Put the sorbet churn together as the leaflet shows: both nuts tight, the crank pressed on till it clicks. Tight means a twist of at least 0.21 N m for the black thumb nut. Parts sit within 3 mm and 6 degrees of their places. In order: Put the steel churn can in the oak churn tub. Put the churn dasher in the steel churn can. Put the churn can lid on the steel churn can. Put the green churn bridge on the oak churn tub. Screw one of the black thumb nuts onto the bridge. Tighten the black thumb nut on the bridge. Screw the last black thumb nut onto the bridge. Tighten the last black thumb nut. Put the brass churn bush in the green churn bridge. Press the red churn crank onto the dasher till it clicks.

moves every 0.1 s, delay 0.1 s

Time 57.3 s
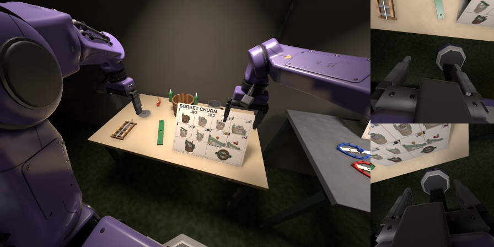C542 R548577338500600502593500463094e578525258 L441577357501600501594499466094e455508276

hold
R500497500 L500497500
R500491500e500491500 L500491500e500491500
R500482500e500482500 L500482500e500482500
R500473500e500474500 L500473500e500474500
R500467499e499471500 L500467499e499472499
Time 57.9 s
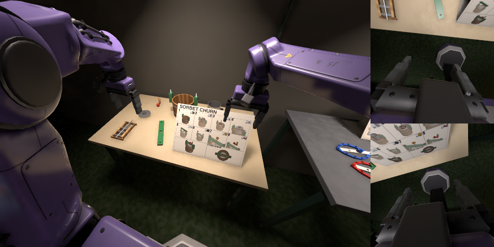C542 R548577338500600502593500463094e578524258 L441576357501600501594499466094e455506276

R500468499e499472500 L500468499e499472499
R500470500e499472500 L500470500e500473499
R500473500e500473500 L500473500e500473500
R500476500e501473500 L500476500e501473501
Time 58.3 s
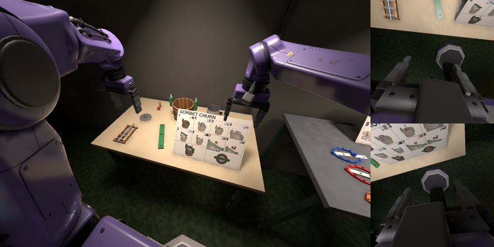C542 R548575338500600502593500463094e578524258 L441575357501600501594499466094e455506276

R500483500e502477500 L500482500e501476501
hold
R500497500
hold
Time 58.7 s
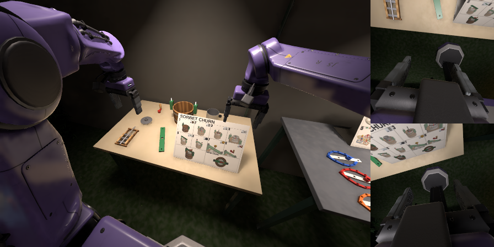C542 R548577338500600502593500463094e578525258 L441577357501600501594499465094e455508276

hold
hold
hold
B501500502
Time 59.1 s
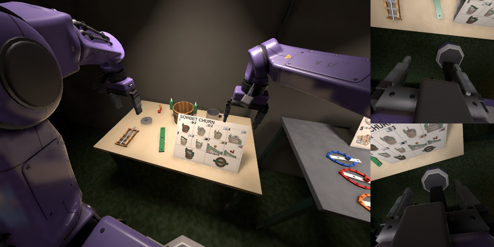C542 R548577338500600502593500463094e578525258 L441577357501600501594499466094e455508276

B503500508
B506500519
B509500532
L498501501 B513501544
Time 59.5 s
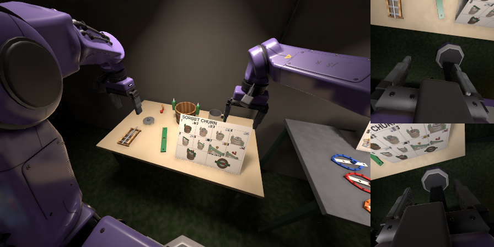C542 R548577338500600502593501463094e578525257 L441576357501600501594500466094e455508276

R498500502 B516501555
B519501563
R498500501 B522501570
L499500500 B524502576
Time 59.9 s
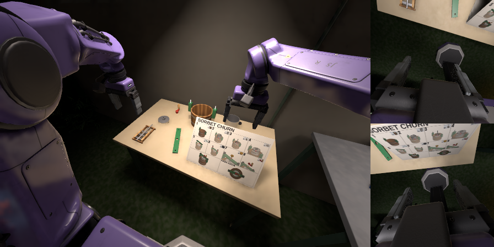C542 R548577338500600502593500463094e578526259 L441577356501600501594499466094e455508276

L499500500 B525502581
B525502583
R498500500 B526502583
B526502583
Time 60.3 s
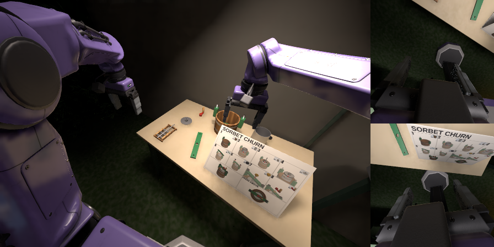C542 R547577338500600502593500463094e578525258 L441577356501600501594499466094e455508276

B525502580
B523502575
B521502569
B518501560
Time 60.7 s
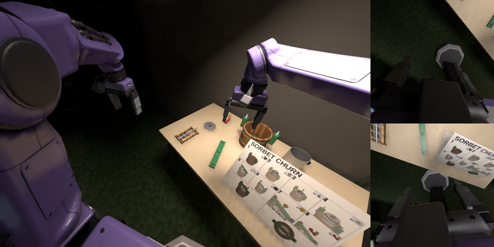C542 R547577338500600502593500463094e578526258 L441577356501600501594499466094e455507275

B516501551
R501499498 L501499499 B513501540
L502499499 B509501530
R502499499 B505501517
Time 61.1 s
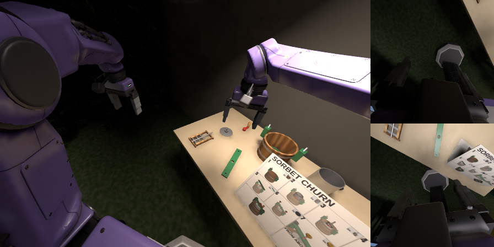C542 R547577338501600502593500463094e578526257 L441577356501600501594499466094e455507275

R502499498 L502499499 B504501507
B511501501
B523500499
B538500498
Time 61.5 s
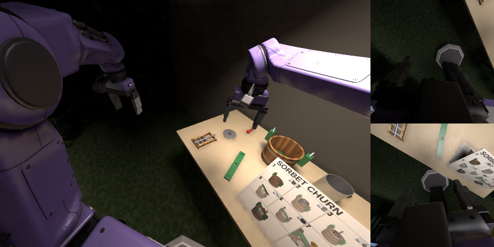C542 R548577338501600502593500463094e578526259 L441576357501600501594499466094e455508277

B551500497
L503503507 B560500498
B565500498
B565500498
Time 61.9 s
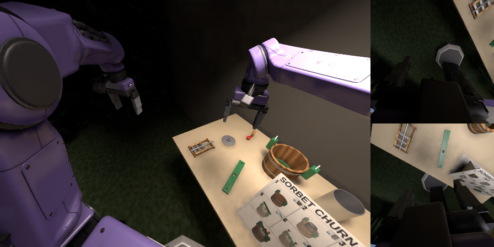C542 R548577338500600502593500463094e577525255 L441577357501600501594499466094e454508272

B562500499
B556500499
B547500499
B534500499
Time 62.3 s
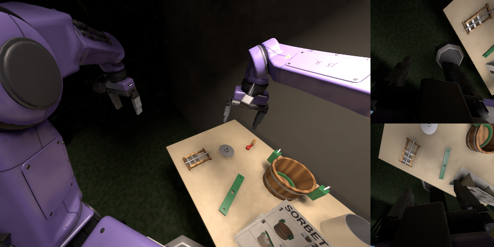C542 R548577338500600502593500463094e578525257 L441577356501600501594499466094e455508275

B519500499
B508500497
B506500491
B511500479
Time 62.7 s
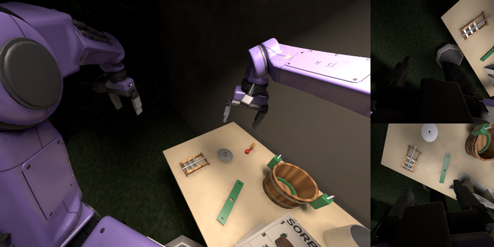C542 R548577338500600502593500463094e579526259 L441577357501600501594499466094e455508276

R502500501 B518499466
L505503506 B524499452
B530498442
R504501501 L504500502 B534498433
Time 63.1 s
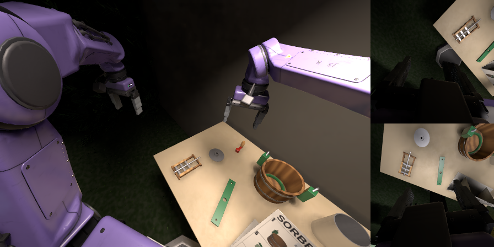C542 R548577338501600502593500463094e579525258 L442577356501600501594499466094e455508275

B538497425
L501498498 B541497420
R501500499 B543496417
B543496416
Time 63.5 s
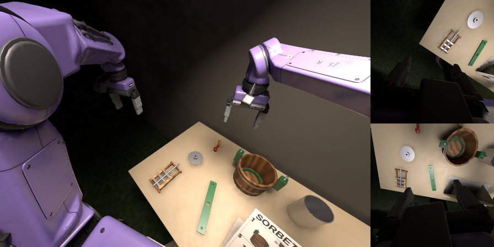C542 R548577338501600502593500463094e579525258 L442576357501600501594499466094e455508276

B543496417
L502499499 B541497422
B539497427
B535497432
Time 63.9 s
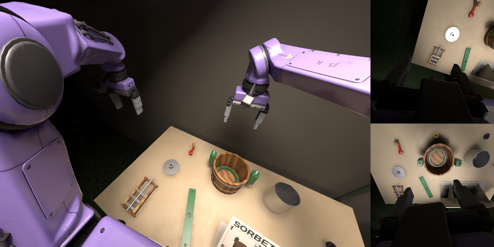C542 R548577338500600502593500463094e577525258 L442577357501600501594499466094e453508273

B531498441
L499500499 B525498452
B520499464
R497499498 L497499497 B514499474
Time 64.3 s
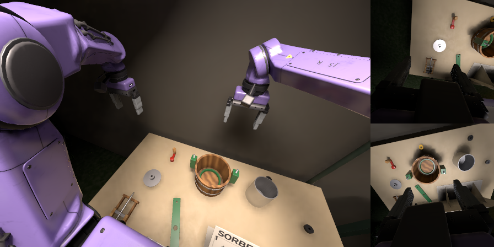C542 R548577338500600502593501463094e578525257 L442577357501600501594500466094e455508275

L497499497 B507499488
R497499499 L496499497
hold
hold
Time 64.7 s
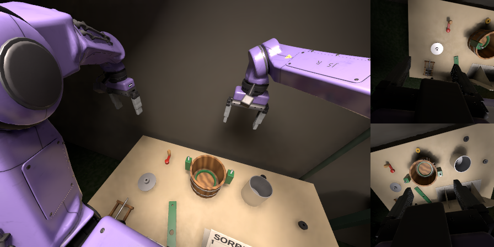C542 R548577338500600502593500463094e578525258 L441577356501600501594499466094e455508276

hold
hold
hold
hold
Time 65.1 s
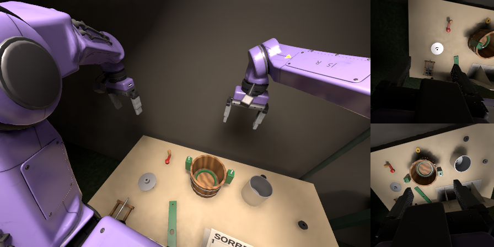C542 R548577338500600502593500463094e578525258 L441577356501600501594499466094e455508276

hold
R499499499
hold
hold
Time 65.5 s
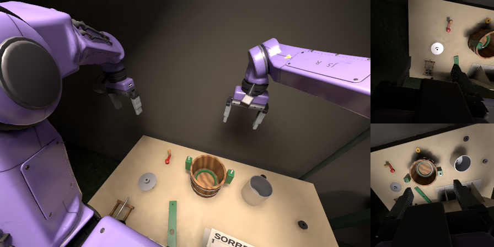C542 R548577338500600502593500463094e579525258 L441577356501600501594499466094e455508276

R503502498500502500460 B500500500
R506505494500504500460
R511508489500508500460
R515511485500511500477
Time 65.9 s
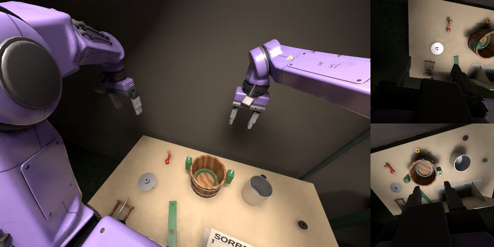C542 R550578337501600502591500459053e581525257 L441577356501600501594499466094e455508276

R521515481500515500500
R524519478500517500500
R526521477500518500500
R525523477500519500500
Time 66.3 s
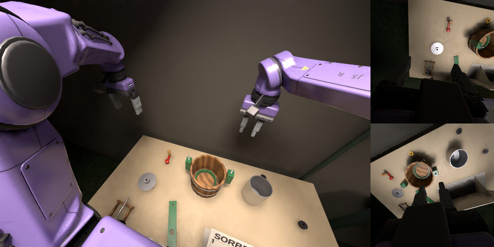C542 R556583331501600502584500445031e586525252 L441577356501600501594499466094e455508276

R524524476499519500500
R523525476499519500500
R523524475500519500500e520501478
R524525474500519500500
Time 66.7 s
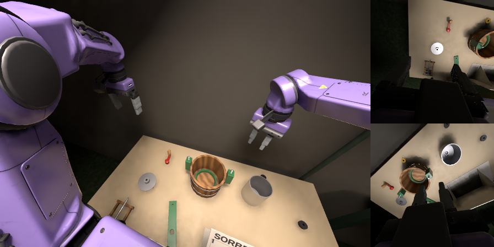C542 R565593322501600502568500426031e597525243 L441577356501600501594499466094e455508276

R524524474500519500500
R524524476499518500500
R524525477499518500500
R524527477499519500500
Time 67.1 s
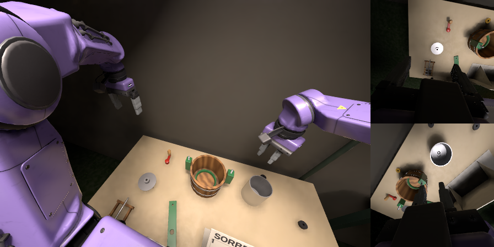C542 R574601314501600501550500413031e603527236 L441577356501600501594499466094e455508276

R524528475500519500500
R524529474500519500500
R523531474500518500500
R521535477500517500500e513510484
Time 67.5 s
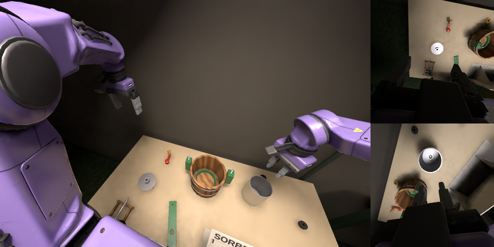C542 R581610306501600501532501405031e608529230 L441577356501600501594499466094e455508276

R517540481500514500500
R513544486500511499500
R508547491499507499500
R505548496
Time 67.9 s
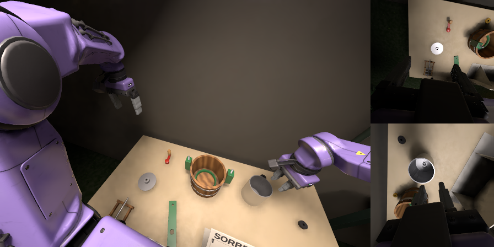C542 R587623300502600501516500401031e613533226 L441576356501600501594499466094e455508276

R503545498500501500500
R502541499
R500533499
R499527499
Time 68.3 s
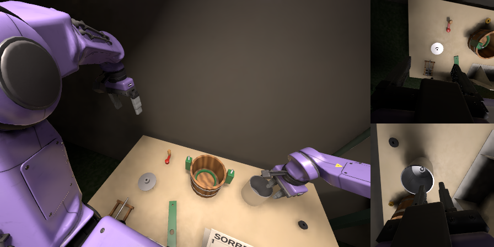C542 R588638299502600500514500401031e615538231 L441576356501600501594499466094e455508276

R500518499
R500512499
hold
hold
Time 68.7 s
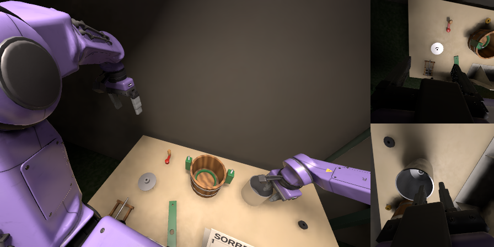C542 R588645299502600500514500401031e616542235 L441576356501600501594499466094e455508276

hold
R500500500
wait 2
R501502500
R501505500
R501509500
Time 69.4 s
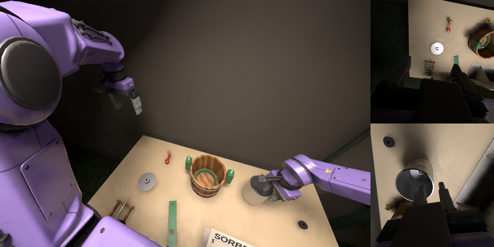C542 R588645299502600500514500401031e616542235 L441576356501600501594499466094e455508276

R500513500
R500516500
R500518500
R500518499
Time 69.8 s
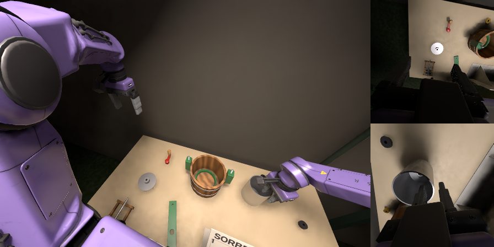C542 R589650299502600500514500401031e616543237 L441576356501600501594499466094e455508276

R501516499
R501514499
R501511499
R500508499
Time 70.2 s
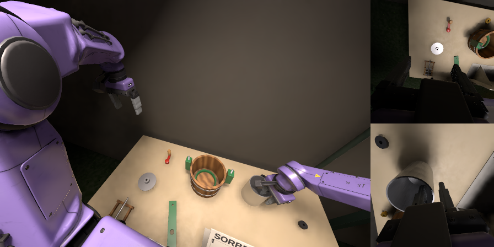C542 R589656298502600500514500401031e616547240 L441576356501600501594499466094e455508276

R500505500
R500503500
hold
hold
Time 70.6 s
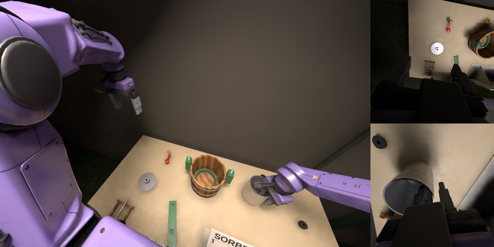C542 R589657298502600500514500401031e616547240 L441576356501600501594499466094e455508276

hold
R500500500500500500469
hold
hold
hold
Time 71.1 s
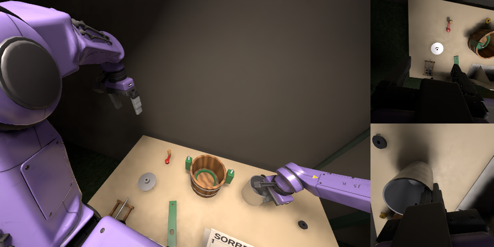C542 R589657299502600500514500401007e616547241 L441576356501600501594499466094e455508276

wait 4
R500495499e498495499
R501490499
R500480499
R500472499
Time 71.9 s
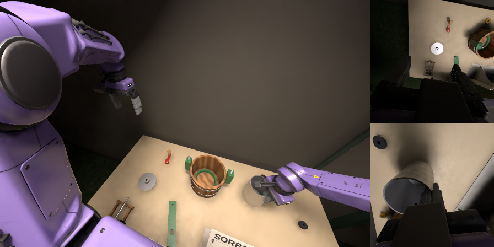C542 R589655298502600500514499401007e615545239 L441576356501600501594499466094e455508275

R499462501
R499455501
R499451502
R499451501
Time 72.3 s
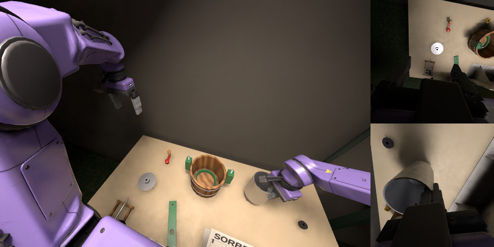C542 R589643298502600500514500401007e615542235 L441576356501600501594499466094e455508276

R500451500
R500451499
R500450500
R499450501
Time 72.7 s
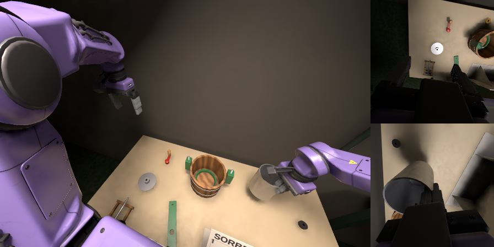C542 R589625298502600500514499401007e614535225 L441576356501600501594499466094e455508276

R499450502e491484485
R498451503e490484487
R496451504e489484490
R491453505e489486494
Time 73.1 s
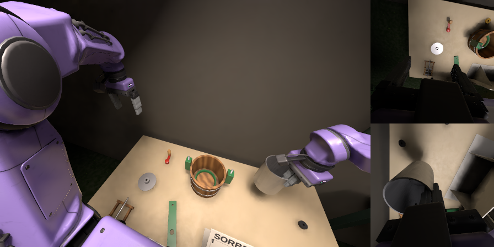C542 R589611298502600500514499401007e612531222 L441577356501600501594499466094e455508276

R480460507e487486501
R470468509e484486508
R460476511e482486515
R456482513e481487519
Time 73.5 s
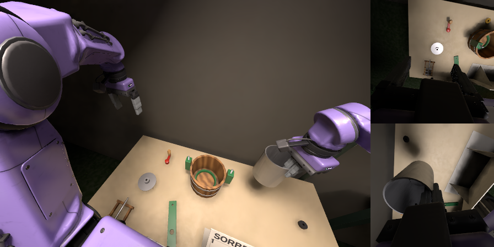C542 R580597301502600500514499401007e606525223 L441576356501600501594499466094e455508276

R454488514e481489523
R455492514e481491524
R455495514e480492525
R455496514e479493525
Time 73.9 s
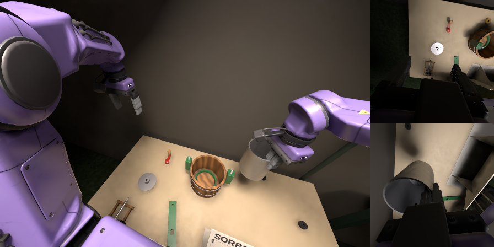C542 R565594306502600500514499401007e599521231 L441577356501600501594499466094e455508276

R454499514e478495526
R454502514e477497526
R455505514e476499527
R457508514e476500527
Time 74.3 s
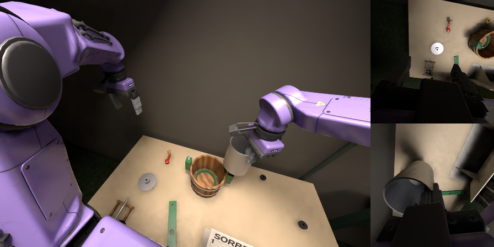C542 R549595311502600499514499401007e591520240 L441577356501600501594499466094e455508276

R459513513e476502527
R461519512e477505527
R465527509e480508526
R471533508e483510525
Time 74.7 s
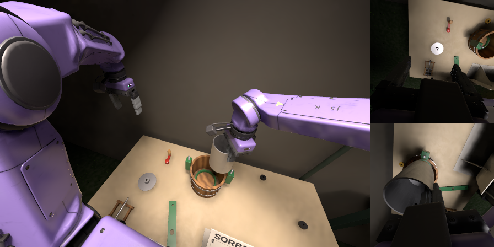C542 R537600315502600499514499401007e585520248 L441577356501600501594499466094e455507276

R479535506e488511523
R487534506e491512520
R493529504e495510515
R497525503e497509511
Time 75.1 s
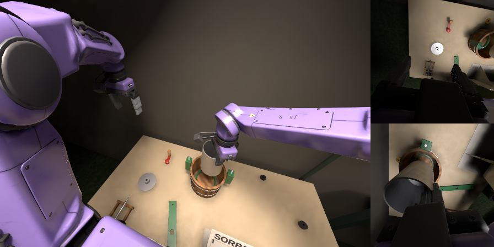C542 R530612317502600500514499401007e580524256 L441577356501600501594499466094e455507276

R499518501e498506507
R500512500
hold
hold
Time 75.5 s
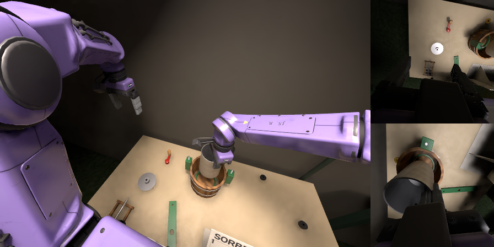C542 R530618318502600500514500401007e579527259 L441577356501600501594499466094e455508276

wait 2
R500502500
R499506499
R499512499502500500500
R499517498
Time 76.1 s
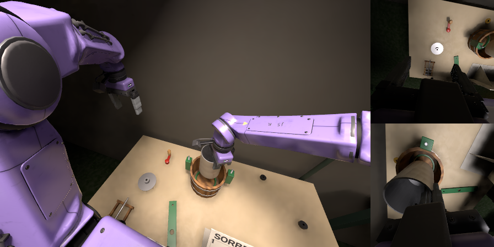C542 R530620318502600500514500401007e579528260 L441576356501600501594499466094e455508276

R500522499
R500526499502500501500
R499528500
R499529499
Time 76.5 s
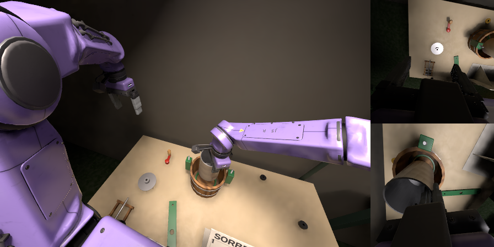C542 R530626317502600501514501401007e579530262 L441576356501600501594499466094e455508276

R499529499502500500500e493510512
R500530499e492511512
R500528499e492511511
R500527499e494512511
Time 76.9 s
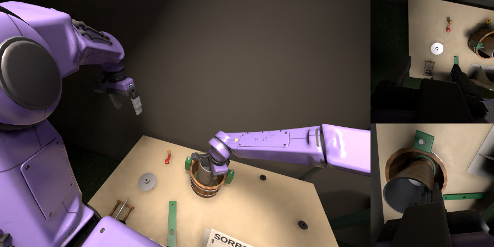C542 R529639317501600503514503401007e577535267 L441577356501600501594499466094e455508276

R500523499e495512510
R500521499e495511509
R500518500e496510508
R500516500e496509507
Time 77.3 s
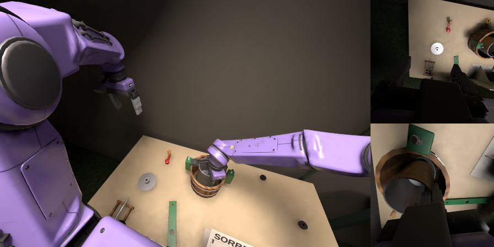C542 R529647317501600503514503401007e575539271 L441577356501600501594499466094e455508276

R500513501e496508506
R500512500e496507505
R500509500
R500507501
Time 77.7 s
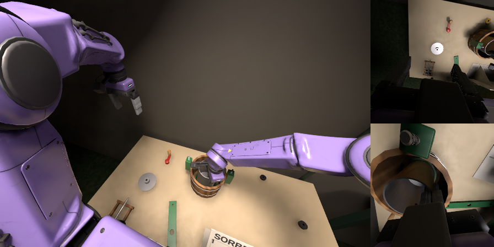C542 R529652317501600503514503401007e575541272 L441577356501600501594499466094e455508276

R500504501
hold
R501503500
hold
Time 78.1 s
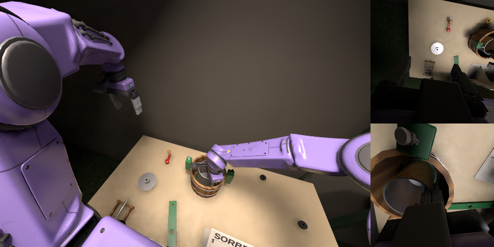C542 R529654318501600503514503401007e574542273 L441577357501600501594499466094e455508276

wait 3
R501504501
hold
hold
R502504501
hold
hold
R501504501501500499519
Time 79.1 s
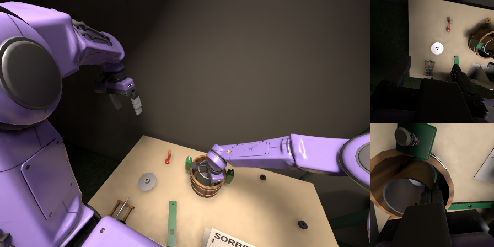C542 R530653318501600503514503401007e575542273 L441577357501600501594499466094e455508276

R501502501
hold
hold
hold
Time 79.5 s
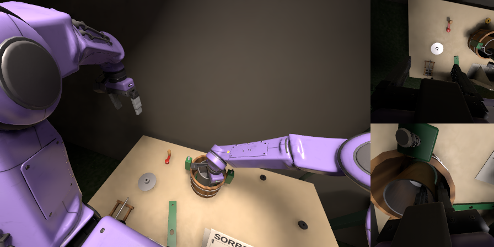C542 R529654318502600503514503401026e574542273 L441577356501600501594499466094e455508275

R499498499
R500494500
R500488500
R500479500
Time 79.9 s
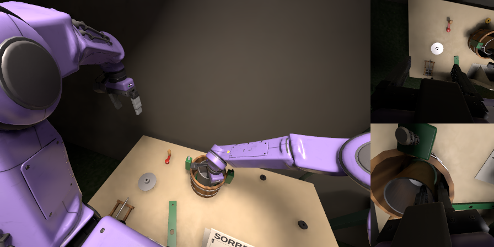C542 R529653318502600504514503401026e574542273 L441577356501600501594499466094e455508276

R499470500
R499460500499499500500
R499453500e507478482
R501450500e507477480
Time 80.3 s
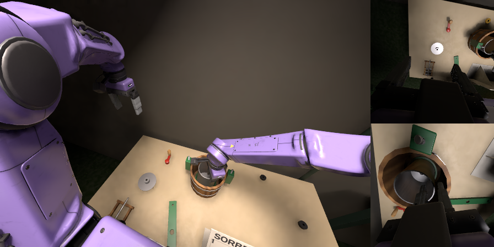C542 R529642318502600504515503401026e576537270 L441577356501600501594499466094e455508276

R503449500499498500500e507478479
R506451498498497500500e509481479
R510454496498495500500
R521463492498493500500
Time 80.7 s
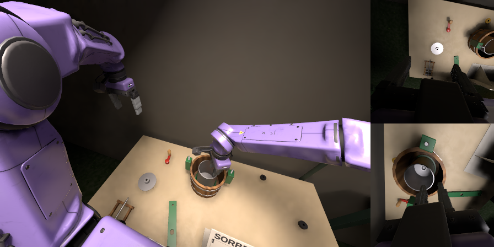C542 R531623318502600502518502402026e580528261 L441576356501600501594499466094e455508276

R532473487498491500500
R542484484499490500500
R547492482499489500500
R549496482499488500500e531498471
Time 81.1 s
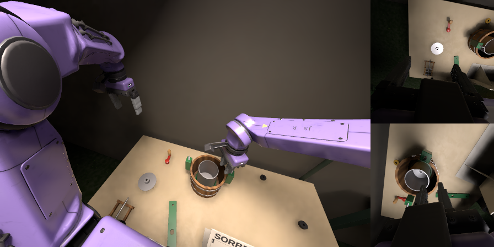C542 R541616314501600502527501404026e587526254 L441576356501600501594499466094e455508276

R549498483499488499500
R549497483499489499500
R549497483499489499500
R549498483500489500500
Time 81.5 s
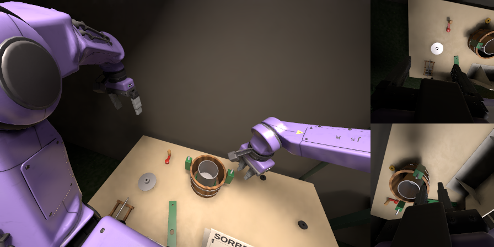C542 R559615307501600501541501409026e600526240 L441577356501600501594499466094e455508276

R550500483500489500500
R550502482500489499500e521507467
R550502482499489499500e518507467
R550503483499489499500e517508469
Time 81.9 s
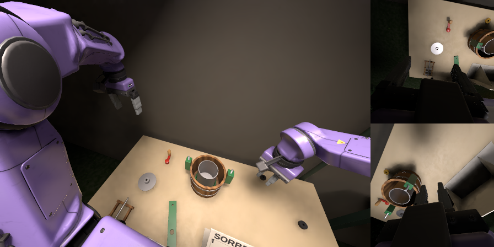C542 R573615302501600502551501414026e607528232 L441577356501600501594499466094e455507276

R550503485499489499500
R546504486499490499500
R541503488500491499500
R533503490500493499500
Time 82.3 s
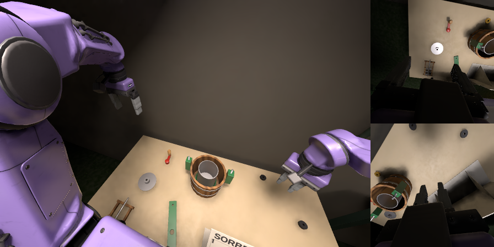C542 R589616297501600501562501421026e613532221 L441577356501600501594499466094e455508276

R526502492500494499500
R519502493
R513501495499497499500
R507501497
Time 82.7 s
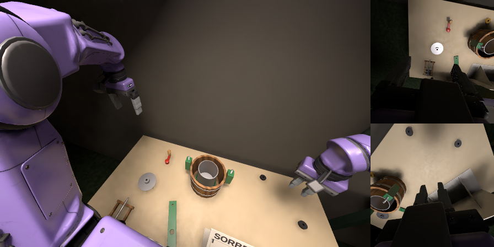C542 R598616293501600501567501426026e616535214 L441577356501600501594499466094e455508276

hold
hold
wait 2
L498503499499499500500
L493511495496498501500e493501505
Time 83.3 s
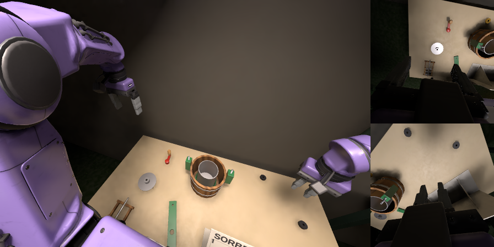C542 R598616293501600501568500426026e616535214 L441577356501600501594499466094e455508276

L486523490492496501500e486501510
L478537484487494502500e477502517
L471550477482492504500e469504523
L466561468478492505500e461508528
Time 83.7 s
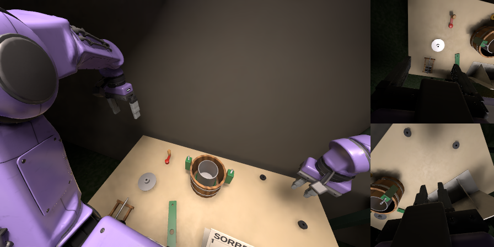C542 R598616293501600501568500426026e615535214 L437583354500600493595498469094e451508279

L464569460475492507500e454513532
R500500500 L465574452474494508500e449518534
L467577445474496509500e445525534
L471577440475499509500e442532533
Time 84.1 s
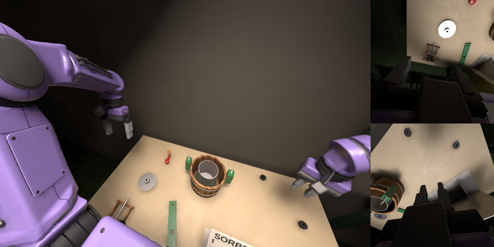C542 R598616293501600501568500426026e616535214 L426605342495594466598498479094e437512289

L476575438477501509500e440538530
L482571438480504508500e440544526
L489567440484505506500e442548520
L495561444489506504500e447550514
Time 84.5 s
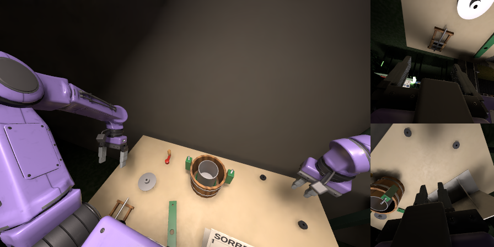C542 R599616293501600501568500426026e616535214 L417631321486580441598502479094e417524300

L502555449493507502500e451550508
L507549455497506501500e457548503
L511542461499505499500e462546498
L513535469501504498500e468541495
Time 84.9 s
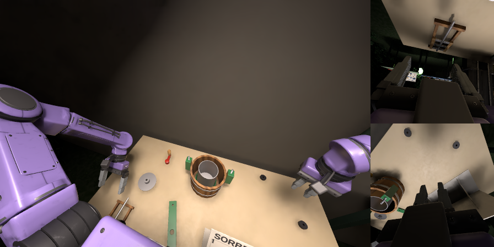C542 R599616293501600501568500426026e616535214 L416651303478572434596503472094e400541304

L513527476502503497500e476533494
L511519483e483524495
L507512489502501499500e491515497
L504506494
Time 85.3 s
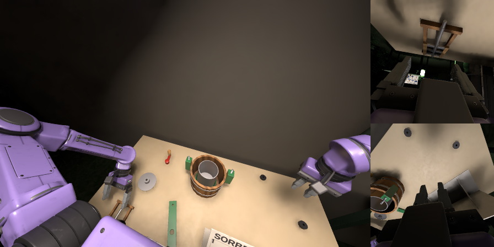C542 R599616293501600501568500426026e616535214 L420661294477573436595502468094e391553303

hold
hold
hold
L500502500500500499460
L499505500500500499460
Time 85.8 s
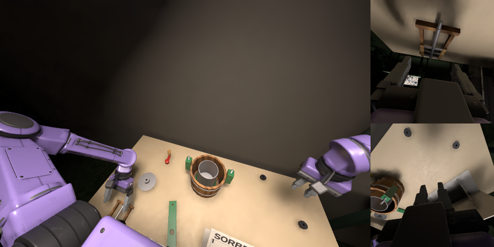C542 R598616293501600501568500426026e616535214 L421663292477574437595502468094e389555303

L500509500500500500460
L500513499500499500472
L500516498
L500518497500500500500e494519501
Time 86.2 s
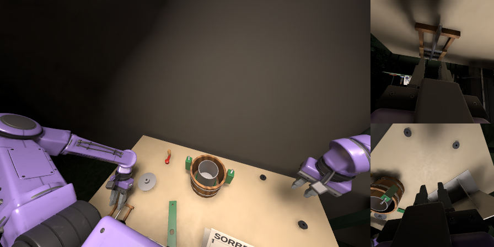C542 R598616293501600501568500426026e616535214 L421666292478574436595501468028e389558304

L499520498e495519502
L499521498e497520503
L499521498e498518503
L499520499
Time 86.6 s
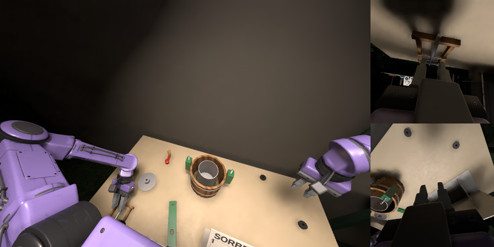C542 R599616293501600501568500426026e616535214 L420673291477574436595501468028e388565305

L500518498
L499516498
L500513498
L500511499
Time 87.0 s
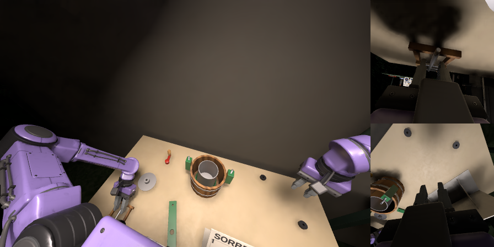C542 R598616293501600501568500426026e616535214 L420679291477574436595502468028e389569307

L500507499
L500505500
hold
hold
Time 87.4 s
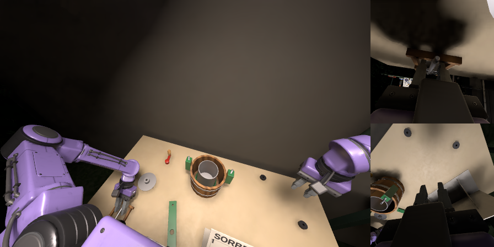C542 R598616293501600501568500426026e616535214 L420681290477574436595501468028e390570308

hold
L500500500500500500472
hold
hold
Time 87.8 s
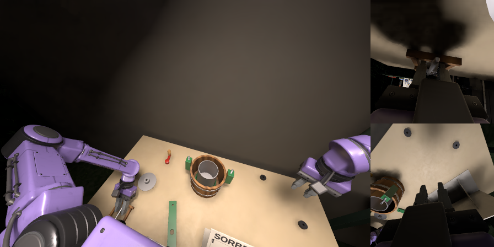C542 R598616293501600501568500426026e616535214 L420682290477574436595501468009e390571308

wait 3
L500497500
L500494501
L500489501e493495492
L501485500
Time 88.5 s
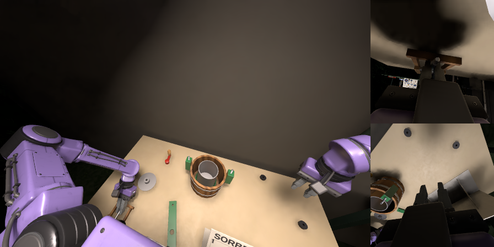C542 R599616293501600501568500426026e616535214 L420681291477574437595501468009e390570307

L502482499
L503482498
L503483498
L502486499e497491495
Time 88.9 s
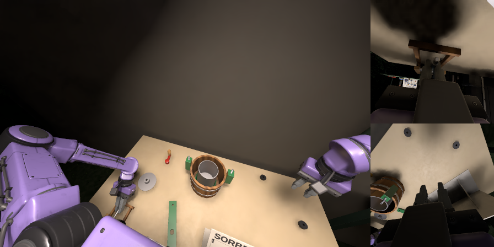C542 R599616293501600501568500426026e616535214 L421676291478574437595501468009e387567304

L501490499e498495496
L500493499
L499496499
hold
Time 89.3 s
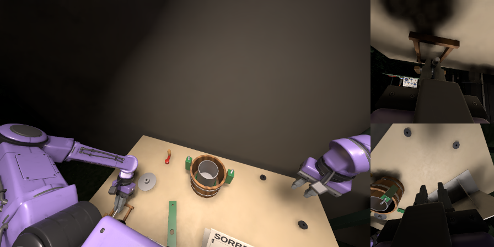C542 R598616293501600501568500426026e616535214 L421672290478574437595501468009e387565303

hold
hold
L502494500
L505489501500500501500
L512483503502501501500
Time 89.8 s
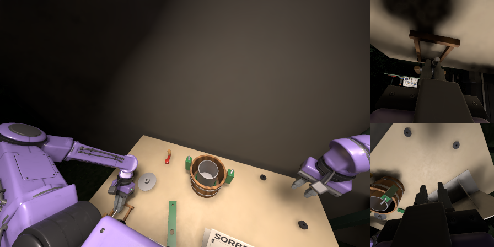C542 R599616293501600501568500426026e616535214 L421671290477574437595501468009e387564303

L520481506505502502500
L531481508508504503500e515485512
L539483510511505505500e523486520
L544486509513506505500
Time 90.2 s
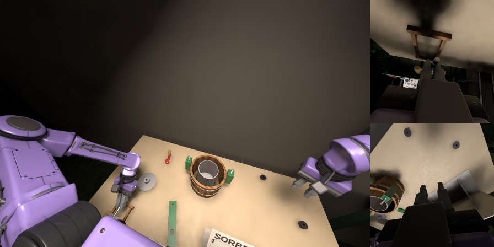C542 R599616293501600501568500426026e616534214 L429665292474578443594506466009e392558307

L546489509515507506500
L548491509515507505500
L549492510516507505500e557484529
L550490512516507503500e555485522
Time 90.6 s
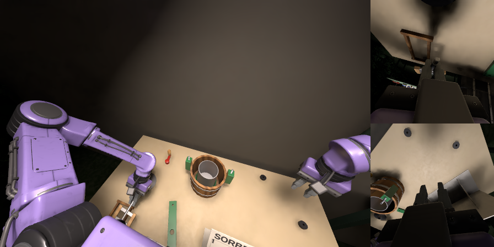C542 R599616293502600501568500426026e616535214 L442662295465583457590518461009e404553315

L548487514516507502500
L545483516515506500500
L543479517515506499500
L541475517515505497500e530476496
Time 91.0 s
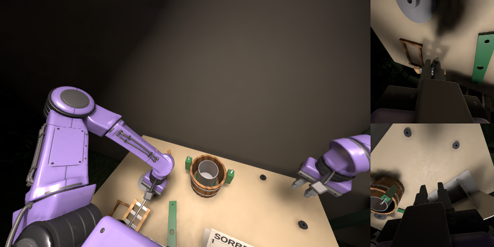C542 R598616293501600501568500426026e615535214 L458658299460589477586528458009e422547321

L539471517515505496500e524476492
L538469516514505495500e518475489
L537467515514505495500e517475487
L536465514513505495500e513476485
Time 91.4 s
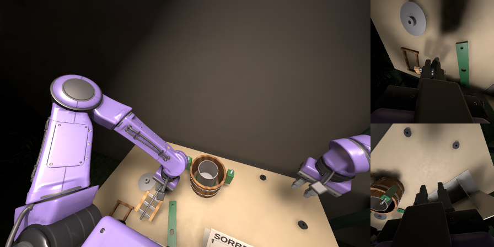C542 R598616293501600501568500426026e615535214 L471649305463593495585532458009e432539319

L534464515513505494500
L533463514513505493500
L533463514513504492500
L533463515513504491500e500481484
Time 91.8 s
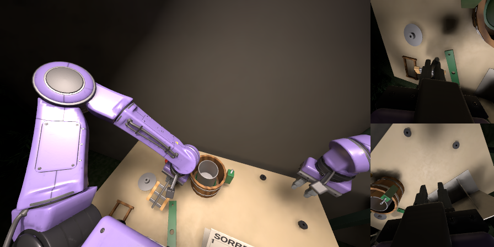C542 R598616293501600501568500426026e615535214 L483637310470594512585533458009e435530313

L533463516513504490500e498485486
L535465517513504489500e499487487
L536468517514503489500e503488487
L538471516514503488500e506489489
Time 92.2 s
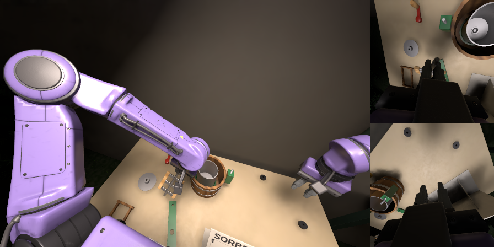C542 R598616293501600501568500426026e615535214 L495625315482594528586529459009e435525308

L538473515514502487500e507491490
L537475515513502486500
L535478515513501486500
L533482514513501486500
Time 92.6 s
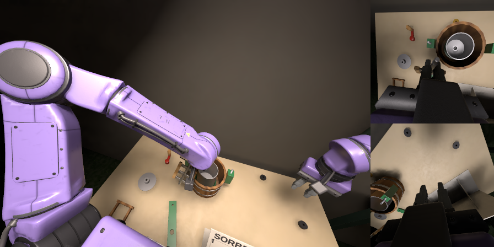C542 R598616293501600501568500426026e615535214 L509614321498589545590521461009e438521303

L531485512513500486500
L530488511512499485500e512495495
L528490510512499485500e513497496
L525493510511499486500
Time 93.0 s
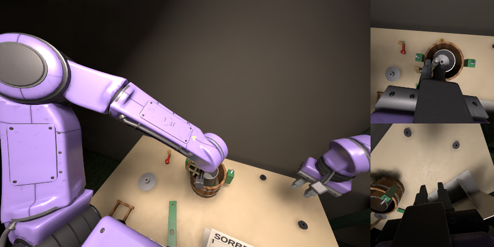C542 R598616293501600501568500426026e615535214 L520609326513581558593511464009e442519301

L520496509510499487500
L516498507508499489500
L513499504506499491500
L509500502504500494500
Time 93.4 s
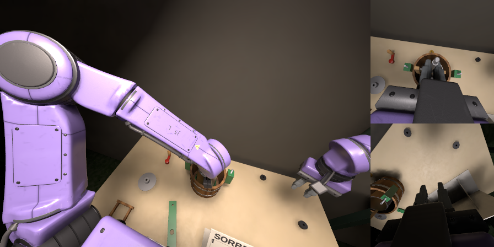C542 R598616293501600501568500426026e615535214 L527607328522572566594502466009e446518300

L506500501503500496500
hold
hold
hold
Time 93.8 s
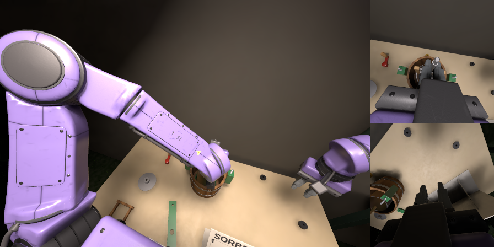C542 R598616293501600501568500426026e615535214 L530607329526568569594498466009e448518299

L499502500
L499506500
L499512500
L500517500500500499500
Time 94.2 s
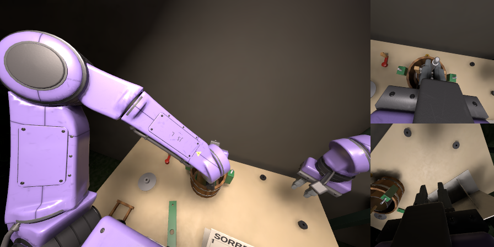C542 R598616293501600501568500426026e616535214 L530609329526567569594498466009e449518300

L501522499e515509508
L501526499e518511510
L500529499e520512510
L500529500e520513509
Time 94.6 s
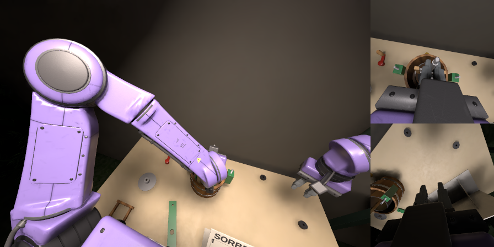C542 R598616293501600501568500426026e616535214 L530616329527567569594497466009e453521302

L499529499e519513508
L499528498e518514508
L498527499e517515509
L498526500e516515508
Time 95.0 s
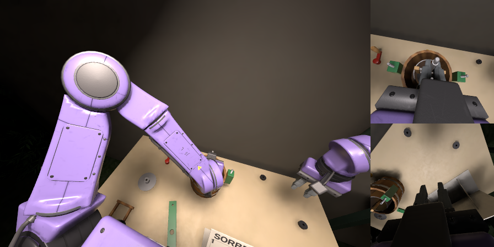C542 R598616293501600501568500426026e615535214 L530627329527567569594497466009e460525305

L499525501e515515508
L500523500e515515507
L500521500e513514507
L500519500e512514506
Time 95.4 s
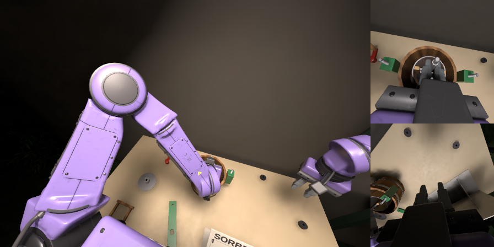C542 R598616293501600501568500426026e615535214 L530635329527567569594497466009e465530308

L500518499
L500516499
L499514498
L500512498
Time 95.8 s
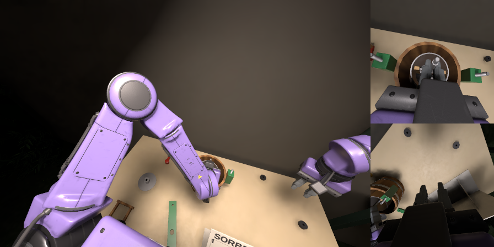C542 R598616293501600501568500426026e615535214 L530642329527567569594497466009e470535310

L500509498
L499507499
L499505500
L499503500
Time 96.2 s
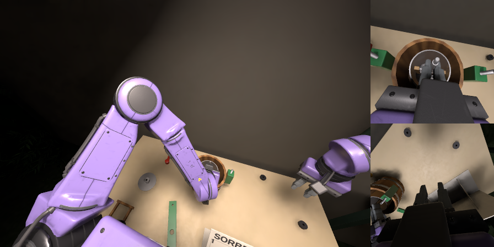C542 R598616293501600501568500426026e615535214 L530645329527567569594497466009e471537310

hold
hold
L500500500500500499519
hold
hold
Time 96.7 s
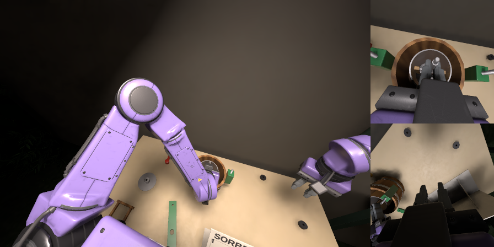C542 R598616293501600501568500426026e616535214 L530645329527567569594497466013e472538311

hold
hold
hold
hold
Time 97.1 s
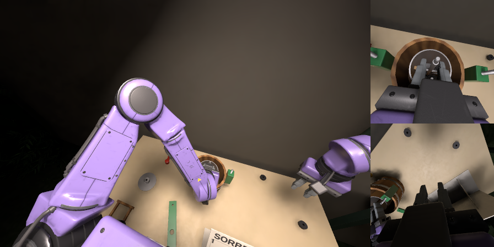C542 R598616293501600501568500426026e616535214 L530645329527567569594496466028e471538311

hold
hold
hold
L498495497
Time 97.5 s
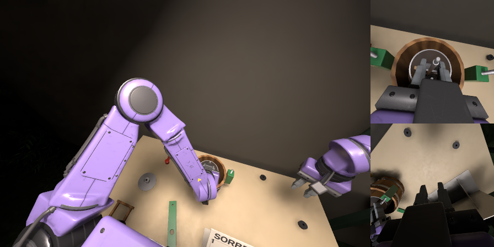C542 R598616293501600501568500426026e616535214 L530645329527567569594496466028e471538311

L497490494
L494482489499499501500
L490476485497499502500
L485469483494499504500
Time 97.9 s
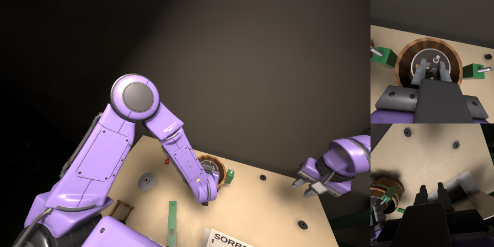C542 R598616293501600501568500426026e615535214 L528642326527568569594496467028e470535310

L480465483490498506500
L478466486487498508500e454474491
L479470489485497509500e452481494
L480475493483497510500
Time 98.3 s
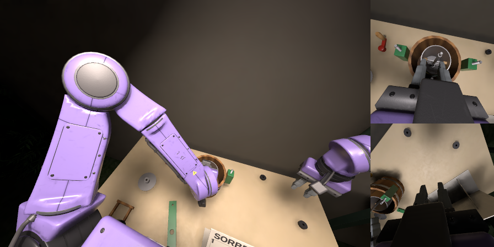C542 R598616293501600501568500426026e616535215 L522630321521576561595499469028e459525306

L482479497483497510519
L481481499483498510500
L478485501483498509500
L473488503482497509500
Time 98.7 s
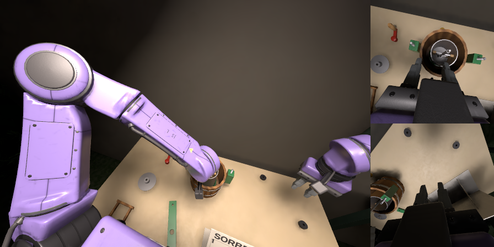C542 R598616293501600501568500426026e615535214 L514622320508590544596505471047e441523306

L468493504482497509500e462512510
L461499506482498508500
L456505508483498506500
L454510511485499504500
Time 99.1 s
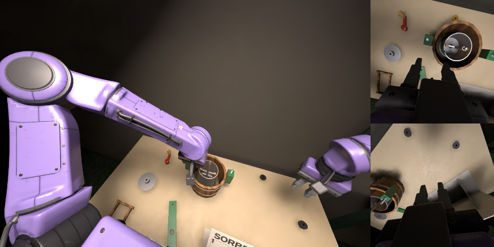C542 R598616293501600501568500426026e615535214 L503621322499597525596508472047e428527309

L454513512488499503500e454524504
L455515513491499501500e454526501
L455517514493499500500e454528498
L455519515494500499500e455529494
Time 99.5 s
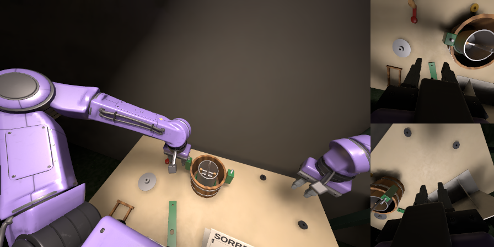C542 R598616293501600501568500426026e616535214 L489625326498599513596506472047e416534310

L455521515494500499500e456532492
L456523513495500499500e458534489
L456524512495500499500e460535486
L457526510496500499500e463537484
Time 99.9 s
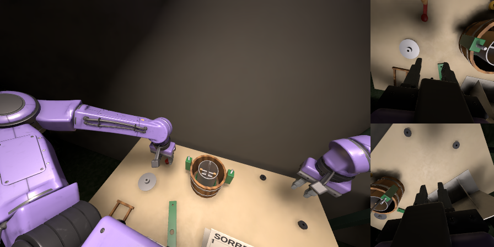C542 R599616293501600501568500426026e616535214 L475632331500600507596502472047e400544307

L458527508496500500500e465538483
L459529504497500500500
L460532501498500500500
L464537496
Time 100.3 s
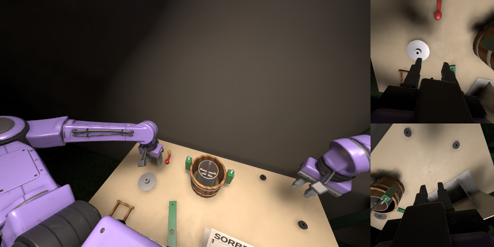C542 R598616293501600501568500426026e616535214 L461641333501600502596499472047e387557301

L468540492
L472543489499500501500
L475543488
L479542489
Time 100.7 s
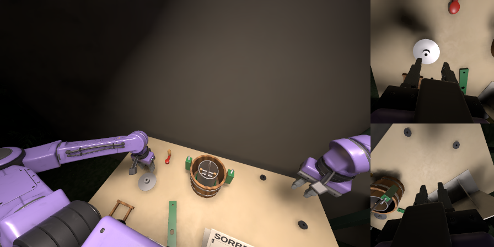C542 R599616293501600501568500426026e616535214 L449656331502600501596499471047e377581290

L484539491
L490534493
L495527495e500506498
L498519498e501505500
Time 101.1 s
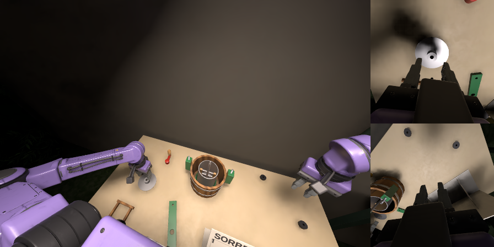C542 R599616293501600501568500426026e616535214 L445668328501600501596499471047e376589285

L499513499e501503501
L499507500e500501500
Le500499501
hold
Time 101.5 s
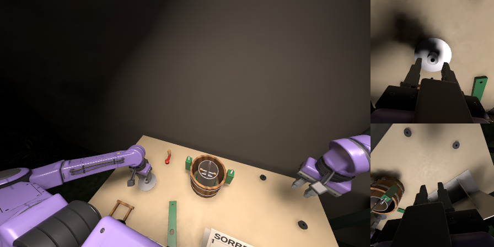C542 R599616293501600501568500426026e616535214 L445671328501600501596499471047e376590285

hold
hold
L500502500
L500505500
L500510500
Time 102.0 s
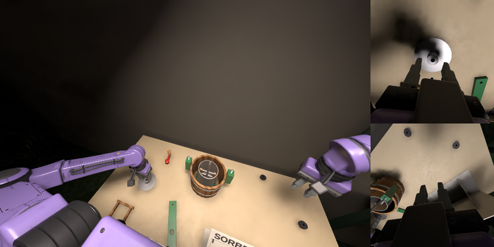C542 R598616293501600501568500426026e616535214 L445672328501600501596499472047e376590285

L500514500
L500516500
L501517500
L502515500
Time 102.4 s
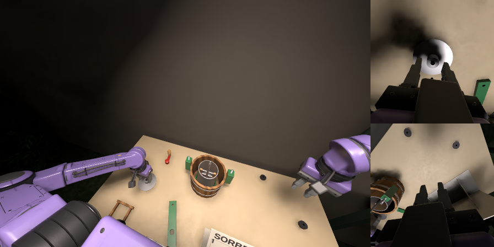C542 R598616293501600501568500426026e616535214 L444676328501600501596499472047e377596284

L502512501
L502508501
L501505501
hold
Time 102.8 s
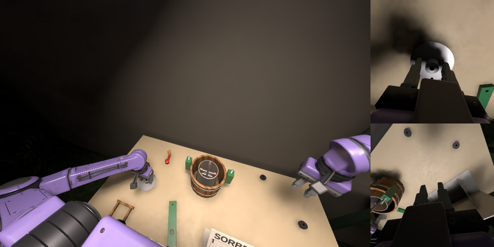C542 R598616293501600501568500426026e616535214 L445680328501600500596499472047e378600282

hold
hold
L500500500500500500460
L500500500500500500460
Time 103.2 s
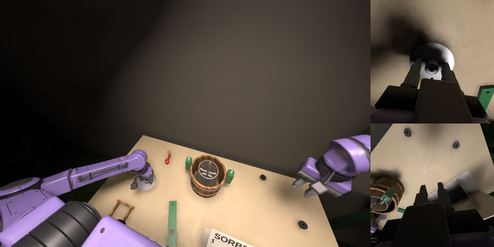C542 R598616293501600501568500426026e616535214 L445681328501600501596499472047e378600282

L500500500500500500460
L501500500500500500490
L500500500500500500490
L500500500500500500490
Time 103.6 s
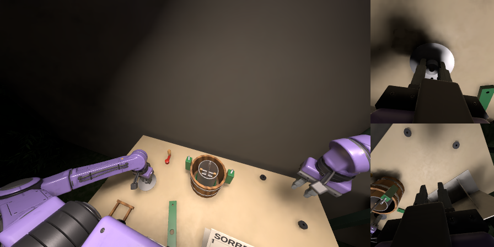C542 R598616293501600501568500426026e616535214 L445681328501600501596500471029e378601282

L500500500
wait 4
L501496500e500501499
L502491501e499501497
L502482501e498499497
L502475501e497492500
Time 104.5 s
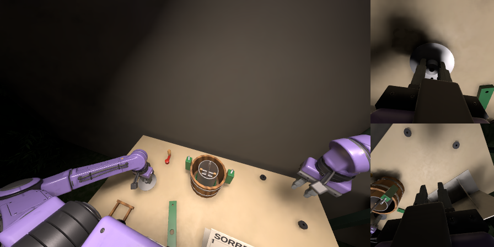C542 R599616293501600501568500426026e616535214 L446680328501600501596499472029e378601282

L501470501e495482504
L501469501e495476507
L501474501500500500500e496479506
L502481500
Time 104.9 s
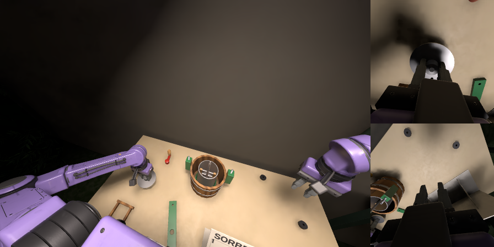C542 R599616293501600501568500426026e616535214 L446669329501600501596500472029e376595283

L501489500
hold
hold
hold
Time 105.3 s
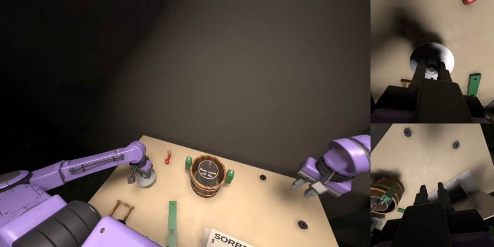C542 R598616293501600501568500426026e616535214 L446666329501600501596499472029e376593284

hold
L500497501
L500492504e500491505
L500484509500499500500e500480510
L501474514e502470516
L504464518501499501500e504458520
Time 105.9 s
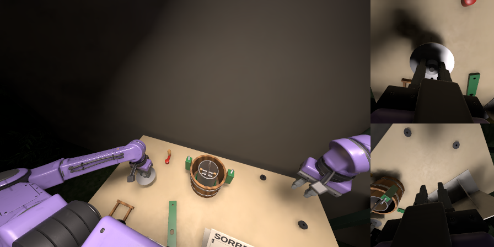C542 R599616293501600501568500426026e616535214 L446664330501600501596499472029e376590285

L509456519501499501500e508447525
L516448519501499500500e512438524
L523443516501499500500e520434524
L531440512e526431521
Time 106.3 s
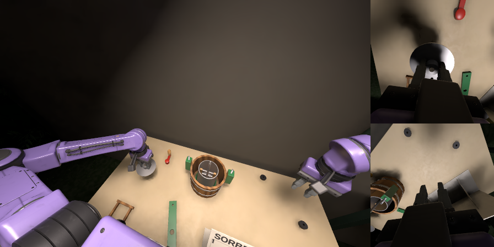C542 R599616293501600501568500426026e616535214 L450648336500600502596500473029e380568295

L538441506501500499500e533432518
L544445499e538434514
L546451493499501499500e539440510
L545458488e540448506
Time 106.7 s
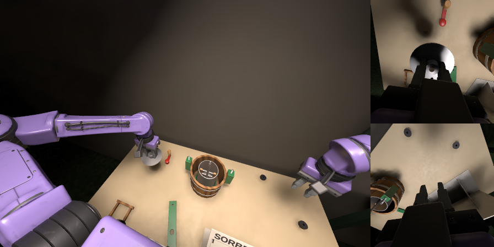C542 R598616293501600501568500426026e616535214 L462628338501600503596500473029e392545300

L541466485e537457502
L535475485499501499500e531466499
L526483487
L516490491
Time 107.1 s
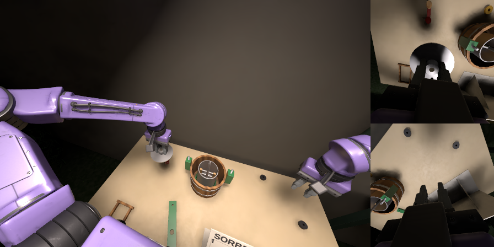C542 R598616293501600501568500426026e615535214 L475618334500600502596500473029e401534300

L507495496499500500500
L502498499
hold
hold
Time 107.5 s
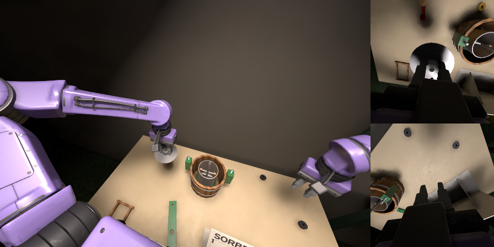C542 R599616293501600501568500426026e616535214 L479616332501600501596500472029e405531300

L501499500
L509499499
L518499498
L530499497
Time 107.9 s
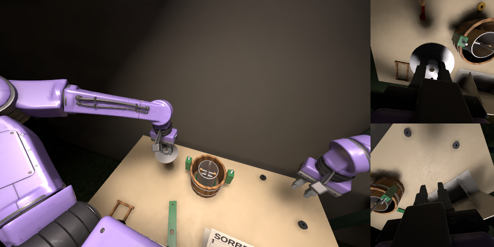C542 R599616293501600501568500426026e616535214 L480616332501600501596500472029e406531301

L540498496
L546499494e541490513
L549499494e543493513
L548501495
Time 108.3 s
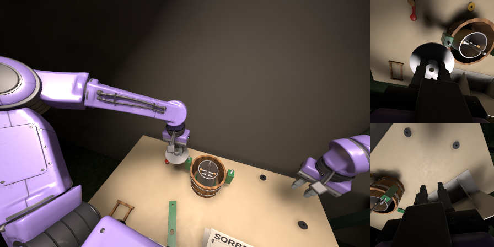C542 R598616293501600501568500426026e615535214 L493615330500600501596500472029e418526304

L547502496
L547505496
L548506497e544503510
L545507497
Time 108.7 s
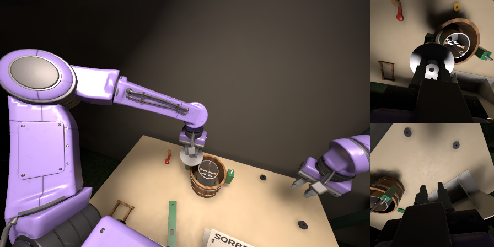C542 R599616293501600501568500426026e616535214 L509616329500600501596500472029e433525308

L541507497
L534508497
L528509498
L522509498
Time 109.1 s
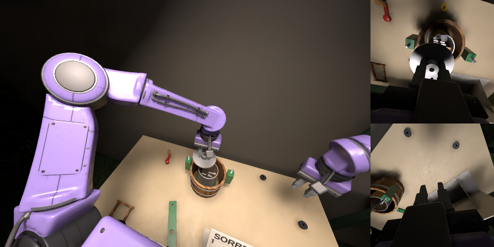C542 R598616293501600501568500426026e615535214 L523619328500600501596500472029e447527310

L517508499
L512506499
L508504500
hold
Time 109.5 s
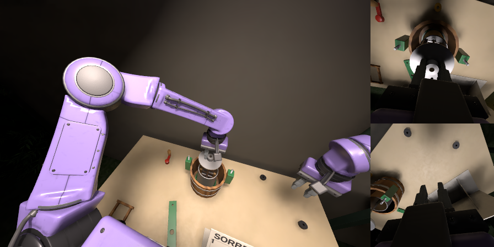C542 R598616293501600501568500426026e615535214 L528622327501600501596500472029e453529310

L501501500
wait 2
L500501501
L500502501
L500503501
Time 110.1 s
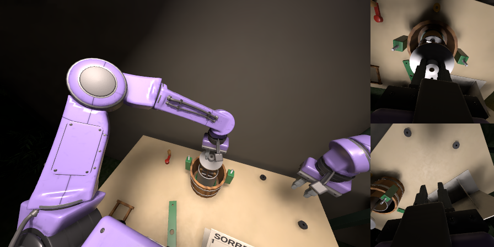C542 R598616293501600501568500426026e616535214 L529623327501600501596500472029e455529311

L500504501
L500505501e499505505
L500507501e499505505
L500508500
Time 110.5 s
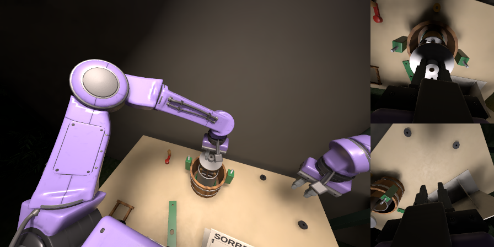C542 R598616293501600501568500426026e615535214 L529625328501600501596500472029e455531312

L500510499
L500510499
L500509499
L500508499
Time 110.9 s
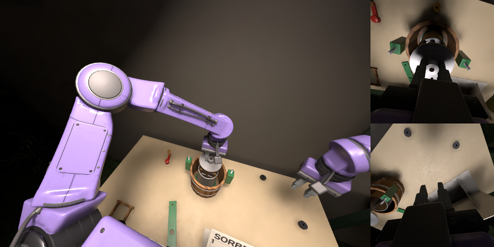C542 R598616293501600501568500426026e616535214 L529628328501600501596500472029e456532312

L500508499
L500508499
L500508499
L501508500
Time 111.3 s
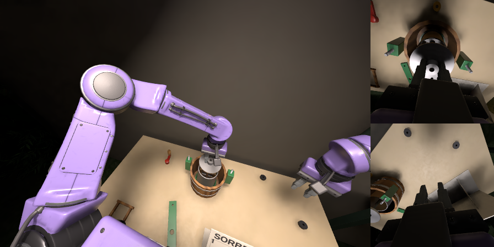C542 R598616293501600501568500426026e616535214 L529631328501600501596500472029e457533313

L501507500
L500506501
L499504501500500499500
hold
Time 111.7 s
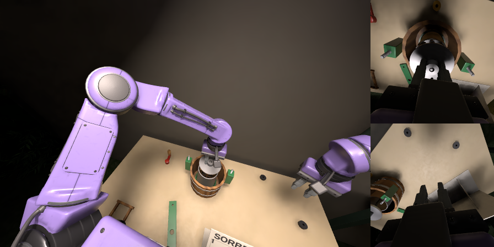C542 R598616293501600501568500426026e615535214 L530633328501600501596500472029e458534314

hold
hold
hold
L500501500
L500502500
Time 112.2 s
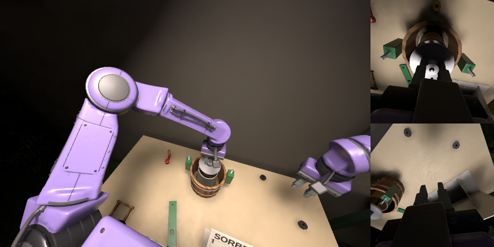C542 R598616293501600501568500426026e616535214 L529634328502600501596499472029e458534314

L500505500
L501507500
L500510500
L500512500
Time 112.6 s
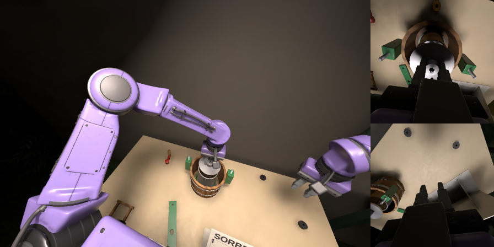C542 R598616293501600501568500426026e616535214 L530636328501600501596499472029e459535314

L500513500
L500513499
L500512500e503508504
L499511500
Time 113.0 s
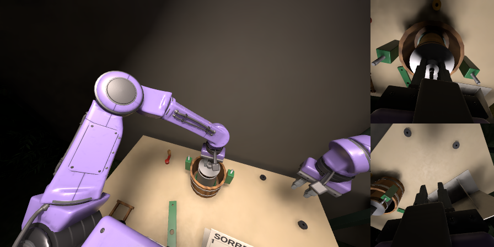C542 R598616293501600501568500426026e615535214 L530640328501600501596499472029e460536315

L499510500
L499509500
L499508499
L500505499
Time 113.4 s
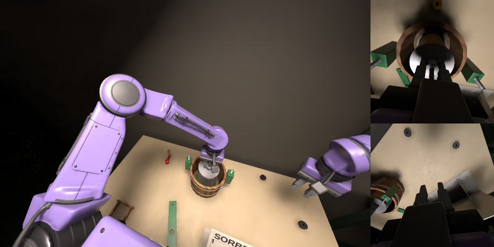C542 R598616293501600501568500426026e616535214 L529644328501600501596499472029e461539316

L500503499
L500502500
hold
hold
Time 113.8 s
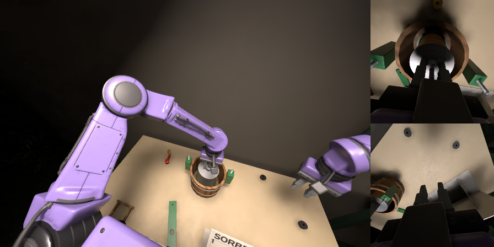C542 R598616293501600501568500426026e615535214 L529645328501600501596499472029e462539316

L499501500500500500523
hold
hold
hold
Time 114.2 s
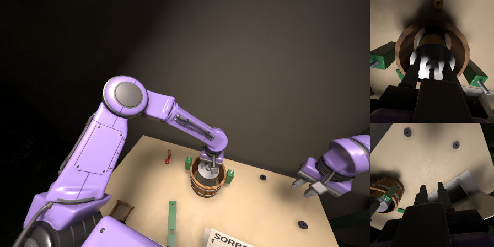C542 R598616293501600501568500426026e615535214 L529645328501600501596499472052e462539316

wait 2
L500495500
L500489500
L500478500500501500500
L500469500
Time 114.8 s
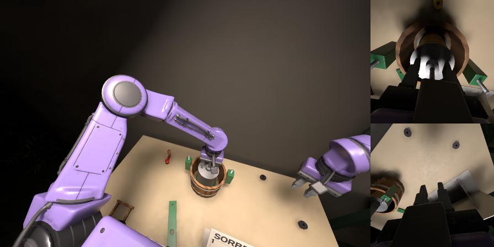C542 R598616293501600501568500426026e615535214 L529643328501600501596499472052e460537315

L500459500500503500500e485485494
L500454500500505500500e483484493
L499453499500509500500e481486494
L497458498500514501500
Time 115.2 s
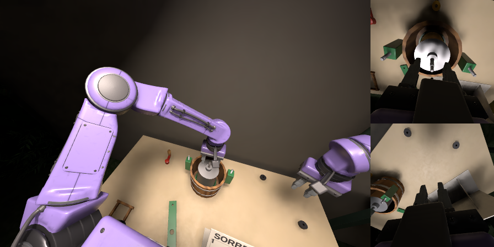C542 R598616293501600501568500426026e615535214 L529632328502600501595499469052e456533314

L492473494500518501500
L486489489500521500500
L480504486500522500500
L478512484500523500500
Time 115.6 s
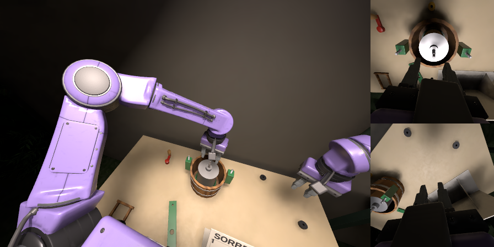C542 R598616293501600501568500426026e615535214 L527621326501600501588499452052e450530312

L476516483500523501500e479508508
L475519482500523501500e479510508
L475521481499523500500
L476523481499523500500
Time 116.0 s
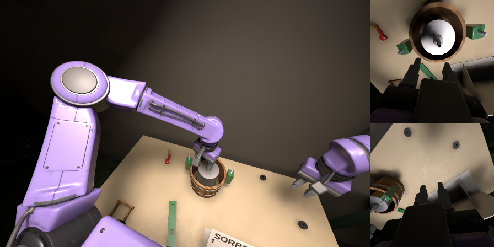C542 R598616293501600501568500426026e616535214 L519626320501600501572500430052e443532314

L477523481500523500500
L478522482500523500500
L479521484500523500500
L480521485500523500500e486514508
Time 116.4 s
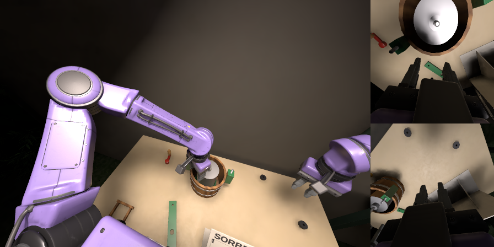C542 R599616293501600501568500426026e616535214 L509634312502600500547499412052e436536317

L480521486500523501500e487515508
L480521487500523501500
L482520487500523500500
L485519488500523500500
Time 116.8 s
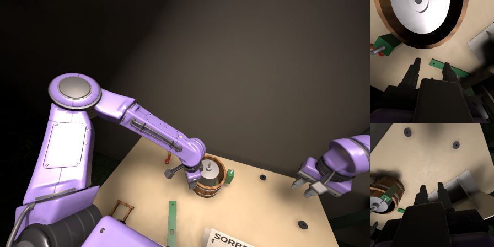C542 R598616293501600501568500426026e616535214 L503640308501600500525499403052e433540319

L487518488500523500500
L488517489500523500500
L489518490500523500500e495515507
L490518490500523500500e496516507
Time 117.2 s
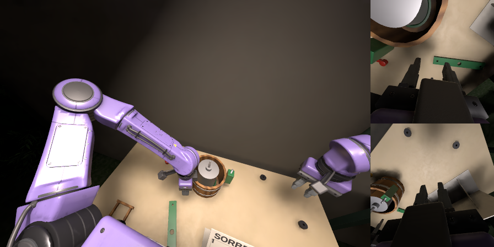C542 R598616293501600501568500426026e615535214 L497647304501600499494499400052e430545321

L492518490500523500500e499516507
L493517490500523500500e501514506
L495517491500523500500e502513506
L496516492500523500500e503513506
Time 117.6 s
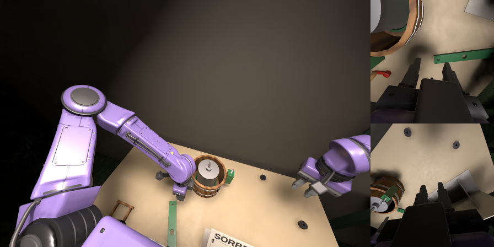C542 R599616293501600501568500426026e616535214 L494653301501600499471499404052e430549323

L496516493500523500500e504513505
L497515493500523500500e504513505
L496516493500523500500
L496515493500523500500
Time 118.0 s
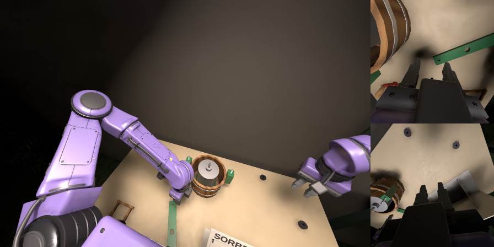C542 R598616293501600501568500426026e616535214 L492659298501600499443499418052e431554326

L496516492500523500500
L496516492500523500500
L495516491500523500500e504515504
L494516491500523500500
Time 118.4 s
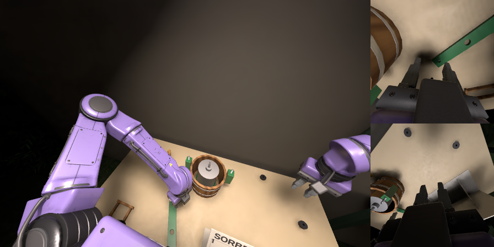C542 R598616293501600501568500426026e616535214 L491664296500600498425499434052e433557327

L493516490500523500500
L492516490500523500500
L491516489500523499500
L489515488500522499500
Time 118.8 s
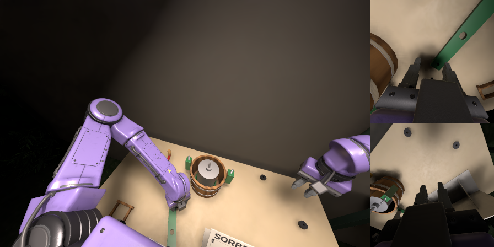C542 R599616293501600501568500426026e616535214 L488669294500600499410499456052e434562328

L488514487500521500500
L488512488500519500500e499511502
L490510489500516500500
L491508491500512500500
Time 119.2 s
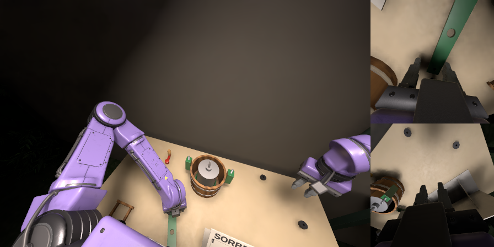C542 R598616293501600501568500426026e616535214 L484675290500600498401499483052e434566329

L493506493500509500500
L495504495500506500500
L497502497
hold
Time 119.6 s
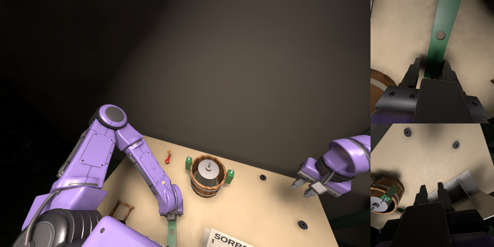C542 R598616293501600501568500426026e616535214 L481677288499600498400499494052e434568329

hold
hold
L500501498
L501502496
L500504493
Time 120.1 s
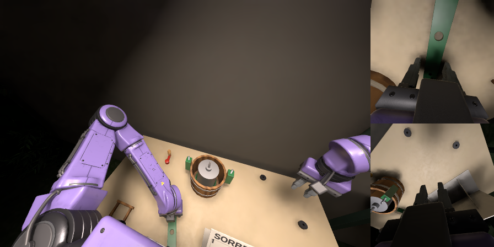C542 R598616293501600501568500426026e616535214 L481677287499600498400499494052e435568329

L500506491
L499508489
L499510488
L498510489
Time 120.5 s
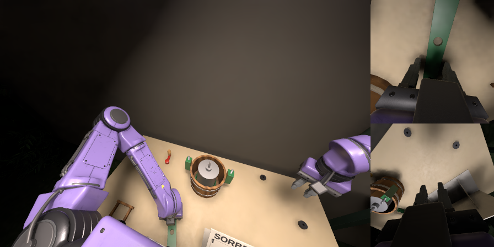C542 R598616293501600501568500426026e616535214 L481679285499600499400499494052e437570330

L498509491
L498508493
L499507494
L499506496
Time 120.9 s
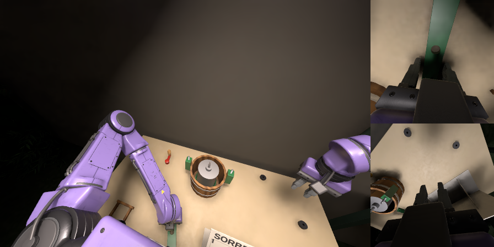C542 R598616293501600501568500426026e616535214 L480682281499600499400499494052e439574330

L500504498
L500502499
hold
hold
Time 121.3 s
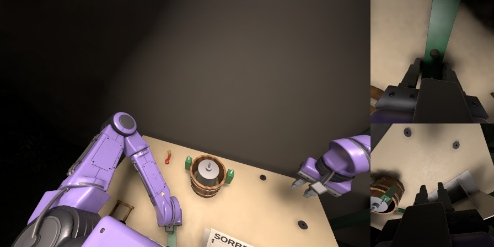C542 R598616293501600501568500426026e616535214 L480684280499600499400499494052e440576330

L500500500500500500460
L500500500500500500460
L500500500500500500460
L499500500500500500490
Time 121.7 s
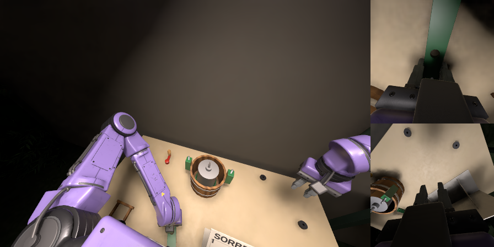C542 R598616293501600501568500426026e615535214 L480684280499600498400499494038e440576330

L499500500500500500490
L499500500500500500490
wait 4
L501497502
L501493506
L501487512e488485499
L502482518500499500500
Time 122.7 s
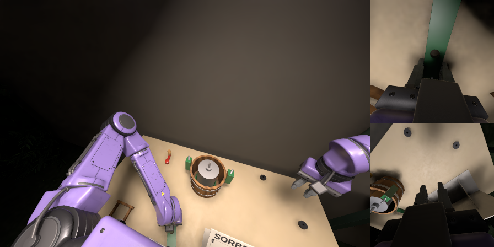C542 R598616293501600501568500426026e616535214 L480683281499600499400499494038e439574330

L505479525500497500500
L509479531500495500500
L514483536500493500500
L518486537500491500500e493483497
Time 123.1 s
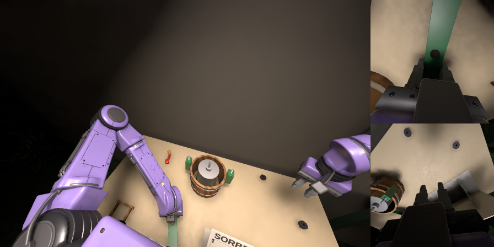C542 R599616293501600501568500426026e616535214 L482676290499600499400499490038e434565329

L518483535500488500500e494486496
L515476531500486500500
L511468525500484500500
L508463519500483500500
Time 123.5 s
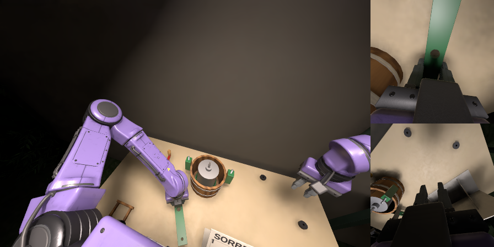C542 R598616293501600501568500426026e615535214 L487671300499600498402499479038e432561327

L506460512500483500500e487475490
L505459508500483500500e486475489
L504458506500483500500e487476487
L504458506500483500500e488475486
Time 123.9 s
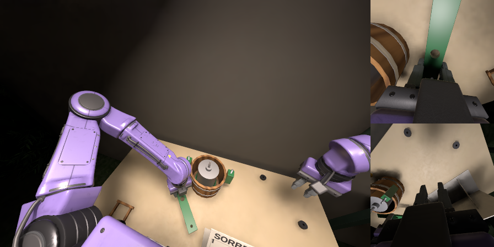C542 R598616293501600501568500426026e616535214 L490657305500600499410499457038e426550323

L506457508500482500500e490475485
L509458510500482500500e493476486
L513460514500482500500e498480488
L516463517500482500500
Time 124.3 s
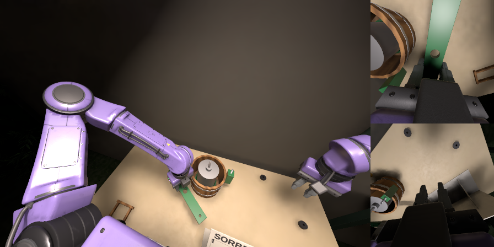C542 R599616293501600501568500426026e616535214 L493642308501600499421500439038e424542319

L519466520500482500500
L521469522499482500500
L523472522499483500500
L525473522500483500500
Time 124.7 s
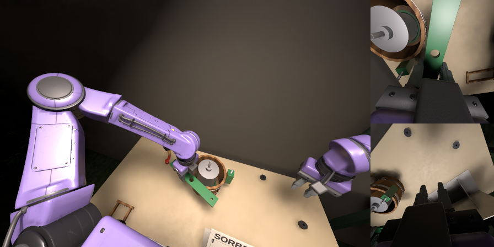C542 R598616293501600501568500426026e616535214 L499631314500600499435499424038e427536316

L526476521500484500500
L528478522500484500500e522493499
L527483522500484499500e522497501
L525489522500485499500
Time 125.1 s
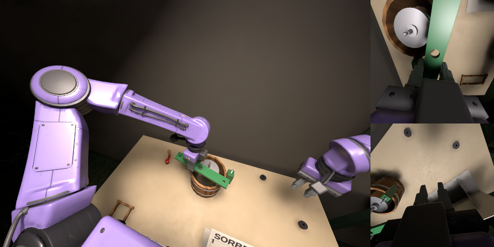C542 R598616293501600501568500426026e615535214 L507624320500600499449499414038e433534315

L522497520501487499500
L519504516500489499500
L514510511
L509512506500496500500
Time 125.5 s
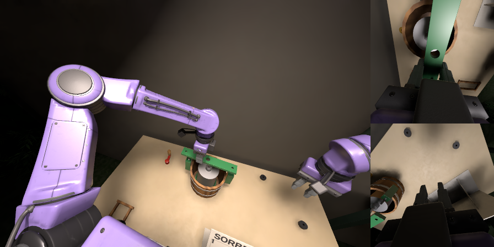C542 R598616293501600501568500426026e615535214 L516622327501600499464499407038e441534316

L504511503
L501507501
hold
L500500500500500499500
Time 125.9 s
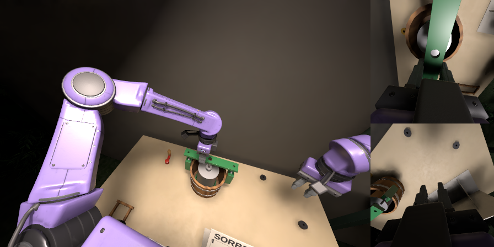C542 R598616293501600501568500426026e615535214 L518626329500600499467499405038e444535317

L500499500
hold
hold
L500500499
L500501499
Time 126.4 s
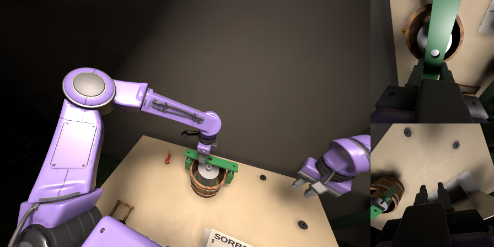C542 R598616293501600501568500426026e615535214 L518626329501600499467499405038e444535317

L501502499
L501504499500500499500
L501505499
L501507499
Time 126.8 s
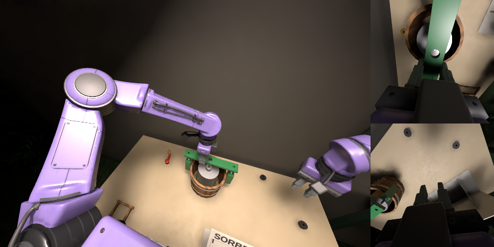C542 R598616293501600501568500426026e615535214 L518628329501600499467499405038e444536317

L501506500
L500505500
hold
L499501500
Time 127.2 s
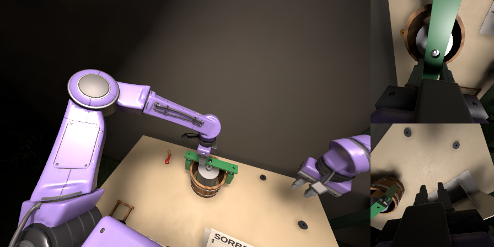C542 R598616293501600501568500426026e615535214 L519630329502600499467500405038e445537318

hold
L500500500
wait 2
L500499500
hold
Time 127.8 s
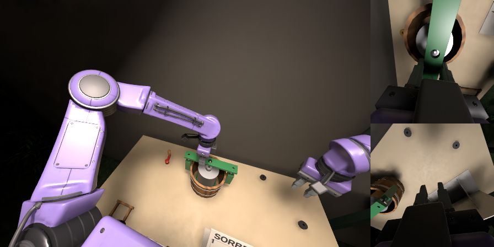C542 R598616293501600501568500426026e615535214 L519630329502600499467500405038e445537318

L500499500
L501500499
hold
L501501499
L500502500
L500503500
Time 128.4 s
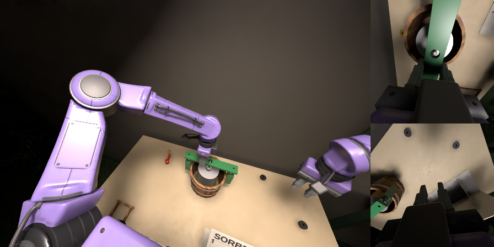C542 R598616293501600501568500426026e615535214 L519631329502600499467500405038e446537318

L500504500
L500505500e499506504
L500505499e499506504
L500504499e499505503
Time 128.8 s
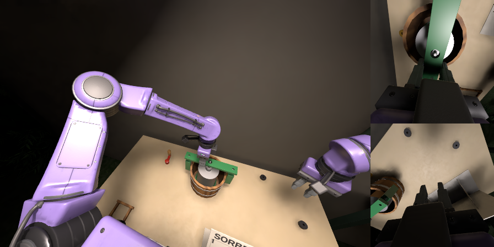C542 R598616293501600501568500426026e615535214 L519633329501600499467499405038e446538319

L500502499e500502501
Le500501500
hold
hold
L500500500
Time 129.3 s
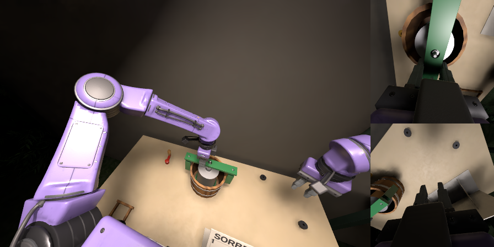C542 R598616293501600501568500426026e615535214 L519634329502600499467499405038e446539319

L500502500
L499505500
L499507500
L499508500
L500508500
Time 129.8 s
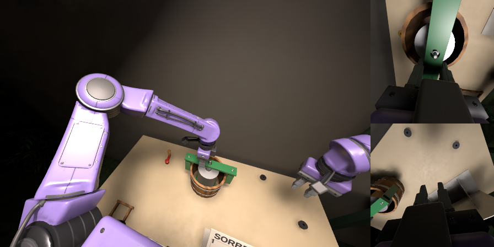C542 R598616293501600501568500426026e615535214 L519635329502600499467500405038e446540320

L500506500
L500505500
L500503500
L499502500
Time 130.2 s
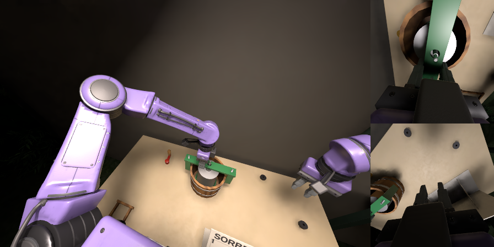C542 R598616293501600501568500426026e615535214 L519638329502600499467499405038e447541320

hold
hold
L500501500499500500515
hold
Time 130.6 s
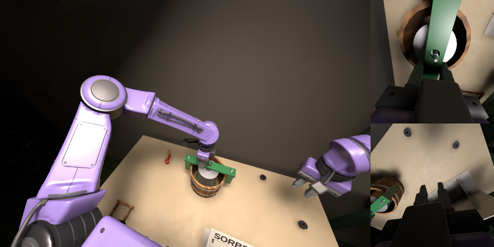C542 R598616293501600501568500426026e615535214 L519638329501600499467499405038e447541320

L500500500
hold
hold
hold
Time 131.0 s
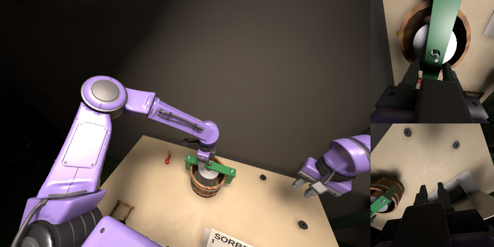C542 R598616293501600501568500426026e615535214 L519638329501600498467499405053e447541320

L499495500
L498489500
L497479501
L496471501
L493463503
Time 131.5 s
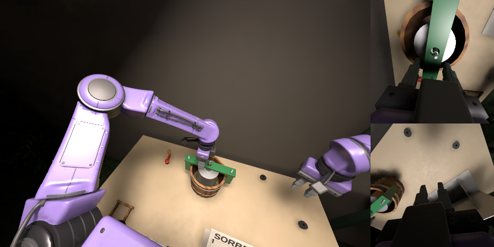C542 R598616293501600501568500426026e615535214 L518634329502600498467499405053e445538319

L488460505500500499500
L482465512499500497500e467493495
L476474519498501494500
L471486527496501491500
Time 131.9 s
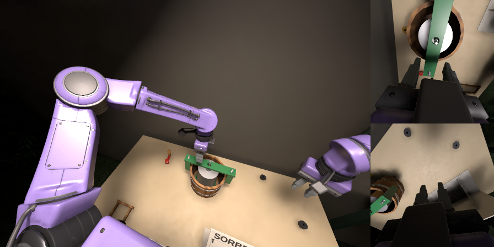C542 R598616293501600501568500426026e615535214 L515623331503600498467499405053e439535317

L468494531495502488500
L468500533494502487500
L469502532494502486491
L469503532494502486500
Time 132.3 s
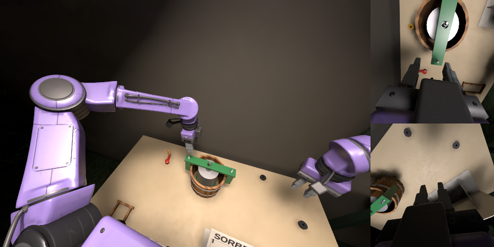C542 R599616293501600501568500426026e616535214 L504619342517598492465498406053e419543317

L469504532494502486500e462533498
L468504531494502486500
L469505531494502486500
L468505531494502486500
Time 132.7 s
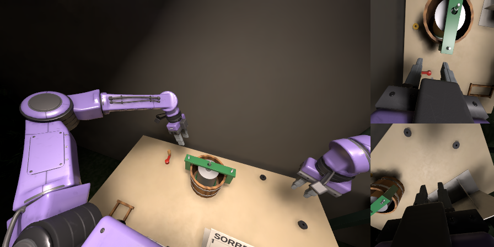C542 R598616293501600501568500426026e616535214 L493620353533593484462497407044e407553317

L469506532494502486500
L469507531494502485500
L470508530494502485500
L472507528494502486500
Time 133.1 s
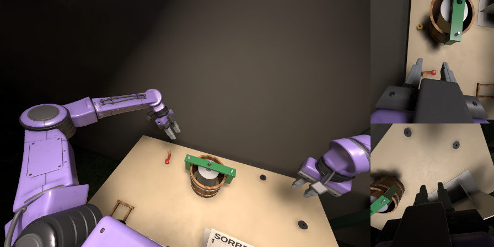C542 R598616293501600501568500426026e616535214 L483622363548585476460497409044e402561316

L474506525495502488500
L479504521496502490500
L484503518497501492500
L489502514498501495500
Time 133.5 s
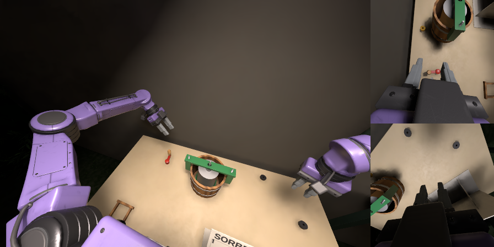C542 R599616293501600501568500426026e616535214 L474624372559575470457498410044e404566318

L493502510499500497500
L497501505499500498500
hold
hold
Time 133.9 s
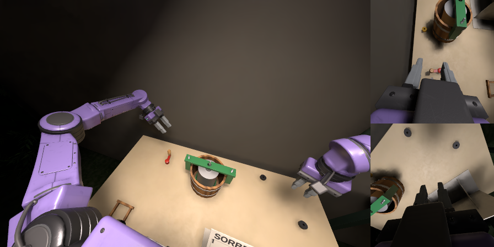C542 R598616293501600501568500426026e616535214 L472625375561572468456498410044e405567319

hold
R503504498500500500521
R506508497500501500500
R513516495
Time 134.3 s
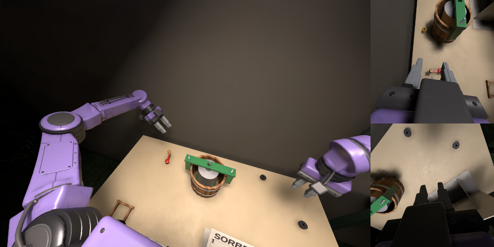C542 R599617293501600501567500426047e616535214 L472625375562572468456497410044e405567319

R518522493500502500500
R523528490500502500500
R526532489500503500500
R528536487500503500500e509515492
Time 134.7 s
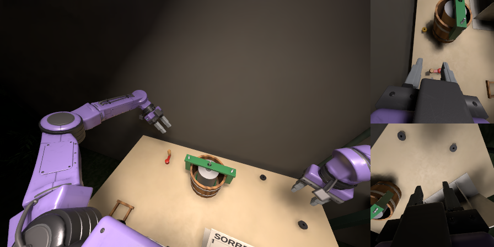C542 R605624290501600501566500425047e618538213 L472625375562572468456497410044e405567319

R529538486500503500500e509516493
R528537486500503500500e508516494
R528536488500503499500
R527536489500503499500
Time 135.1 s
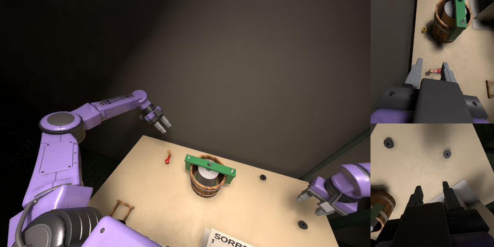C542 R616638286501600501563500422047e622545210 L472625375562572468456498410044e405567319

R526537489500503499500
R526538490501503500500
R524539491
R522541493500502500500
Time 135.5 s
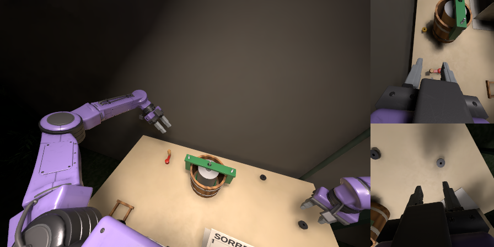C542 R625651282501600501560500420047e624551210 L472625375562572468456498410044e405567319

R520542494500502499500
R517540495500502499500
R513536495
R509530495
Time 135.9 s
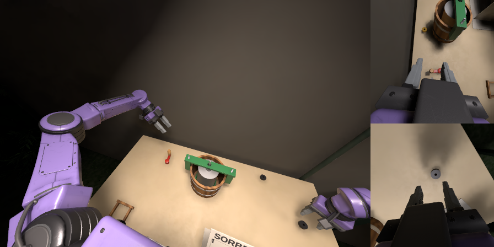C542 R631665280501600501559500419047e626558214 L472625375562572468456497410044e405567319

R506524496
R504517497
R502511498
R501506499
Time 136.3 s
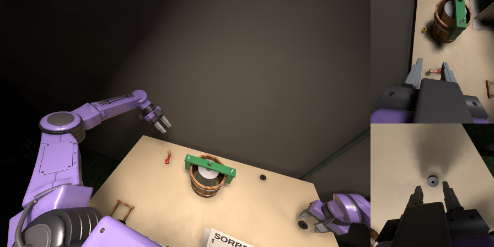C542 R632672279501600501559500419047e627560216 L472625375562572468456498410044e405567319

hold
hold
hold
R500501500
R500504500500501500500
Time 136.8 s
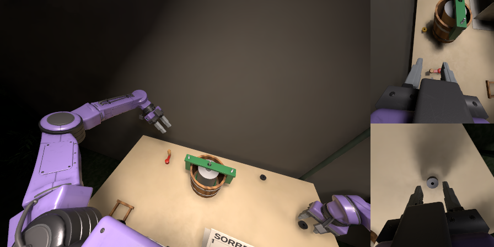C542 R633673279502600501559500419047e627561216 L472625375562572468456497410044e405567319

R500507499
R499510499
R499513499500501500500
R499515500
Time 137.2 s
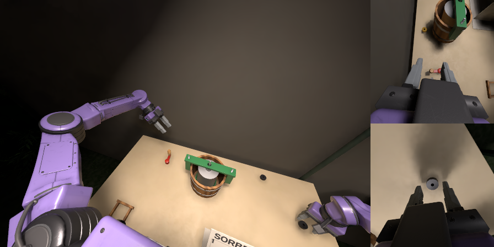C542 R632675279502600501558500418047e627562217 L472625375562572468456497410044e405567319

R500515500500501500500
R500514501500501500500
R500512500
R500509500501501500500
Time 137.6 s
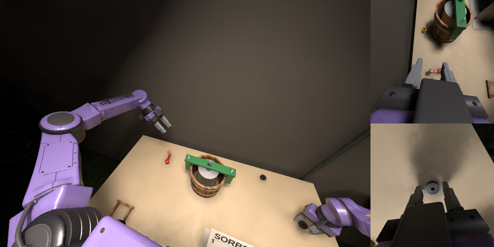C542 R632681279502600501557500418047e627565221 L472625375562572468456498410044e405567319

R500506499501501500500
hold
R500502499
R500501500
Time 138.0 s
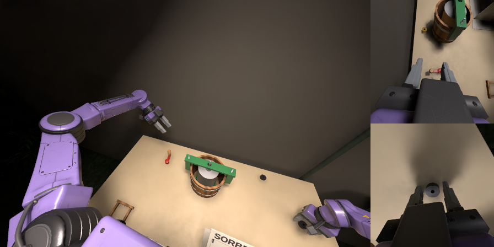C542 R632682279502600501556500417047e628566221 L472625375562572468456498410044e405567319

hold
hold
hold
R500500500500500500460
R500500500500500500460
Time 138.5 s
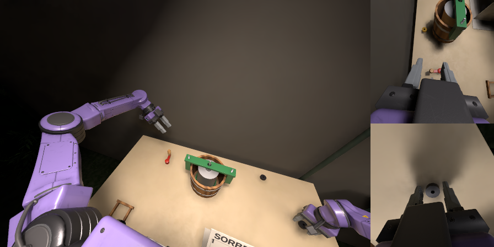C542 R632683279502600501556500417047e628566221 L472625375562572468456497410044e405567319

R500500500500500500460
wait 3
R499494500
R499487500
R498477500
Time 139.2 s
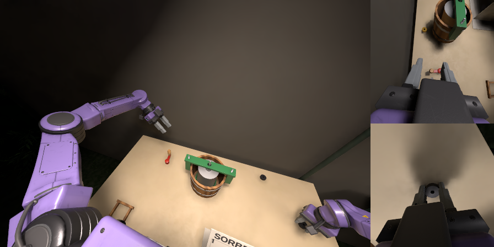C542 R632682279502600501556500417030e628566221 L472625375562572468456497410044e405567319

R497469500499499500500
R493460503499497500500
R489455506499495500500
R485453509500494500500
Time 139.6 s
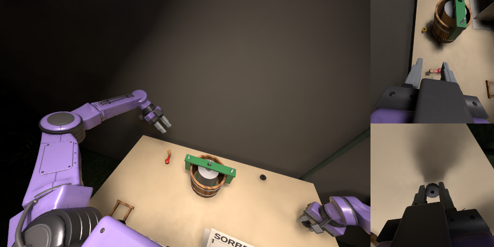C542 R631673279502600501557500418030e627561216 L472625375562572468456497410044e405567319

R483454511500493500500e493475495
R481456514499492500500e493476500
R479457515499492500500e492477504
R476459517499491501500
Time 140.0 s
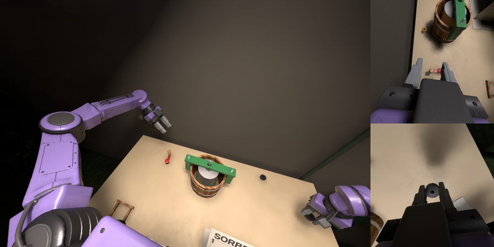C542 R625656283502600501564500423030e625552213 L472625375562572468456498410044e405567319

R474459518500490501500
R471460519500489501500
R471461520500489500500
R469463520500488500500
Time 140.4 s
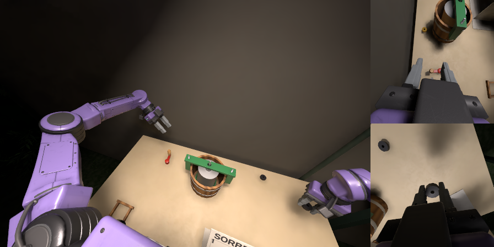C542 R616642289501600502573500431030e622545215 L472625375562572468456497410044e405567319

R469465520500488500500
R467466520500487500500
R465468519500486500500
R461471519500485501500
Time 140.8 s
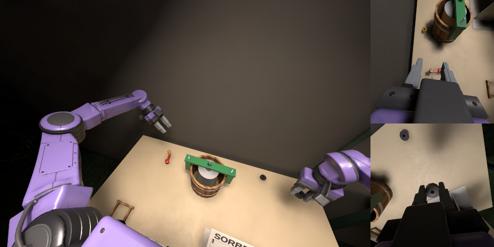C542 R605630296502600501582500442030e618539220 L472625375562572468456497410044e405567319

R458474520500485501500
R455479521500485501500
R453483522500484500500
R453487522500483500500
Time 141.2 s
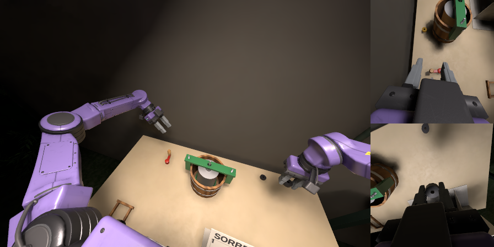C542 R593622302501600501590500456030e614536226 L472625375562572468456498410044e405567319

R453489521500483501500e480490531
R453492521500483501500
R453495521501483501500
R452500520501483501500
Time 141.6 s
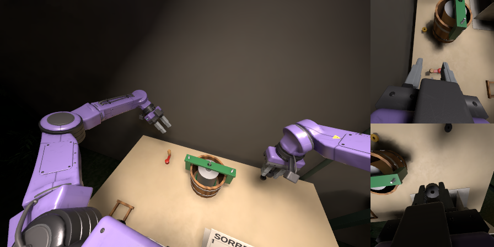C542 R577618309501600501597499474030e608532237 L472625375562572468456498410044e405567319

R453503519501483501500
R457508517501484500500
R462511515501486500500
R469516511500489500500
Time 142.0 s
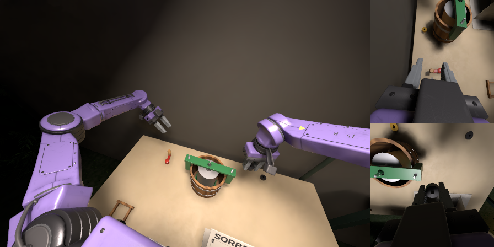C542 R561618316500600501600500494030e601532248 L472625375562572468456497410044e405567319

R476518509500491501500
R484520506
R490518504501496501500e493506512
R495515502
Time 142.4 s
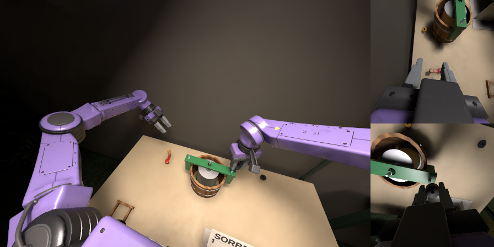C542 R551624319500600501600500506030e596535256 L472625375562572468456498410044e405567319

R498510500
hold
R500502500
hold
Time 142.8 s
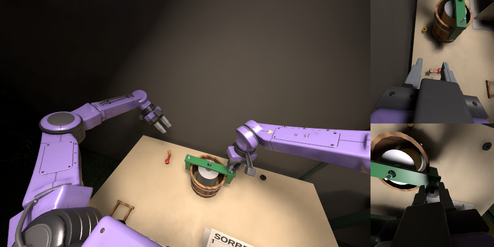C542 R550628319500600502600500507030e595536258 L472625375562572468456498410044e405567319

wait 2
R501501499
hold
R501502499
R501503499
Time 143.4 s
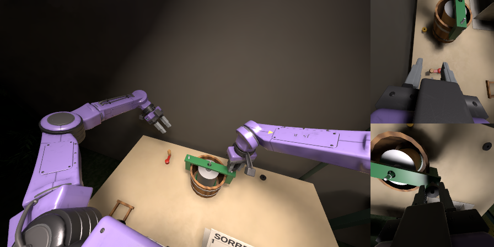C542 R550629319499600502600500507030e595536258 L472625375562572468456497410044e405567319

hold
R500503499
R500503500
hold
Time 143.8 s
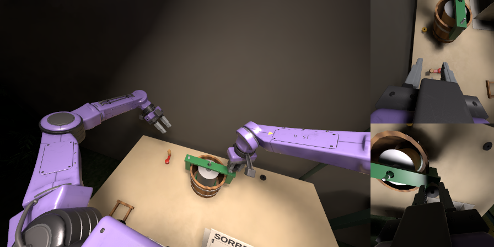C542 R550630319499600502600500507030e595537258 L472625375562572468456497410044e405567319

R501502500
R501502500
R500502500
R500502500
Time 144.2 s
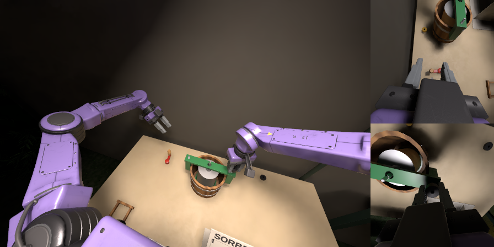C542 R550631319499600502600500507030e595537258 L472625375562572468456497410044e405567319

hold
hold
hold
R500501499
R499502499
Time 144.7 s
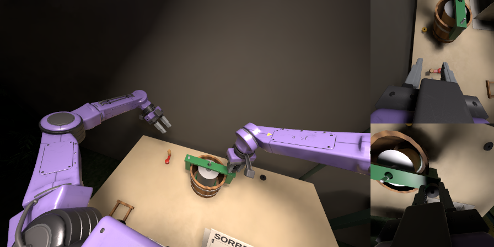C542 R550631319499600502600500507030e595537259 L472625375562572468456497410044e405567319

R500503498
hold
hold
R500501499
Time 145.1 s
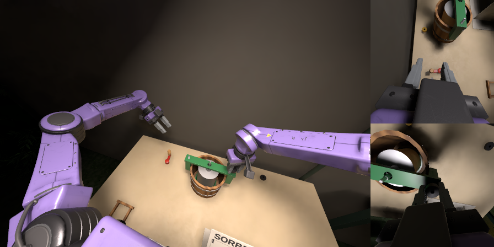C542 R550632319499600502600500507030e596537258 L472625375562572468456497410044e405567319

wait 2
R500501500
hold
R500502500
R500502501
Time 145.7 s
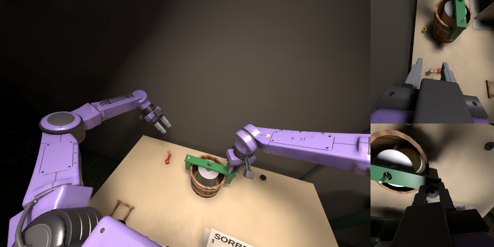C542 R550632319499600502600500507030e595538259 L472625375562572468456497410044e405567319

hold
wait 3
R500500500
R500501499
R500502499
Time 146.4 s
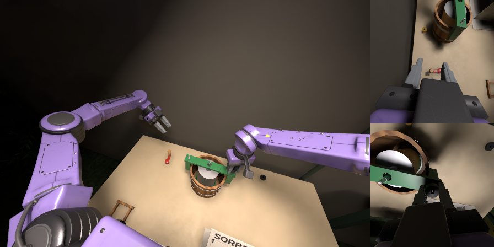C542 R550633319500600502600500507030e595538259 L472625375562572468456498410044e405567319

hold
R500501500
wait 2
R500501500500509500500
R500502500500520500500
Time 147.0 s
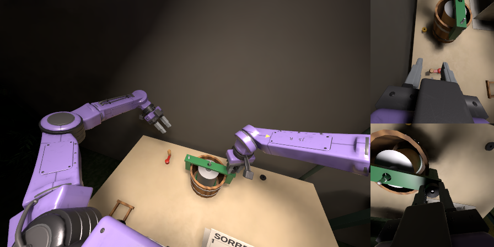C542 R550633319500600502600500507030e595538260 L472625375562572468456498410044e405567319

R500502500500535500500
R500502500500546500500e494496501
R500502500500553500500
R500502500499555500500
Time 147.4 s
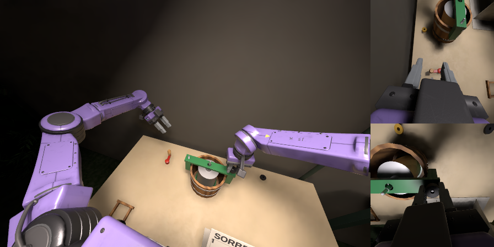C542 R550633320500600502595500468030e594537260 L472625375562572468456498410044e405567319

R499502500500556500500
R499502500500556500500e492494501
R499502500500556500500
R499502500500556500500
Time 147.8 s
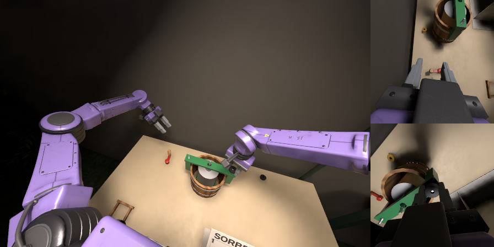C542 R551633320502600501556500417030e592535260 L472625375562572468456498410044e405567319

R499502500500556500500e490493500
R499502500500556500500
R499502500500556500500
R500502499500556500500e489492500
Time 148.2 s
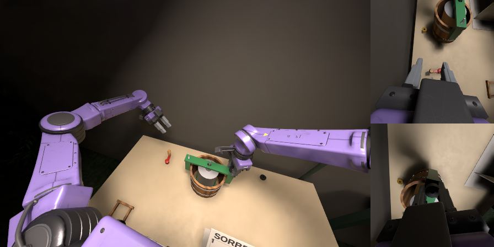C542 R552633320502600500503500400030e589533260 L472625375562572468456498410044e405567319

R500502499500556500500
R500502499500556500500
R500502499500556500500e487492500
R500502499500553500500
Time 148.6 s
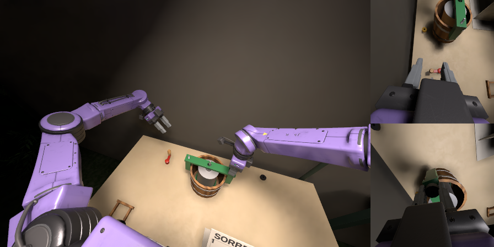C542 R553633319502600499442500419030e586530259 L472625375562572468456498410044e405567319

R499502499500544500500
R499502499500532500500
R499502499500519500500
hold
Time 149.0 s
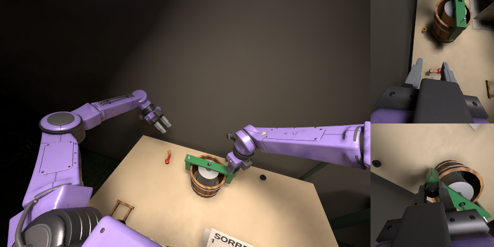C542 R553633319501600499408500460030e583528259 L472625375562572468456497410044e405567319

hold
hold
hold
R500502499500510500500e494498501
R500502499500521500500
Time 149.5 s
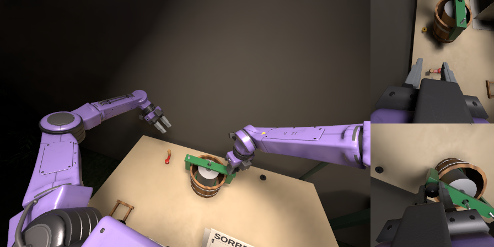C542 R553633318501600498405500467030e582528259 L472625375562572468456497410044e405567319

R500502499500537500500
R499502499500548500500e484493500
R499502500500555500500
R499502500500558500500e477491500
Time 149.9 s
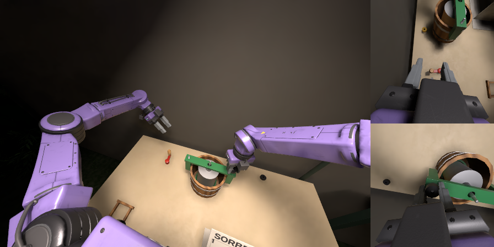C542 R553633318500600498400500501030e579526259 L472625375562572468456498410044e405567319

R499502500500559500500
R499502500500560500500e487496500
R499502500500560500500e496499500
R499502500500560500500e500501500
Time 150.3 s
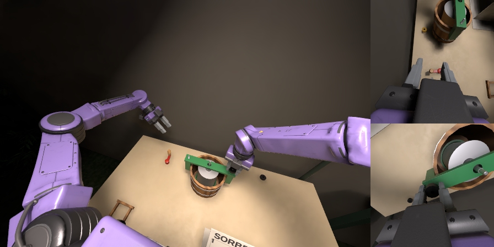C542 R552633317499600499429500570030e572524259 L472625375562572468456498410044e405567319

R499502500500559500500e498499500
R499502499500559500500e498499500
R499502499500558500500e501500501
R499502500500556500500
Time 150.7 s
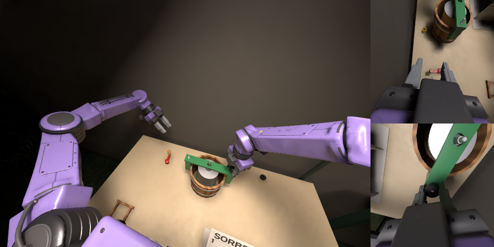C542 R551633317498600499481500598030e572524259 L472625375562572468456498410044e405567319

R499502500500546500500e500501501
R499502500500534500500e502502501
R499502500500520500500
hold
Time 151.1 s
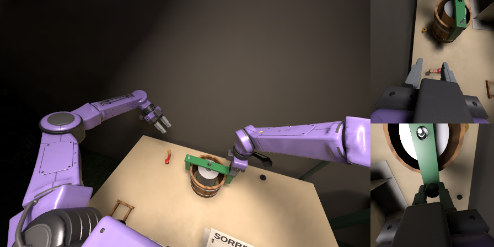C542 R550633318498600500539500592030e572524259 L472625375562572468456498410044e405567319

hold
hold
hold
R499502500500500500515
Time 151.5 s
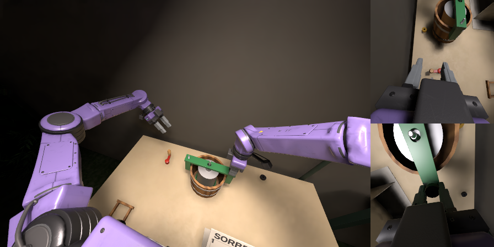C542 R550633318498600501544500590030e572524259 L472625375562572468456498410044e405567319

R499502500500500500512
hold
hold
R500500499500495500500
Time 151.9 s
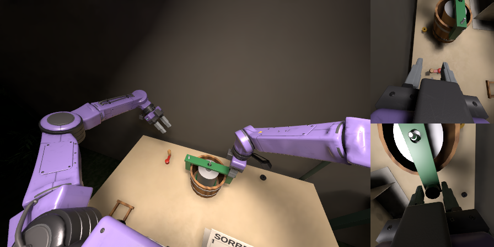C542 R550634318498600500543500590042e572524259 L472625375562572468456497410044e405567319

R500499499500484500500
R500500500500469500500
R501500500500454500500
R500500500500443500500
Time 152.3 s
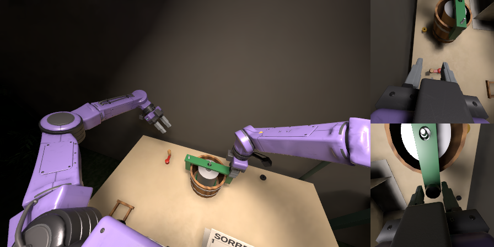C542 R550634318499600500523500597042e574525259 L472625375562572468456498410044e405567319

R501500500500438500500
R500500500500436500500e519509500
R500500500500436500500
R500500500500435500500
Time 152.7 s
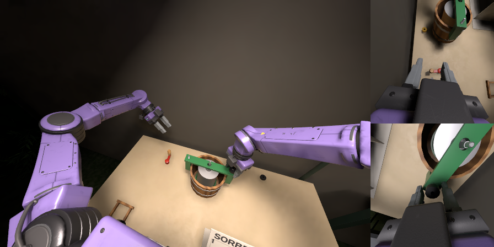C542 R551634317499600499453500588042e581528259 L472625375562572468456497410044e405567319

R500500500500436501500e516509500
R500500500500436501500
R500500499500436500500
R500500499500435500500
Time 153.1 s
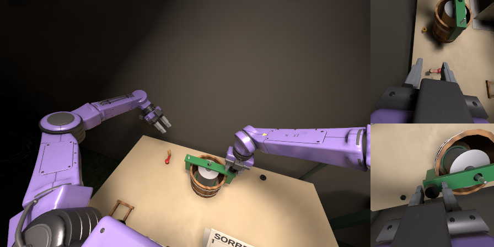C542 R552634317499600498405500532042e587531259 L472625375562572468456498410044e405567319

R500500499500435500500
R500499500500436500500e510508500
R500499500500436500500
R500499500500436500500
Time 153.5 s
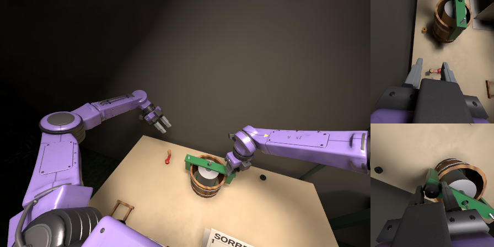C542 R553634318501600498409500458042e591535260 L472625375562572468456497410044e405567319

R500500500500436500500
R501500500500436500500e507506500
R501499500500436500500
R501500500500435500500
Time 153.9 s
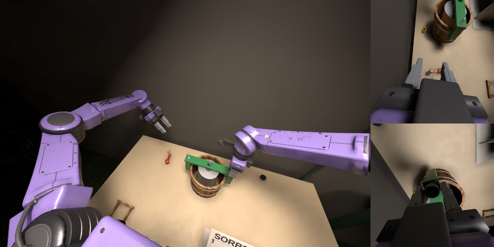C542 R553633320502600500471500404042e594537259 L472625375562572468456498410044e405567319

R500500500500435500500
R500500500500435500500
R500500500499436500500e503504500
R500500499499436500500
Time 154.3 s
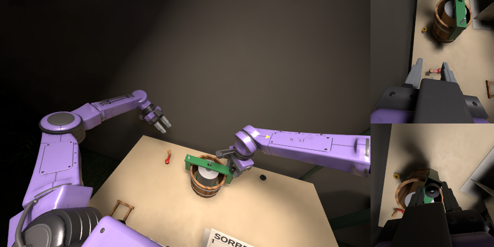C542 R552633320502600501545500411042e597540260 L472625375562572468456497410044e405567319

R499500499499436500500
R499499500500436500500
R500500500500437500500
R501500500500445500500e502502500
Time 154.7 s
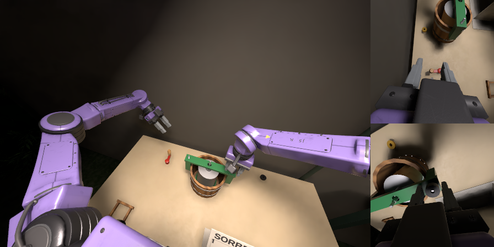C542 R550633320501600502594500466042e598541260 L472625375562572468456498410044e405567319

R500500500500456500500
R500500500500471500500
hold
hold
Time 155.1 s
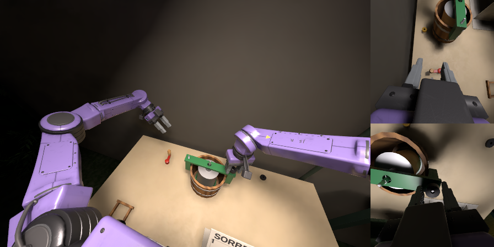C542 R550633319500600502600500505042e598541260 L472625375562572468456498410044e405567319

R500500500
hold
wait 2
R500499500500500500460
R500499500500500500460
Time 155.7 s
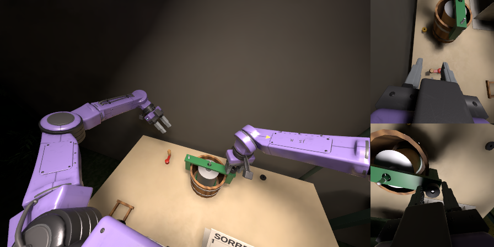C542 R550633319500600502600500507042e598542260 L472625375562572468456497410044e405567319

R500499500500500500470
hold
R500499500500501500500
R500499501500509500500
R500499501500520500500
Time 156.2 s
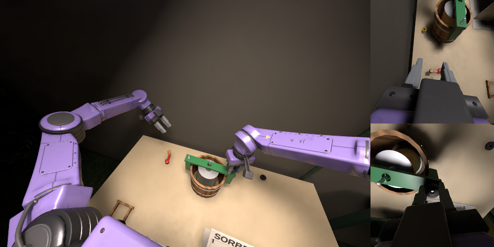C542 R550633319500600502600500507030e598542260 L472625375562572468456497410044e405567319

R500499501500535500500
R500499500500547500500
R500499500500555500500e496495500
R500499500500558500500
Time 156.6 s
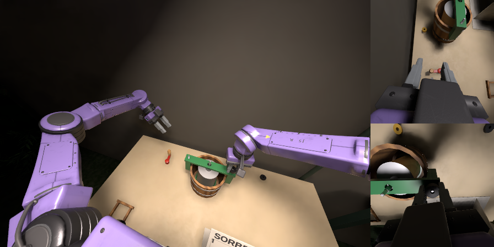C542 R550633320501600502596500474030e598541260 L472625375562572468456498410044e405567319

R500499500500558500500
R500499500500558500500
R500499501500558500500
R500499501500559500500e494493499
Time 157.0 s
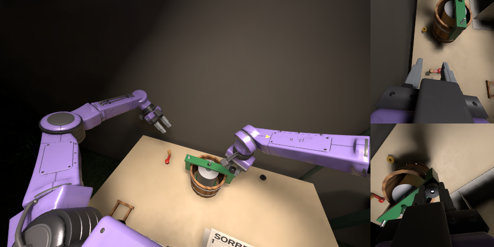C542 R551633320501600501559500419030e597540260 L472625375562572468456498410044e405567319

R500499501500559500500
R500499501500559500500
R501499500500558500500
R501499500500558500500
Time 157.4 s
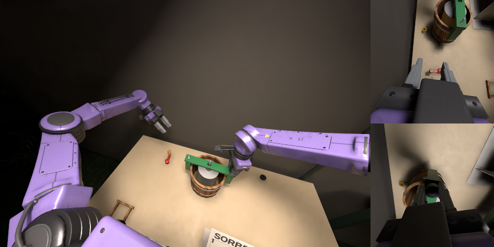C542 R552633320502600500494500400030e595538260 L472625375562572468456498410044e405567319

R500499500500558500500e493492499
R500499500500558500500
R500499500500558500500
R500499500500558500500
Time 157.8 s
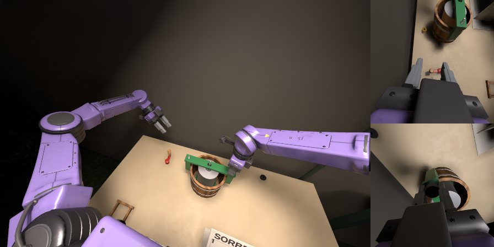C542 R553633319501600499432500426030e593536260 L472625375562572468456498410044e405567319

R500499500500559500500
R500500500500559500500e490491500
R500500500500558500500
R501500500500558500500
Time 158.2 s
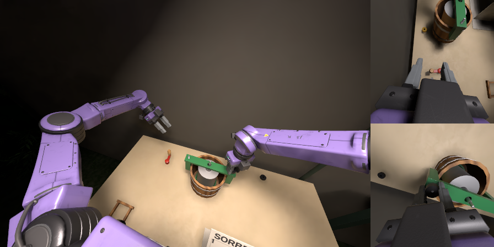C542 R553634318500600498401500486030e590534259 L472625375562572468456497410044e405567319

R500500500500558500500e488491499
R500500500500558500500
R500500500500558500500
R500500500500558500500e485491499
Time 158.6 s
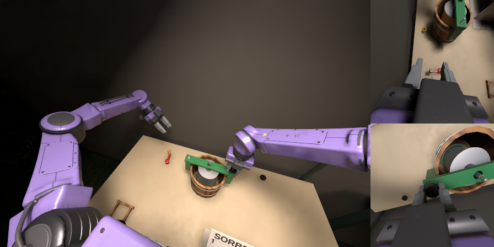C542 R552634317499600499419500559030e585530259 L472625375562572468456497410044e405567319

R500500500500559500500
R500500499500559500500
R500500499500558500500e482490499
R500500499500558500500
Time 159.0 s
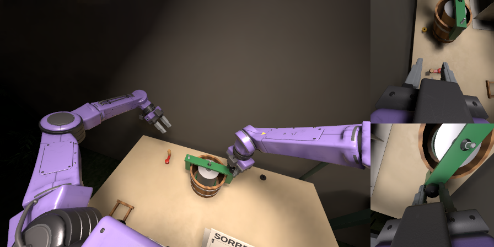C542 R551633317498600500475500597030e580527259 L472625375562572468456497410044e405567319

R500500500500558500500
R500500500500558500500
R500500500500557500500e478492499
R500500500500554500500
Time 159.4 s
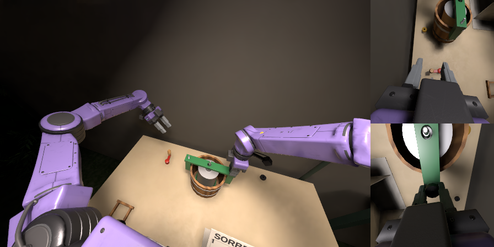C542 R550634318498600500534500594030e575525259 L472625375562572468456498410044e405567319

R500500501500545500500
R500500501500533500500
R500500501500519500500
hold
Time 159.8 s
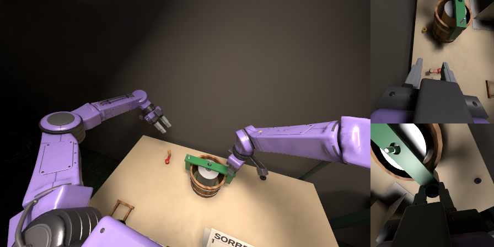C542 R550634319499600501578500562030e569523259 L472625375562572468456498410044e405567319

hold
hold
R500500500500500500515
R500500500500500500512
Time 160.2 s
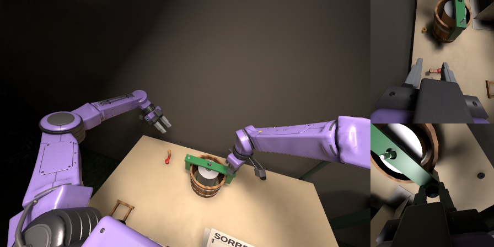C542 R550634319499600501583500556030e568523259 L472625375562572468456498410044e405567319

hold
R500500500
R500500500500498500500
R500500500500489500500
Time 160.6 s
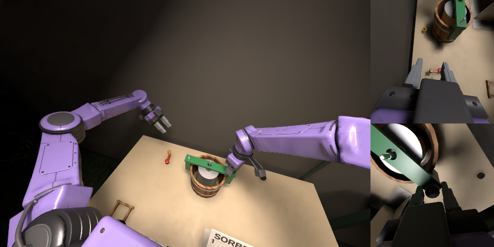C542 R550634319499600501583500556042e568523259 L472625375562572468456497410044e405567319

R500500500500477500500
R500500500500460500500
R500500499500446500500
R501500499500438500500e522507501
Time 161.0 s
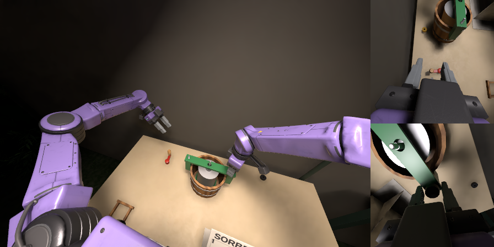C542 R550634318499600501555500583042e573524259 L472625375562572468456498410044e405567319

R501500500500435500500
R500500500500434500500
R500500500500434500500
R500500500500434500500e519510500
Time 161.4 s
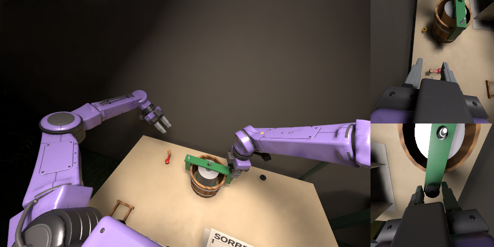C542 R551634317498600499482500598042e580528259 L472625375562572468456498410044e405567319

R500500500500434500500
R499500500500434500500
R499499500500434500500e515510500
R499499500500434500500
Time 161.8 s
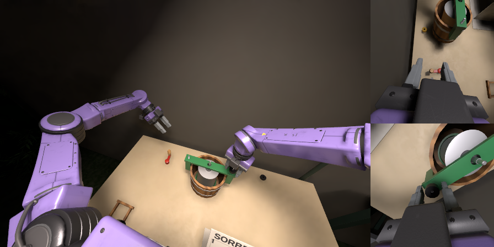C542 R552634317499600499424500565042e585530260 L472625375562572468456498410044e405567319

R500499500500434500500
R500500499500434500500e512509500
R500501499500434501500
R500501499500434500500
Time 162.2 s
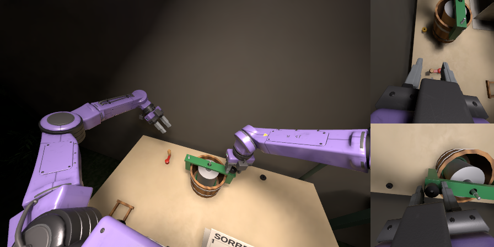C542 R553633318501600498401500483042e590534259 L472625375562572468456497410044e405567319

R500500500500434500500e508508501
R500499501500434500500
R500500500500434500500
R500500500500434500500
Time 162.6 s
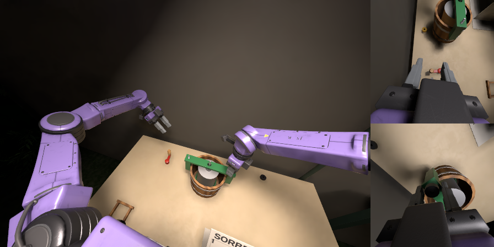C542 R553633319502600499434500425042e593536260 L472625375562572468456498410044e405567319

R500500500500434500500e506506501
R501500500500434500500
R501499501500434500500
R500500500500434500500
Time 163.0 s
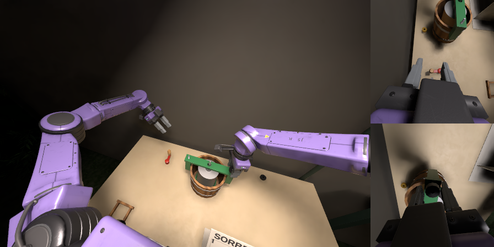C542 R552634320502600501505500400042e595539260 L472625375562572468456498410044e405567319

R500500499499434500500e503504501
R500501499499434500500
R500500500500434500500
R500501501500435500500
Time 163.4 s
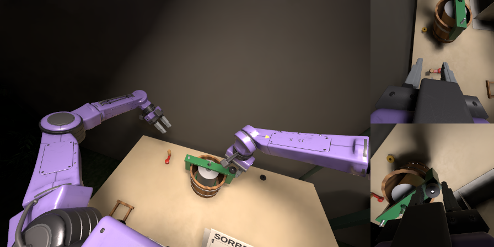C542 R551634320501600501580500440042e597541260 L472625375562572468456498410044e405567319

R500500500500438500500
R500500500500449500500
R500499500500462500500
R500500499500479500500
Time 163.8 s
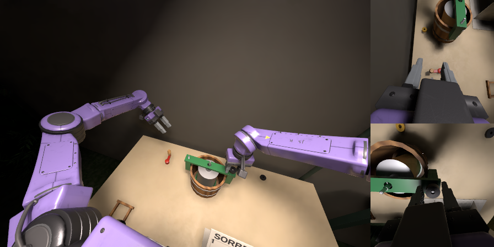C542 R550634320500600502600500494042e598542260 L472625375562572468456497410044e405567319

hold
hold
R500500500500499500500
hold
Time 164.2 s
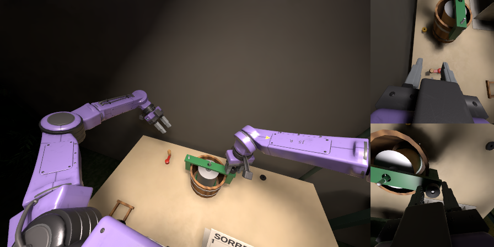C542 R550634319500600502600500507042e599543260 L472625375562572468456497410044e405567319

hold
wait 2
R500499500500501500460
R500499500500501500460
R500499500500500500460
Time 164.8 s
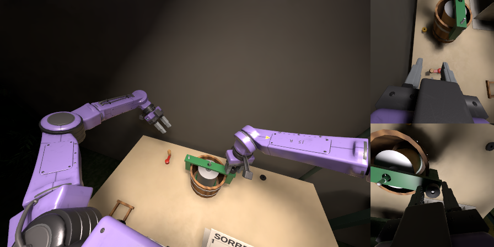C542 R550634319500600502600500507042e599543260 L472625375562572468456497410044e405567319

R499499500500500500490
R500499500500501500490
R500499500500509500490e498497499
R500499500500520500500
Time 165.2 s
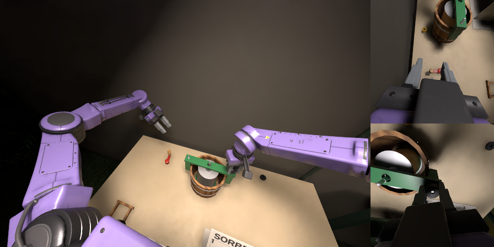C542 R550634320500600502600500506030e598543260 L472625375562572468456497410044e405567319

R500499500500536500500
R501499500500547500500
R500499500500555500500
R500499500500557500500e496494499
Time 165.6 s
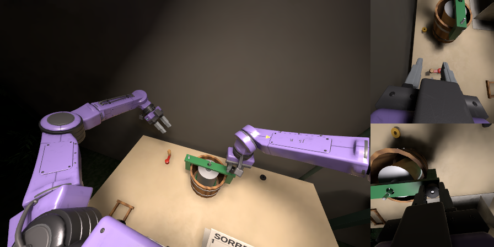C542 R550634320500600501594500466030e598542260 L472625375562572468456497410044e405567319

R500499500500558500500
R500499500500558500500
R499500500500559500500
R499500500500559500500
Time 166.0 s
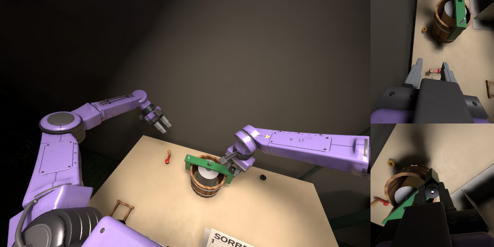C542 R552634320501600501551500414030e597540260 L472625375562572468456498410044e405567319

R499500500500558500500
R499500500500558500500e494493500
R499500500500558500500
R499500500500558500500
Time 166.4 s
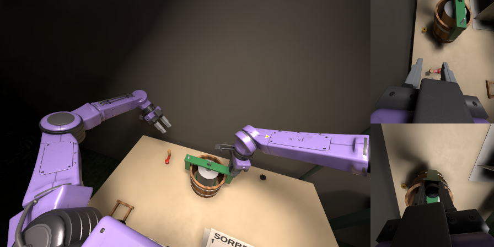C542 R552634320502600500485500401030e595539260 L472625375562572468456497410044e405567319

R499500500500558500500
R499500500500558500500
R499500500500559500500e491492499
R499499500500559500500
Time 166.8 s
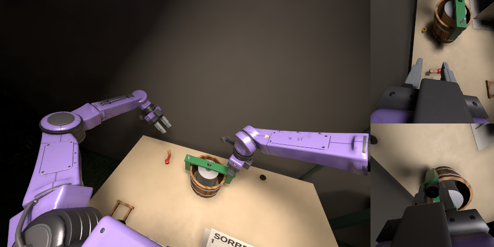C542 R553634319501600499426500432030e594537260 L472625375562572468456497410044e405567319

R499499500500558500500
R499499500500558500500
R500499500500558500500
R500499500500558500500e489491500
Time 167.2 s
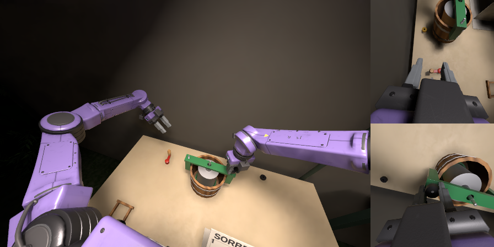C542 R553634318500600498400500494030e591534259 L472625375562572468456497410044e405567319

R500499501500559500500
R500499501500558500500
R500499501500559500500e486491500
R500499501500558500500
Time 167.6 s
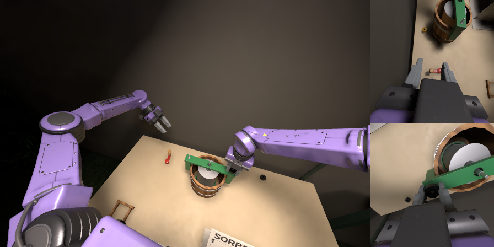C542 R552634317499600499419500559030e587532260 L472625375562572468456498410044e405567319

R500499500500558500500
R500499500500558500500
R501499500500558500500e482490499
R501500500500559500500
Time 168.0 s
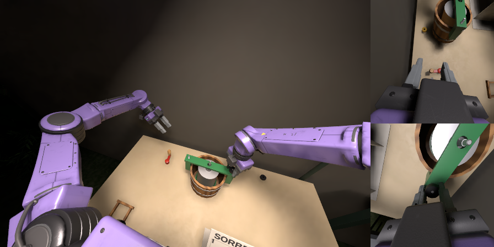C542 R551634317498600500475500597030e583529259 L472625375562572468456497410044e405567319

R501500500500558500500
R501500500500558500500
R501500500500557500500
R501500500500555500500e477492499
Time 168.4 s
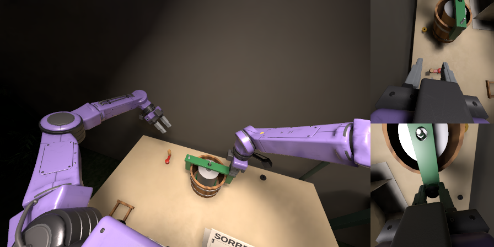C542 R550634318498600501549500587030e575525259 L472625375562572468456498410044e405567319

R501500499500545500500
R501500499500533500500
R501500499499519500500
hold
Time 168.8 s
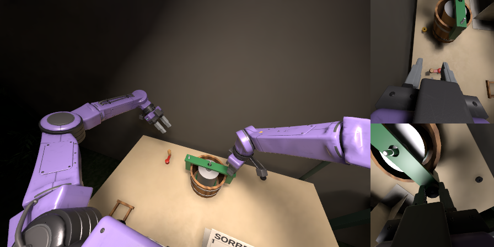C542 R550634319499600502580500560030e570523259 L472625375562572468456497410044e405567319

hold
hold
R501500499500500500515
R501500499500500500512
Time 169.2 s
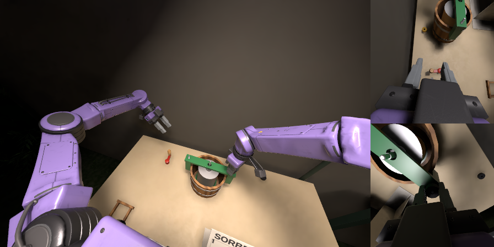C542 R550634319499600502583500556034e569523259 L472625375562572468456498410044e405567319

hold
hold
R499499500499498500500
R499499500499489500500
R500500500500477500500
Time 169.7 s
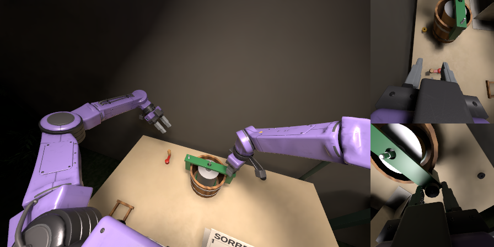C542 R550634319499600501583500556042e570523259 L472625375562572468456498410044e405567319

R500500499500460500500
R500501499500446500500
R500500499500437500500
R500500500500435500500e521509501
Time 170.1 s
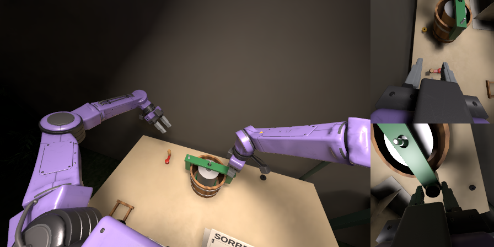C542 R550634318498600501548500588042e576525259 L472625375562572468456498410044e405567319

R500500501500434500500
R500500501500434500500
R500500500500434500500
R500500500500434500500e517509500
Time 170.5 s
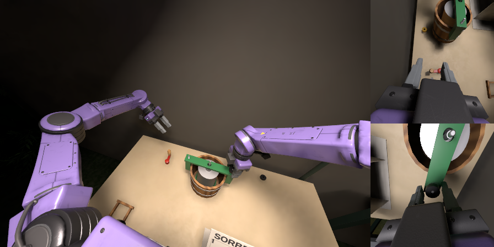C542 R551634317498600499472500596042e583529259 L472625375562572468456498410044e405567319

R500500500500434500500
R501500500500434500500
R500500500500434500500e514509500
R501500500500434500500
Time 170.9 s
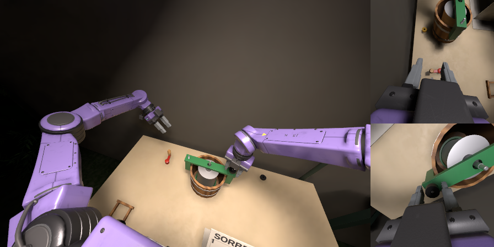C542 R552634317499600498418501557042e587532260 L472625375562572468456498410044e405567319

R501500500500434501500
R501500500500434501500e510508500
R500500500500434501500
R499500500500434500500
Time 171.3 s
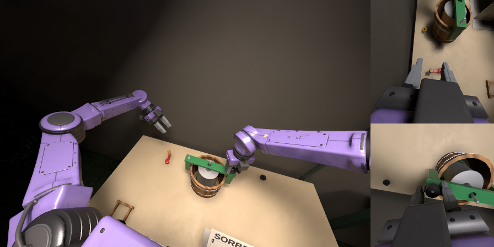C542 R553634318500600498401500484042e592535260 L472625375562572468456498410044e405567319

R499500499500434500500
R500501500500434500500
R500500500500434500500e506506500
R500500500500434500500
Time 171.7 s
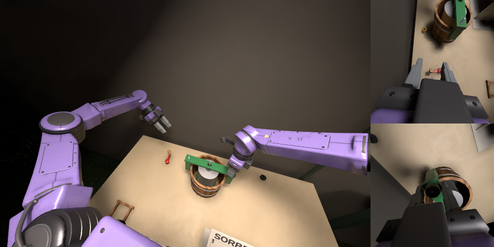C542 R553634319502600499441500419042e594538260 L472625375562572468456497410044e405567319

R500499500500434500500
R500499500500434500500
R500500500500434500500
R500500500500434500500e503504500
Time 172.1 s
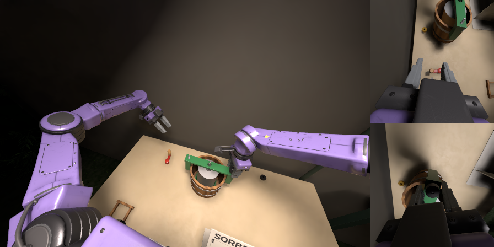C542 R552634320502600500514500401042e596540260 L472625375562572468456498410044e405567319

R500500500500434500500
R500500500500434500500
R501500500500435500500
R501500499499438500500
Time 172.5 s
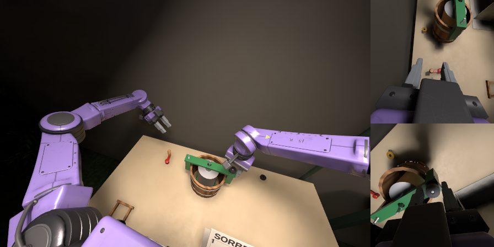C542 R551634320501600502580500440042e597541260 L472625375562572468456497410044e405567319

R501500499499449500500e501501500
R500500500500462500500
R499500500500479500500
R499500500500490500500
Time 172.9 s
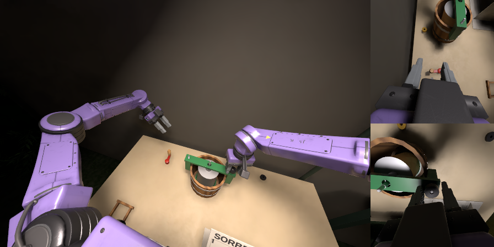C542 R550634320500600502600500498042e598542260 L472625375562572468456497410044e405567319

hold
hold
hold
hold
R500499500500500500460
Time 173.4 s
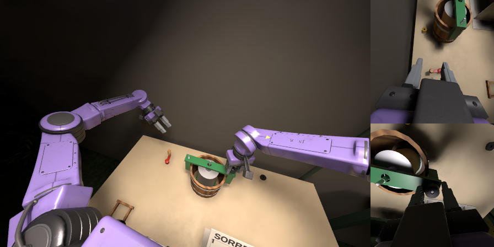C542 R550634319500600501600500507042e598542260 L472625375562572468456497410044e405567319

R500499500500500500460
R500499500500500500470
hold
R500499500500502500500
R500499500500510500500
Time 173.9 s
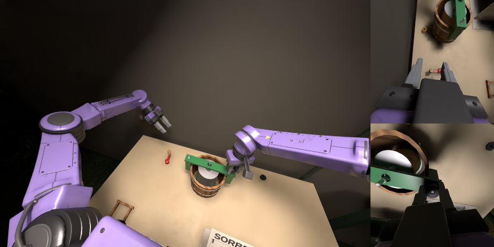C542 R550634319500600501600500507030e598542260 L472625375562572468456497410044e405567319

R500499500500521500500
R500499500500535500500
R500499500500547500500
R500499500500555500500
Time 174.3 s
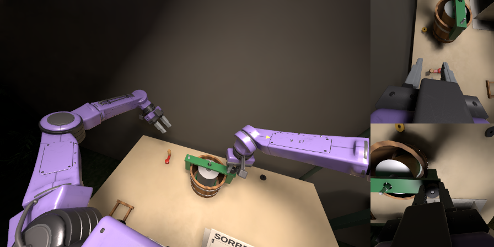C542 R550634320500600501598500481030e598542260 L472625375562572468456497410044e405567319

R500499500500557500500e496494500
R500499500500558500500
R500500500500558500500
R500500500500559500500
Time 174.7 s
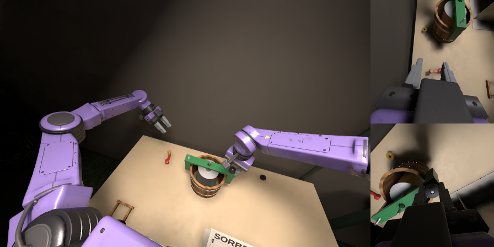C542 R551634320501600501565500424030e597541260 L472625375562572468456497410044e405567319

R500500500500558500500
R500500500500558500500
R500500500500558500500e494493499
R500500500500559500500
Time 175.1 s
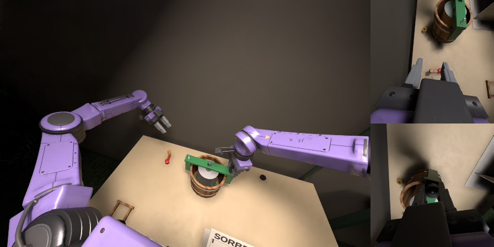C542 R552634320501600500502500400030e596540260 L472625375562572468456497410044e405567319

R500500500500559500500
R500500500500558500500
R500500500500558500500
R500500500500558500500e492493500
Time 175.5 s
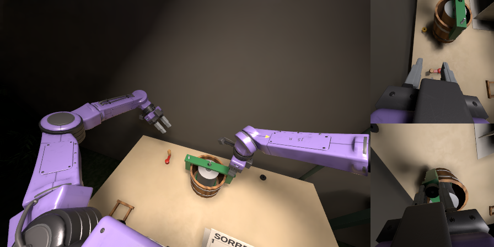C542 R553634319501600499432500427030e594537260 L472625375562572468456497410044e405567319

R499500500500558500500
R499500500500558500500
R499500500500558500500
R499499500500559500500e489492500
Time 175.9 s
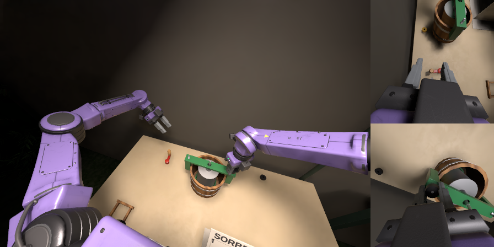C542 R553634318500600499401500486030e591535260 L472625375562572468456497410044e405567319

R499499500500559500500
R499499501500559500500
R499499501500558500500
R499499501500558500500e487491501
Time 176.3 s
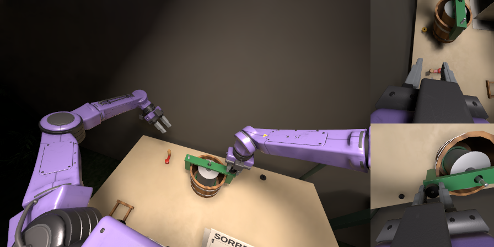C542 R552634317499600499415500552030e588532260 L472625375562572468456497410044e405567319

R499499501500558500500
R500499501500558500500
R500499501500558500500e484490499
R500499500500558500500
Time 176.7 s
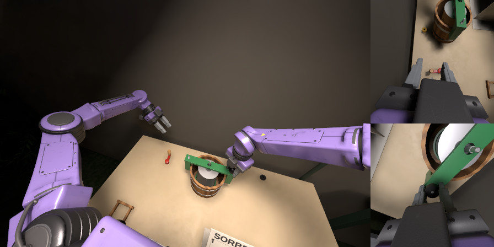C542 R551634317499600499459500591030e584530260 L472625375562572468456498410044e405567319

R500499500500558500500
R500499500500558500500
R500499500500558500500e480491499
R500499500500558500500
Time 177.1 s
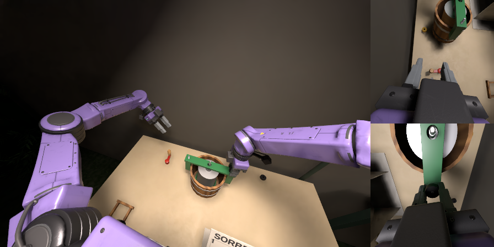C542 R550634318498600500525500597030e579527260 L472625375562572468456497410044e405567319

R500499500500555500500
R500499499500545500500
R500499499500533500500
R500499499500519500500
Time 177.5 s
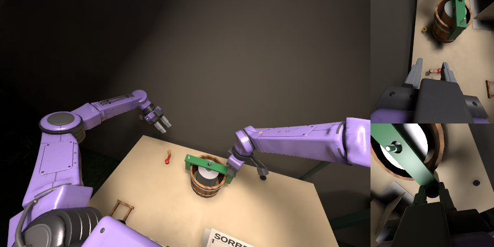C542 R550634318499600501579500562030e572524259 L472625375562572468456497410044e405567319

hold
hold
hold
R500499499500500500515
R500499499500500500512
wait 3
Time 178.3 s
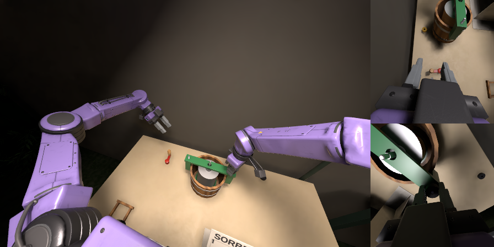C542 R550634318499600501583500556030e571524259 L472625375562572468456497410044e405567319

hold
hold
hold
R500500501500498500500
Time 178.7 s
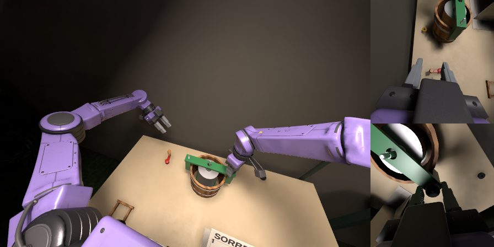C542 R550634318499600502583500556042e571524259 L472625375562572468456498410044e405567319

R500500501500489500500
R500499500500477500500
R500499500500460500500
R501500500500447500500e517506501
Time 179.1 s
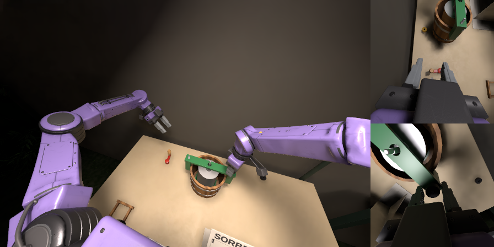C542 R550634318499600501569500573042e574524259 L472625375562572468456498410044e405567319

R501501500500438500500
R501501500500435500500
R500500500500434500500
R500500500500434500500
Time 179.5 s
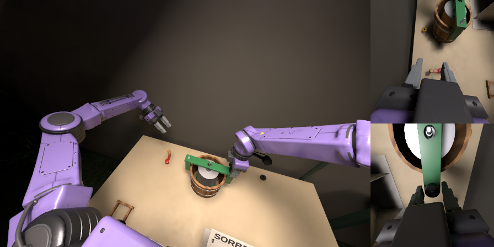C542 R551634317498600500511500599042e579527259 L472625375562572468456498410044e405567319

R500500501500434500500e516510501
R500500501500434500500
R500501500500434500500
R499501500500434500500
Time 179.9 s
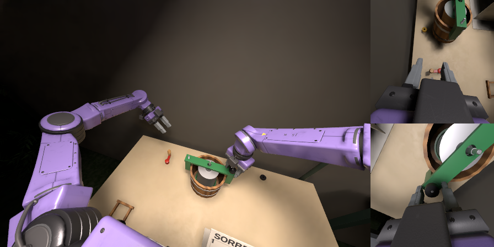C542 R552634318499600499438500579042e585530260 L472625375562572468456498410044e405567319

R500501500500434500500e512509500
R500500500500434500500
R501499499500434500500
R500499499500434500500
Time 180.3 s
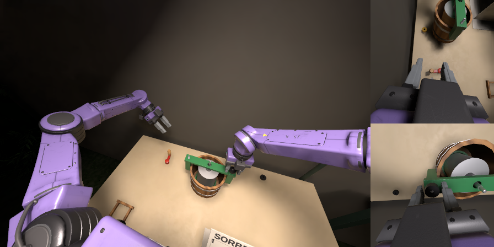C542 R553634318500600498401500513042e589534260 L472625375562572468456498410044e405567319

R500499499500434500500e509507500
R499500499500434501500
R499500500500434501500
R500500500500434500500
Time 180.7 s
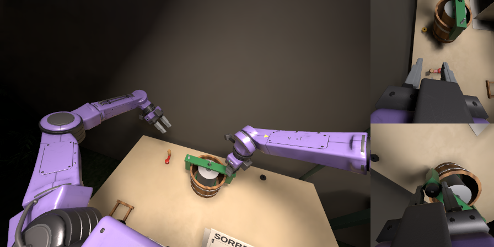C542 R553634319501600499420500440042e593536260 L472625375562572468456498410044e405567319

R500500500500434500500e505505500
R500500499500434500500
R500499500500434500500
R500500500500434500500
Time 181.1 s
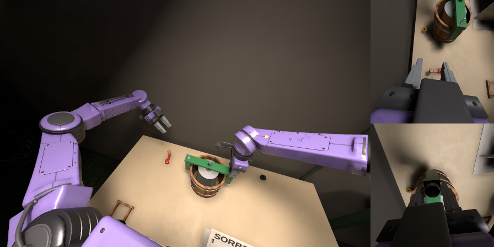C542 R552634320502600500485500401042e595539260 L472625375562572468456497410044e405567319

R501500500500434500500
R500500500500434500500e503504501
R500500500500434500500
R500500500500434500500
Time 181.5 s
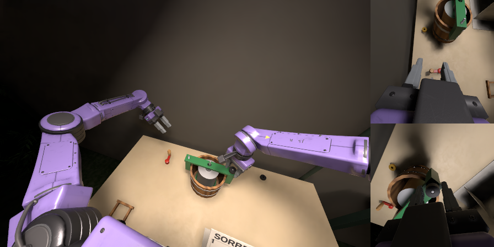C542 R551634320501600501559500419042e597541260 L472625375562572468456497410044e405567319

R500500500500435500500
R500500499500438500500
R500500499500449500500
R500500499500462500500
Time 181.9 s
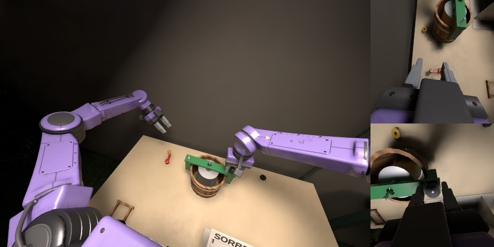C542 R550634320500600502598500481042e599542260 L472625375562572468456497410044e405567319

R500500500500478500500
hold
hold
hold
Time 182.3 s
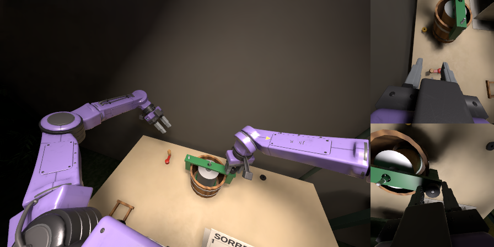C542 R550634319499600502600500507042e599543260 L472625375562572468456497410044e405567319

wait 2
R501500499500500500460
R501501499500500500460
R500501499500500500470
hold
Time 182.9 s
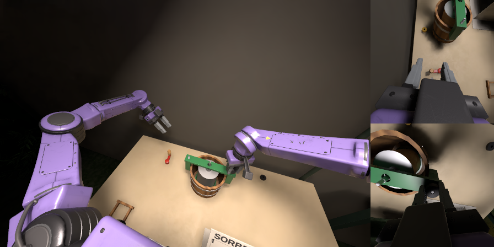C542 R550634319500600502600500507030e599543260 L472625375562572468456497410044e405567319

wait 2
R500500499500505500500e497497500
R500500499500510500500
R500500499500517500500
R500500500500521500500
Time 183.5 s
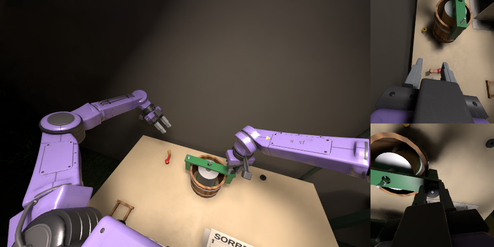C542 R550634319500600502600500501030e599542260 L472625375562572468456497410044e405567319

R500500500500520500500
R500500500500516500500
hold
hold
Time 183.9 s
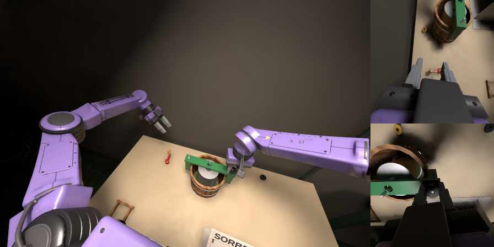C542 R550634320500600502598500479030e598542260 L472625375562572468456498410044e405567319

hold
hold
R500500500500505500500
R500500499500510500500
R500500499500517500500
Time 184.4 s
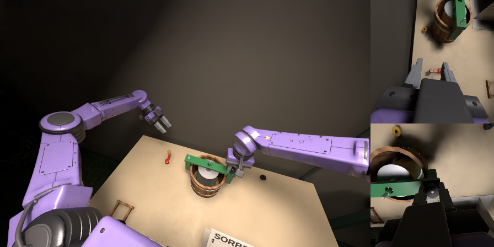C542 R550634320500600502597500475030e598542260 L472625375562572468456498410044e405567319

R500500499500521500500
R500499499500520500500
R500499499500515500500
R500499499500509500500
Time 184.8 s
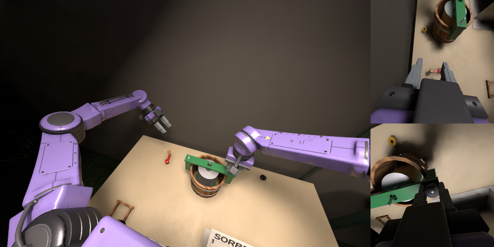C542 R551634320501600502588500453030e598542260 L472625375562572468456497410044e405567319

hold
hold
hold
R500499499500504500500
R500499500500510500500
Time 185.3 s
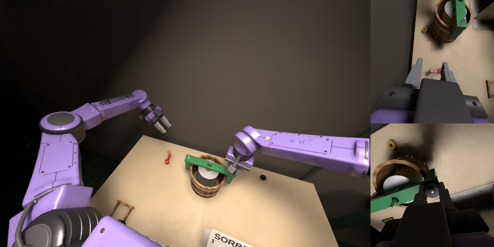C542 R551634320501600502586500449030e598542260 L472625375562572468456497410044e405567319

R500500500500517500500
R501500500500521500500
R501499500500520500500e497496500
R501499499500515500500
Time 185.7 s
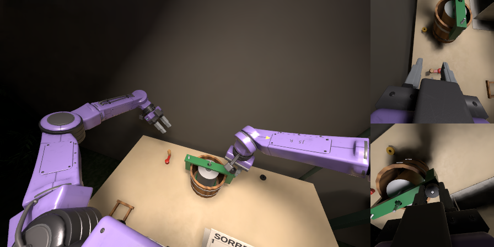C542 R551634320501600502575500434030e598542260 L472625375562572468456498410044e405567319

R501499499500509500500
hold
hold
hold
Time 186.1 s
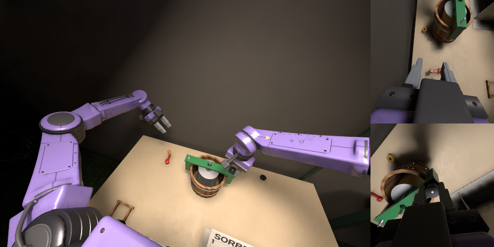C542 R551634320501600502568500426030e598541260 L472625375562572468456497410044e405567319

R501499499500505500500
R501499499500510500500
R501499499500517500500
R500499499500521500500
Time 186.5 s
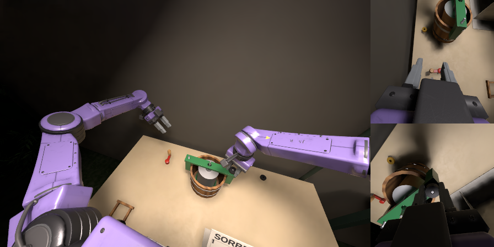C542 R551634320501600502562500422030e597541260 L472625375562572468456497410044e405567319

R500499500500520500500
R500499500500515500500
R500499500500509500500
hold
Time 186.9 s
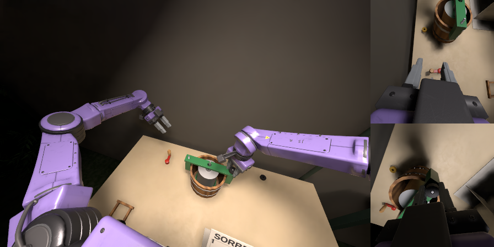C542 R552634320502600501544500410030e597541260 L472625375562572468456497410044e405567319

hold
hold
R500499500500504500500
R500498500500509500500
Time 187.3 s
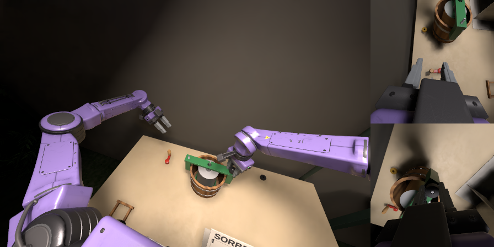C542 R552634320502600501542500409030e597541260 L472625375562572468456497410044e405567319

R500498500500517500500
R500498500500521500500
R500498500500520500500
R500498500500515500500
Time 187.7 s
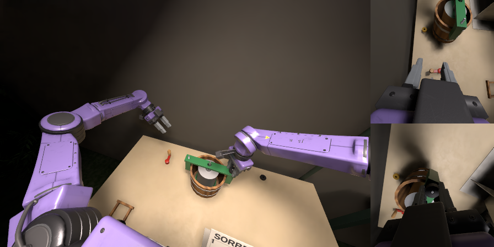C542 R552634320502600501522500402030e597540260 L472625375562572468456497410044e405567319

R500498500500509500500
hold
hold
hold
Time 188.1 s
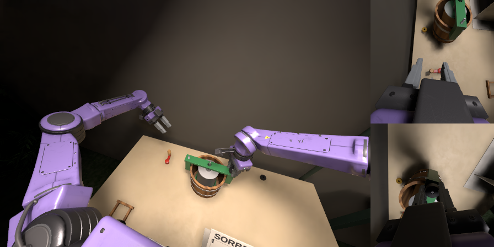C542 R552634320502600501514500401030e597540260 L472625375562572468456497410044e405567319

R500499500500505500500
R500499500500510500500
R500499500500517500500e497496499
R500499500500521500500
R500499500500520500500
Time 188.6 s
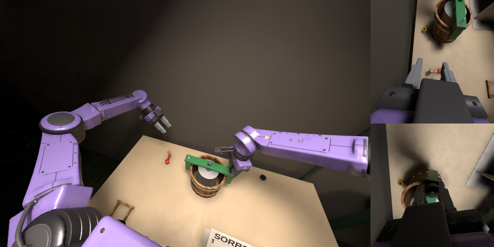C542 R552634320502600500505500400030e596540260 L472625375562572468456498410044e405567319

R500499500500515500500
R500499500500509500500
hold
hold
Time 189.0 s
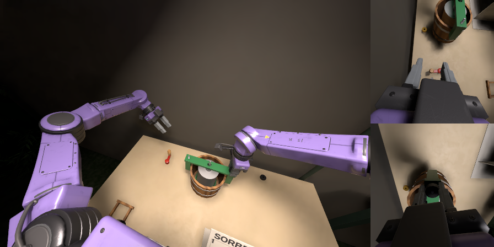C542 R552634320502600500485500401030e596539260 L472625375562572468456497410044e405567319

hold
R500499501500504500500
R500499501500510500500
R500499501500517500500
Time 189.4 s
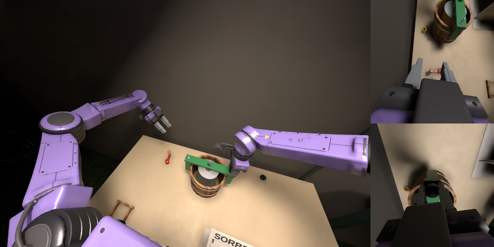C542 R552634320502600500482500402030e595539260 L472625375562572468456498410044e405567319

R500499501500521500500
R500499501500520500500
R500499501500516500500
hold
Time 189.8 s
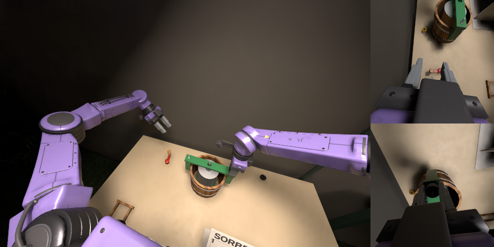C542 R553634320502600499461500408030e595539260 L472625375562572468456498410044e405567319

hold
hold
hold
R500499500500505500500
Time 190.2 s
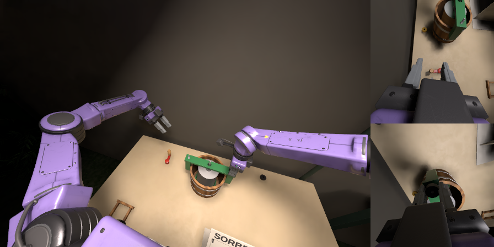C542 R553634320502600499456500410030e595539260 L472625375562572468456498410044e405567319

R500499500500510500500
R500499500500517500500
R500499500500521500500e497496499
R500499500500520500500
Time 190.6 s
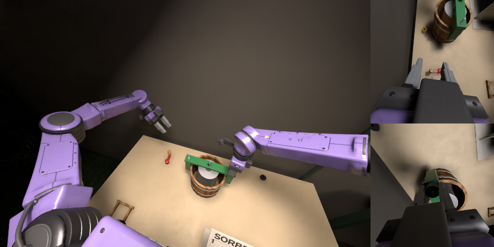C542 R553634319502600499445500417030e595538260 L472625375562572468456497410044e405567319

R500499500500515500500
R500499500500509500500
hold
hold
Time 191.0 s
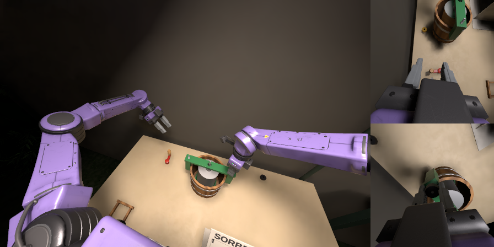C542 R553634319502600499432500427030e594537260 L472625375562572468456497410044e405567319

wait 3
R500498500
hold
hold
R501498500500505500500
R501498500500510500500
R501498500500517500500
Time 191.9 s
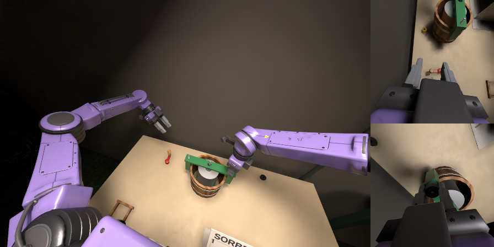C542 R553634319502600499428500431030e594537260 L472625375562572468456497410044e405567319

R500498500500521500500
R501498500500520500500
R501498500500516500500
hold
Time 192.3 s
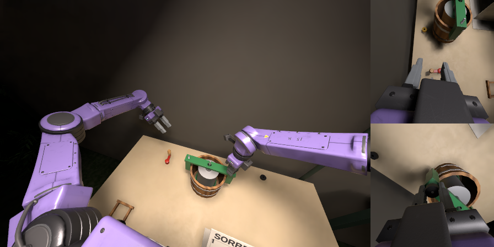C542 R553634319501600498416500446030e594537260 L472625375562572468456497410044e405567319

hold
hold
hold
R501498500500505500500
R501498500500509500500
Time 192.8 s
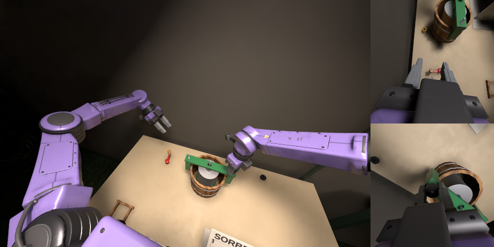C542 R553634319501600498413500451030e594537260 L472625375562572468456497410044e405567319

R501498501500512500500
R501498501500511500500e497496499
R501498501500508500500
hold
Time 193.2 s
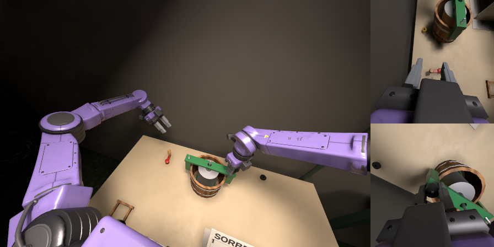C542 R553634319501600498408500461030e593536260 L472625375562572468456498410044e405567319

hold
hold
R501498501500505500500
R501498500500509500500
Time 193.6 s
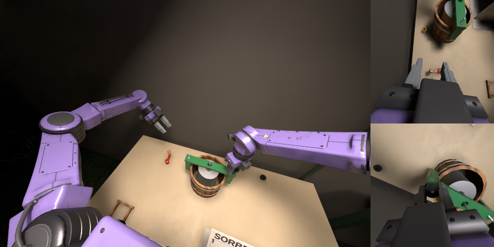C542 R553634318501600498407500463030e593536260 L472625375562572468456498410044e405567319

R500498500500512500500
R500498500500512500500
hold
hold
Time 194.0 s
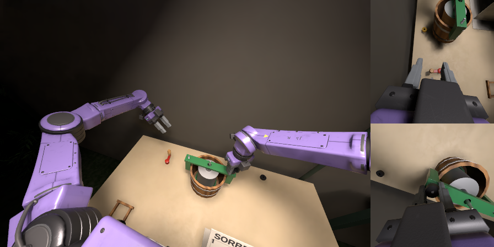C542 R553634318501600498403500475030e592536260 L472625375562572468456497410044e405567319

hold
hold
R500498500500502500517
hold
R500499500500501500500
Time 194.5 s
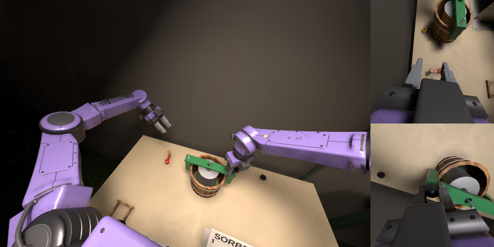C542 R553634318501600498403500476037e592536260 L472625375562572468456497410044e405567319

hold
hold
hold
hold
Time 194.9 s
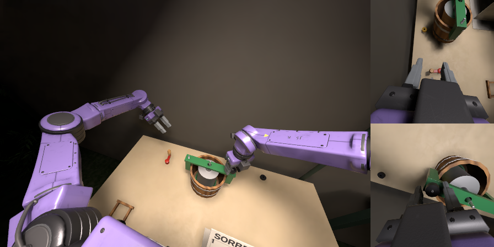C542 R553634318501600498403500477047e592536260 L472625375562572468456497410044e405567319

hold
hold
R500501499
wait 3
R501494500500499500500
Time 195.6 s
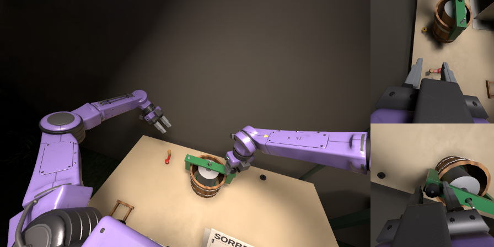C542 R553634318501600498403500477047e592536260 L472625375562572468456497410044e405567319

R502487500500497500500
R504478499500494500500
R507473498500490500500
R512471498500485500500
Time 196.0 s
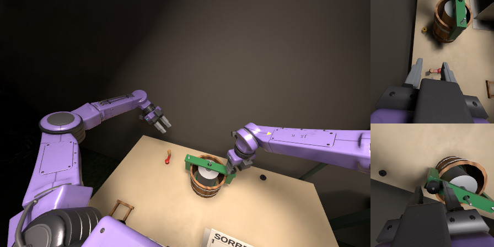C542 R554630318501600498404500473047e593534258 L472625375562572468456497410044e405567319

R516474499500481500500
R520479500500478500500
R523485501500478500500
R524489501500478500500
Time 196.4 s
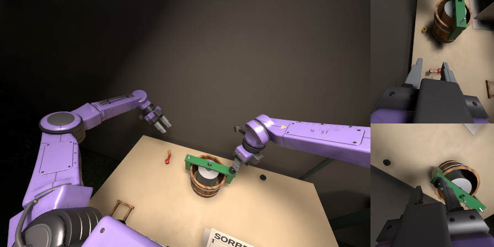C542 R559621318501600499412500452047e596532253 L472625375562572468456498410044e405567319

R525492501500478500500e510500489
R526495500500477500500
R527497500500477500500
R527500501500478500500
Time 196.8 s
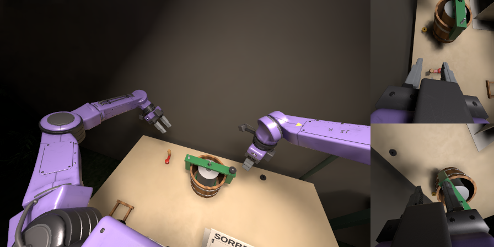C542 R569618319501600499430500429047e601532248 L472625375562572468456498410044e405567319

R526501502500478500500
R526503502499478500500
R526505502499478499500
R526507503500478499500
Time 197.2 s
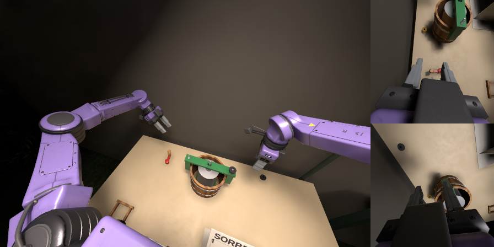C542 R576619320501600499448500415047e604534246 L472625375562572468456498410044e405567319

R525508504500478500500
R525510505500477500500
R525512505500478500500
R526514506500478500500
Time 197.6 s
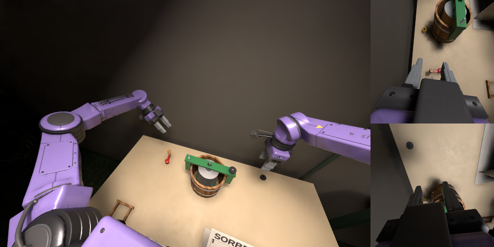C542 R586622322501600499476500403047e608538246 L472625375562572468456498410044e405567319

R526515506500478500500
R526517507500477500500
R525518507501477500500
R524520508501478500500
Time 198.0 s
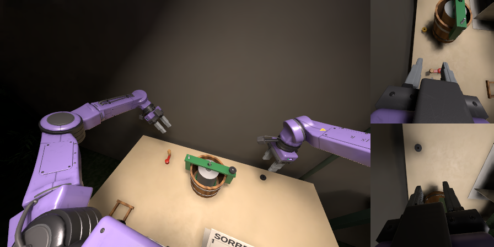C542 R594628324501600500502500400047e610543247 L472625375562572468456498410044e405567319

R523522509501478500500
R522526510500478499500
R521530510500478499500
R521533511500478499500
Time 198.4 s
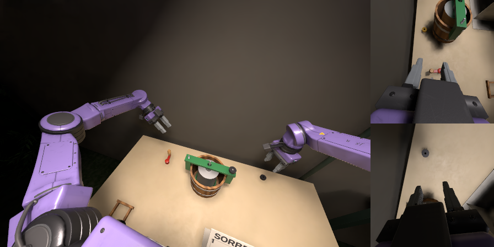C542 R601635327501600500525500403047e611547249 L472625375562572468456498410044e405567319

R522536511500478500500
R522539511500479500500
R522542511501481500500
R518545510501484500500
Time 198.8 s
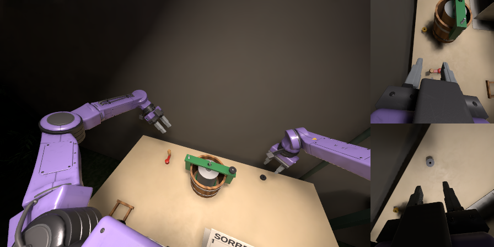C542 R608647331501600500548500412047e612555253 L472625375562572468456498410044e405567319

R514547509501487500500
R509545507500490500500
R506541505500493499500e492524513
R504534502
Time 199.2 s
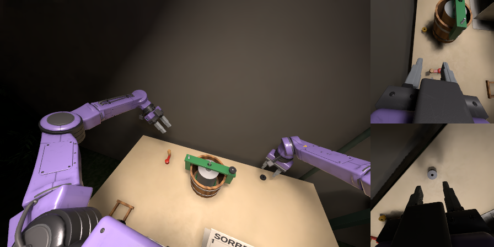C542 R612663334501600500561500421047e611566259 L472625375562572468456498410044e405567319

R502527500501498499500
R500519500501499500500
R499512500
hold
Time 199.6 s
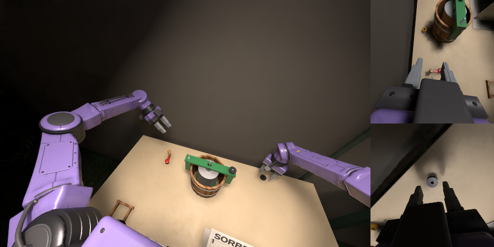C542 R613672334501600501563500423047e609572262 L472625375562572468456498410044e405567319

hold
hold
R500502500
R500504500
R500508500
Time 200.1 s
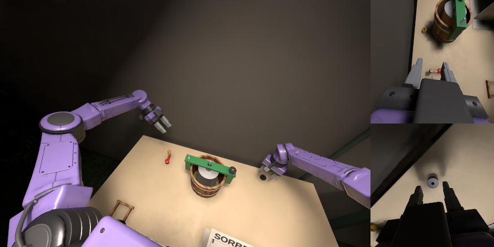C542 R613674334501600501563500423047e609574262 L472625375562572468456498410044e405567319

R500510500
R500512499
R501514498
R501515499
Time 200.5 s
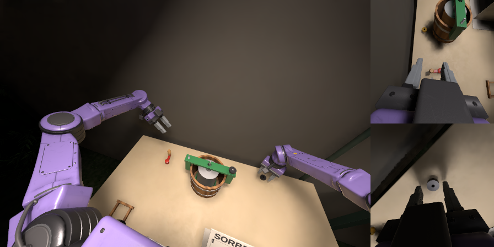C542 R613677334501600501563500423047e608576263 L472625375562572468456497410044e405567319

R501514500500501500500
R500512500
R500510500
R500506500
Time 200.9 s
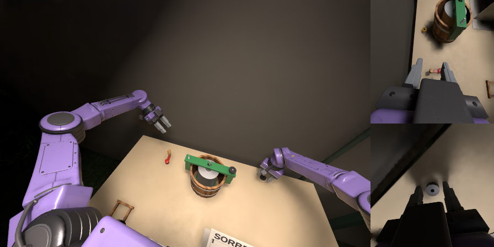C542 R613681334501600501563500422047e607579263 L472625375562572468456497410044e405567319

R500504500
hold
hold
R500500500
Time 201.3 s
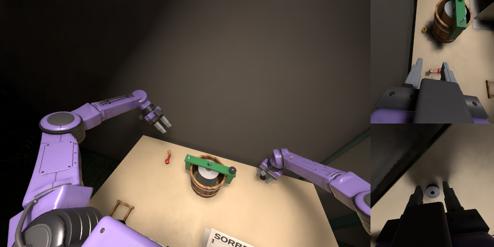C542 R613683334501600501563500422047e607581264 L472625375562572468456497410044e405567319

hold
hold
R500500500500500500460
R500500500500500500460
R500500500500500500463
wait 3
R500495500
R500488500
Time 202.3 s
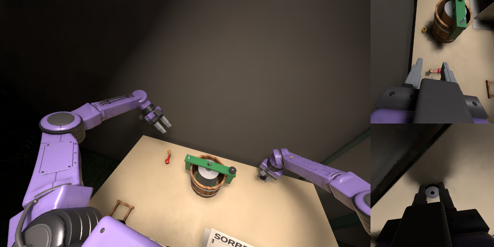C542 R613683334501600501563500422030e607580264 L472625375562572468456497410044e405567319

R499478499
R497470497500499500500
R494461497500498500500
R492456496
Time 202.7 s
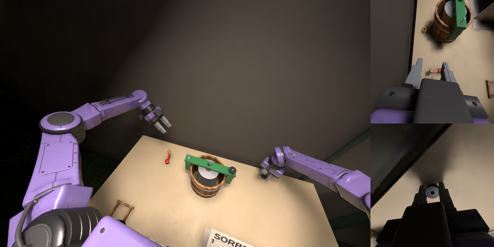C542 R612676333501600501563500422030e609574261 L472625375562572468456497410044e405567319

R490452497500497500500
R489451496499496500500
R487451497499495500500
R486451496499495500500e500468489
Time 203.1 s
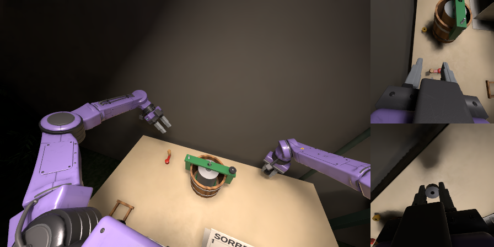C542 R610662332502600502566500425030e611565258 L472625375562572468456497410044e405567319

R484452495500495501500e499468489
R482452494500494501500e498469488
R480453494499493500500
R479454496499492500500
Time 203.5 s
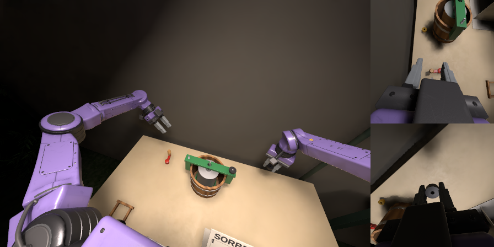C542 R604646331501600502570501429030e611554254 L472625375562572468456497410044e405567319

R475458498499492500500
R471461499500491500500
R466465501500490500500
R462467502500489500500
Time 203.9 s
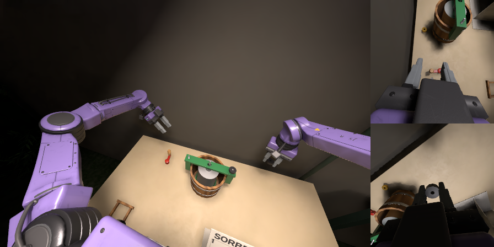C542 R596631330501600502576500435030e609546251 L472625375562572468456497410044e405567319

R458471503499489500500
R456475503499489500500
R454481504499488500500
R452484505500488501500
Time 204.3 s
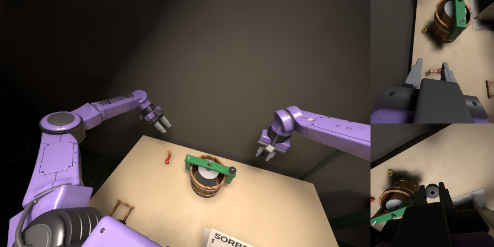C542 R583620331502600501584499446030e605541253 L472625375562572468456497410044e405567319

R450488504500488501500
R449491504500488501500
R449495503500488500500
R450497504500488500500
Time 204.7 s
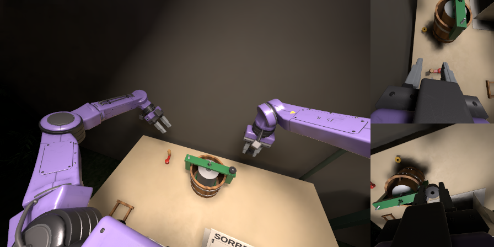C542 R566616332501600501591500458030e598538257 L472625375562572468456497410044e405567319

R450499505500488500500e475498517
R450499506500488501500e473499518
R449499505500488501500
R449498504501488501500
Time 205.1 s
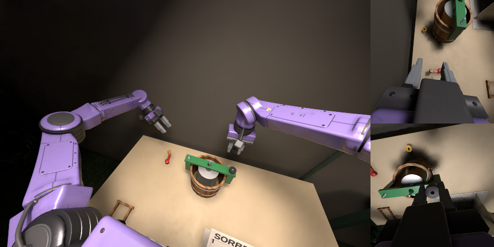C542 R546615334501600501596500473030e587538265 L472625375562572468456497410044e405567319

R450499504501488500500
R451500504501488500500
R451502503500488500500
R451504503500488501500
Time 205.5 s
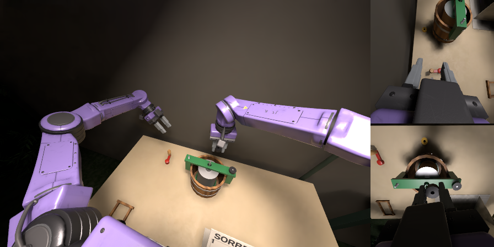C542 R531615336501600502599500485030e580539269 L472625375562572468456497410044e405567319

R451506504500488501500
R453508504500489501500
R457512503501490500500e467510511
R463516502501492500500
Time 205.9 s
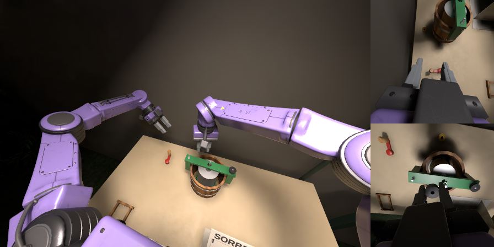C542 R513617337500600501600500501030e566543275 L472625375562572468456497410044e405567319

R472520500501494500500
R480521500500496501500
R488520500
R493518500500498500500
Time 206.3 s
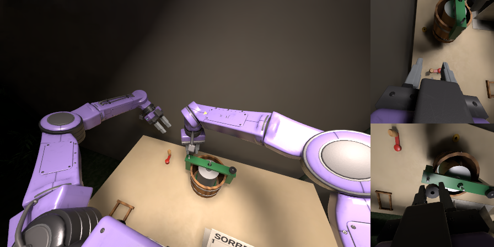C542 R504622337500600502600500508030e561546277 L472625375562572468456498410044e405567319

R497514500
R498510500
R499505500
hold
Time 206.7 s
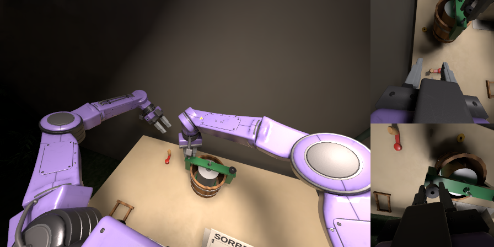C542 R502628337500600502600500509030e559550279 L472625375562572468456498410044e405567319

hold
hold
R500501500
R499502500
R498503501
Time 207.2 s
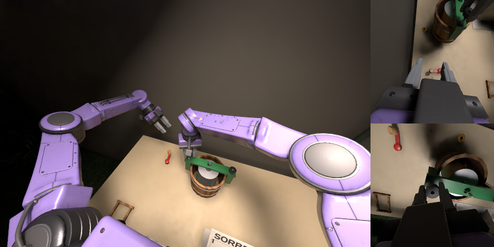C542 R502629337500600502600500509030e559550279 L472625375562572468456497410044e405567319

R498503501
R499504500
R500504500
hold
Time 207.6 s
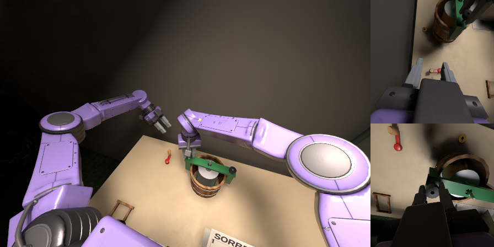C542 R501630337500600502600500509030e558551279 L472625375562572468456497410044e405567319

R501502500
hold
hold
hold
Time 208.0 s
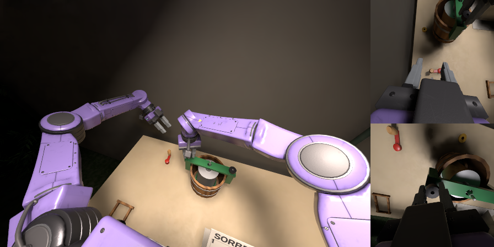C542 R501631338500600502600500509030e558551280 L472625375562572468456497410044e405567319

hold
R500501499
R500502500
R500503499
R499504499
R499504499
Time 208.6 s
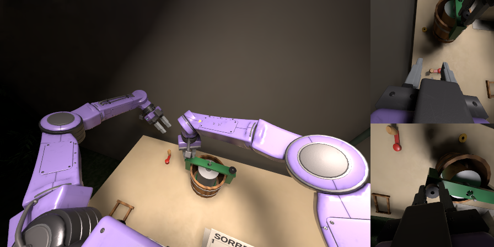C542 R501631337500600502600500509030e558551280 L472625375562572468456497410044e405567319

R499504499
R499503499
R499503499
hold
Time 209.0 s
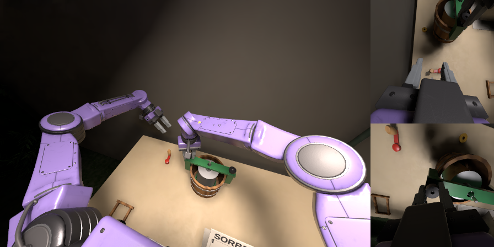C542 R501632337500600502600500509030e558552280 L472625375562572468456497410044e405567319

R500502499
hold
hold
hold
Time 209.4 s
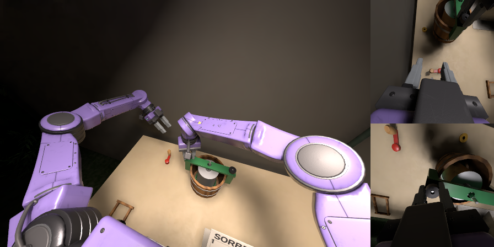C542 R501633337500600502600500509030e558552280 L472625375562572468456497410044e405567319

R500500499500510501500
R500500499500521501500
R500500499500537500500
R500500499500547500500e497496499
R500500499500555500500
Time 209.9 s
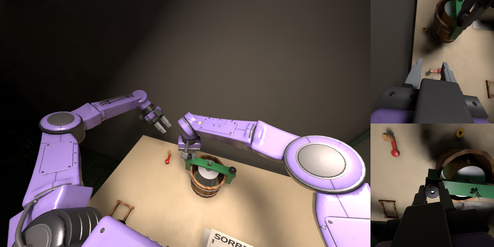C542 R502633338501600502598500482030e558552280 L472625375562572468456497410044e405567319

R500501499500557500500
R500501499500558500500
R500501499500558500500e497495497
R500501499500558500500
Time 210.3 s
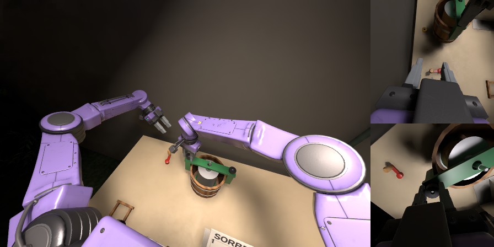C542 R502634338501600501567500425030e557551280 L472625375562572468456497410044e405567319

R500501499500558500500
R500501499500559500500
R500501499500559500500e495494498
R500501500500559500500
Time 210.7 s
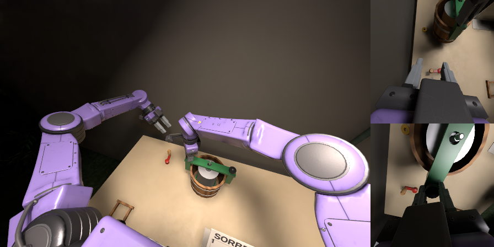C542 R504633338502600500504500400030e556549279 L472625375562572468456497410044e405567319

R500501500500558500500
R500501500500558500500e500500500
R499501500500558500500
R499501499500558500500
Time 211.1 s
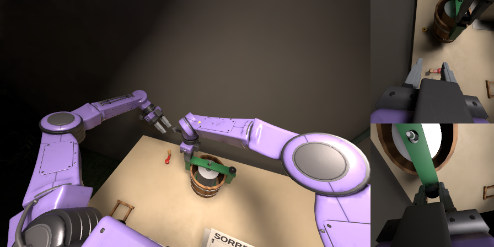C542 R504634337501600499440500420030e555548279 L472625375562572468456498410044e405567319

R499501499500558500500
R499500500500558500500e500501500
R500500500500558500500
R500500500500558500500
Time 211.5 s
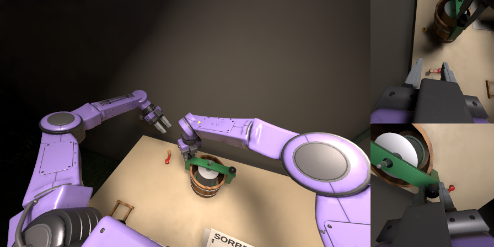C542 R504633336500600498405500468030e554547278 L472625375562572468456497410044e405567319

R500500500500558500500e501501501
R500500500500559500500
R499500501500559500500
R500501501500559500500e498501501
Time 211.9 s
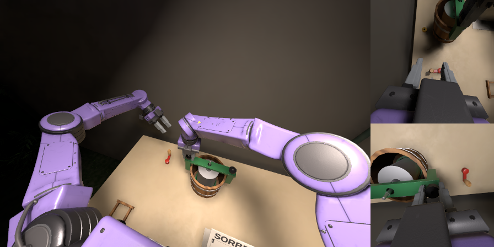C542 R504633335499600499410500543030e555548278 L472625375562572468456498410044e405567319

R500501501500558500500e501504502
R500501500500558500500
R500501500500558500500
R500501500500558500500e499501500
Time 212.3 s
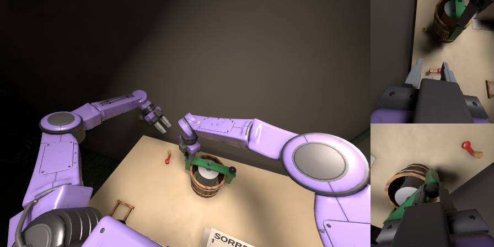C542 R503634335499600499449500586030e555548279 L472625375562572468456498410044e405567319

R500501500500558500500
R500501500500558500500
R500501500500558500500
R500501501500557500500
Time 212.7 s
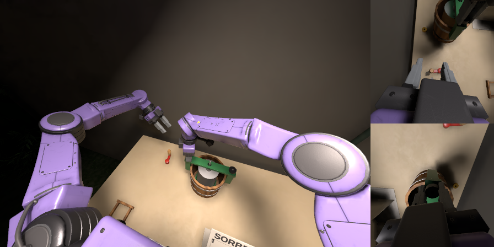C542 R501633336498600500515500599030e554548278 L472625375562572468456498410044e405567319

R500501501500555500500
R500501501500545500500
R500502501500533500500
R500502501500519500500
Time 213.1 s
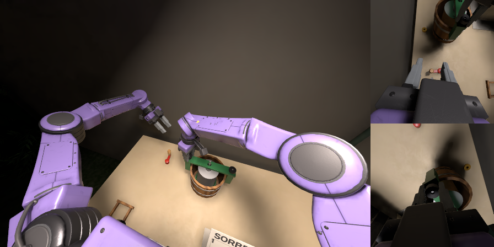C542 R501633337499600501574500567030e552547278 L472625375562572468456498410044e405567319

hold
hold
hold
hold
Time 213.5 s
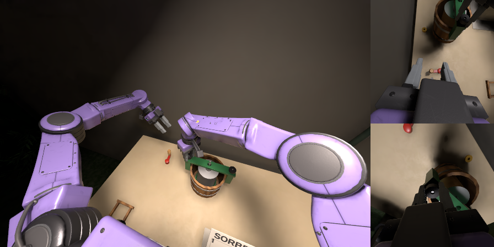C542 R501633337499600501582500557030e552547278 L472625375562572468456498410044e405567319

R500502500500500500515
R500502500500500500512
hold
hold
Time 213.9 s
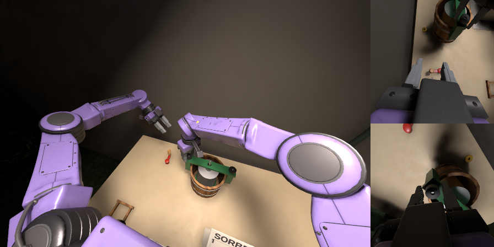C542 R501634337499600501582500557042e552547278 L472625375562572468456497410044e405567319

R501499500500494500500
R501499500500484500500
R500500500500468500500
R499500500500452500500
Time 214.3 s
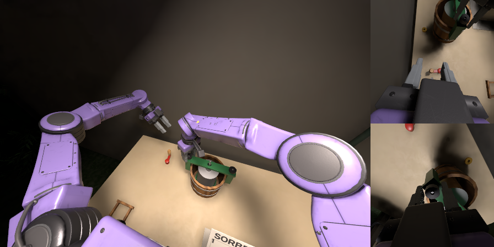C542 R501634337499600501572500569042e553547278 L472625375562572468456498410044e405567319

R499500500500441500500
R500500500500436500500
R501500500500435500500
R501500500500434500500
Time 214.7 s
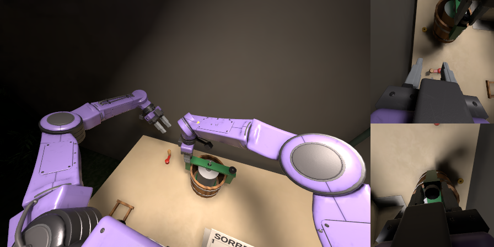C542 R501634336499600500519500598042e554549279 L472625375562572468456498410044e405567319

R501500500500434500500
R500499500500434500500e505502501
R500499500500434500500
R500499500500434500500
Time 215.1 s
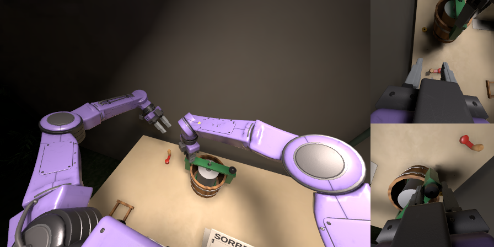C542 R503634335499600499445500583042e557551279 L472625375562572468456497410044e405567319

R500500499500434500500
R500499500500434500500
R499499499500433500500
R500500500500434500500e502503501
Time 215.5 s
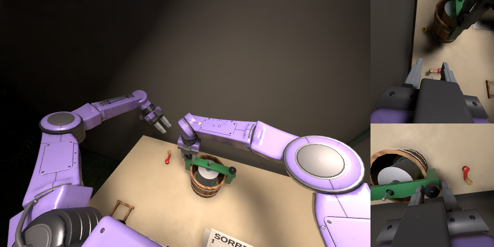C542 R504634336500600498401500511042e559553280 L472625375562572468456497410044e405567319

R500500499500434500500
R501499500500434500500
R501499500500434500500
R501499500500434500500
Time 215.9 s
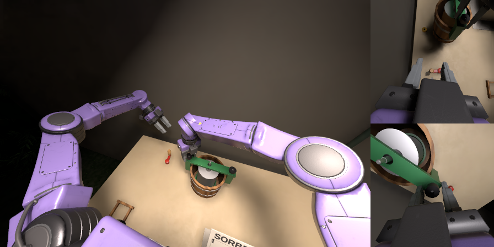C542 R504634337501600499416500446042e559553280 L472625375562572468456498410044e405567319

R500500500500434500500
R500500499499434500500
R499500499500434500500e500501500
R500500500500434500500
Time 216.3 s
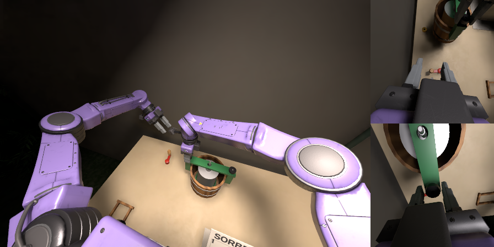C542 R504634338502600500487500401042e560555281 L472625375562572468456497410044e405567319

R500500500500434500500
R500500500500433500500
R500499500500433500500
R501499500500434500500
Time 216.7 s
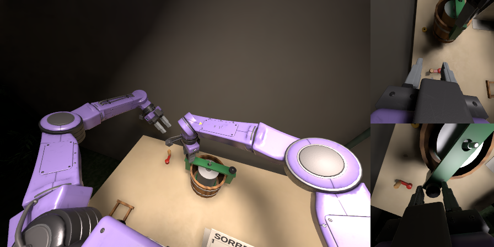C542 R502633338501600501561500421042e561555281 L472625375562572468456498410044e405567319

R501500500500435500500
R500500499499436500500
R500500500500443500500e498499500
R500500500500455500500
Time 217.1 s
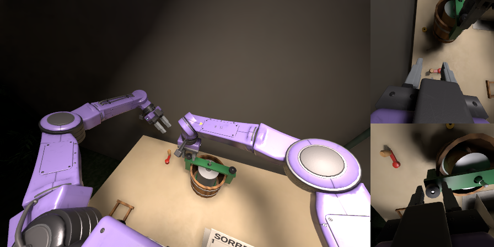C542 R501633338500600502599500483042e561556281 L472625375562572468456497410044e405567319

R500500500500471500500
R500500499500485500500
hold
hold
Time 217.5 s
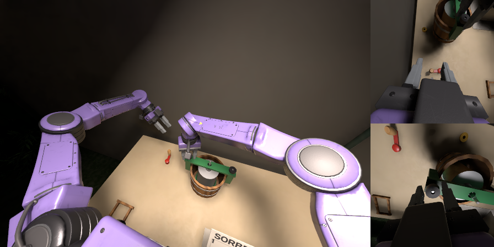C542 R501633338500600502600500509042e561556281 L472625375562572468456498410044e405567319

hold
R500499500
R500498499500500500460
R500498499500500500460
R500499499500500500470
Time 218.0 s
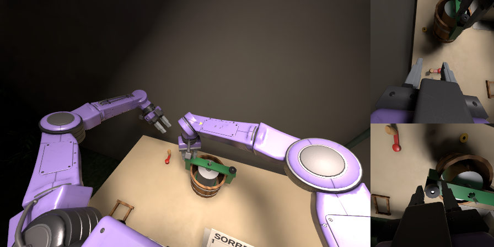C542 R501633338500600502600500509030e561555281 L472625375562572468456497410044e405567319

hold
R500499499500502500500
R500499499500509500500
R500499499500520500500
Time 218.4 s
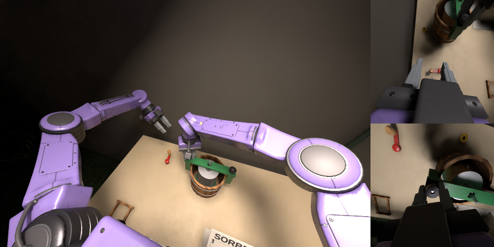C542 R501633337500600502600500506030e561555281 L472625375562572468456497410044e405567319

R500499499500535500500
R499499499500547500500
R500499499500555500500
R500499499500558500500
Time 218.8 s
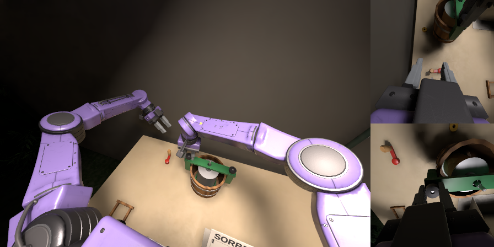C542 R502633338500600502594500467030e561555281 L472625375562572468456497410044e405567319

R499499499500558500500
R499499499500558500500
R499499499500558500500e497496499
R499499500500558500500
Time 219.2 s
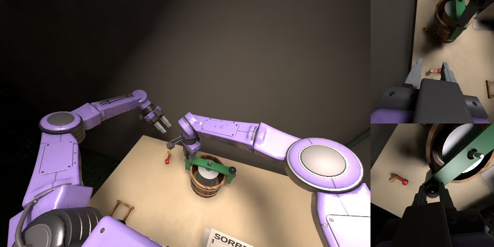C542 R503633338502600501545500411030e561555281 L472625375562572468456497410044e405567319

R499499500500559500500
R499499499500559500500
R499500499500558500500
R499500500500558500500
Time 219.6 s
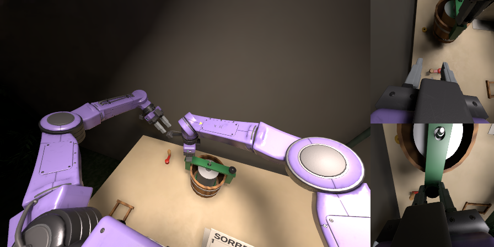C542 R504633338502600500487500401030e560554281 L472625375562572468456497410044e405567319

R499500500500558500500e498497499
R499500500500558500500
R499500500500558500500
R499500500500558500500
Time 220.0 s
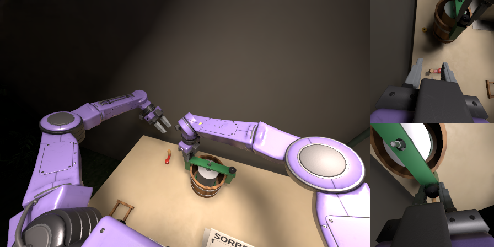C542 R504633337501600498422500438030e560554281 L472625375562572468456498410044e405567319

R499500501500558500500e496495498
R500500501500558500500
R500500501500559500500
R500500501500559500500
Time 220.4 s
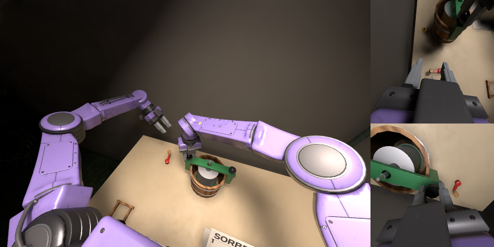C542 R504633336500600498400500501030e559552280 L472625375562572468456498410044e405567319

R500500501501559500500
R501500501501558500500
R501500502500558500500
R501500501500558500500e495495498
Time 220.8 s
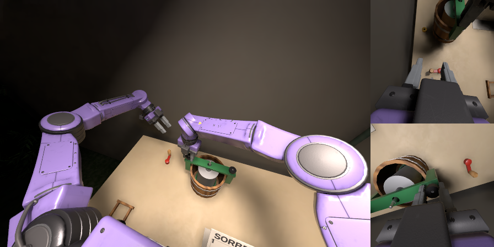C542 R503634335499600498418500558030e558551280 L472625375562572468456498410044e405567319

R501500501500558500500
R501500501500558500500
R501500501500558500500
R501500501500559499500
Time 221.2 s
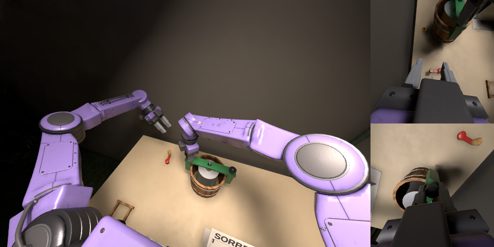C542 R502633335498600499481500598030e557550279 L472625375562572468456498410044e405567319

R501500500500559499500
R501500500500558500500
R501500500500557500500e493493497
R501500500500554500500
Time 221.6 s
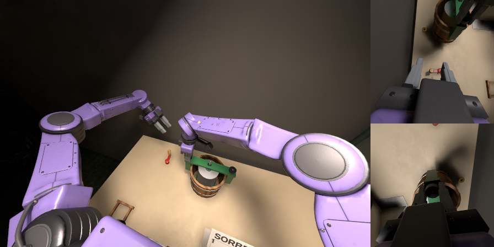C542 R501633336498600501547500588030e555548279 L472625375562572468456498410044e405567319

R501500500500545499500
R501500500500533500500
R501500500500519500500
hold
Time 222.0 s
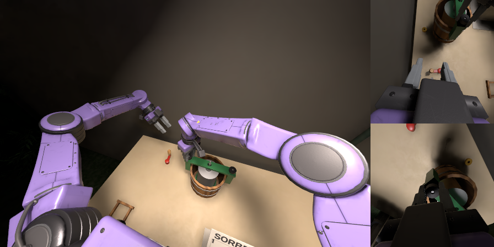C542 R501634337499600502579500561030e553547278 L472625375562572468456498410044e405567319

hold
hold
R501500500500500500514
R501500500500500500512
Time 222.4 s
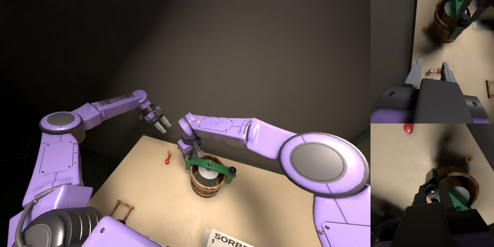C542 R501634337499600502582500558030e553547278 L472625375562572468456498410044e405567319

hold
hold
R500500499500499500500
R500500499500490500500
R500500499500477500500
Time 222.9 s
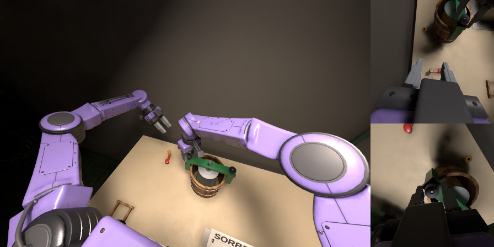C542 R501634337499600502582500558042e553547278 L472625375562572468456497410044e405567319

R500500500500460500500
R500500500500446500500
R500500500500438500500
R500500500500435500500
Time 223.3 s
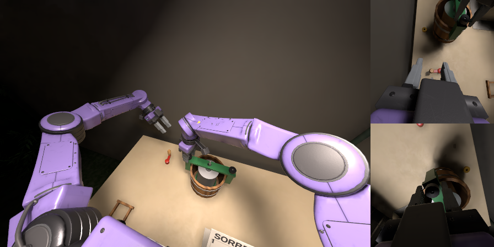C542 R501634336498600501546500589042e555549279 L472625375562572468456498410044e405567319

R500500500500434499500
R500500500500434500500e503503501
R500500500500434500500
R501499499500434500500
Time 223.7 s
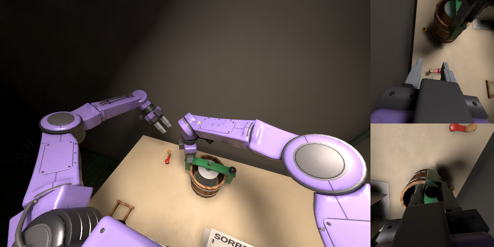C542 R502634335498600499471500596042e557550279 L472625375562572468456498410044e405567319

R500499499500434500500
R500500500500434500500
R499500500500434500500
R500500500500434500500
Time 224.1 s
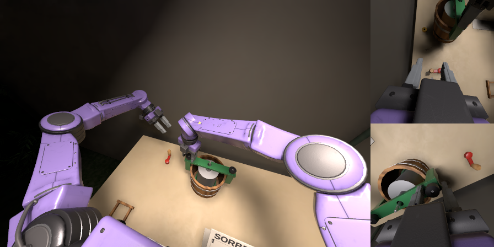C542 R503634335500600498412501548042e558552280 L472625375562572468456498410044e405567319

R500500500500434501500
R500500500500434501500e503503501
R500500500500433501500
R500499500501433500500
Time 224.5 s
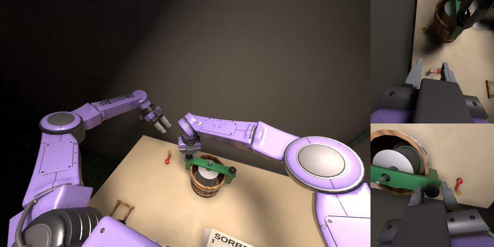C542 R504634336500600498404500473042e559553280 L472625375562572468456497410044e405567319

R500499499500434500500
R500500499500434500500
R501500500500434500500
R501501500500434500500
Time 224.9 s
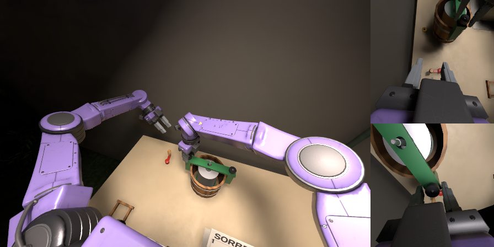C542 R504633337502600499451500413042e560555281 L472625375562572468456498410044e405567319

R501500500500434500500e500500500
R500500500500434500500
R500500500500434500500
R499500500500434500500
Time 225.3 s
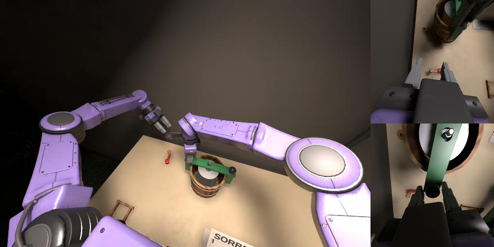C542 R503634338502600500516500401042e560555281 L472625375562572468456497410044e405567319

R500500500500434500500
R500500499500434500500
R500500499500435500500
R500500498500438500500
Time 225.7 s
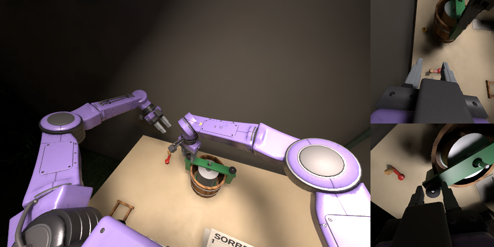C542 R502634338501600502581500441042e561556281 L472625375562572468456497410044e405567319

R500500499500449500500
R501500500500462500500
R501500500500479500500
R501500500500490500500
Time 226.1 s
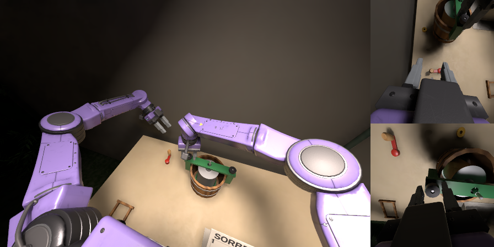C542 R501634337500600502600500500042e562557281 L472625375562572468456498410044e405567319

R500500500
hold
hold
R500499500
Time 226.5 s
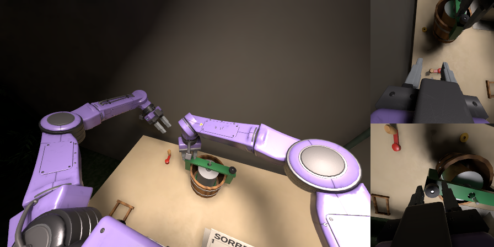C542 R501634337499600502600500509042e562557281 L472625375562572468456497410044e405567319

R500499501500500500460
R499499501500500500460
R499499500500500500468
hold
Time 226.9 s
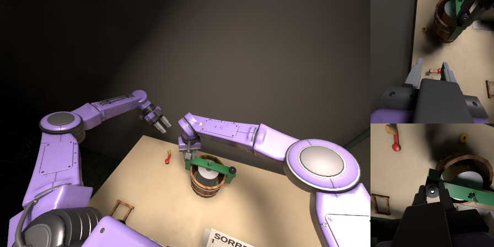C542 R501634338500600502600500509030e561557281 L472625375562572468456498410044e405567319

R500499500500502500500
R500499500500510500500
R500499500500521500500e497497500
R500499500500536500500
R500499500500547500500
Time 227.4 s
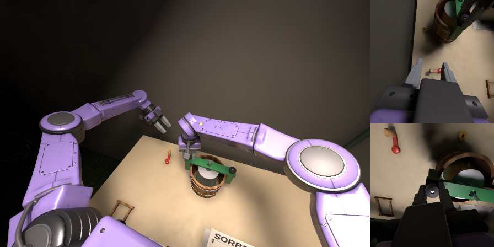C542 R501634338500600502600500500030e562557281 L472625375562572468456497410044e405567319

R500499500500554500500
R500500500500557500500
R500499500500558500500
R500499500500559500500e497497500
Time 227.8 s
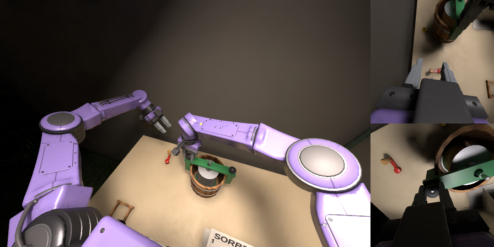C542 R502634338501600502578500438030e561556281 L472625375562572468456497410044e405567319

R500499500500559500500
R500499500500558500500
R500499500500558500500
R499500500500558500500
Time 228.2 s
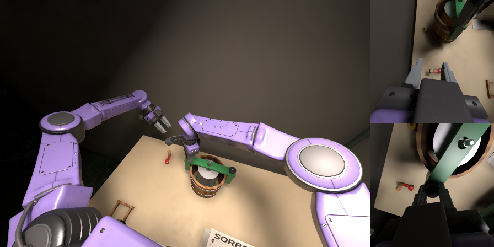C542 R503634338502600501529500404030e561555281 L472625375562572468456498410044e405567319

R499500500500558500500e497497499
R499500500500558500500
R499499500500558500500
R499499500500559500500
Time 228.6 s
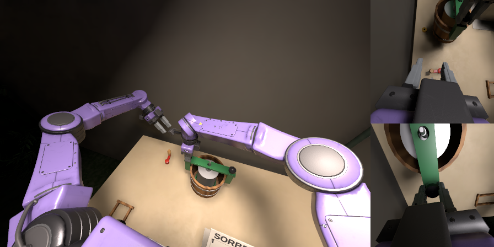C542 R504634338502600499455500411030e560554281 L472625375562572468456498410044e405567319

R499499500500559500500
R499500500500558500500e497497499
R499500500500558500500
R499500500500558500500
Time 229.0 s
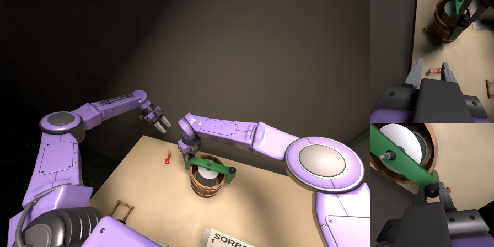C542 R504634337501600498412500452030e559554281 L472625375562572468456497410044e405567319

R499500500500558500500
R499499500500558500500e496495498
R499499500500558500500
R499500501500559500500
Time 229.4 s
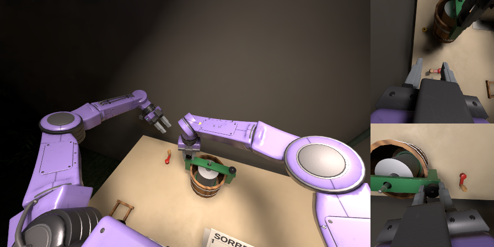C542 R504634336500600498402500518030e559553280 L472625375562572468456497410044e405567319

R499500500500559500500
R499500500500558500500
R499500500500558500500
R499500500500558500500e494494498
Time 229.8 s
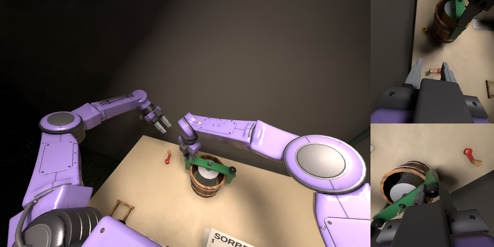C542 R503634335499600499442500582030e557551280 L472625375562572468456498410044e405567319

R499500500500558500500
R500500500500558500500
R500500500500558500500
R500500500500558500500
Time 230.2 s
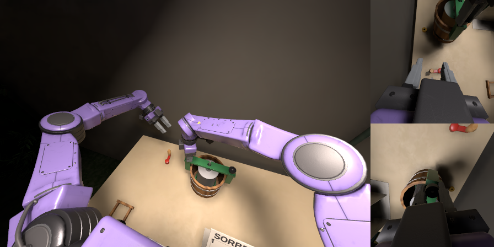C542 R502634335498600500498500600030e556550279 L472625375562572468456498410044e405567319

R500500500500558500500
R500500500500555500500
R500500500500545500500
R499500500500533500500e493496498
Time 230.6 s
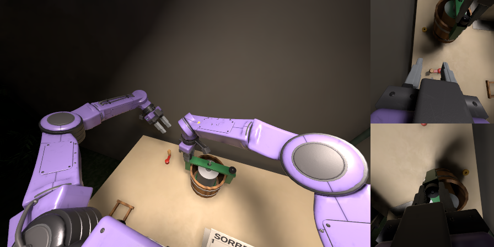C542 R501634336498600501561500579030e555548279 L472625375562572468456497410044e405567319

R499500500500519500500
hold
hold
hold
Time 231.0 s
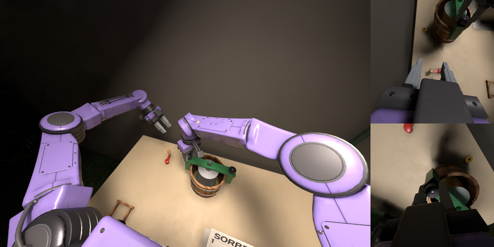C542 R501634337499600502582500557030e553547278 L472625375562572468456497410044e405567319

R499500500500500500515
R499500500500500500512
hold
hold
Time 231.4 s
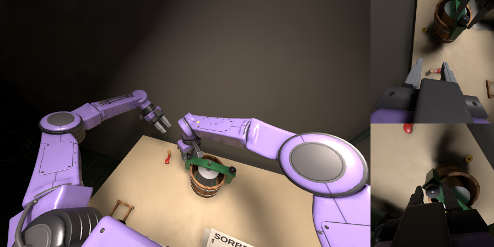C542 R501634337499600502582500557045e553547278 L472625375562572468456497410044e405567319

R501500499500498500500
R501500500500489500500
R501500500500477500500
R500500500500460500500
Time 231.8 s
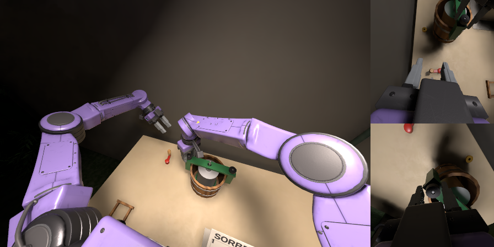C542 R501634337499600501578500562042e553547278 L472625375562572468456498410044e405567319

R500500500500446500500
R500499500500438500500
R500499500500435500500
R501499500500434500500
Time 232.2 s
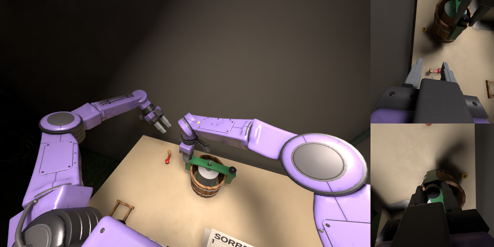C542 R501634336498600501537500593042e555549279 L472625375562572468456497410044e405567319

R500500500500434500500e504503501
R501500500500434500500
R500500500500434500500
R500500500500434500500
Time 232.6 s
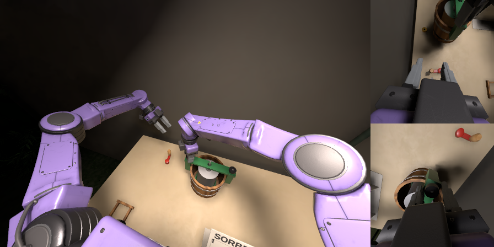C542 R502634335498600499453500588042e557551280 L472625375562572468456497410044e405567319

R501500500501434500500
R501500500501434500500
R501500499500433500500
R500500499500433500500
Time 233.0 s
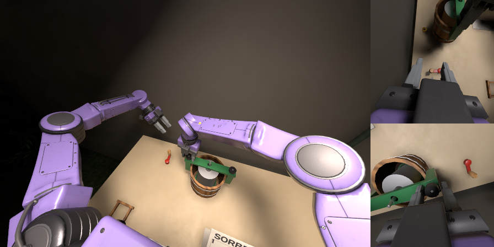C542 R504634336500600499405500530042e559553280 L472625375562572468456497410044e405567319

R500500500500434500500e501501500
R499499500500434500500
R500499500500434500500
R499500500500434500500
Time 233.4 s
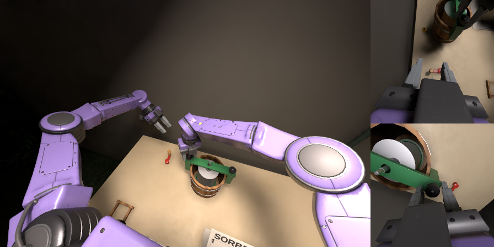C542 R504634337501600498407500464042e559553280 L472625375562572468456497410044e405567319

R500500500500434500500
R500500500500434500500
R500500499500434500500
R499500499500434500500
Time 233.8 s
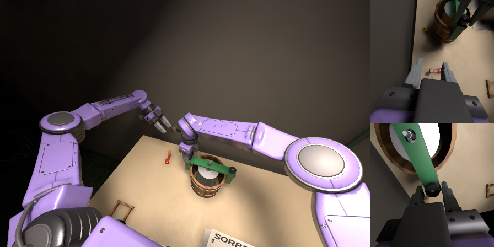C542 R504634338502600500468500405042e560555281 L472625375562572468456497410044e405567319

R499500499500434500500
R500500500500434500500e499501501
R501500500500434500500
R501500500500434500500
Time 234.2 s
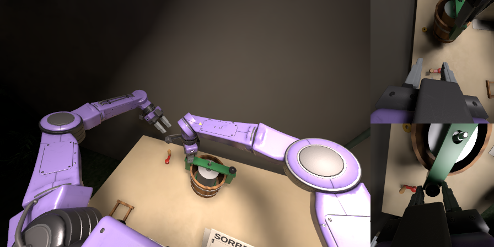C542 R502634338502600501535500406042e561556281 L472625375562572468456498410044e405567319

R501500500500434500500
R500500500500435500500
R500500500500438500500
R500500500500449500500
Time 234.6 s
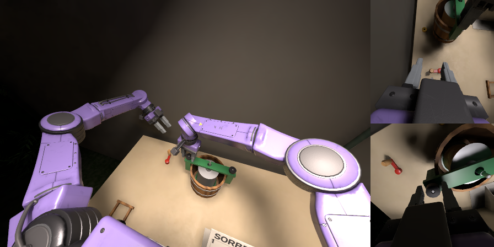C542 R502634338500600502590500457042e561556281 L472625375562572468456497410044e405567319

R501500500500462499500
R500500499500478499500
hold
R500499500
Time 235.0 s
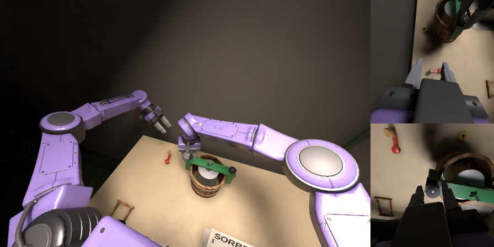C542 R501634337500600502600500507042e561557281 L472625375562572468456497410044e405567319

hold
hold
R501500500
R501500499500500500460
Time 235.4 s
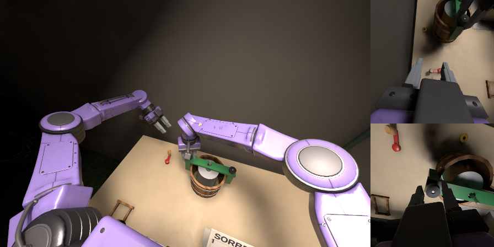C542 R501634338500600502600500509042e561557281 L472625375562572468456497410044e405567319

R501500499500500500460
R501499500500500500462
hold
R500499500500502500500
R500499499500510500500
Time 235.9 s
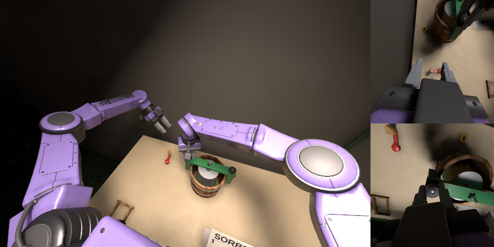C542 R501634337500600502600500509030e561557281 L472625375562572468456497410044e405567319

R500500499500520500500
R501500499500535501500e499497500
R501500499500547501500
R501500499500555500500
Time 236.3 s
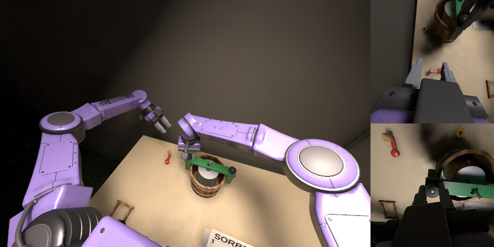C542 R501634338501600502599500490030e561556281 L472625375562572468456497410044e405567319

R501499499500558500500
R501499500500558500500
R501499500500558500500
R501499500500558500500
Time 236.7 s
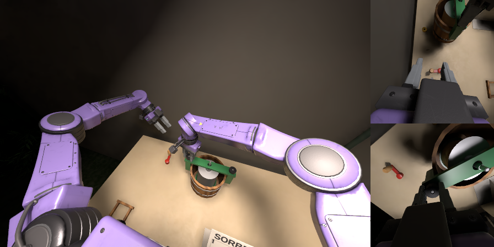C542 R503634338502600501566500425030e561556281 L472625375562572468456497410044e405567319

R501499500500558500500e498496499
R500499500500558500500
R500499500500558500500
R500500500500558500500
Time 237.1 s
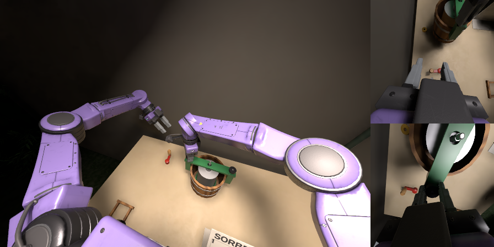C542 R504634338502600500505500400030e561555281 L472625375562572468456498410044e405567319

R500500500500558500500
R500499501500558500500
R500499501500558500500
R500499501500558500500e497495498
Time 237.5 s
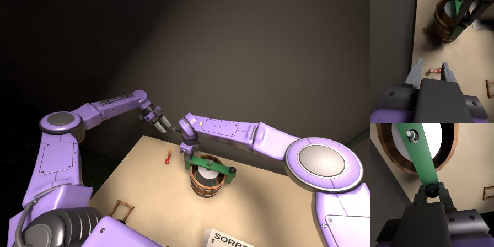C542 R504634337501600499441500420030e560555281 L472625375562572468456498410044e405567319

R500499501500558500500
R501499501500558500500
R501500500500558500500
R501500500500558500500
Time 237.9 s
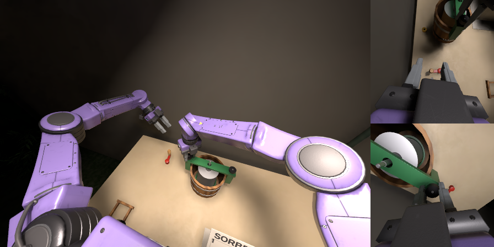C542 R504634336500600498403500475030e560553280 L472625375562572468456498410044e405567319

R501500500500558500500
R501500500500558500500
R501500501500558500500
R501500501500558500500e494494498
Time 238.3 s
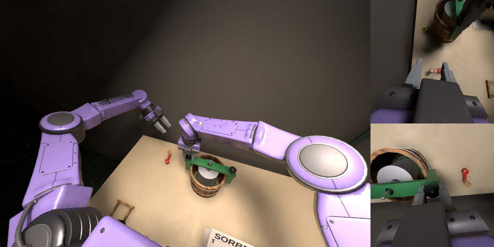C542 R504634335499600498406500533030e559552280 L472625375562572468456498410044e405567319

R501500501500558500500
R501500501500557499500
R501500501500555499500
R501500500500545500500
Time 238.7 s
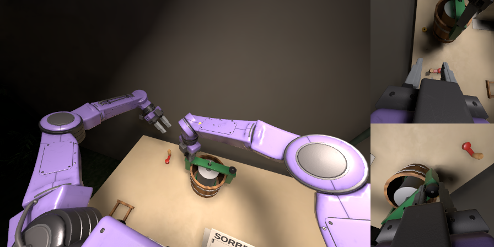C542 R503634335498600499448500585030e558551280 L472625375562572468456498410044e405567319

R501500500500533500500
R501500500500519500500
hold
hold
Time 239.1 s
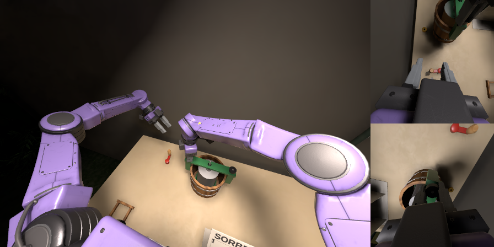C542 R502634335498600500489500599030e557550279 L472625375562572468456498410044e405567319

hold
hold
R501500500500500500514
R501500500500500500512
hold
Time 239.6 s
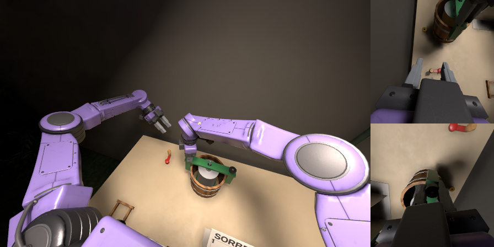C542 R502634335498600500491500600044e557550279 L472625375562572468456498410044e405567319

hold
R499499500500494500500
R499499500500483500500
R500500499500467500500
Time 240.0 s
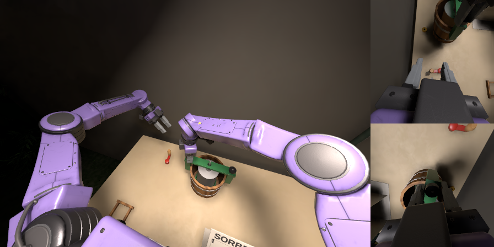C542 R502634335498600500490500600042e557550279 L472625375562572468456497410044e405567319

R501500499500451500500
R501500499500440500500
R501499500500435500500
R501499500500433499500e502502501
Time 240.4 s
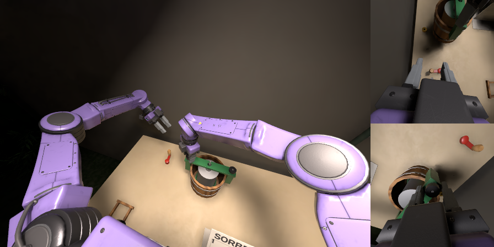C542 R503634335498600499445500583042e558551280 L472625375562572468456497410044e405567319

R500499500500432500500
R500500500500432500500
R500500500500432500500
R500500500500432500500
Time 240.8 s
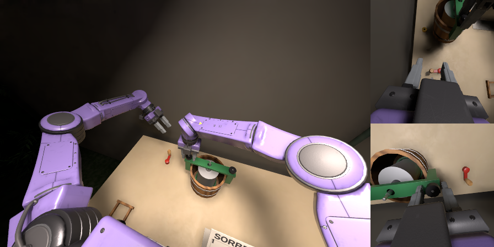C542 R504634336500600498402500519042e559553280 L472625375562572468456498410044e405567319

R500500500500432500500
R499500500500432500500
R500501500500432500500e500501500
R500501500500432500500
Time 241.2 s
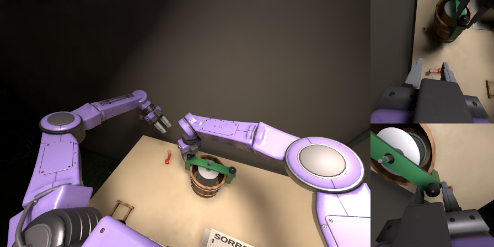C542 R504634337501600498418500443042e560554281 L472625375562572468456497410044e405567319

R500500500500432500500
R500500499500433500500
R501500499500433500500
R501500499500432500500
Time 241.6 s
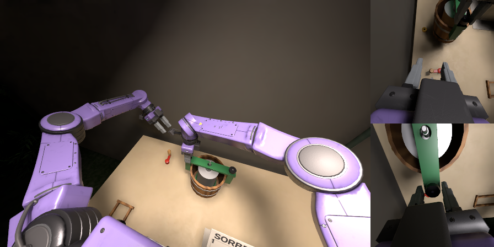C542 R504634338502600500492500400042e561555281 L472625375562572468456497410044e405567319

R500500500500432500500
R500500500500432500500
R500500501500432500500
R500500500499433500500
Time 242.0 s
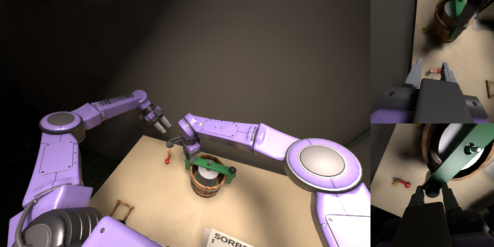C542 R503634338501600502566500425042e561556281 L472625375562572468456498410044e405567319

R500499500500434500500e498499500
R500499500500442500500
R500499500500454500500
R500500500500470500500
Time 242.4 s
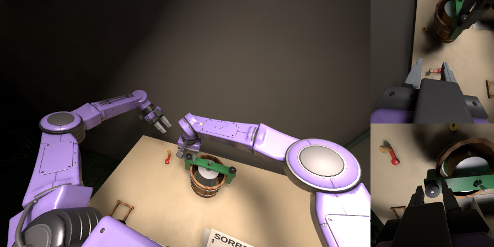C542 R502634338500600502599500489042e561556281 L472625375562572468456497410044e405567319

hold
R500500500500494500500
hold
hold
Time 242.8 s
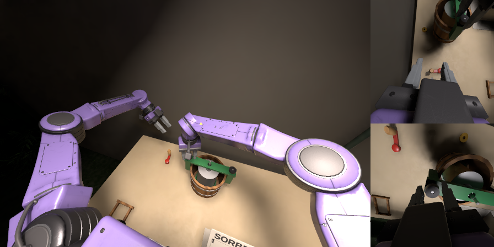C542 R501634338500600502600500509042e561556281 L472625375562572468456497410044e405567319

R500500500
hold
R500500499
R500500499500500500460
R500499499500500500460
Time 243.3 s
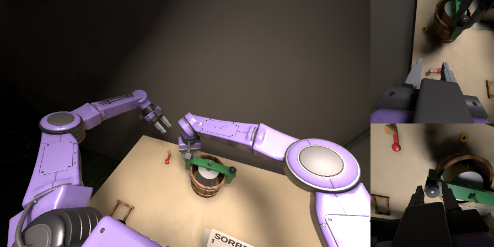C542 R501634337500600502600500509030e561556281 L472625375562572468456497410044e405567319

R500499499500500500470
hold
R501499499500505500500
R501499500500514500500
R501499500500527500500
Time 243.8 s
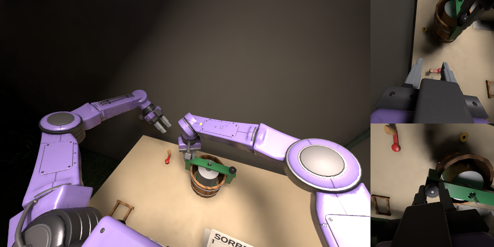C542 R501634337500600502600500504030e561556281 L472625375562572468456497410044e405567319

R501499499500541500500
R501499499500550500500
R501499500500555500500
R501499500500556500500
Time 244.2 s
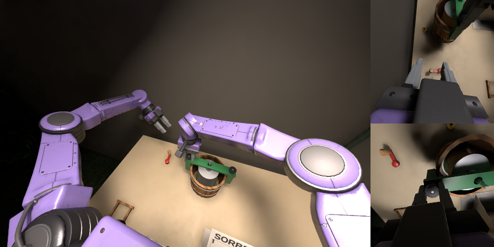C542 R502634338501600502592500461030e562556281 L472625375562572468456497410044e405567319

R500500500500557500500e497496499
R500500500500557500500
R500500500500557500500
R500500500500556500500
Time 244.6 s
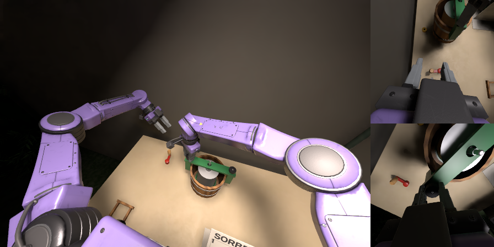C542 R503634338501600501548500412030e561555281 L472625375562572468456498410044e405567319

R500500500500556500500
R500500500500556500500
R500500500500557500500
R500500500500556500500
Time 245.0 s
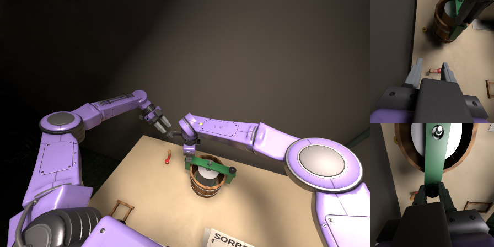C542 R504634338502600500476500403030e561555281 L472625375562572468456498410044e405567319

R500500500500555500500
R500500500500548500500
R500500500500538500500e497496499
R500500500500525500500
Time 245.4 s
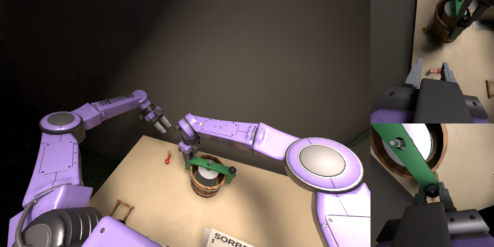C542 R504634337501600499427500432030e560554281 L472625375562572468456498410044e405567319

R500499500500513500500
hold
hold
hold
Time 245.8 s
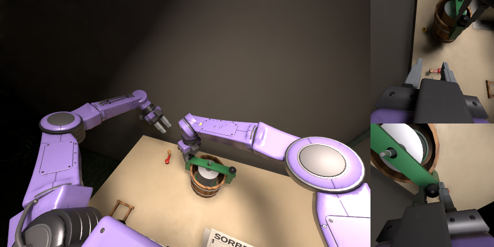C542 R504634337501600499419500441030e560554281 L472625375562572468456498410044e405567319

hold
hold
R500499501
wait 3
R501499501500505500500
R501499501500510500500
R501499501500517500500
R501499501500521500500
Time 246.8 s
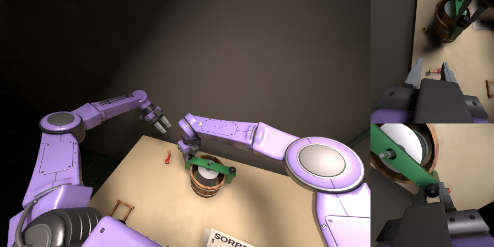C542 R504634337501600499416500446030e560554281 L472625375562572468456498410044e405567319

R501499501500520500500
R501499501500516500500
hold
R501499501500505500500
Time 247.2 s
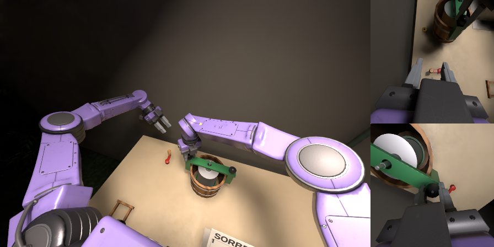C542 R504634336501600498406500465030e560554281 L472625375562572468456498410044e405567319

hold
hold
hold
R501499501500504500500
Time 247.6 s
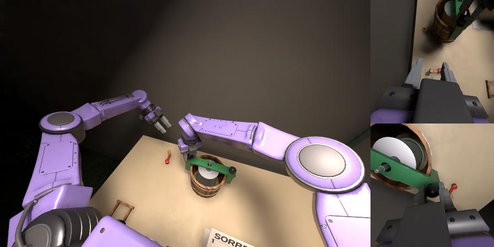C542 R504634336501600498405500468030e560554281 L472625375562572468456498410044e405567319

R501499501500510500500
R501499501500517500500
R501499501500521500500
R501499501500520500500
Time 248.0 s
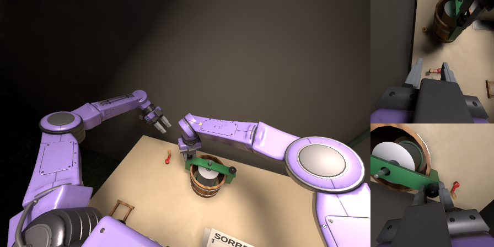C542 R504634336500600498402500480030e560554281 L472625375562572468456498410044e405567319

R501499501500516500500
hold
R501499501500505500500
hold
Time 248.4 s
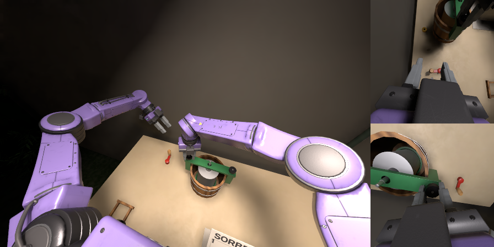C542 R504634336500600498400500496030e560553281 L472625375562572468456498410044e405567319

hold
hold
R501499501500504500500
R501499501500507500500
R501499501500512500500
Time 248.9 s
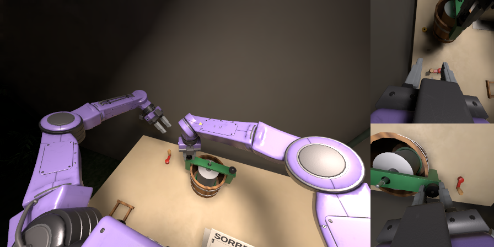C542 R504634336500600498400500499030e560553281 L472625375562572468456498410044e405567319

R501499501500515500500
R501499501500515500500
R500498501500512500500
hold
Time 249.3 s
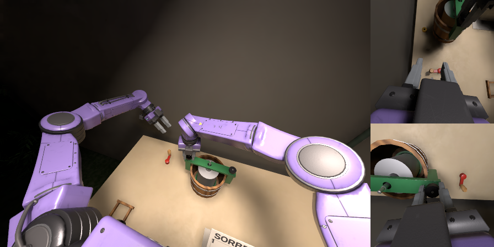C542 R504634336500600498401500513030e560553281 L472625375562572468456498410044e405567319

hold
hold
R501498501500505500500
R501498501500509500500
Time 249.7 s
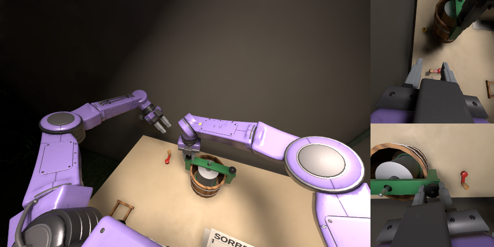C542 R504634336500600498401500517030e559553280 L472625375562572468456498410044e405567319

R501498501500511500500
R501498501500511500500
hold
hold
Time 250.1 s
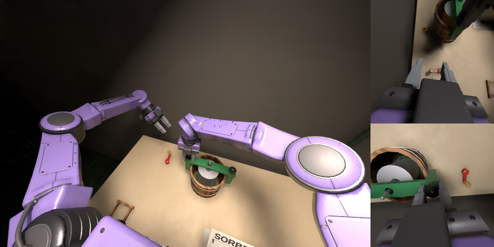C542 R504634336499600498404500527030e559553280 L472625375562572468456498410044e405567319

hold
hold
R501498500500502500517
hold
R500499500
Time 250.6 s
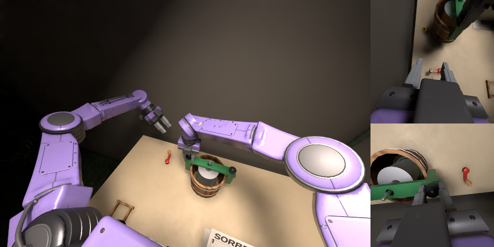C542 R504634336499600498404500529048e560553280 L472625375562572468456498410044e405567319

hold
R500497500
R500492499
R501484499e499488496
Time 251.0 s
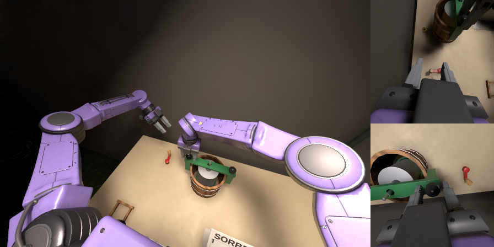C542 R504634336499600498405500530047e559553280 L472625375562572468456497410044e405567319

R502476499
R505467499
R509460497
R517461492
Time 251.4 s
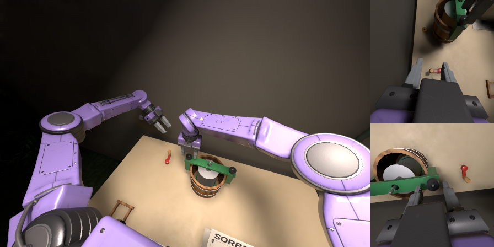C542 R505625335499600498405500530047e560547278 L472625375562572468456497410044e405567319

R529471486500502500500
R539482480500504500500
R545491478500506500500
R547496477499507500500
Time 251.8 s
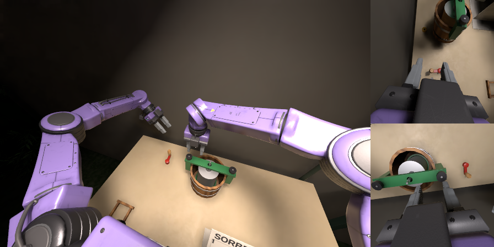C542 R512616332499600499405500531047e568541274 L472625375562572468456497410044e405567319

R546500477499507500500
R546501477499507499500
R546500478500507499500
R546499478499508499500e533491473
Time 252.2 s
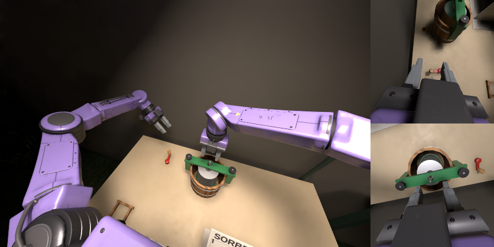C542 R529615323499600499408500540047e586536264 L472625375562572468456497410044e405567319

R545499478499508500500e531492472
R545500479499508500500
R544501480500508500500
R544502480500508500500
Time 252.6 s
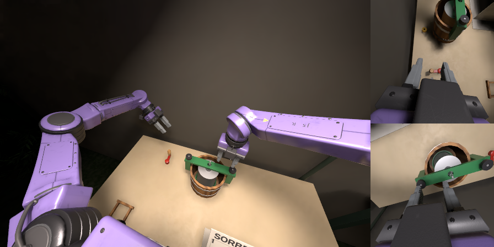C542 R544614316499600499412499548047e596534254 L472625375562572468456497410044e405567319

R545503479499508499500
R547503478499508499500
R547503477499508499500
R547503477500508500500
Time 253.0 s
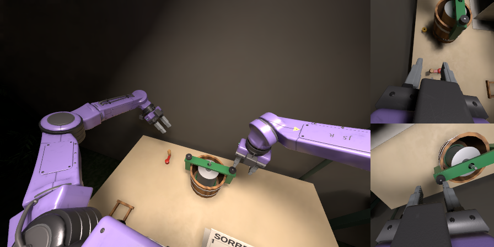C542 R559615309499600499417500556047e606534243 L472625375562572468456497410044e405567319

R547502478499508500500
R546502480499508500500
R541501484499507499500
R535502486500506499500
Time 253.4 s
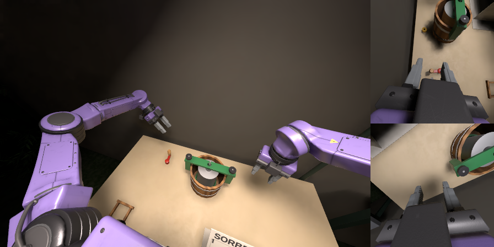C542 R573616302498600499422499562047e612536234 L472625375562572468456497410044e405567319

R528502489500505499500
R522502491500504499500
R515501493
R509501496
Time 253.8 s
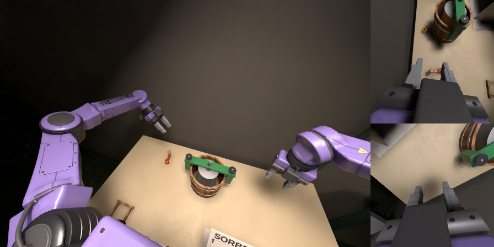C542 R583616298498600499426499567047e617538225 L472625375562572468456497410044e405567319

R504501498499501500500
hold
hold
hold
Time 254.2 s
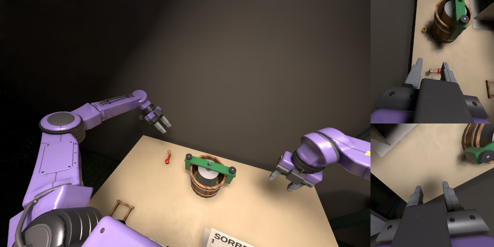C542 R585616297499600499427500568047e617539224 L472625375562572468456497410044e405567319

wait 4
L505502500
R500500499 L511505499
L520510499
L527514498
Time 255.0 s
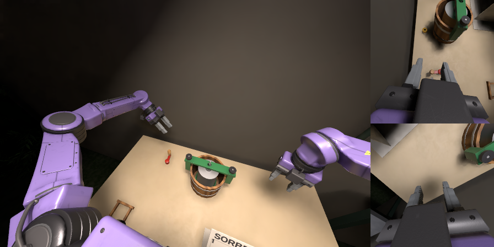C542 R585617297499600499427500568047e617539224 L475626375562572468456497410044e406567320

L535519498
L539522497
L542525496e522510511
L543526494e523511511
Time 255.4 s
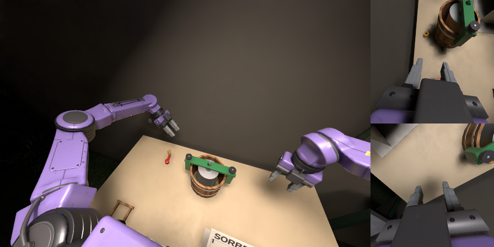C542 R585617296499600499427500568047e617539224 L487633374561572468456497410044e413569324

R500500500 L543528493e524512510
L543529493e525513509
L542529494
L541529495
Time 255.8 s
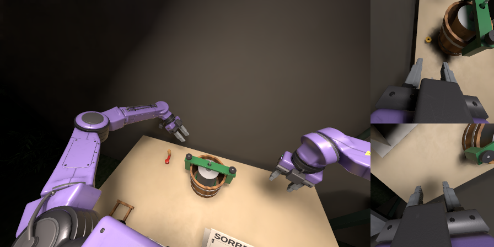C542 R585616297499600499427500568047e617539224 L500642372561572468456497410044e420572326

L540531495
L539533493
L538534491
L536533489
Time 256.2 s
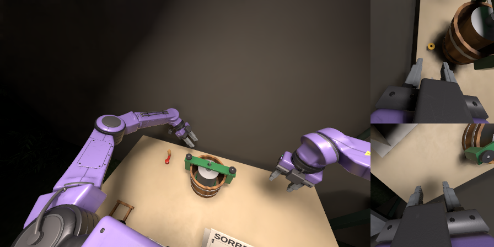C542 R585617297499600499427500568047e617539224 L515654369561572468456497410044e433580329

L533535488
R500500500 L530536487
L526535486
L523530487
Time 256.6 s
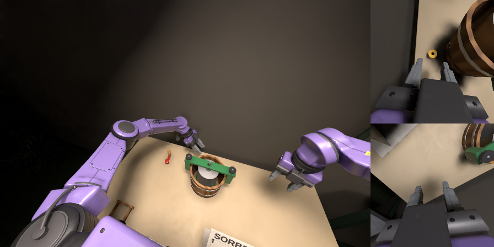C542 R585617297499600499427500568047e617539224 L526666365562572468456497410044e442587329

L519524488
L516519489
L512513492
L508509494
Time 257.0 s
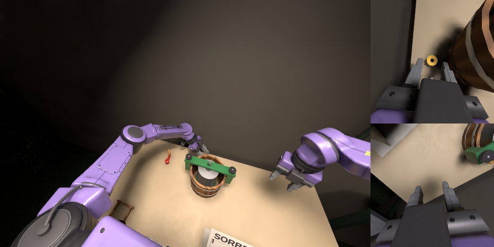C542 R585617297499600499427500568047e617539224 L532673361562572468456497410044e447591328

L505505497
hold
hold
hold
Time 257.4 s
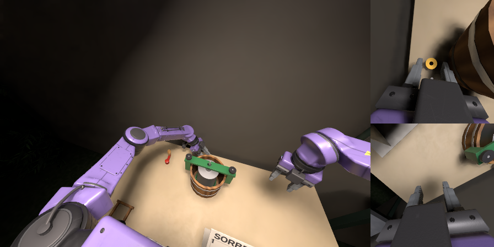C542 R585617297499600499427500568047e617539224 L533674360562572468456497410044e449592328

L501502500
L503505499
L507508497
L509511496
L510511495
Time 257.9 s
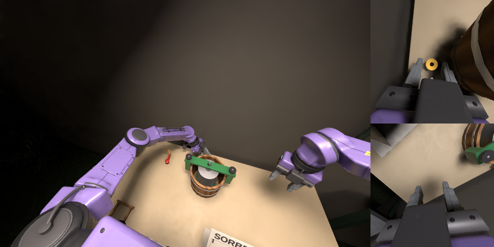C542 R585617297499600499427500568047e617539224 L534676360562572468456497410044e450593328

L508510497
L506507498
L504505499
L502503500
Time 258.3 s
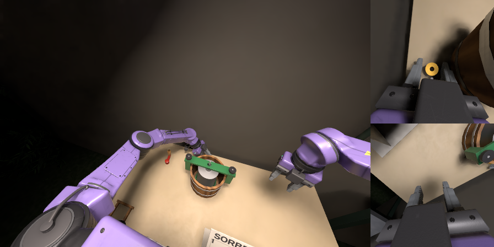C542 R585617297499600499427500568047e617539224 L537680359562572468456497410044e454596326

hold
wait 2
L500500499
L500500498500500500460
L500500498500500500460
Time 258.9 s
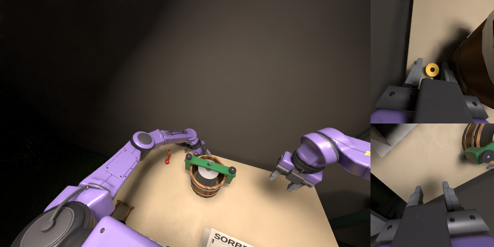C542 R585617297499600499427500568047e617539224 L537680359562572468456497410044e454597326

L500500499500500500460
L500500500500500500490
L500500500500500500490
L500500500500500500490
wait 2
L500496501
L499490501
L499480501
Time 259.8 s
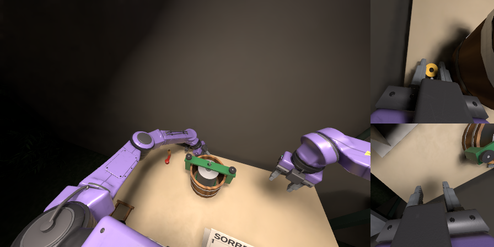C542 R585617297499600499427500568047e617539224 L538680358562572468456497410028e454597326

L499471500
L500462501
L500455501
L499452501
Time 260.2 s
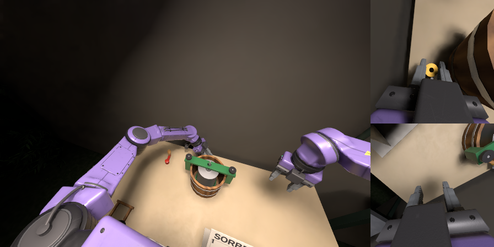C542 R585617297499600499427500568047e617539224 L537670359562572469457498410028e449587329

L498451499e483470504
L499451498e483472502
L500451498
L501452498
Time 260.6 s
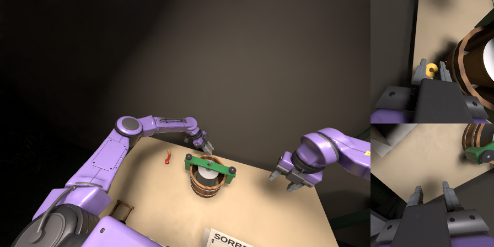C542 R585617297499600498427500568047e617539224 L537655359562572469457498410028e445580330

L501453498
L500453498
L499451496
L498450491
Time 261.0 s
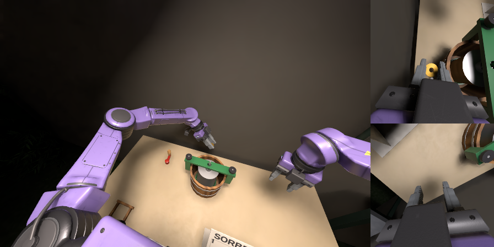C542 R585617297499600498427500568047e617539224 L537637358562572468457498410028e440568329

L496452484
L494457477
L493463469
L491473463
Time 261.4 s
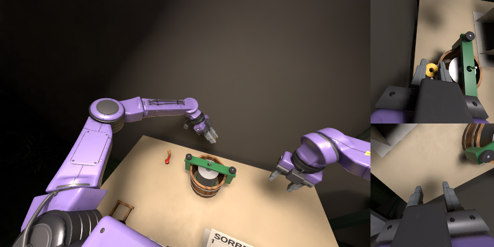C542 R585617297499600498427500568047e617539224 L536623354562572469457498410028e436560328

L490483458
L488493455
L488498455
L489505458e479494492
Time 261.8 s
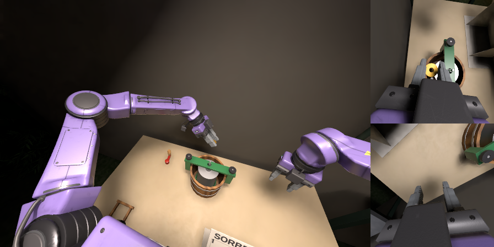C542 R585617297499600498427500568047e617539224 L532616339562572469457498410028e425551323

L491510464e485499495
L493515473
L495516482
L497514489
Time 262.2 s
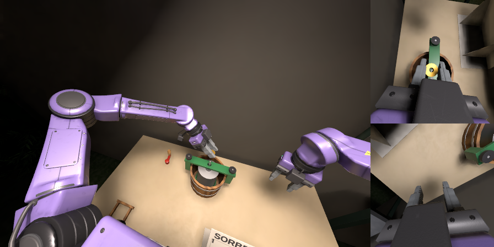C542 R585617297499600499427500568047e617539224 L529619327562572468457498410028e421551322

L498510493
L499506496
hold
hold
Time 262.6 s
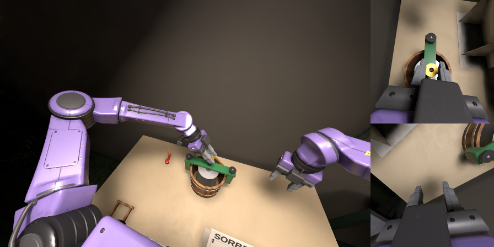C542 R585617297499600499427500568047e617539224 L529622325562572468456497410028e420552322

hold
L501501499
L502503498
L503504498
L502505498
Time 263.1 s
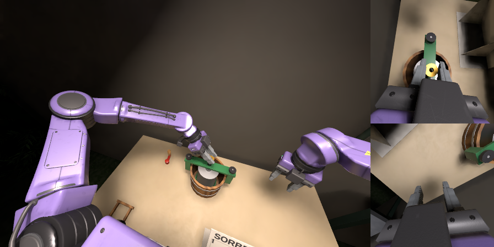C542 R585617297499600499427500568047e617539224 L529623324562572468456497410028e421552322

L501505498
L500506498
L500507499
L500508499
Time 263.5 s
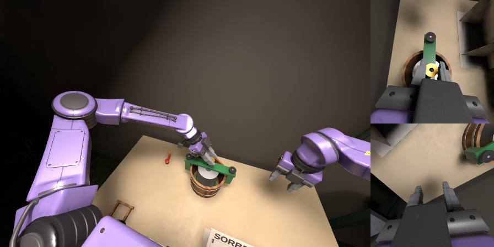C542 R585617297499600499427500568047e617539224 L529625324562572468456497410028e422553323

L500507500
L500506500
hold
hold
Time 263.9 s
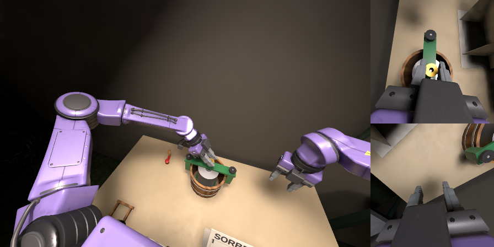C542 R585617297499600499427500568047e617539224 L529627324562572468456497410028e422554323

hold
L499501501
hold
L499502502
L499503501
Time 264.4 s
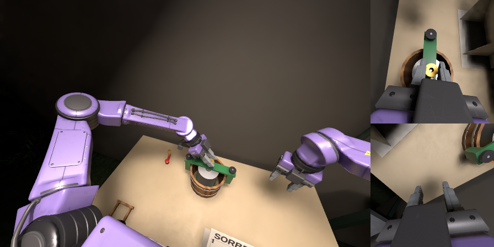C542 R585617297499600499427500568047e617539224 L529628324562572468456497410028e422554324

L499503501
hold
L500501501
L500501501
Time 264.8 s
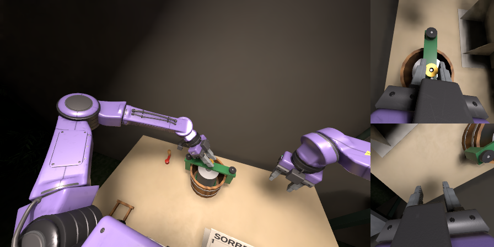C542 R585617297499600499427500568047e617539224 L529629324562572468456497410028e422555324

hold
hold
hold
L499501500
L499503500
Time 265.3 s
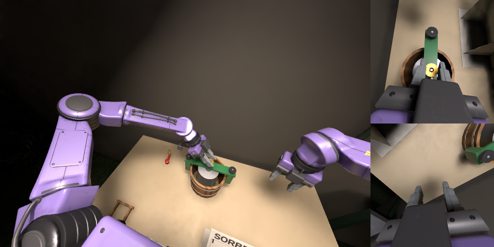C542 R585617297499600499427500568047e617539224 L529629325562572468456497410028e422555324

L499504501
L500505501
L500504500
L500504500
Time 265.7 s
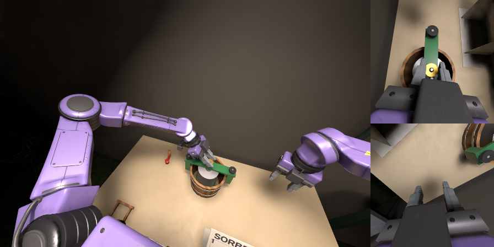C542 R585617297499600499427500568047e617539224 L529631325562572468456497410028e422556324

L499503499
L499503499
L499502499
L500502500
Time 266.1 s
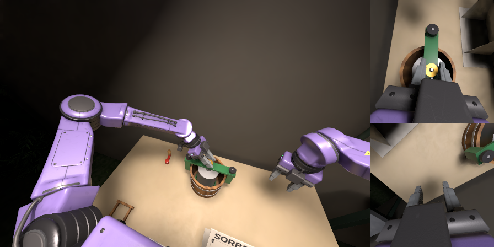C542 R585617297499600499427500568047e617539224 L529632325562572468456497410028e422556324

hold
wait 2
L500500500
L500501500
L500502500
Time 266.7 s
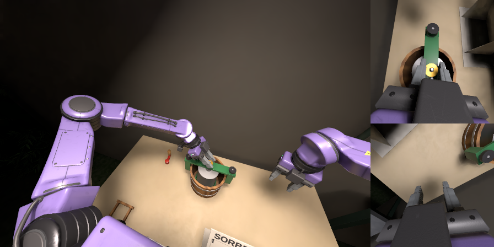C542 R585617297499600499427500568047e617539224 L529633325562572468456497410028e423556324

L500502499
hold
L500501499
hold
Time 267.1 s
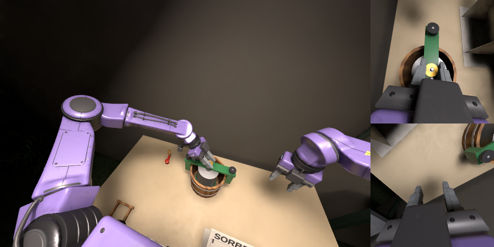C542 R585617297499600499427500568047e617539224 L529633325562572468456497410028e423557324

L500500500500500500516
hold
hold
hold
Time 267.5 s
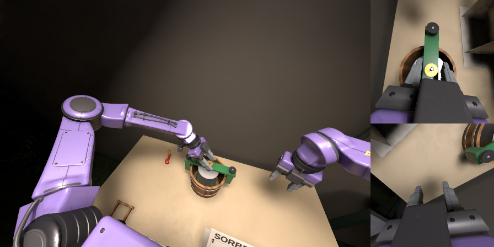C542 R585617297499600499427500568047e617539224 L529633325562572468456497410044e423557324

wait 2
L500495501
L499488501
L496478503500499501500
L492472505500497502500
L485466509499493503500
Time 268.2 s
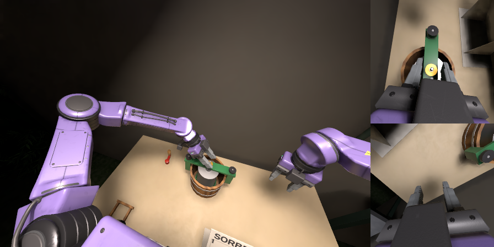C542 R585617297499600498427500568047e617539224 L528629325561572468457497410044e422555324

L478464513498490505500
L470468516496486506500
L464476518496483508500
L461486519495481509500
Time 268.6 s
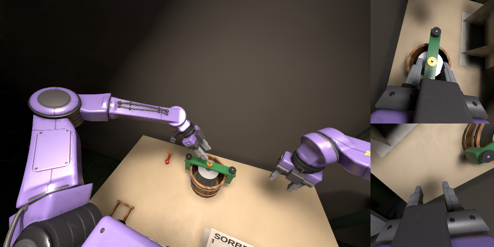C542 R585617297499600499427500568047e617539224 L519617331561575476472492404044e413546317

L461492520496480510500e477487480
L461496521495480510500e480490482
L462498522496480510500
L462501522496480509500
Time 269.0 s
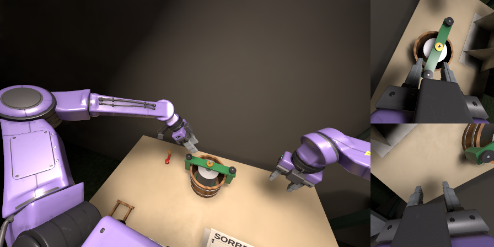C542 R585617297499600499427500568047e617539224 L507614338557581485496485401044e406542310

L463503522496480509500
L464504521495480510500
L464504521495480510500
L466505521496480510500
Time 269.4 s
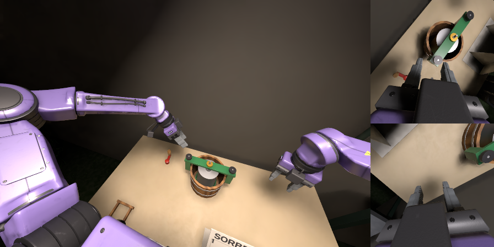C542 R586617297499600499427500568047e617539224 L495615345551586494520481404044e403539305

L467506520496480510500
L469509519496480510500
L471513517496480510500
L473517514496481510500
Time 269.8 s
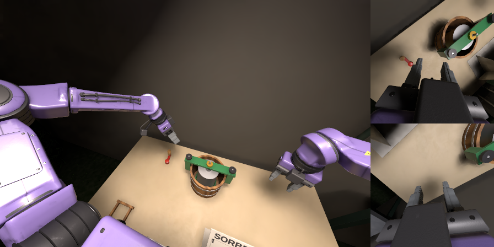C542 R585617297499600499427500568047e617539224 L486617351543590499541480411044e403535303

L476519512496481509500
L478522511496481509500e516491503
L480525511496480509500e520492506
L483528509496480510500e525493509
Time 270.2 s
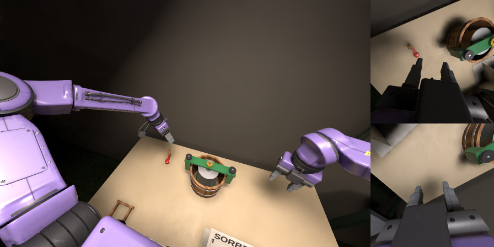C542 R585617297499600499427500568047e617539224 L478624356533594504562481424044e408531303

L487530508496480510500
L489532505496480509500
L490535503496480509500
L490538501496480509500
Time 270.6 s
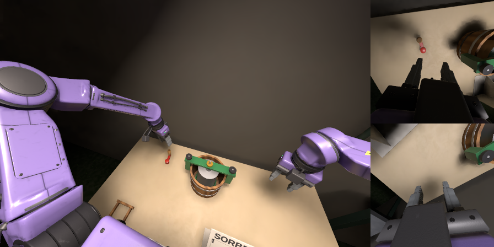C542 R585616297499600499427500568047e617539224 L474634358521598505580486442044e417529306

L492541501496481509500
L494546502496481509500
L496550502497483508500
L497551501497485507500
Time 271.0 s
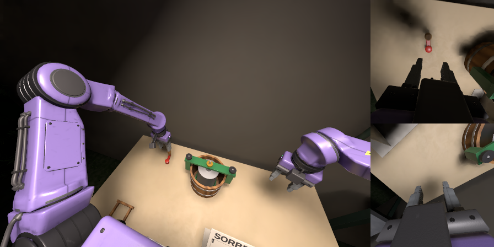C542 R585616297499600499427500568047e617539224 L471651360508600503593494465044e434533315

L498550500498487506500
L498546499498490504500
L499542500499493503500
L499534500e510525513
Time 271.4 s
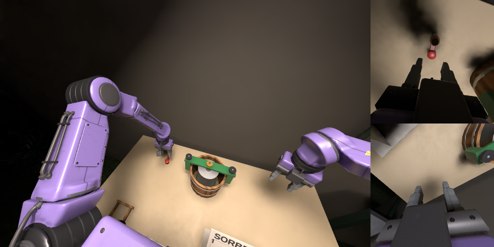C542 R585616297499600499427500568047e617539224 L471667360502600501597499477044e443542321

L500528500500498501500e507520510
L499520499
L499513499
L499507500
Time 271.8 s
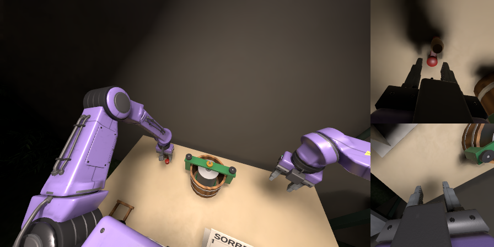C542 R585617297499600499427500568047e617539224 L471676360501600500598499479044e445549324

hold
hold
hold
L500502499
L501505499
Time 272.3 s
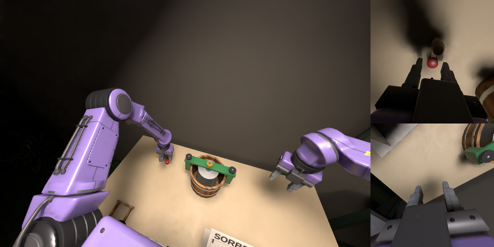C542 R585617297499600499427500568047e617539224 L470677360501600501598499479044e445549324

L501510498
L502514498
L501515498
L501513499
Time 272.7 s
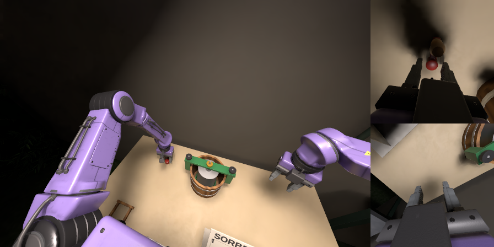C542 R585617297499600499427500568047e617539224 L471680359501600501598499479044e446551325

L500509499
L500506499
hold
hold
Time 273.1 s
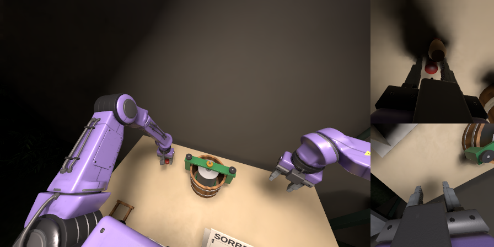C542 R585617297499600499427500568047e617539224 L471683359501600501598499479044e448554326

hold
L500500500500500500460
L500500499500500500460
L499500499500500500463
hold
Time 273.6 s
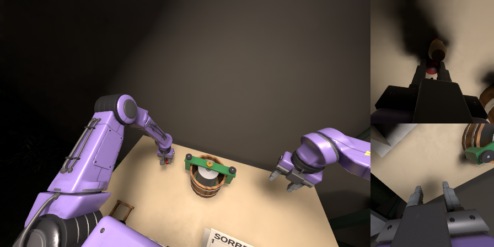C542 R585617297499600499427500568047e617539224 L471683359501600501598499479028e448554326

L500500500
hold
hold
L500500500
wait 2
L500494500
L499487500
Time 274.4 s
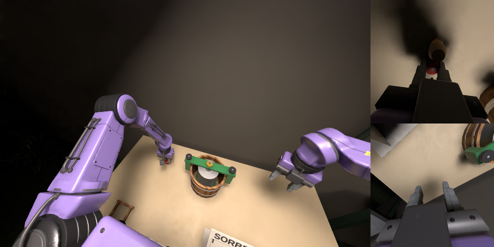C542 R585617297499600499427500568047e617539224 L471683359501600501598499479027e448554326

L500477501500501500500
L500469500500502500500
L501461500500505500500
L502455498500507500500
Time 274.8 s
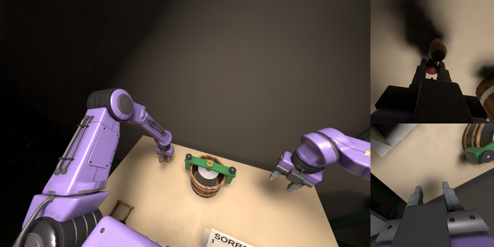C542 R585617297499600498427500568047e617539224 L471674359501600501597499477027e446547323

L501451498500511500500
L501449498500513500500e479468481
L501448499500516500500
L503448500500518500500
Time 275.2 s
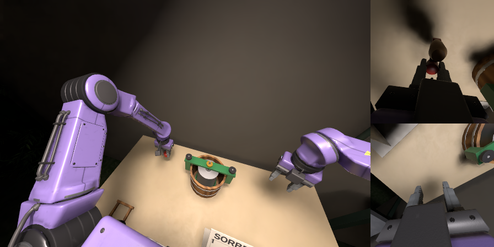C542 R585617297499600498427500568047e617539224 L471659358501600501594499466027e441538319

L505449500499521500500
L507451499499522501500
L508454498499523501500
L509458496500522500500
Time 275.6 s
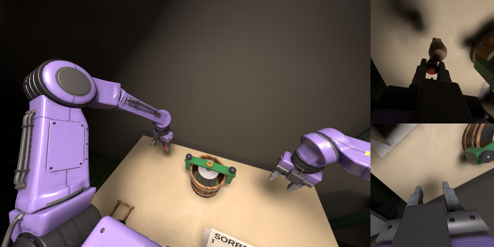C542 R585617297499600498427500568047e617539224 L473640357501600501581499442027e433528310

L510462493500523500500
L512466491500522500500e485492487
L516469489500523500500
L520473489500522500500
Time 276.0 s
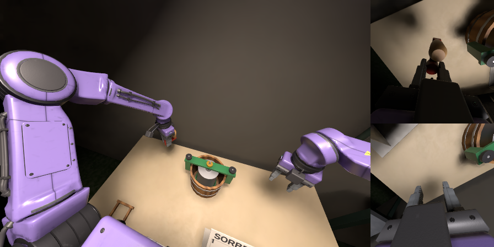C542 R585617297499600498427500568047e617539224 L476628354501600501563500422027e428524306

L525477488500523500500
L529480487500522500500
L532483485499522500500
L533486483499522500500
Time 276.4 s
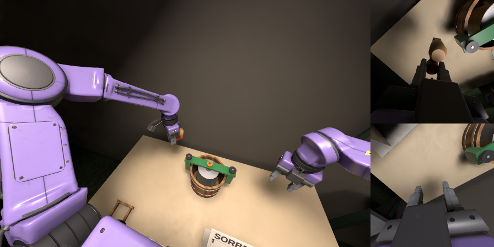C542 R585616297499600499427500568047e617539224 L484621350501600501543500410027e428523304

L535489481500523500500
L537491479500523500500
L539493478500523500500
L541495477500522500500e518502506
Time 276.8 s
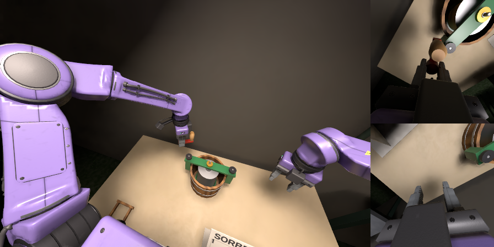C542 R585616297499600499427500568047e617539224 L497617343501600500514500401027e434522305

L543496477500522499500
L544497477500522499500
L545501477500522499500
L545506476500521499500
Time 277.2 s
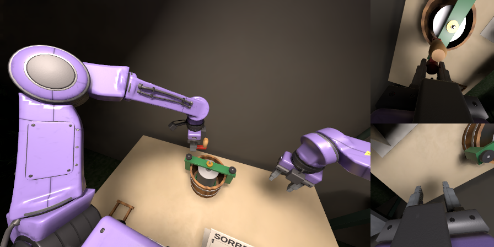C542 R585617297499600499427500568047e617539224 L511616335501600500488500401027e442524307

L541511478500518499500
L534515481500514500500
L525517486500509500500
L517518490500506500500
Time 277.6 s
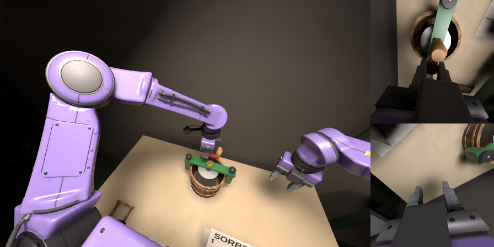C542 R585617297499600499427500568047e617539224 L522620329500600499471499404027e450525308

L510516494500503499500
L506511496
L503507498
hold
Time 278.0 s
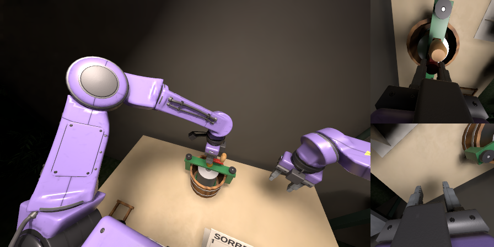C542 R585617297499600499427500568047e617539224 L526625326501600499468499405027e456528309

hold
hold
L501500499500502500500
L502502498500503500500
L502503498
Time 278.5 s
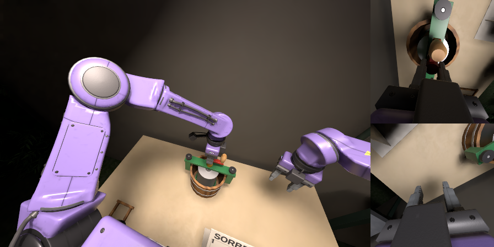C542 R585617297499600499427500568047e617539224 L526626326501600499467500406027e456528309

L501504499499502499500
L500504500
L499504500
L499503500500500500500
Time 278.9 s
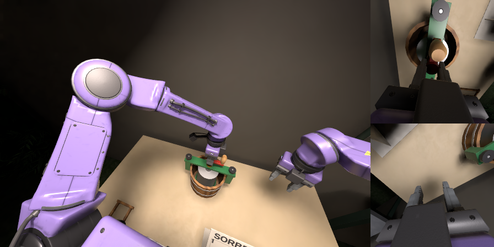C542 R585617297499600499427500568047e617539224 L526627326502600498465499406027e457529310

hold
L500502500
L501502500
hold
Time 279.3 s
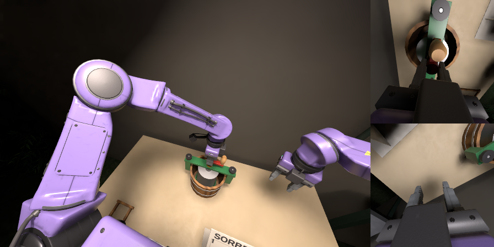C542 R585617297499600499427500568047e617539224 L526628326501600499465499406027e457529310

hold
hold
L499501499
L499502499
L499503500
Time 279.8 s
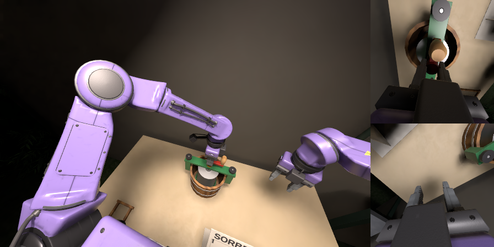C542 R585617297499600499427500568047e617539224 L527628326501600499465499406027e457530310

L499503500e499503503
L499503500e499503503
L499503500e499503502
L500503499e501502501
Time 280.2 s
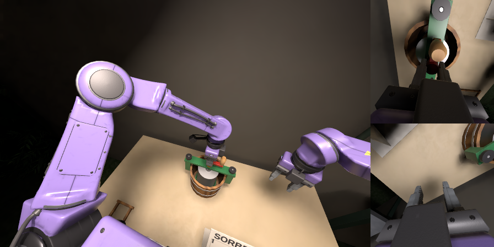C542 R585617297499600499427500568047e617539224 L526630326501600499465499406027e457530311

L500503499
hold
hold
hold
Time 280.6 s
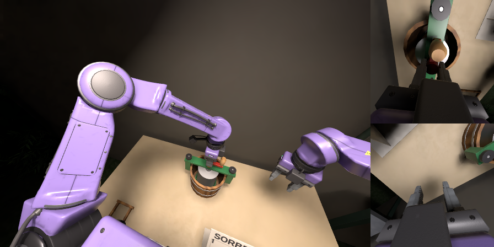C542 R585617297499600499427500568047e617539224 L526630326501600499465499406027e457531311

L500500500
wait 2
L500500500
L500501500
L500503500
L500504500
L500504500
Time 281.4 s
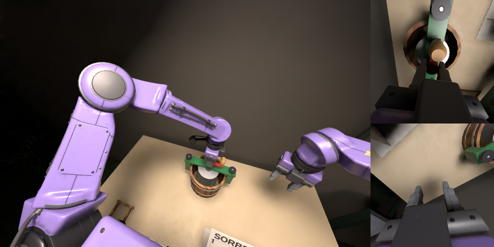C542 R585617297499600499427500568047e617539224 L526631326501600499465499406027e458531312

L500503500
L499504500
L499504500
L499505500
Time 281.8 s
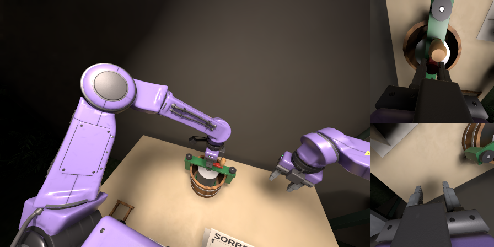C542 R585617297499600499427500568047e617539224 L526632326502600499465499406027e458531312

hold
L499506501
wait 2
L500507500
hold
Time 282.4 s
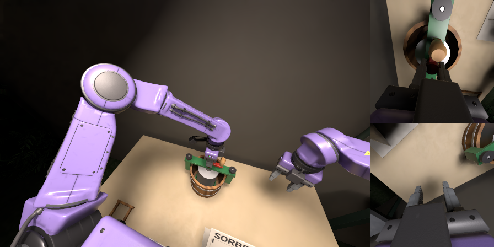C542 R586617297499600499427500568047e617539224 L526632326502600499465500406027e458532312

L500508500
L499509500
hold
hold
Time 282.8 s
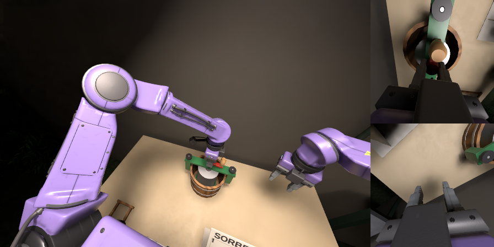C542 R586617297499600499427500568047e617539224 L527633326502600499465499406028e458532312

L499507501
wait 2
L499505500
L499503500
L499501500
L499500500
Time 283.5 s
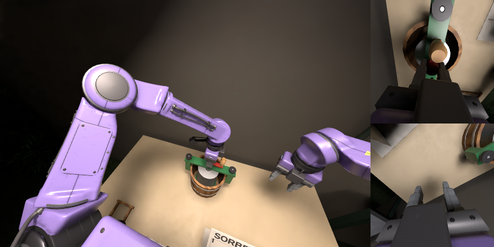C542 R585617297499600499427500568047e617539224 L527633326502600499465500406027e458532312

L499499499
L499498499
L500496499
hold
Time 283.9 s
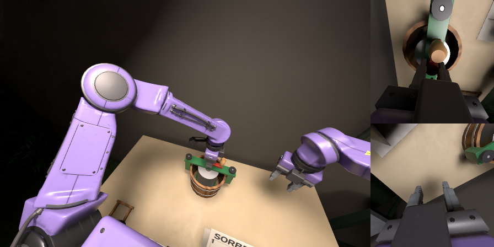C542 R585616297499600498427500568047e617539224 L526632326502600499465499406027e458531312

L500496500
hold
hold
hold
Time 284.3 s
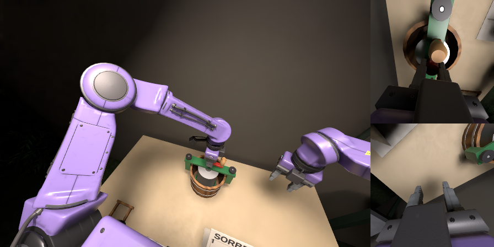C542 R585616297499600499427500568047e617539224 L526632326501600499465499406027e458531311

R499504501500499501500
R499509502499498503500
R496516505498497506500
R495522507496495508500
R493527510495494511500
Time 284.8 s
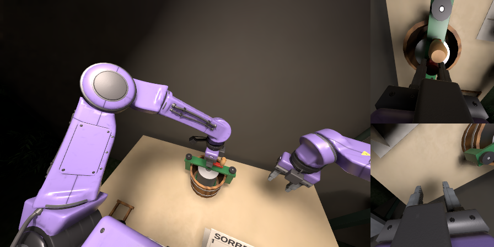C542 R585619297496600497426499567047e618540225 L526632326501600499465499406027e458531312

R493531512495493513500
R493533513495492514500
R493534514495492514500
R494534514495492514500
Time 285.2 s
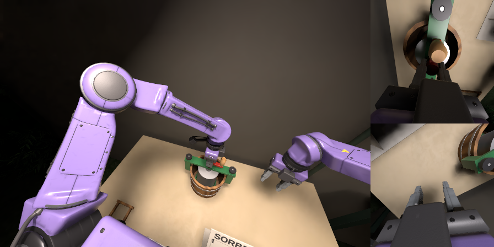C542 R583629301483598491421492561047e619546233 L526632326501600499465499406027e458531311

R493534514495492514500
R493532513495493513500
R492528512496494512500
R494524510497495510500
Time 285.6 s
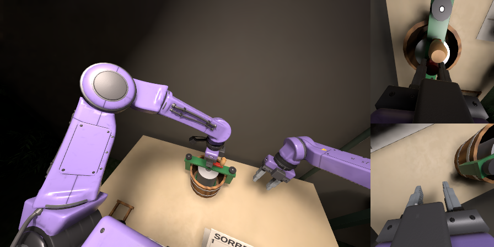C542 R581640306468593482418483555047e618555243 L526632326501600499465499406027e458531311

R495519508498496508500
R497514505498497505500
R498509504499498503500
hold
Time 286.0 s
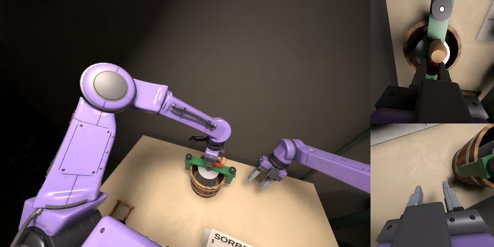C542 R579648309460588476417476551047e616562250 L526632326501600499465499406027e458531311

hold
hold
L500499499
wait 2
L500500500
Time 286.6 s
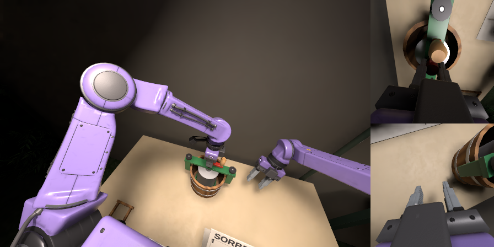C542 R579649310459588476417475550047e616562250 L526632326501600499465499406027e458531311

L500501500
L500502500
L500503500
L499503500
L499503500
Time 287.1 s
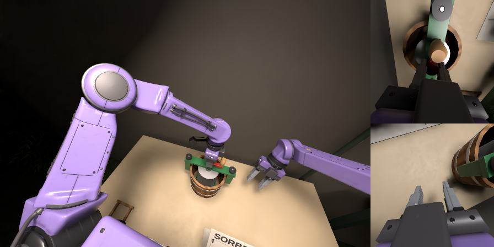C542 R579649310459588476417475550047e616562250 L526633326501600499465499406027e458532312

hold
hold
hold
L499502500
L499501500500500500520
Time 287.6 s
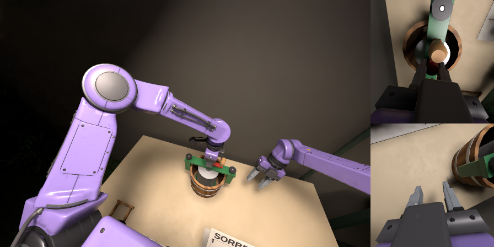C542 R579649310459588476417475550047e616562251 L526633326502600499465499406027e458532312

hold
hold
hold
R500499499500500501504 L500498499500500500509
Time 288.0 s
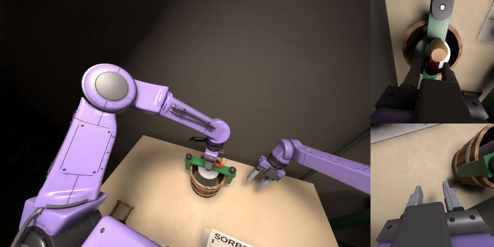C542 R579649310459588476417476550047e616562250 L526633326502600499465499406047e458532312

R501497498 L500494499
R503494497500500500508 L500488498500500500504
R506490495 L499480499
R508486492500500500506 L498473501500500500504
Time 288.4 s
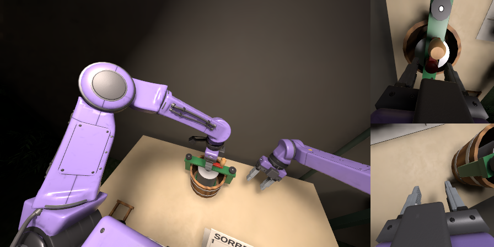C542 R580648309459588476417475550056e616562249 L526631325502600499465499406060e458531311

R511482490 L495465503
R513478489500500500505 L492460505500500500503e481488493
R514477489 L485459507e476488493
R515476489500500500505 L478463511500500501504e472490494
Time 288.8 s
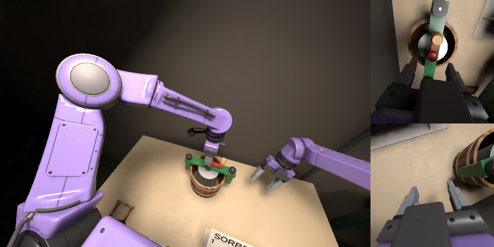C542 R584640306459588476417475550067e619558243 L524617327502600499465500406067e451526308

R514477488 L469472514
R514477488499500500506 L464481515500500501504
R514478488 L460488515
R514479488499500500505 L458492515500500500504
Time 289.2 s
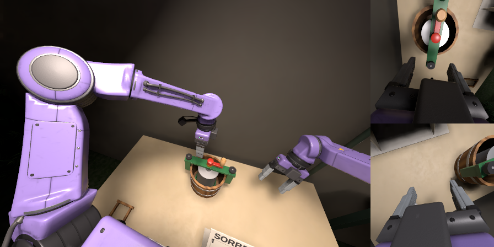C542 R588634302459588476417475550078e620556238 L514610331501600499465500406075e443524307

R514480489 L456494516
R513481489500500500505 L456495517500500500503e461505497
R510484491 L456496518e463507497
R508487493500499500506 L458497518500500501504e466508497
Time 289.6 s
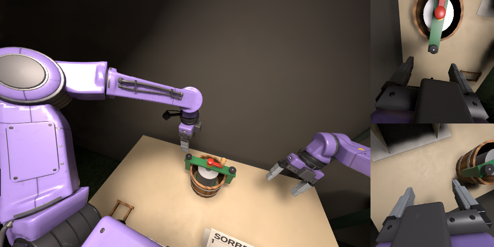C542 R593627298459588476417475550088e622553233 L500607337502600499465500406082e430524306

R505490496 L461498516
R503493497 L465499515500500501504
L470500512
R501499499 L476500509500500500504
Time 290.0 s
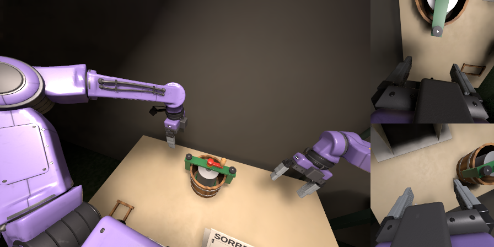C542 R595623296459588476417475550094e622552229 L486607343502600499464500407090e417527304

L482500505
L487500503
hold
hold
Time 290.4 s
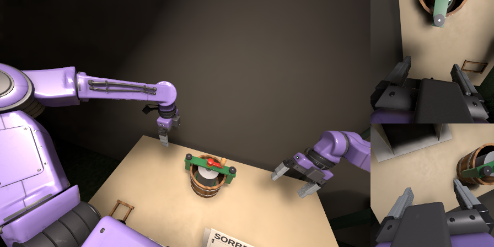C542 R595624296459588476417475550094e622552230 L481607344502600499464500407094e413528303

hold
hold
hold
hold
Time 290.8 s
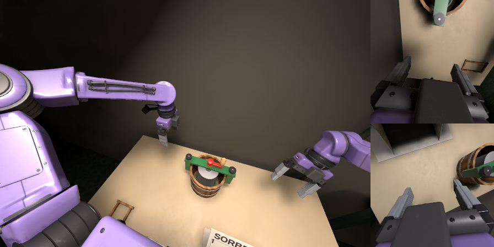C542 R595624296459588476417475550094e622552230 L480607345502600499464500407094e412528303

hold
hold
hold
hold
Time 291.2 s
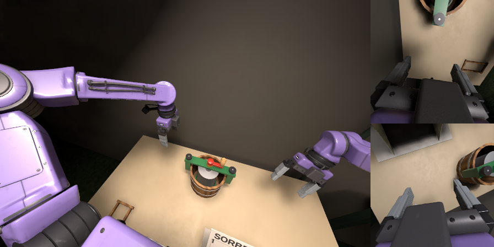C542 R595624296459588476417475550094e622552230 L480607345502600499465500407094e412528303

done
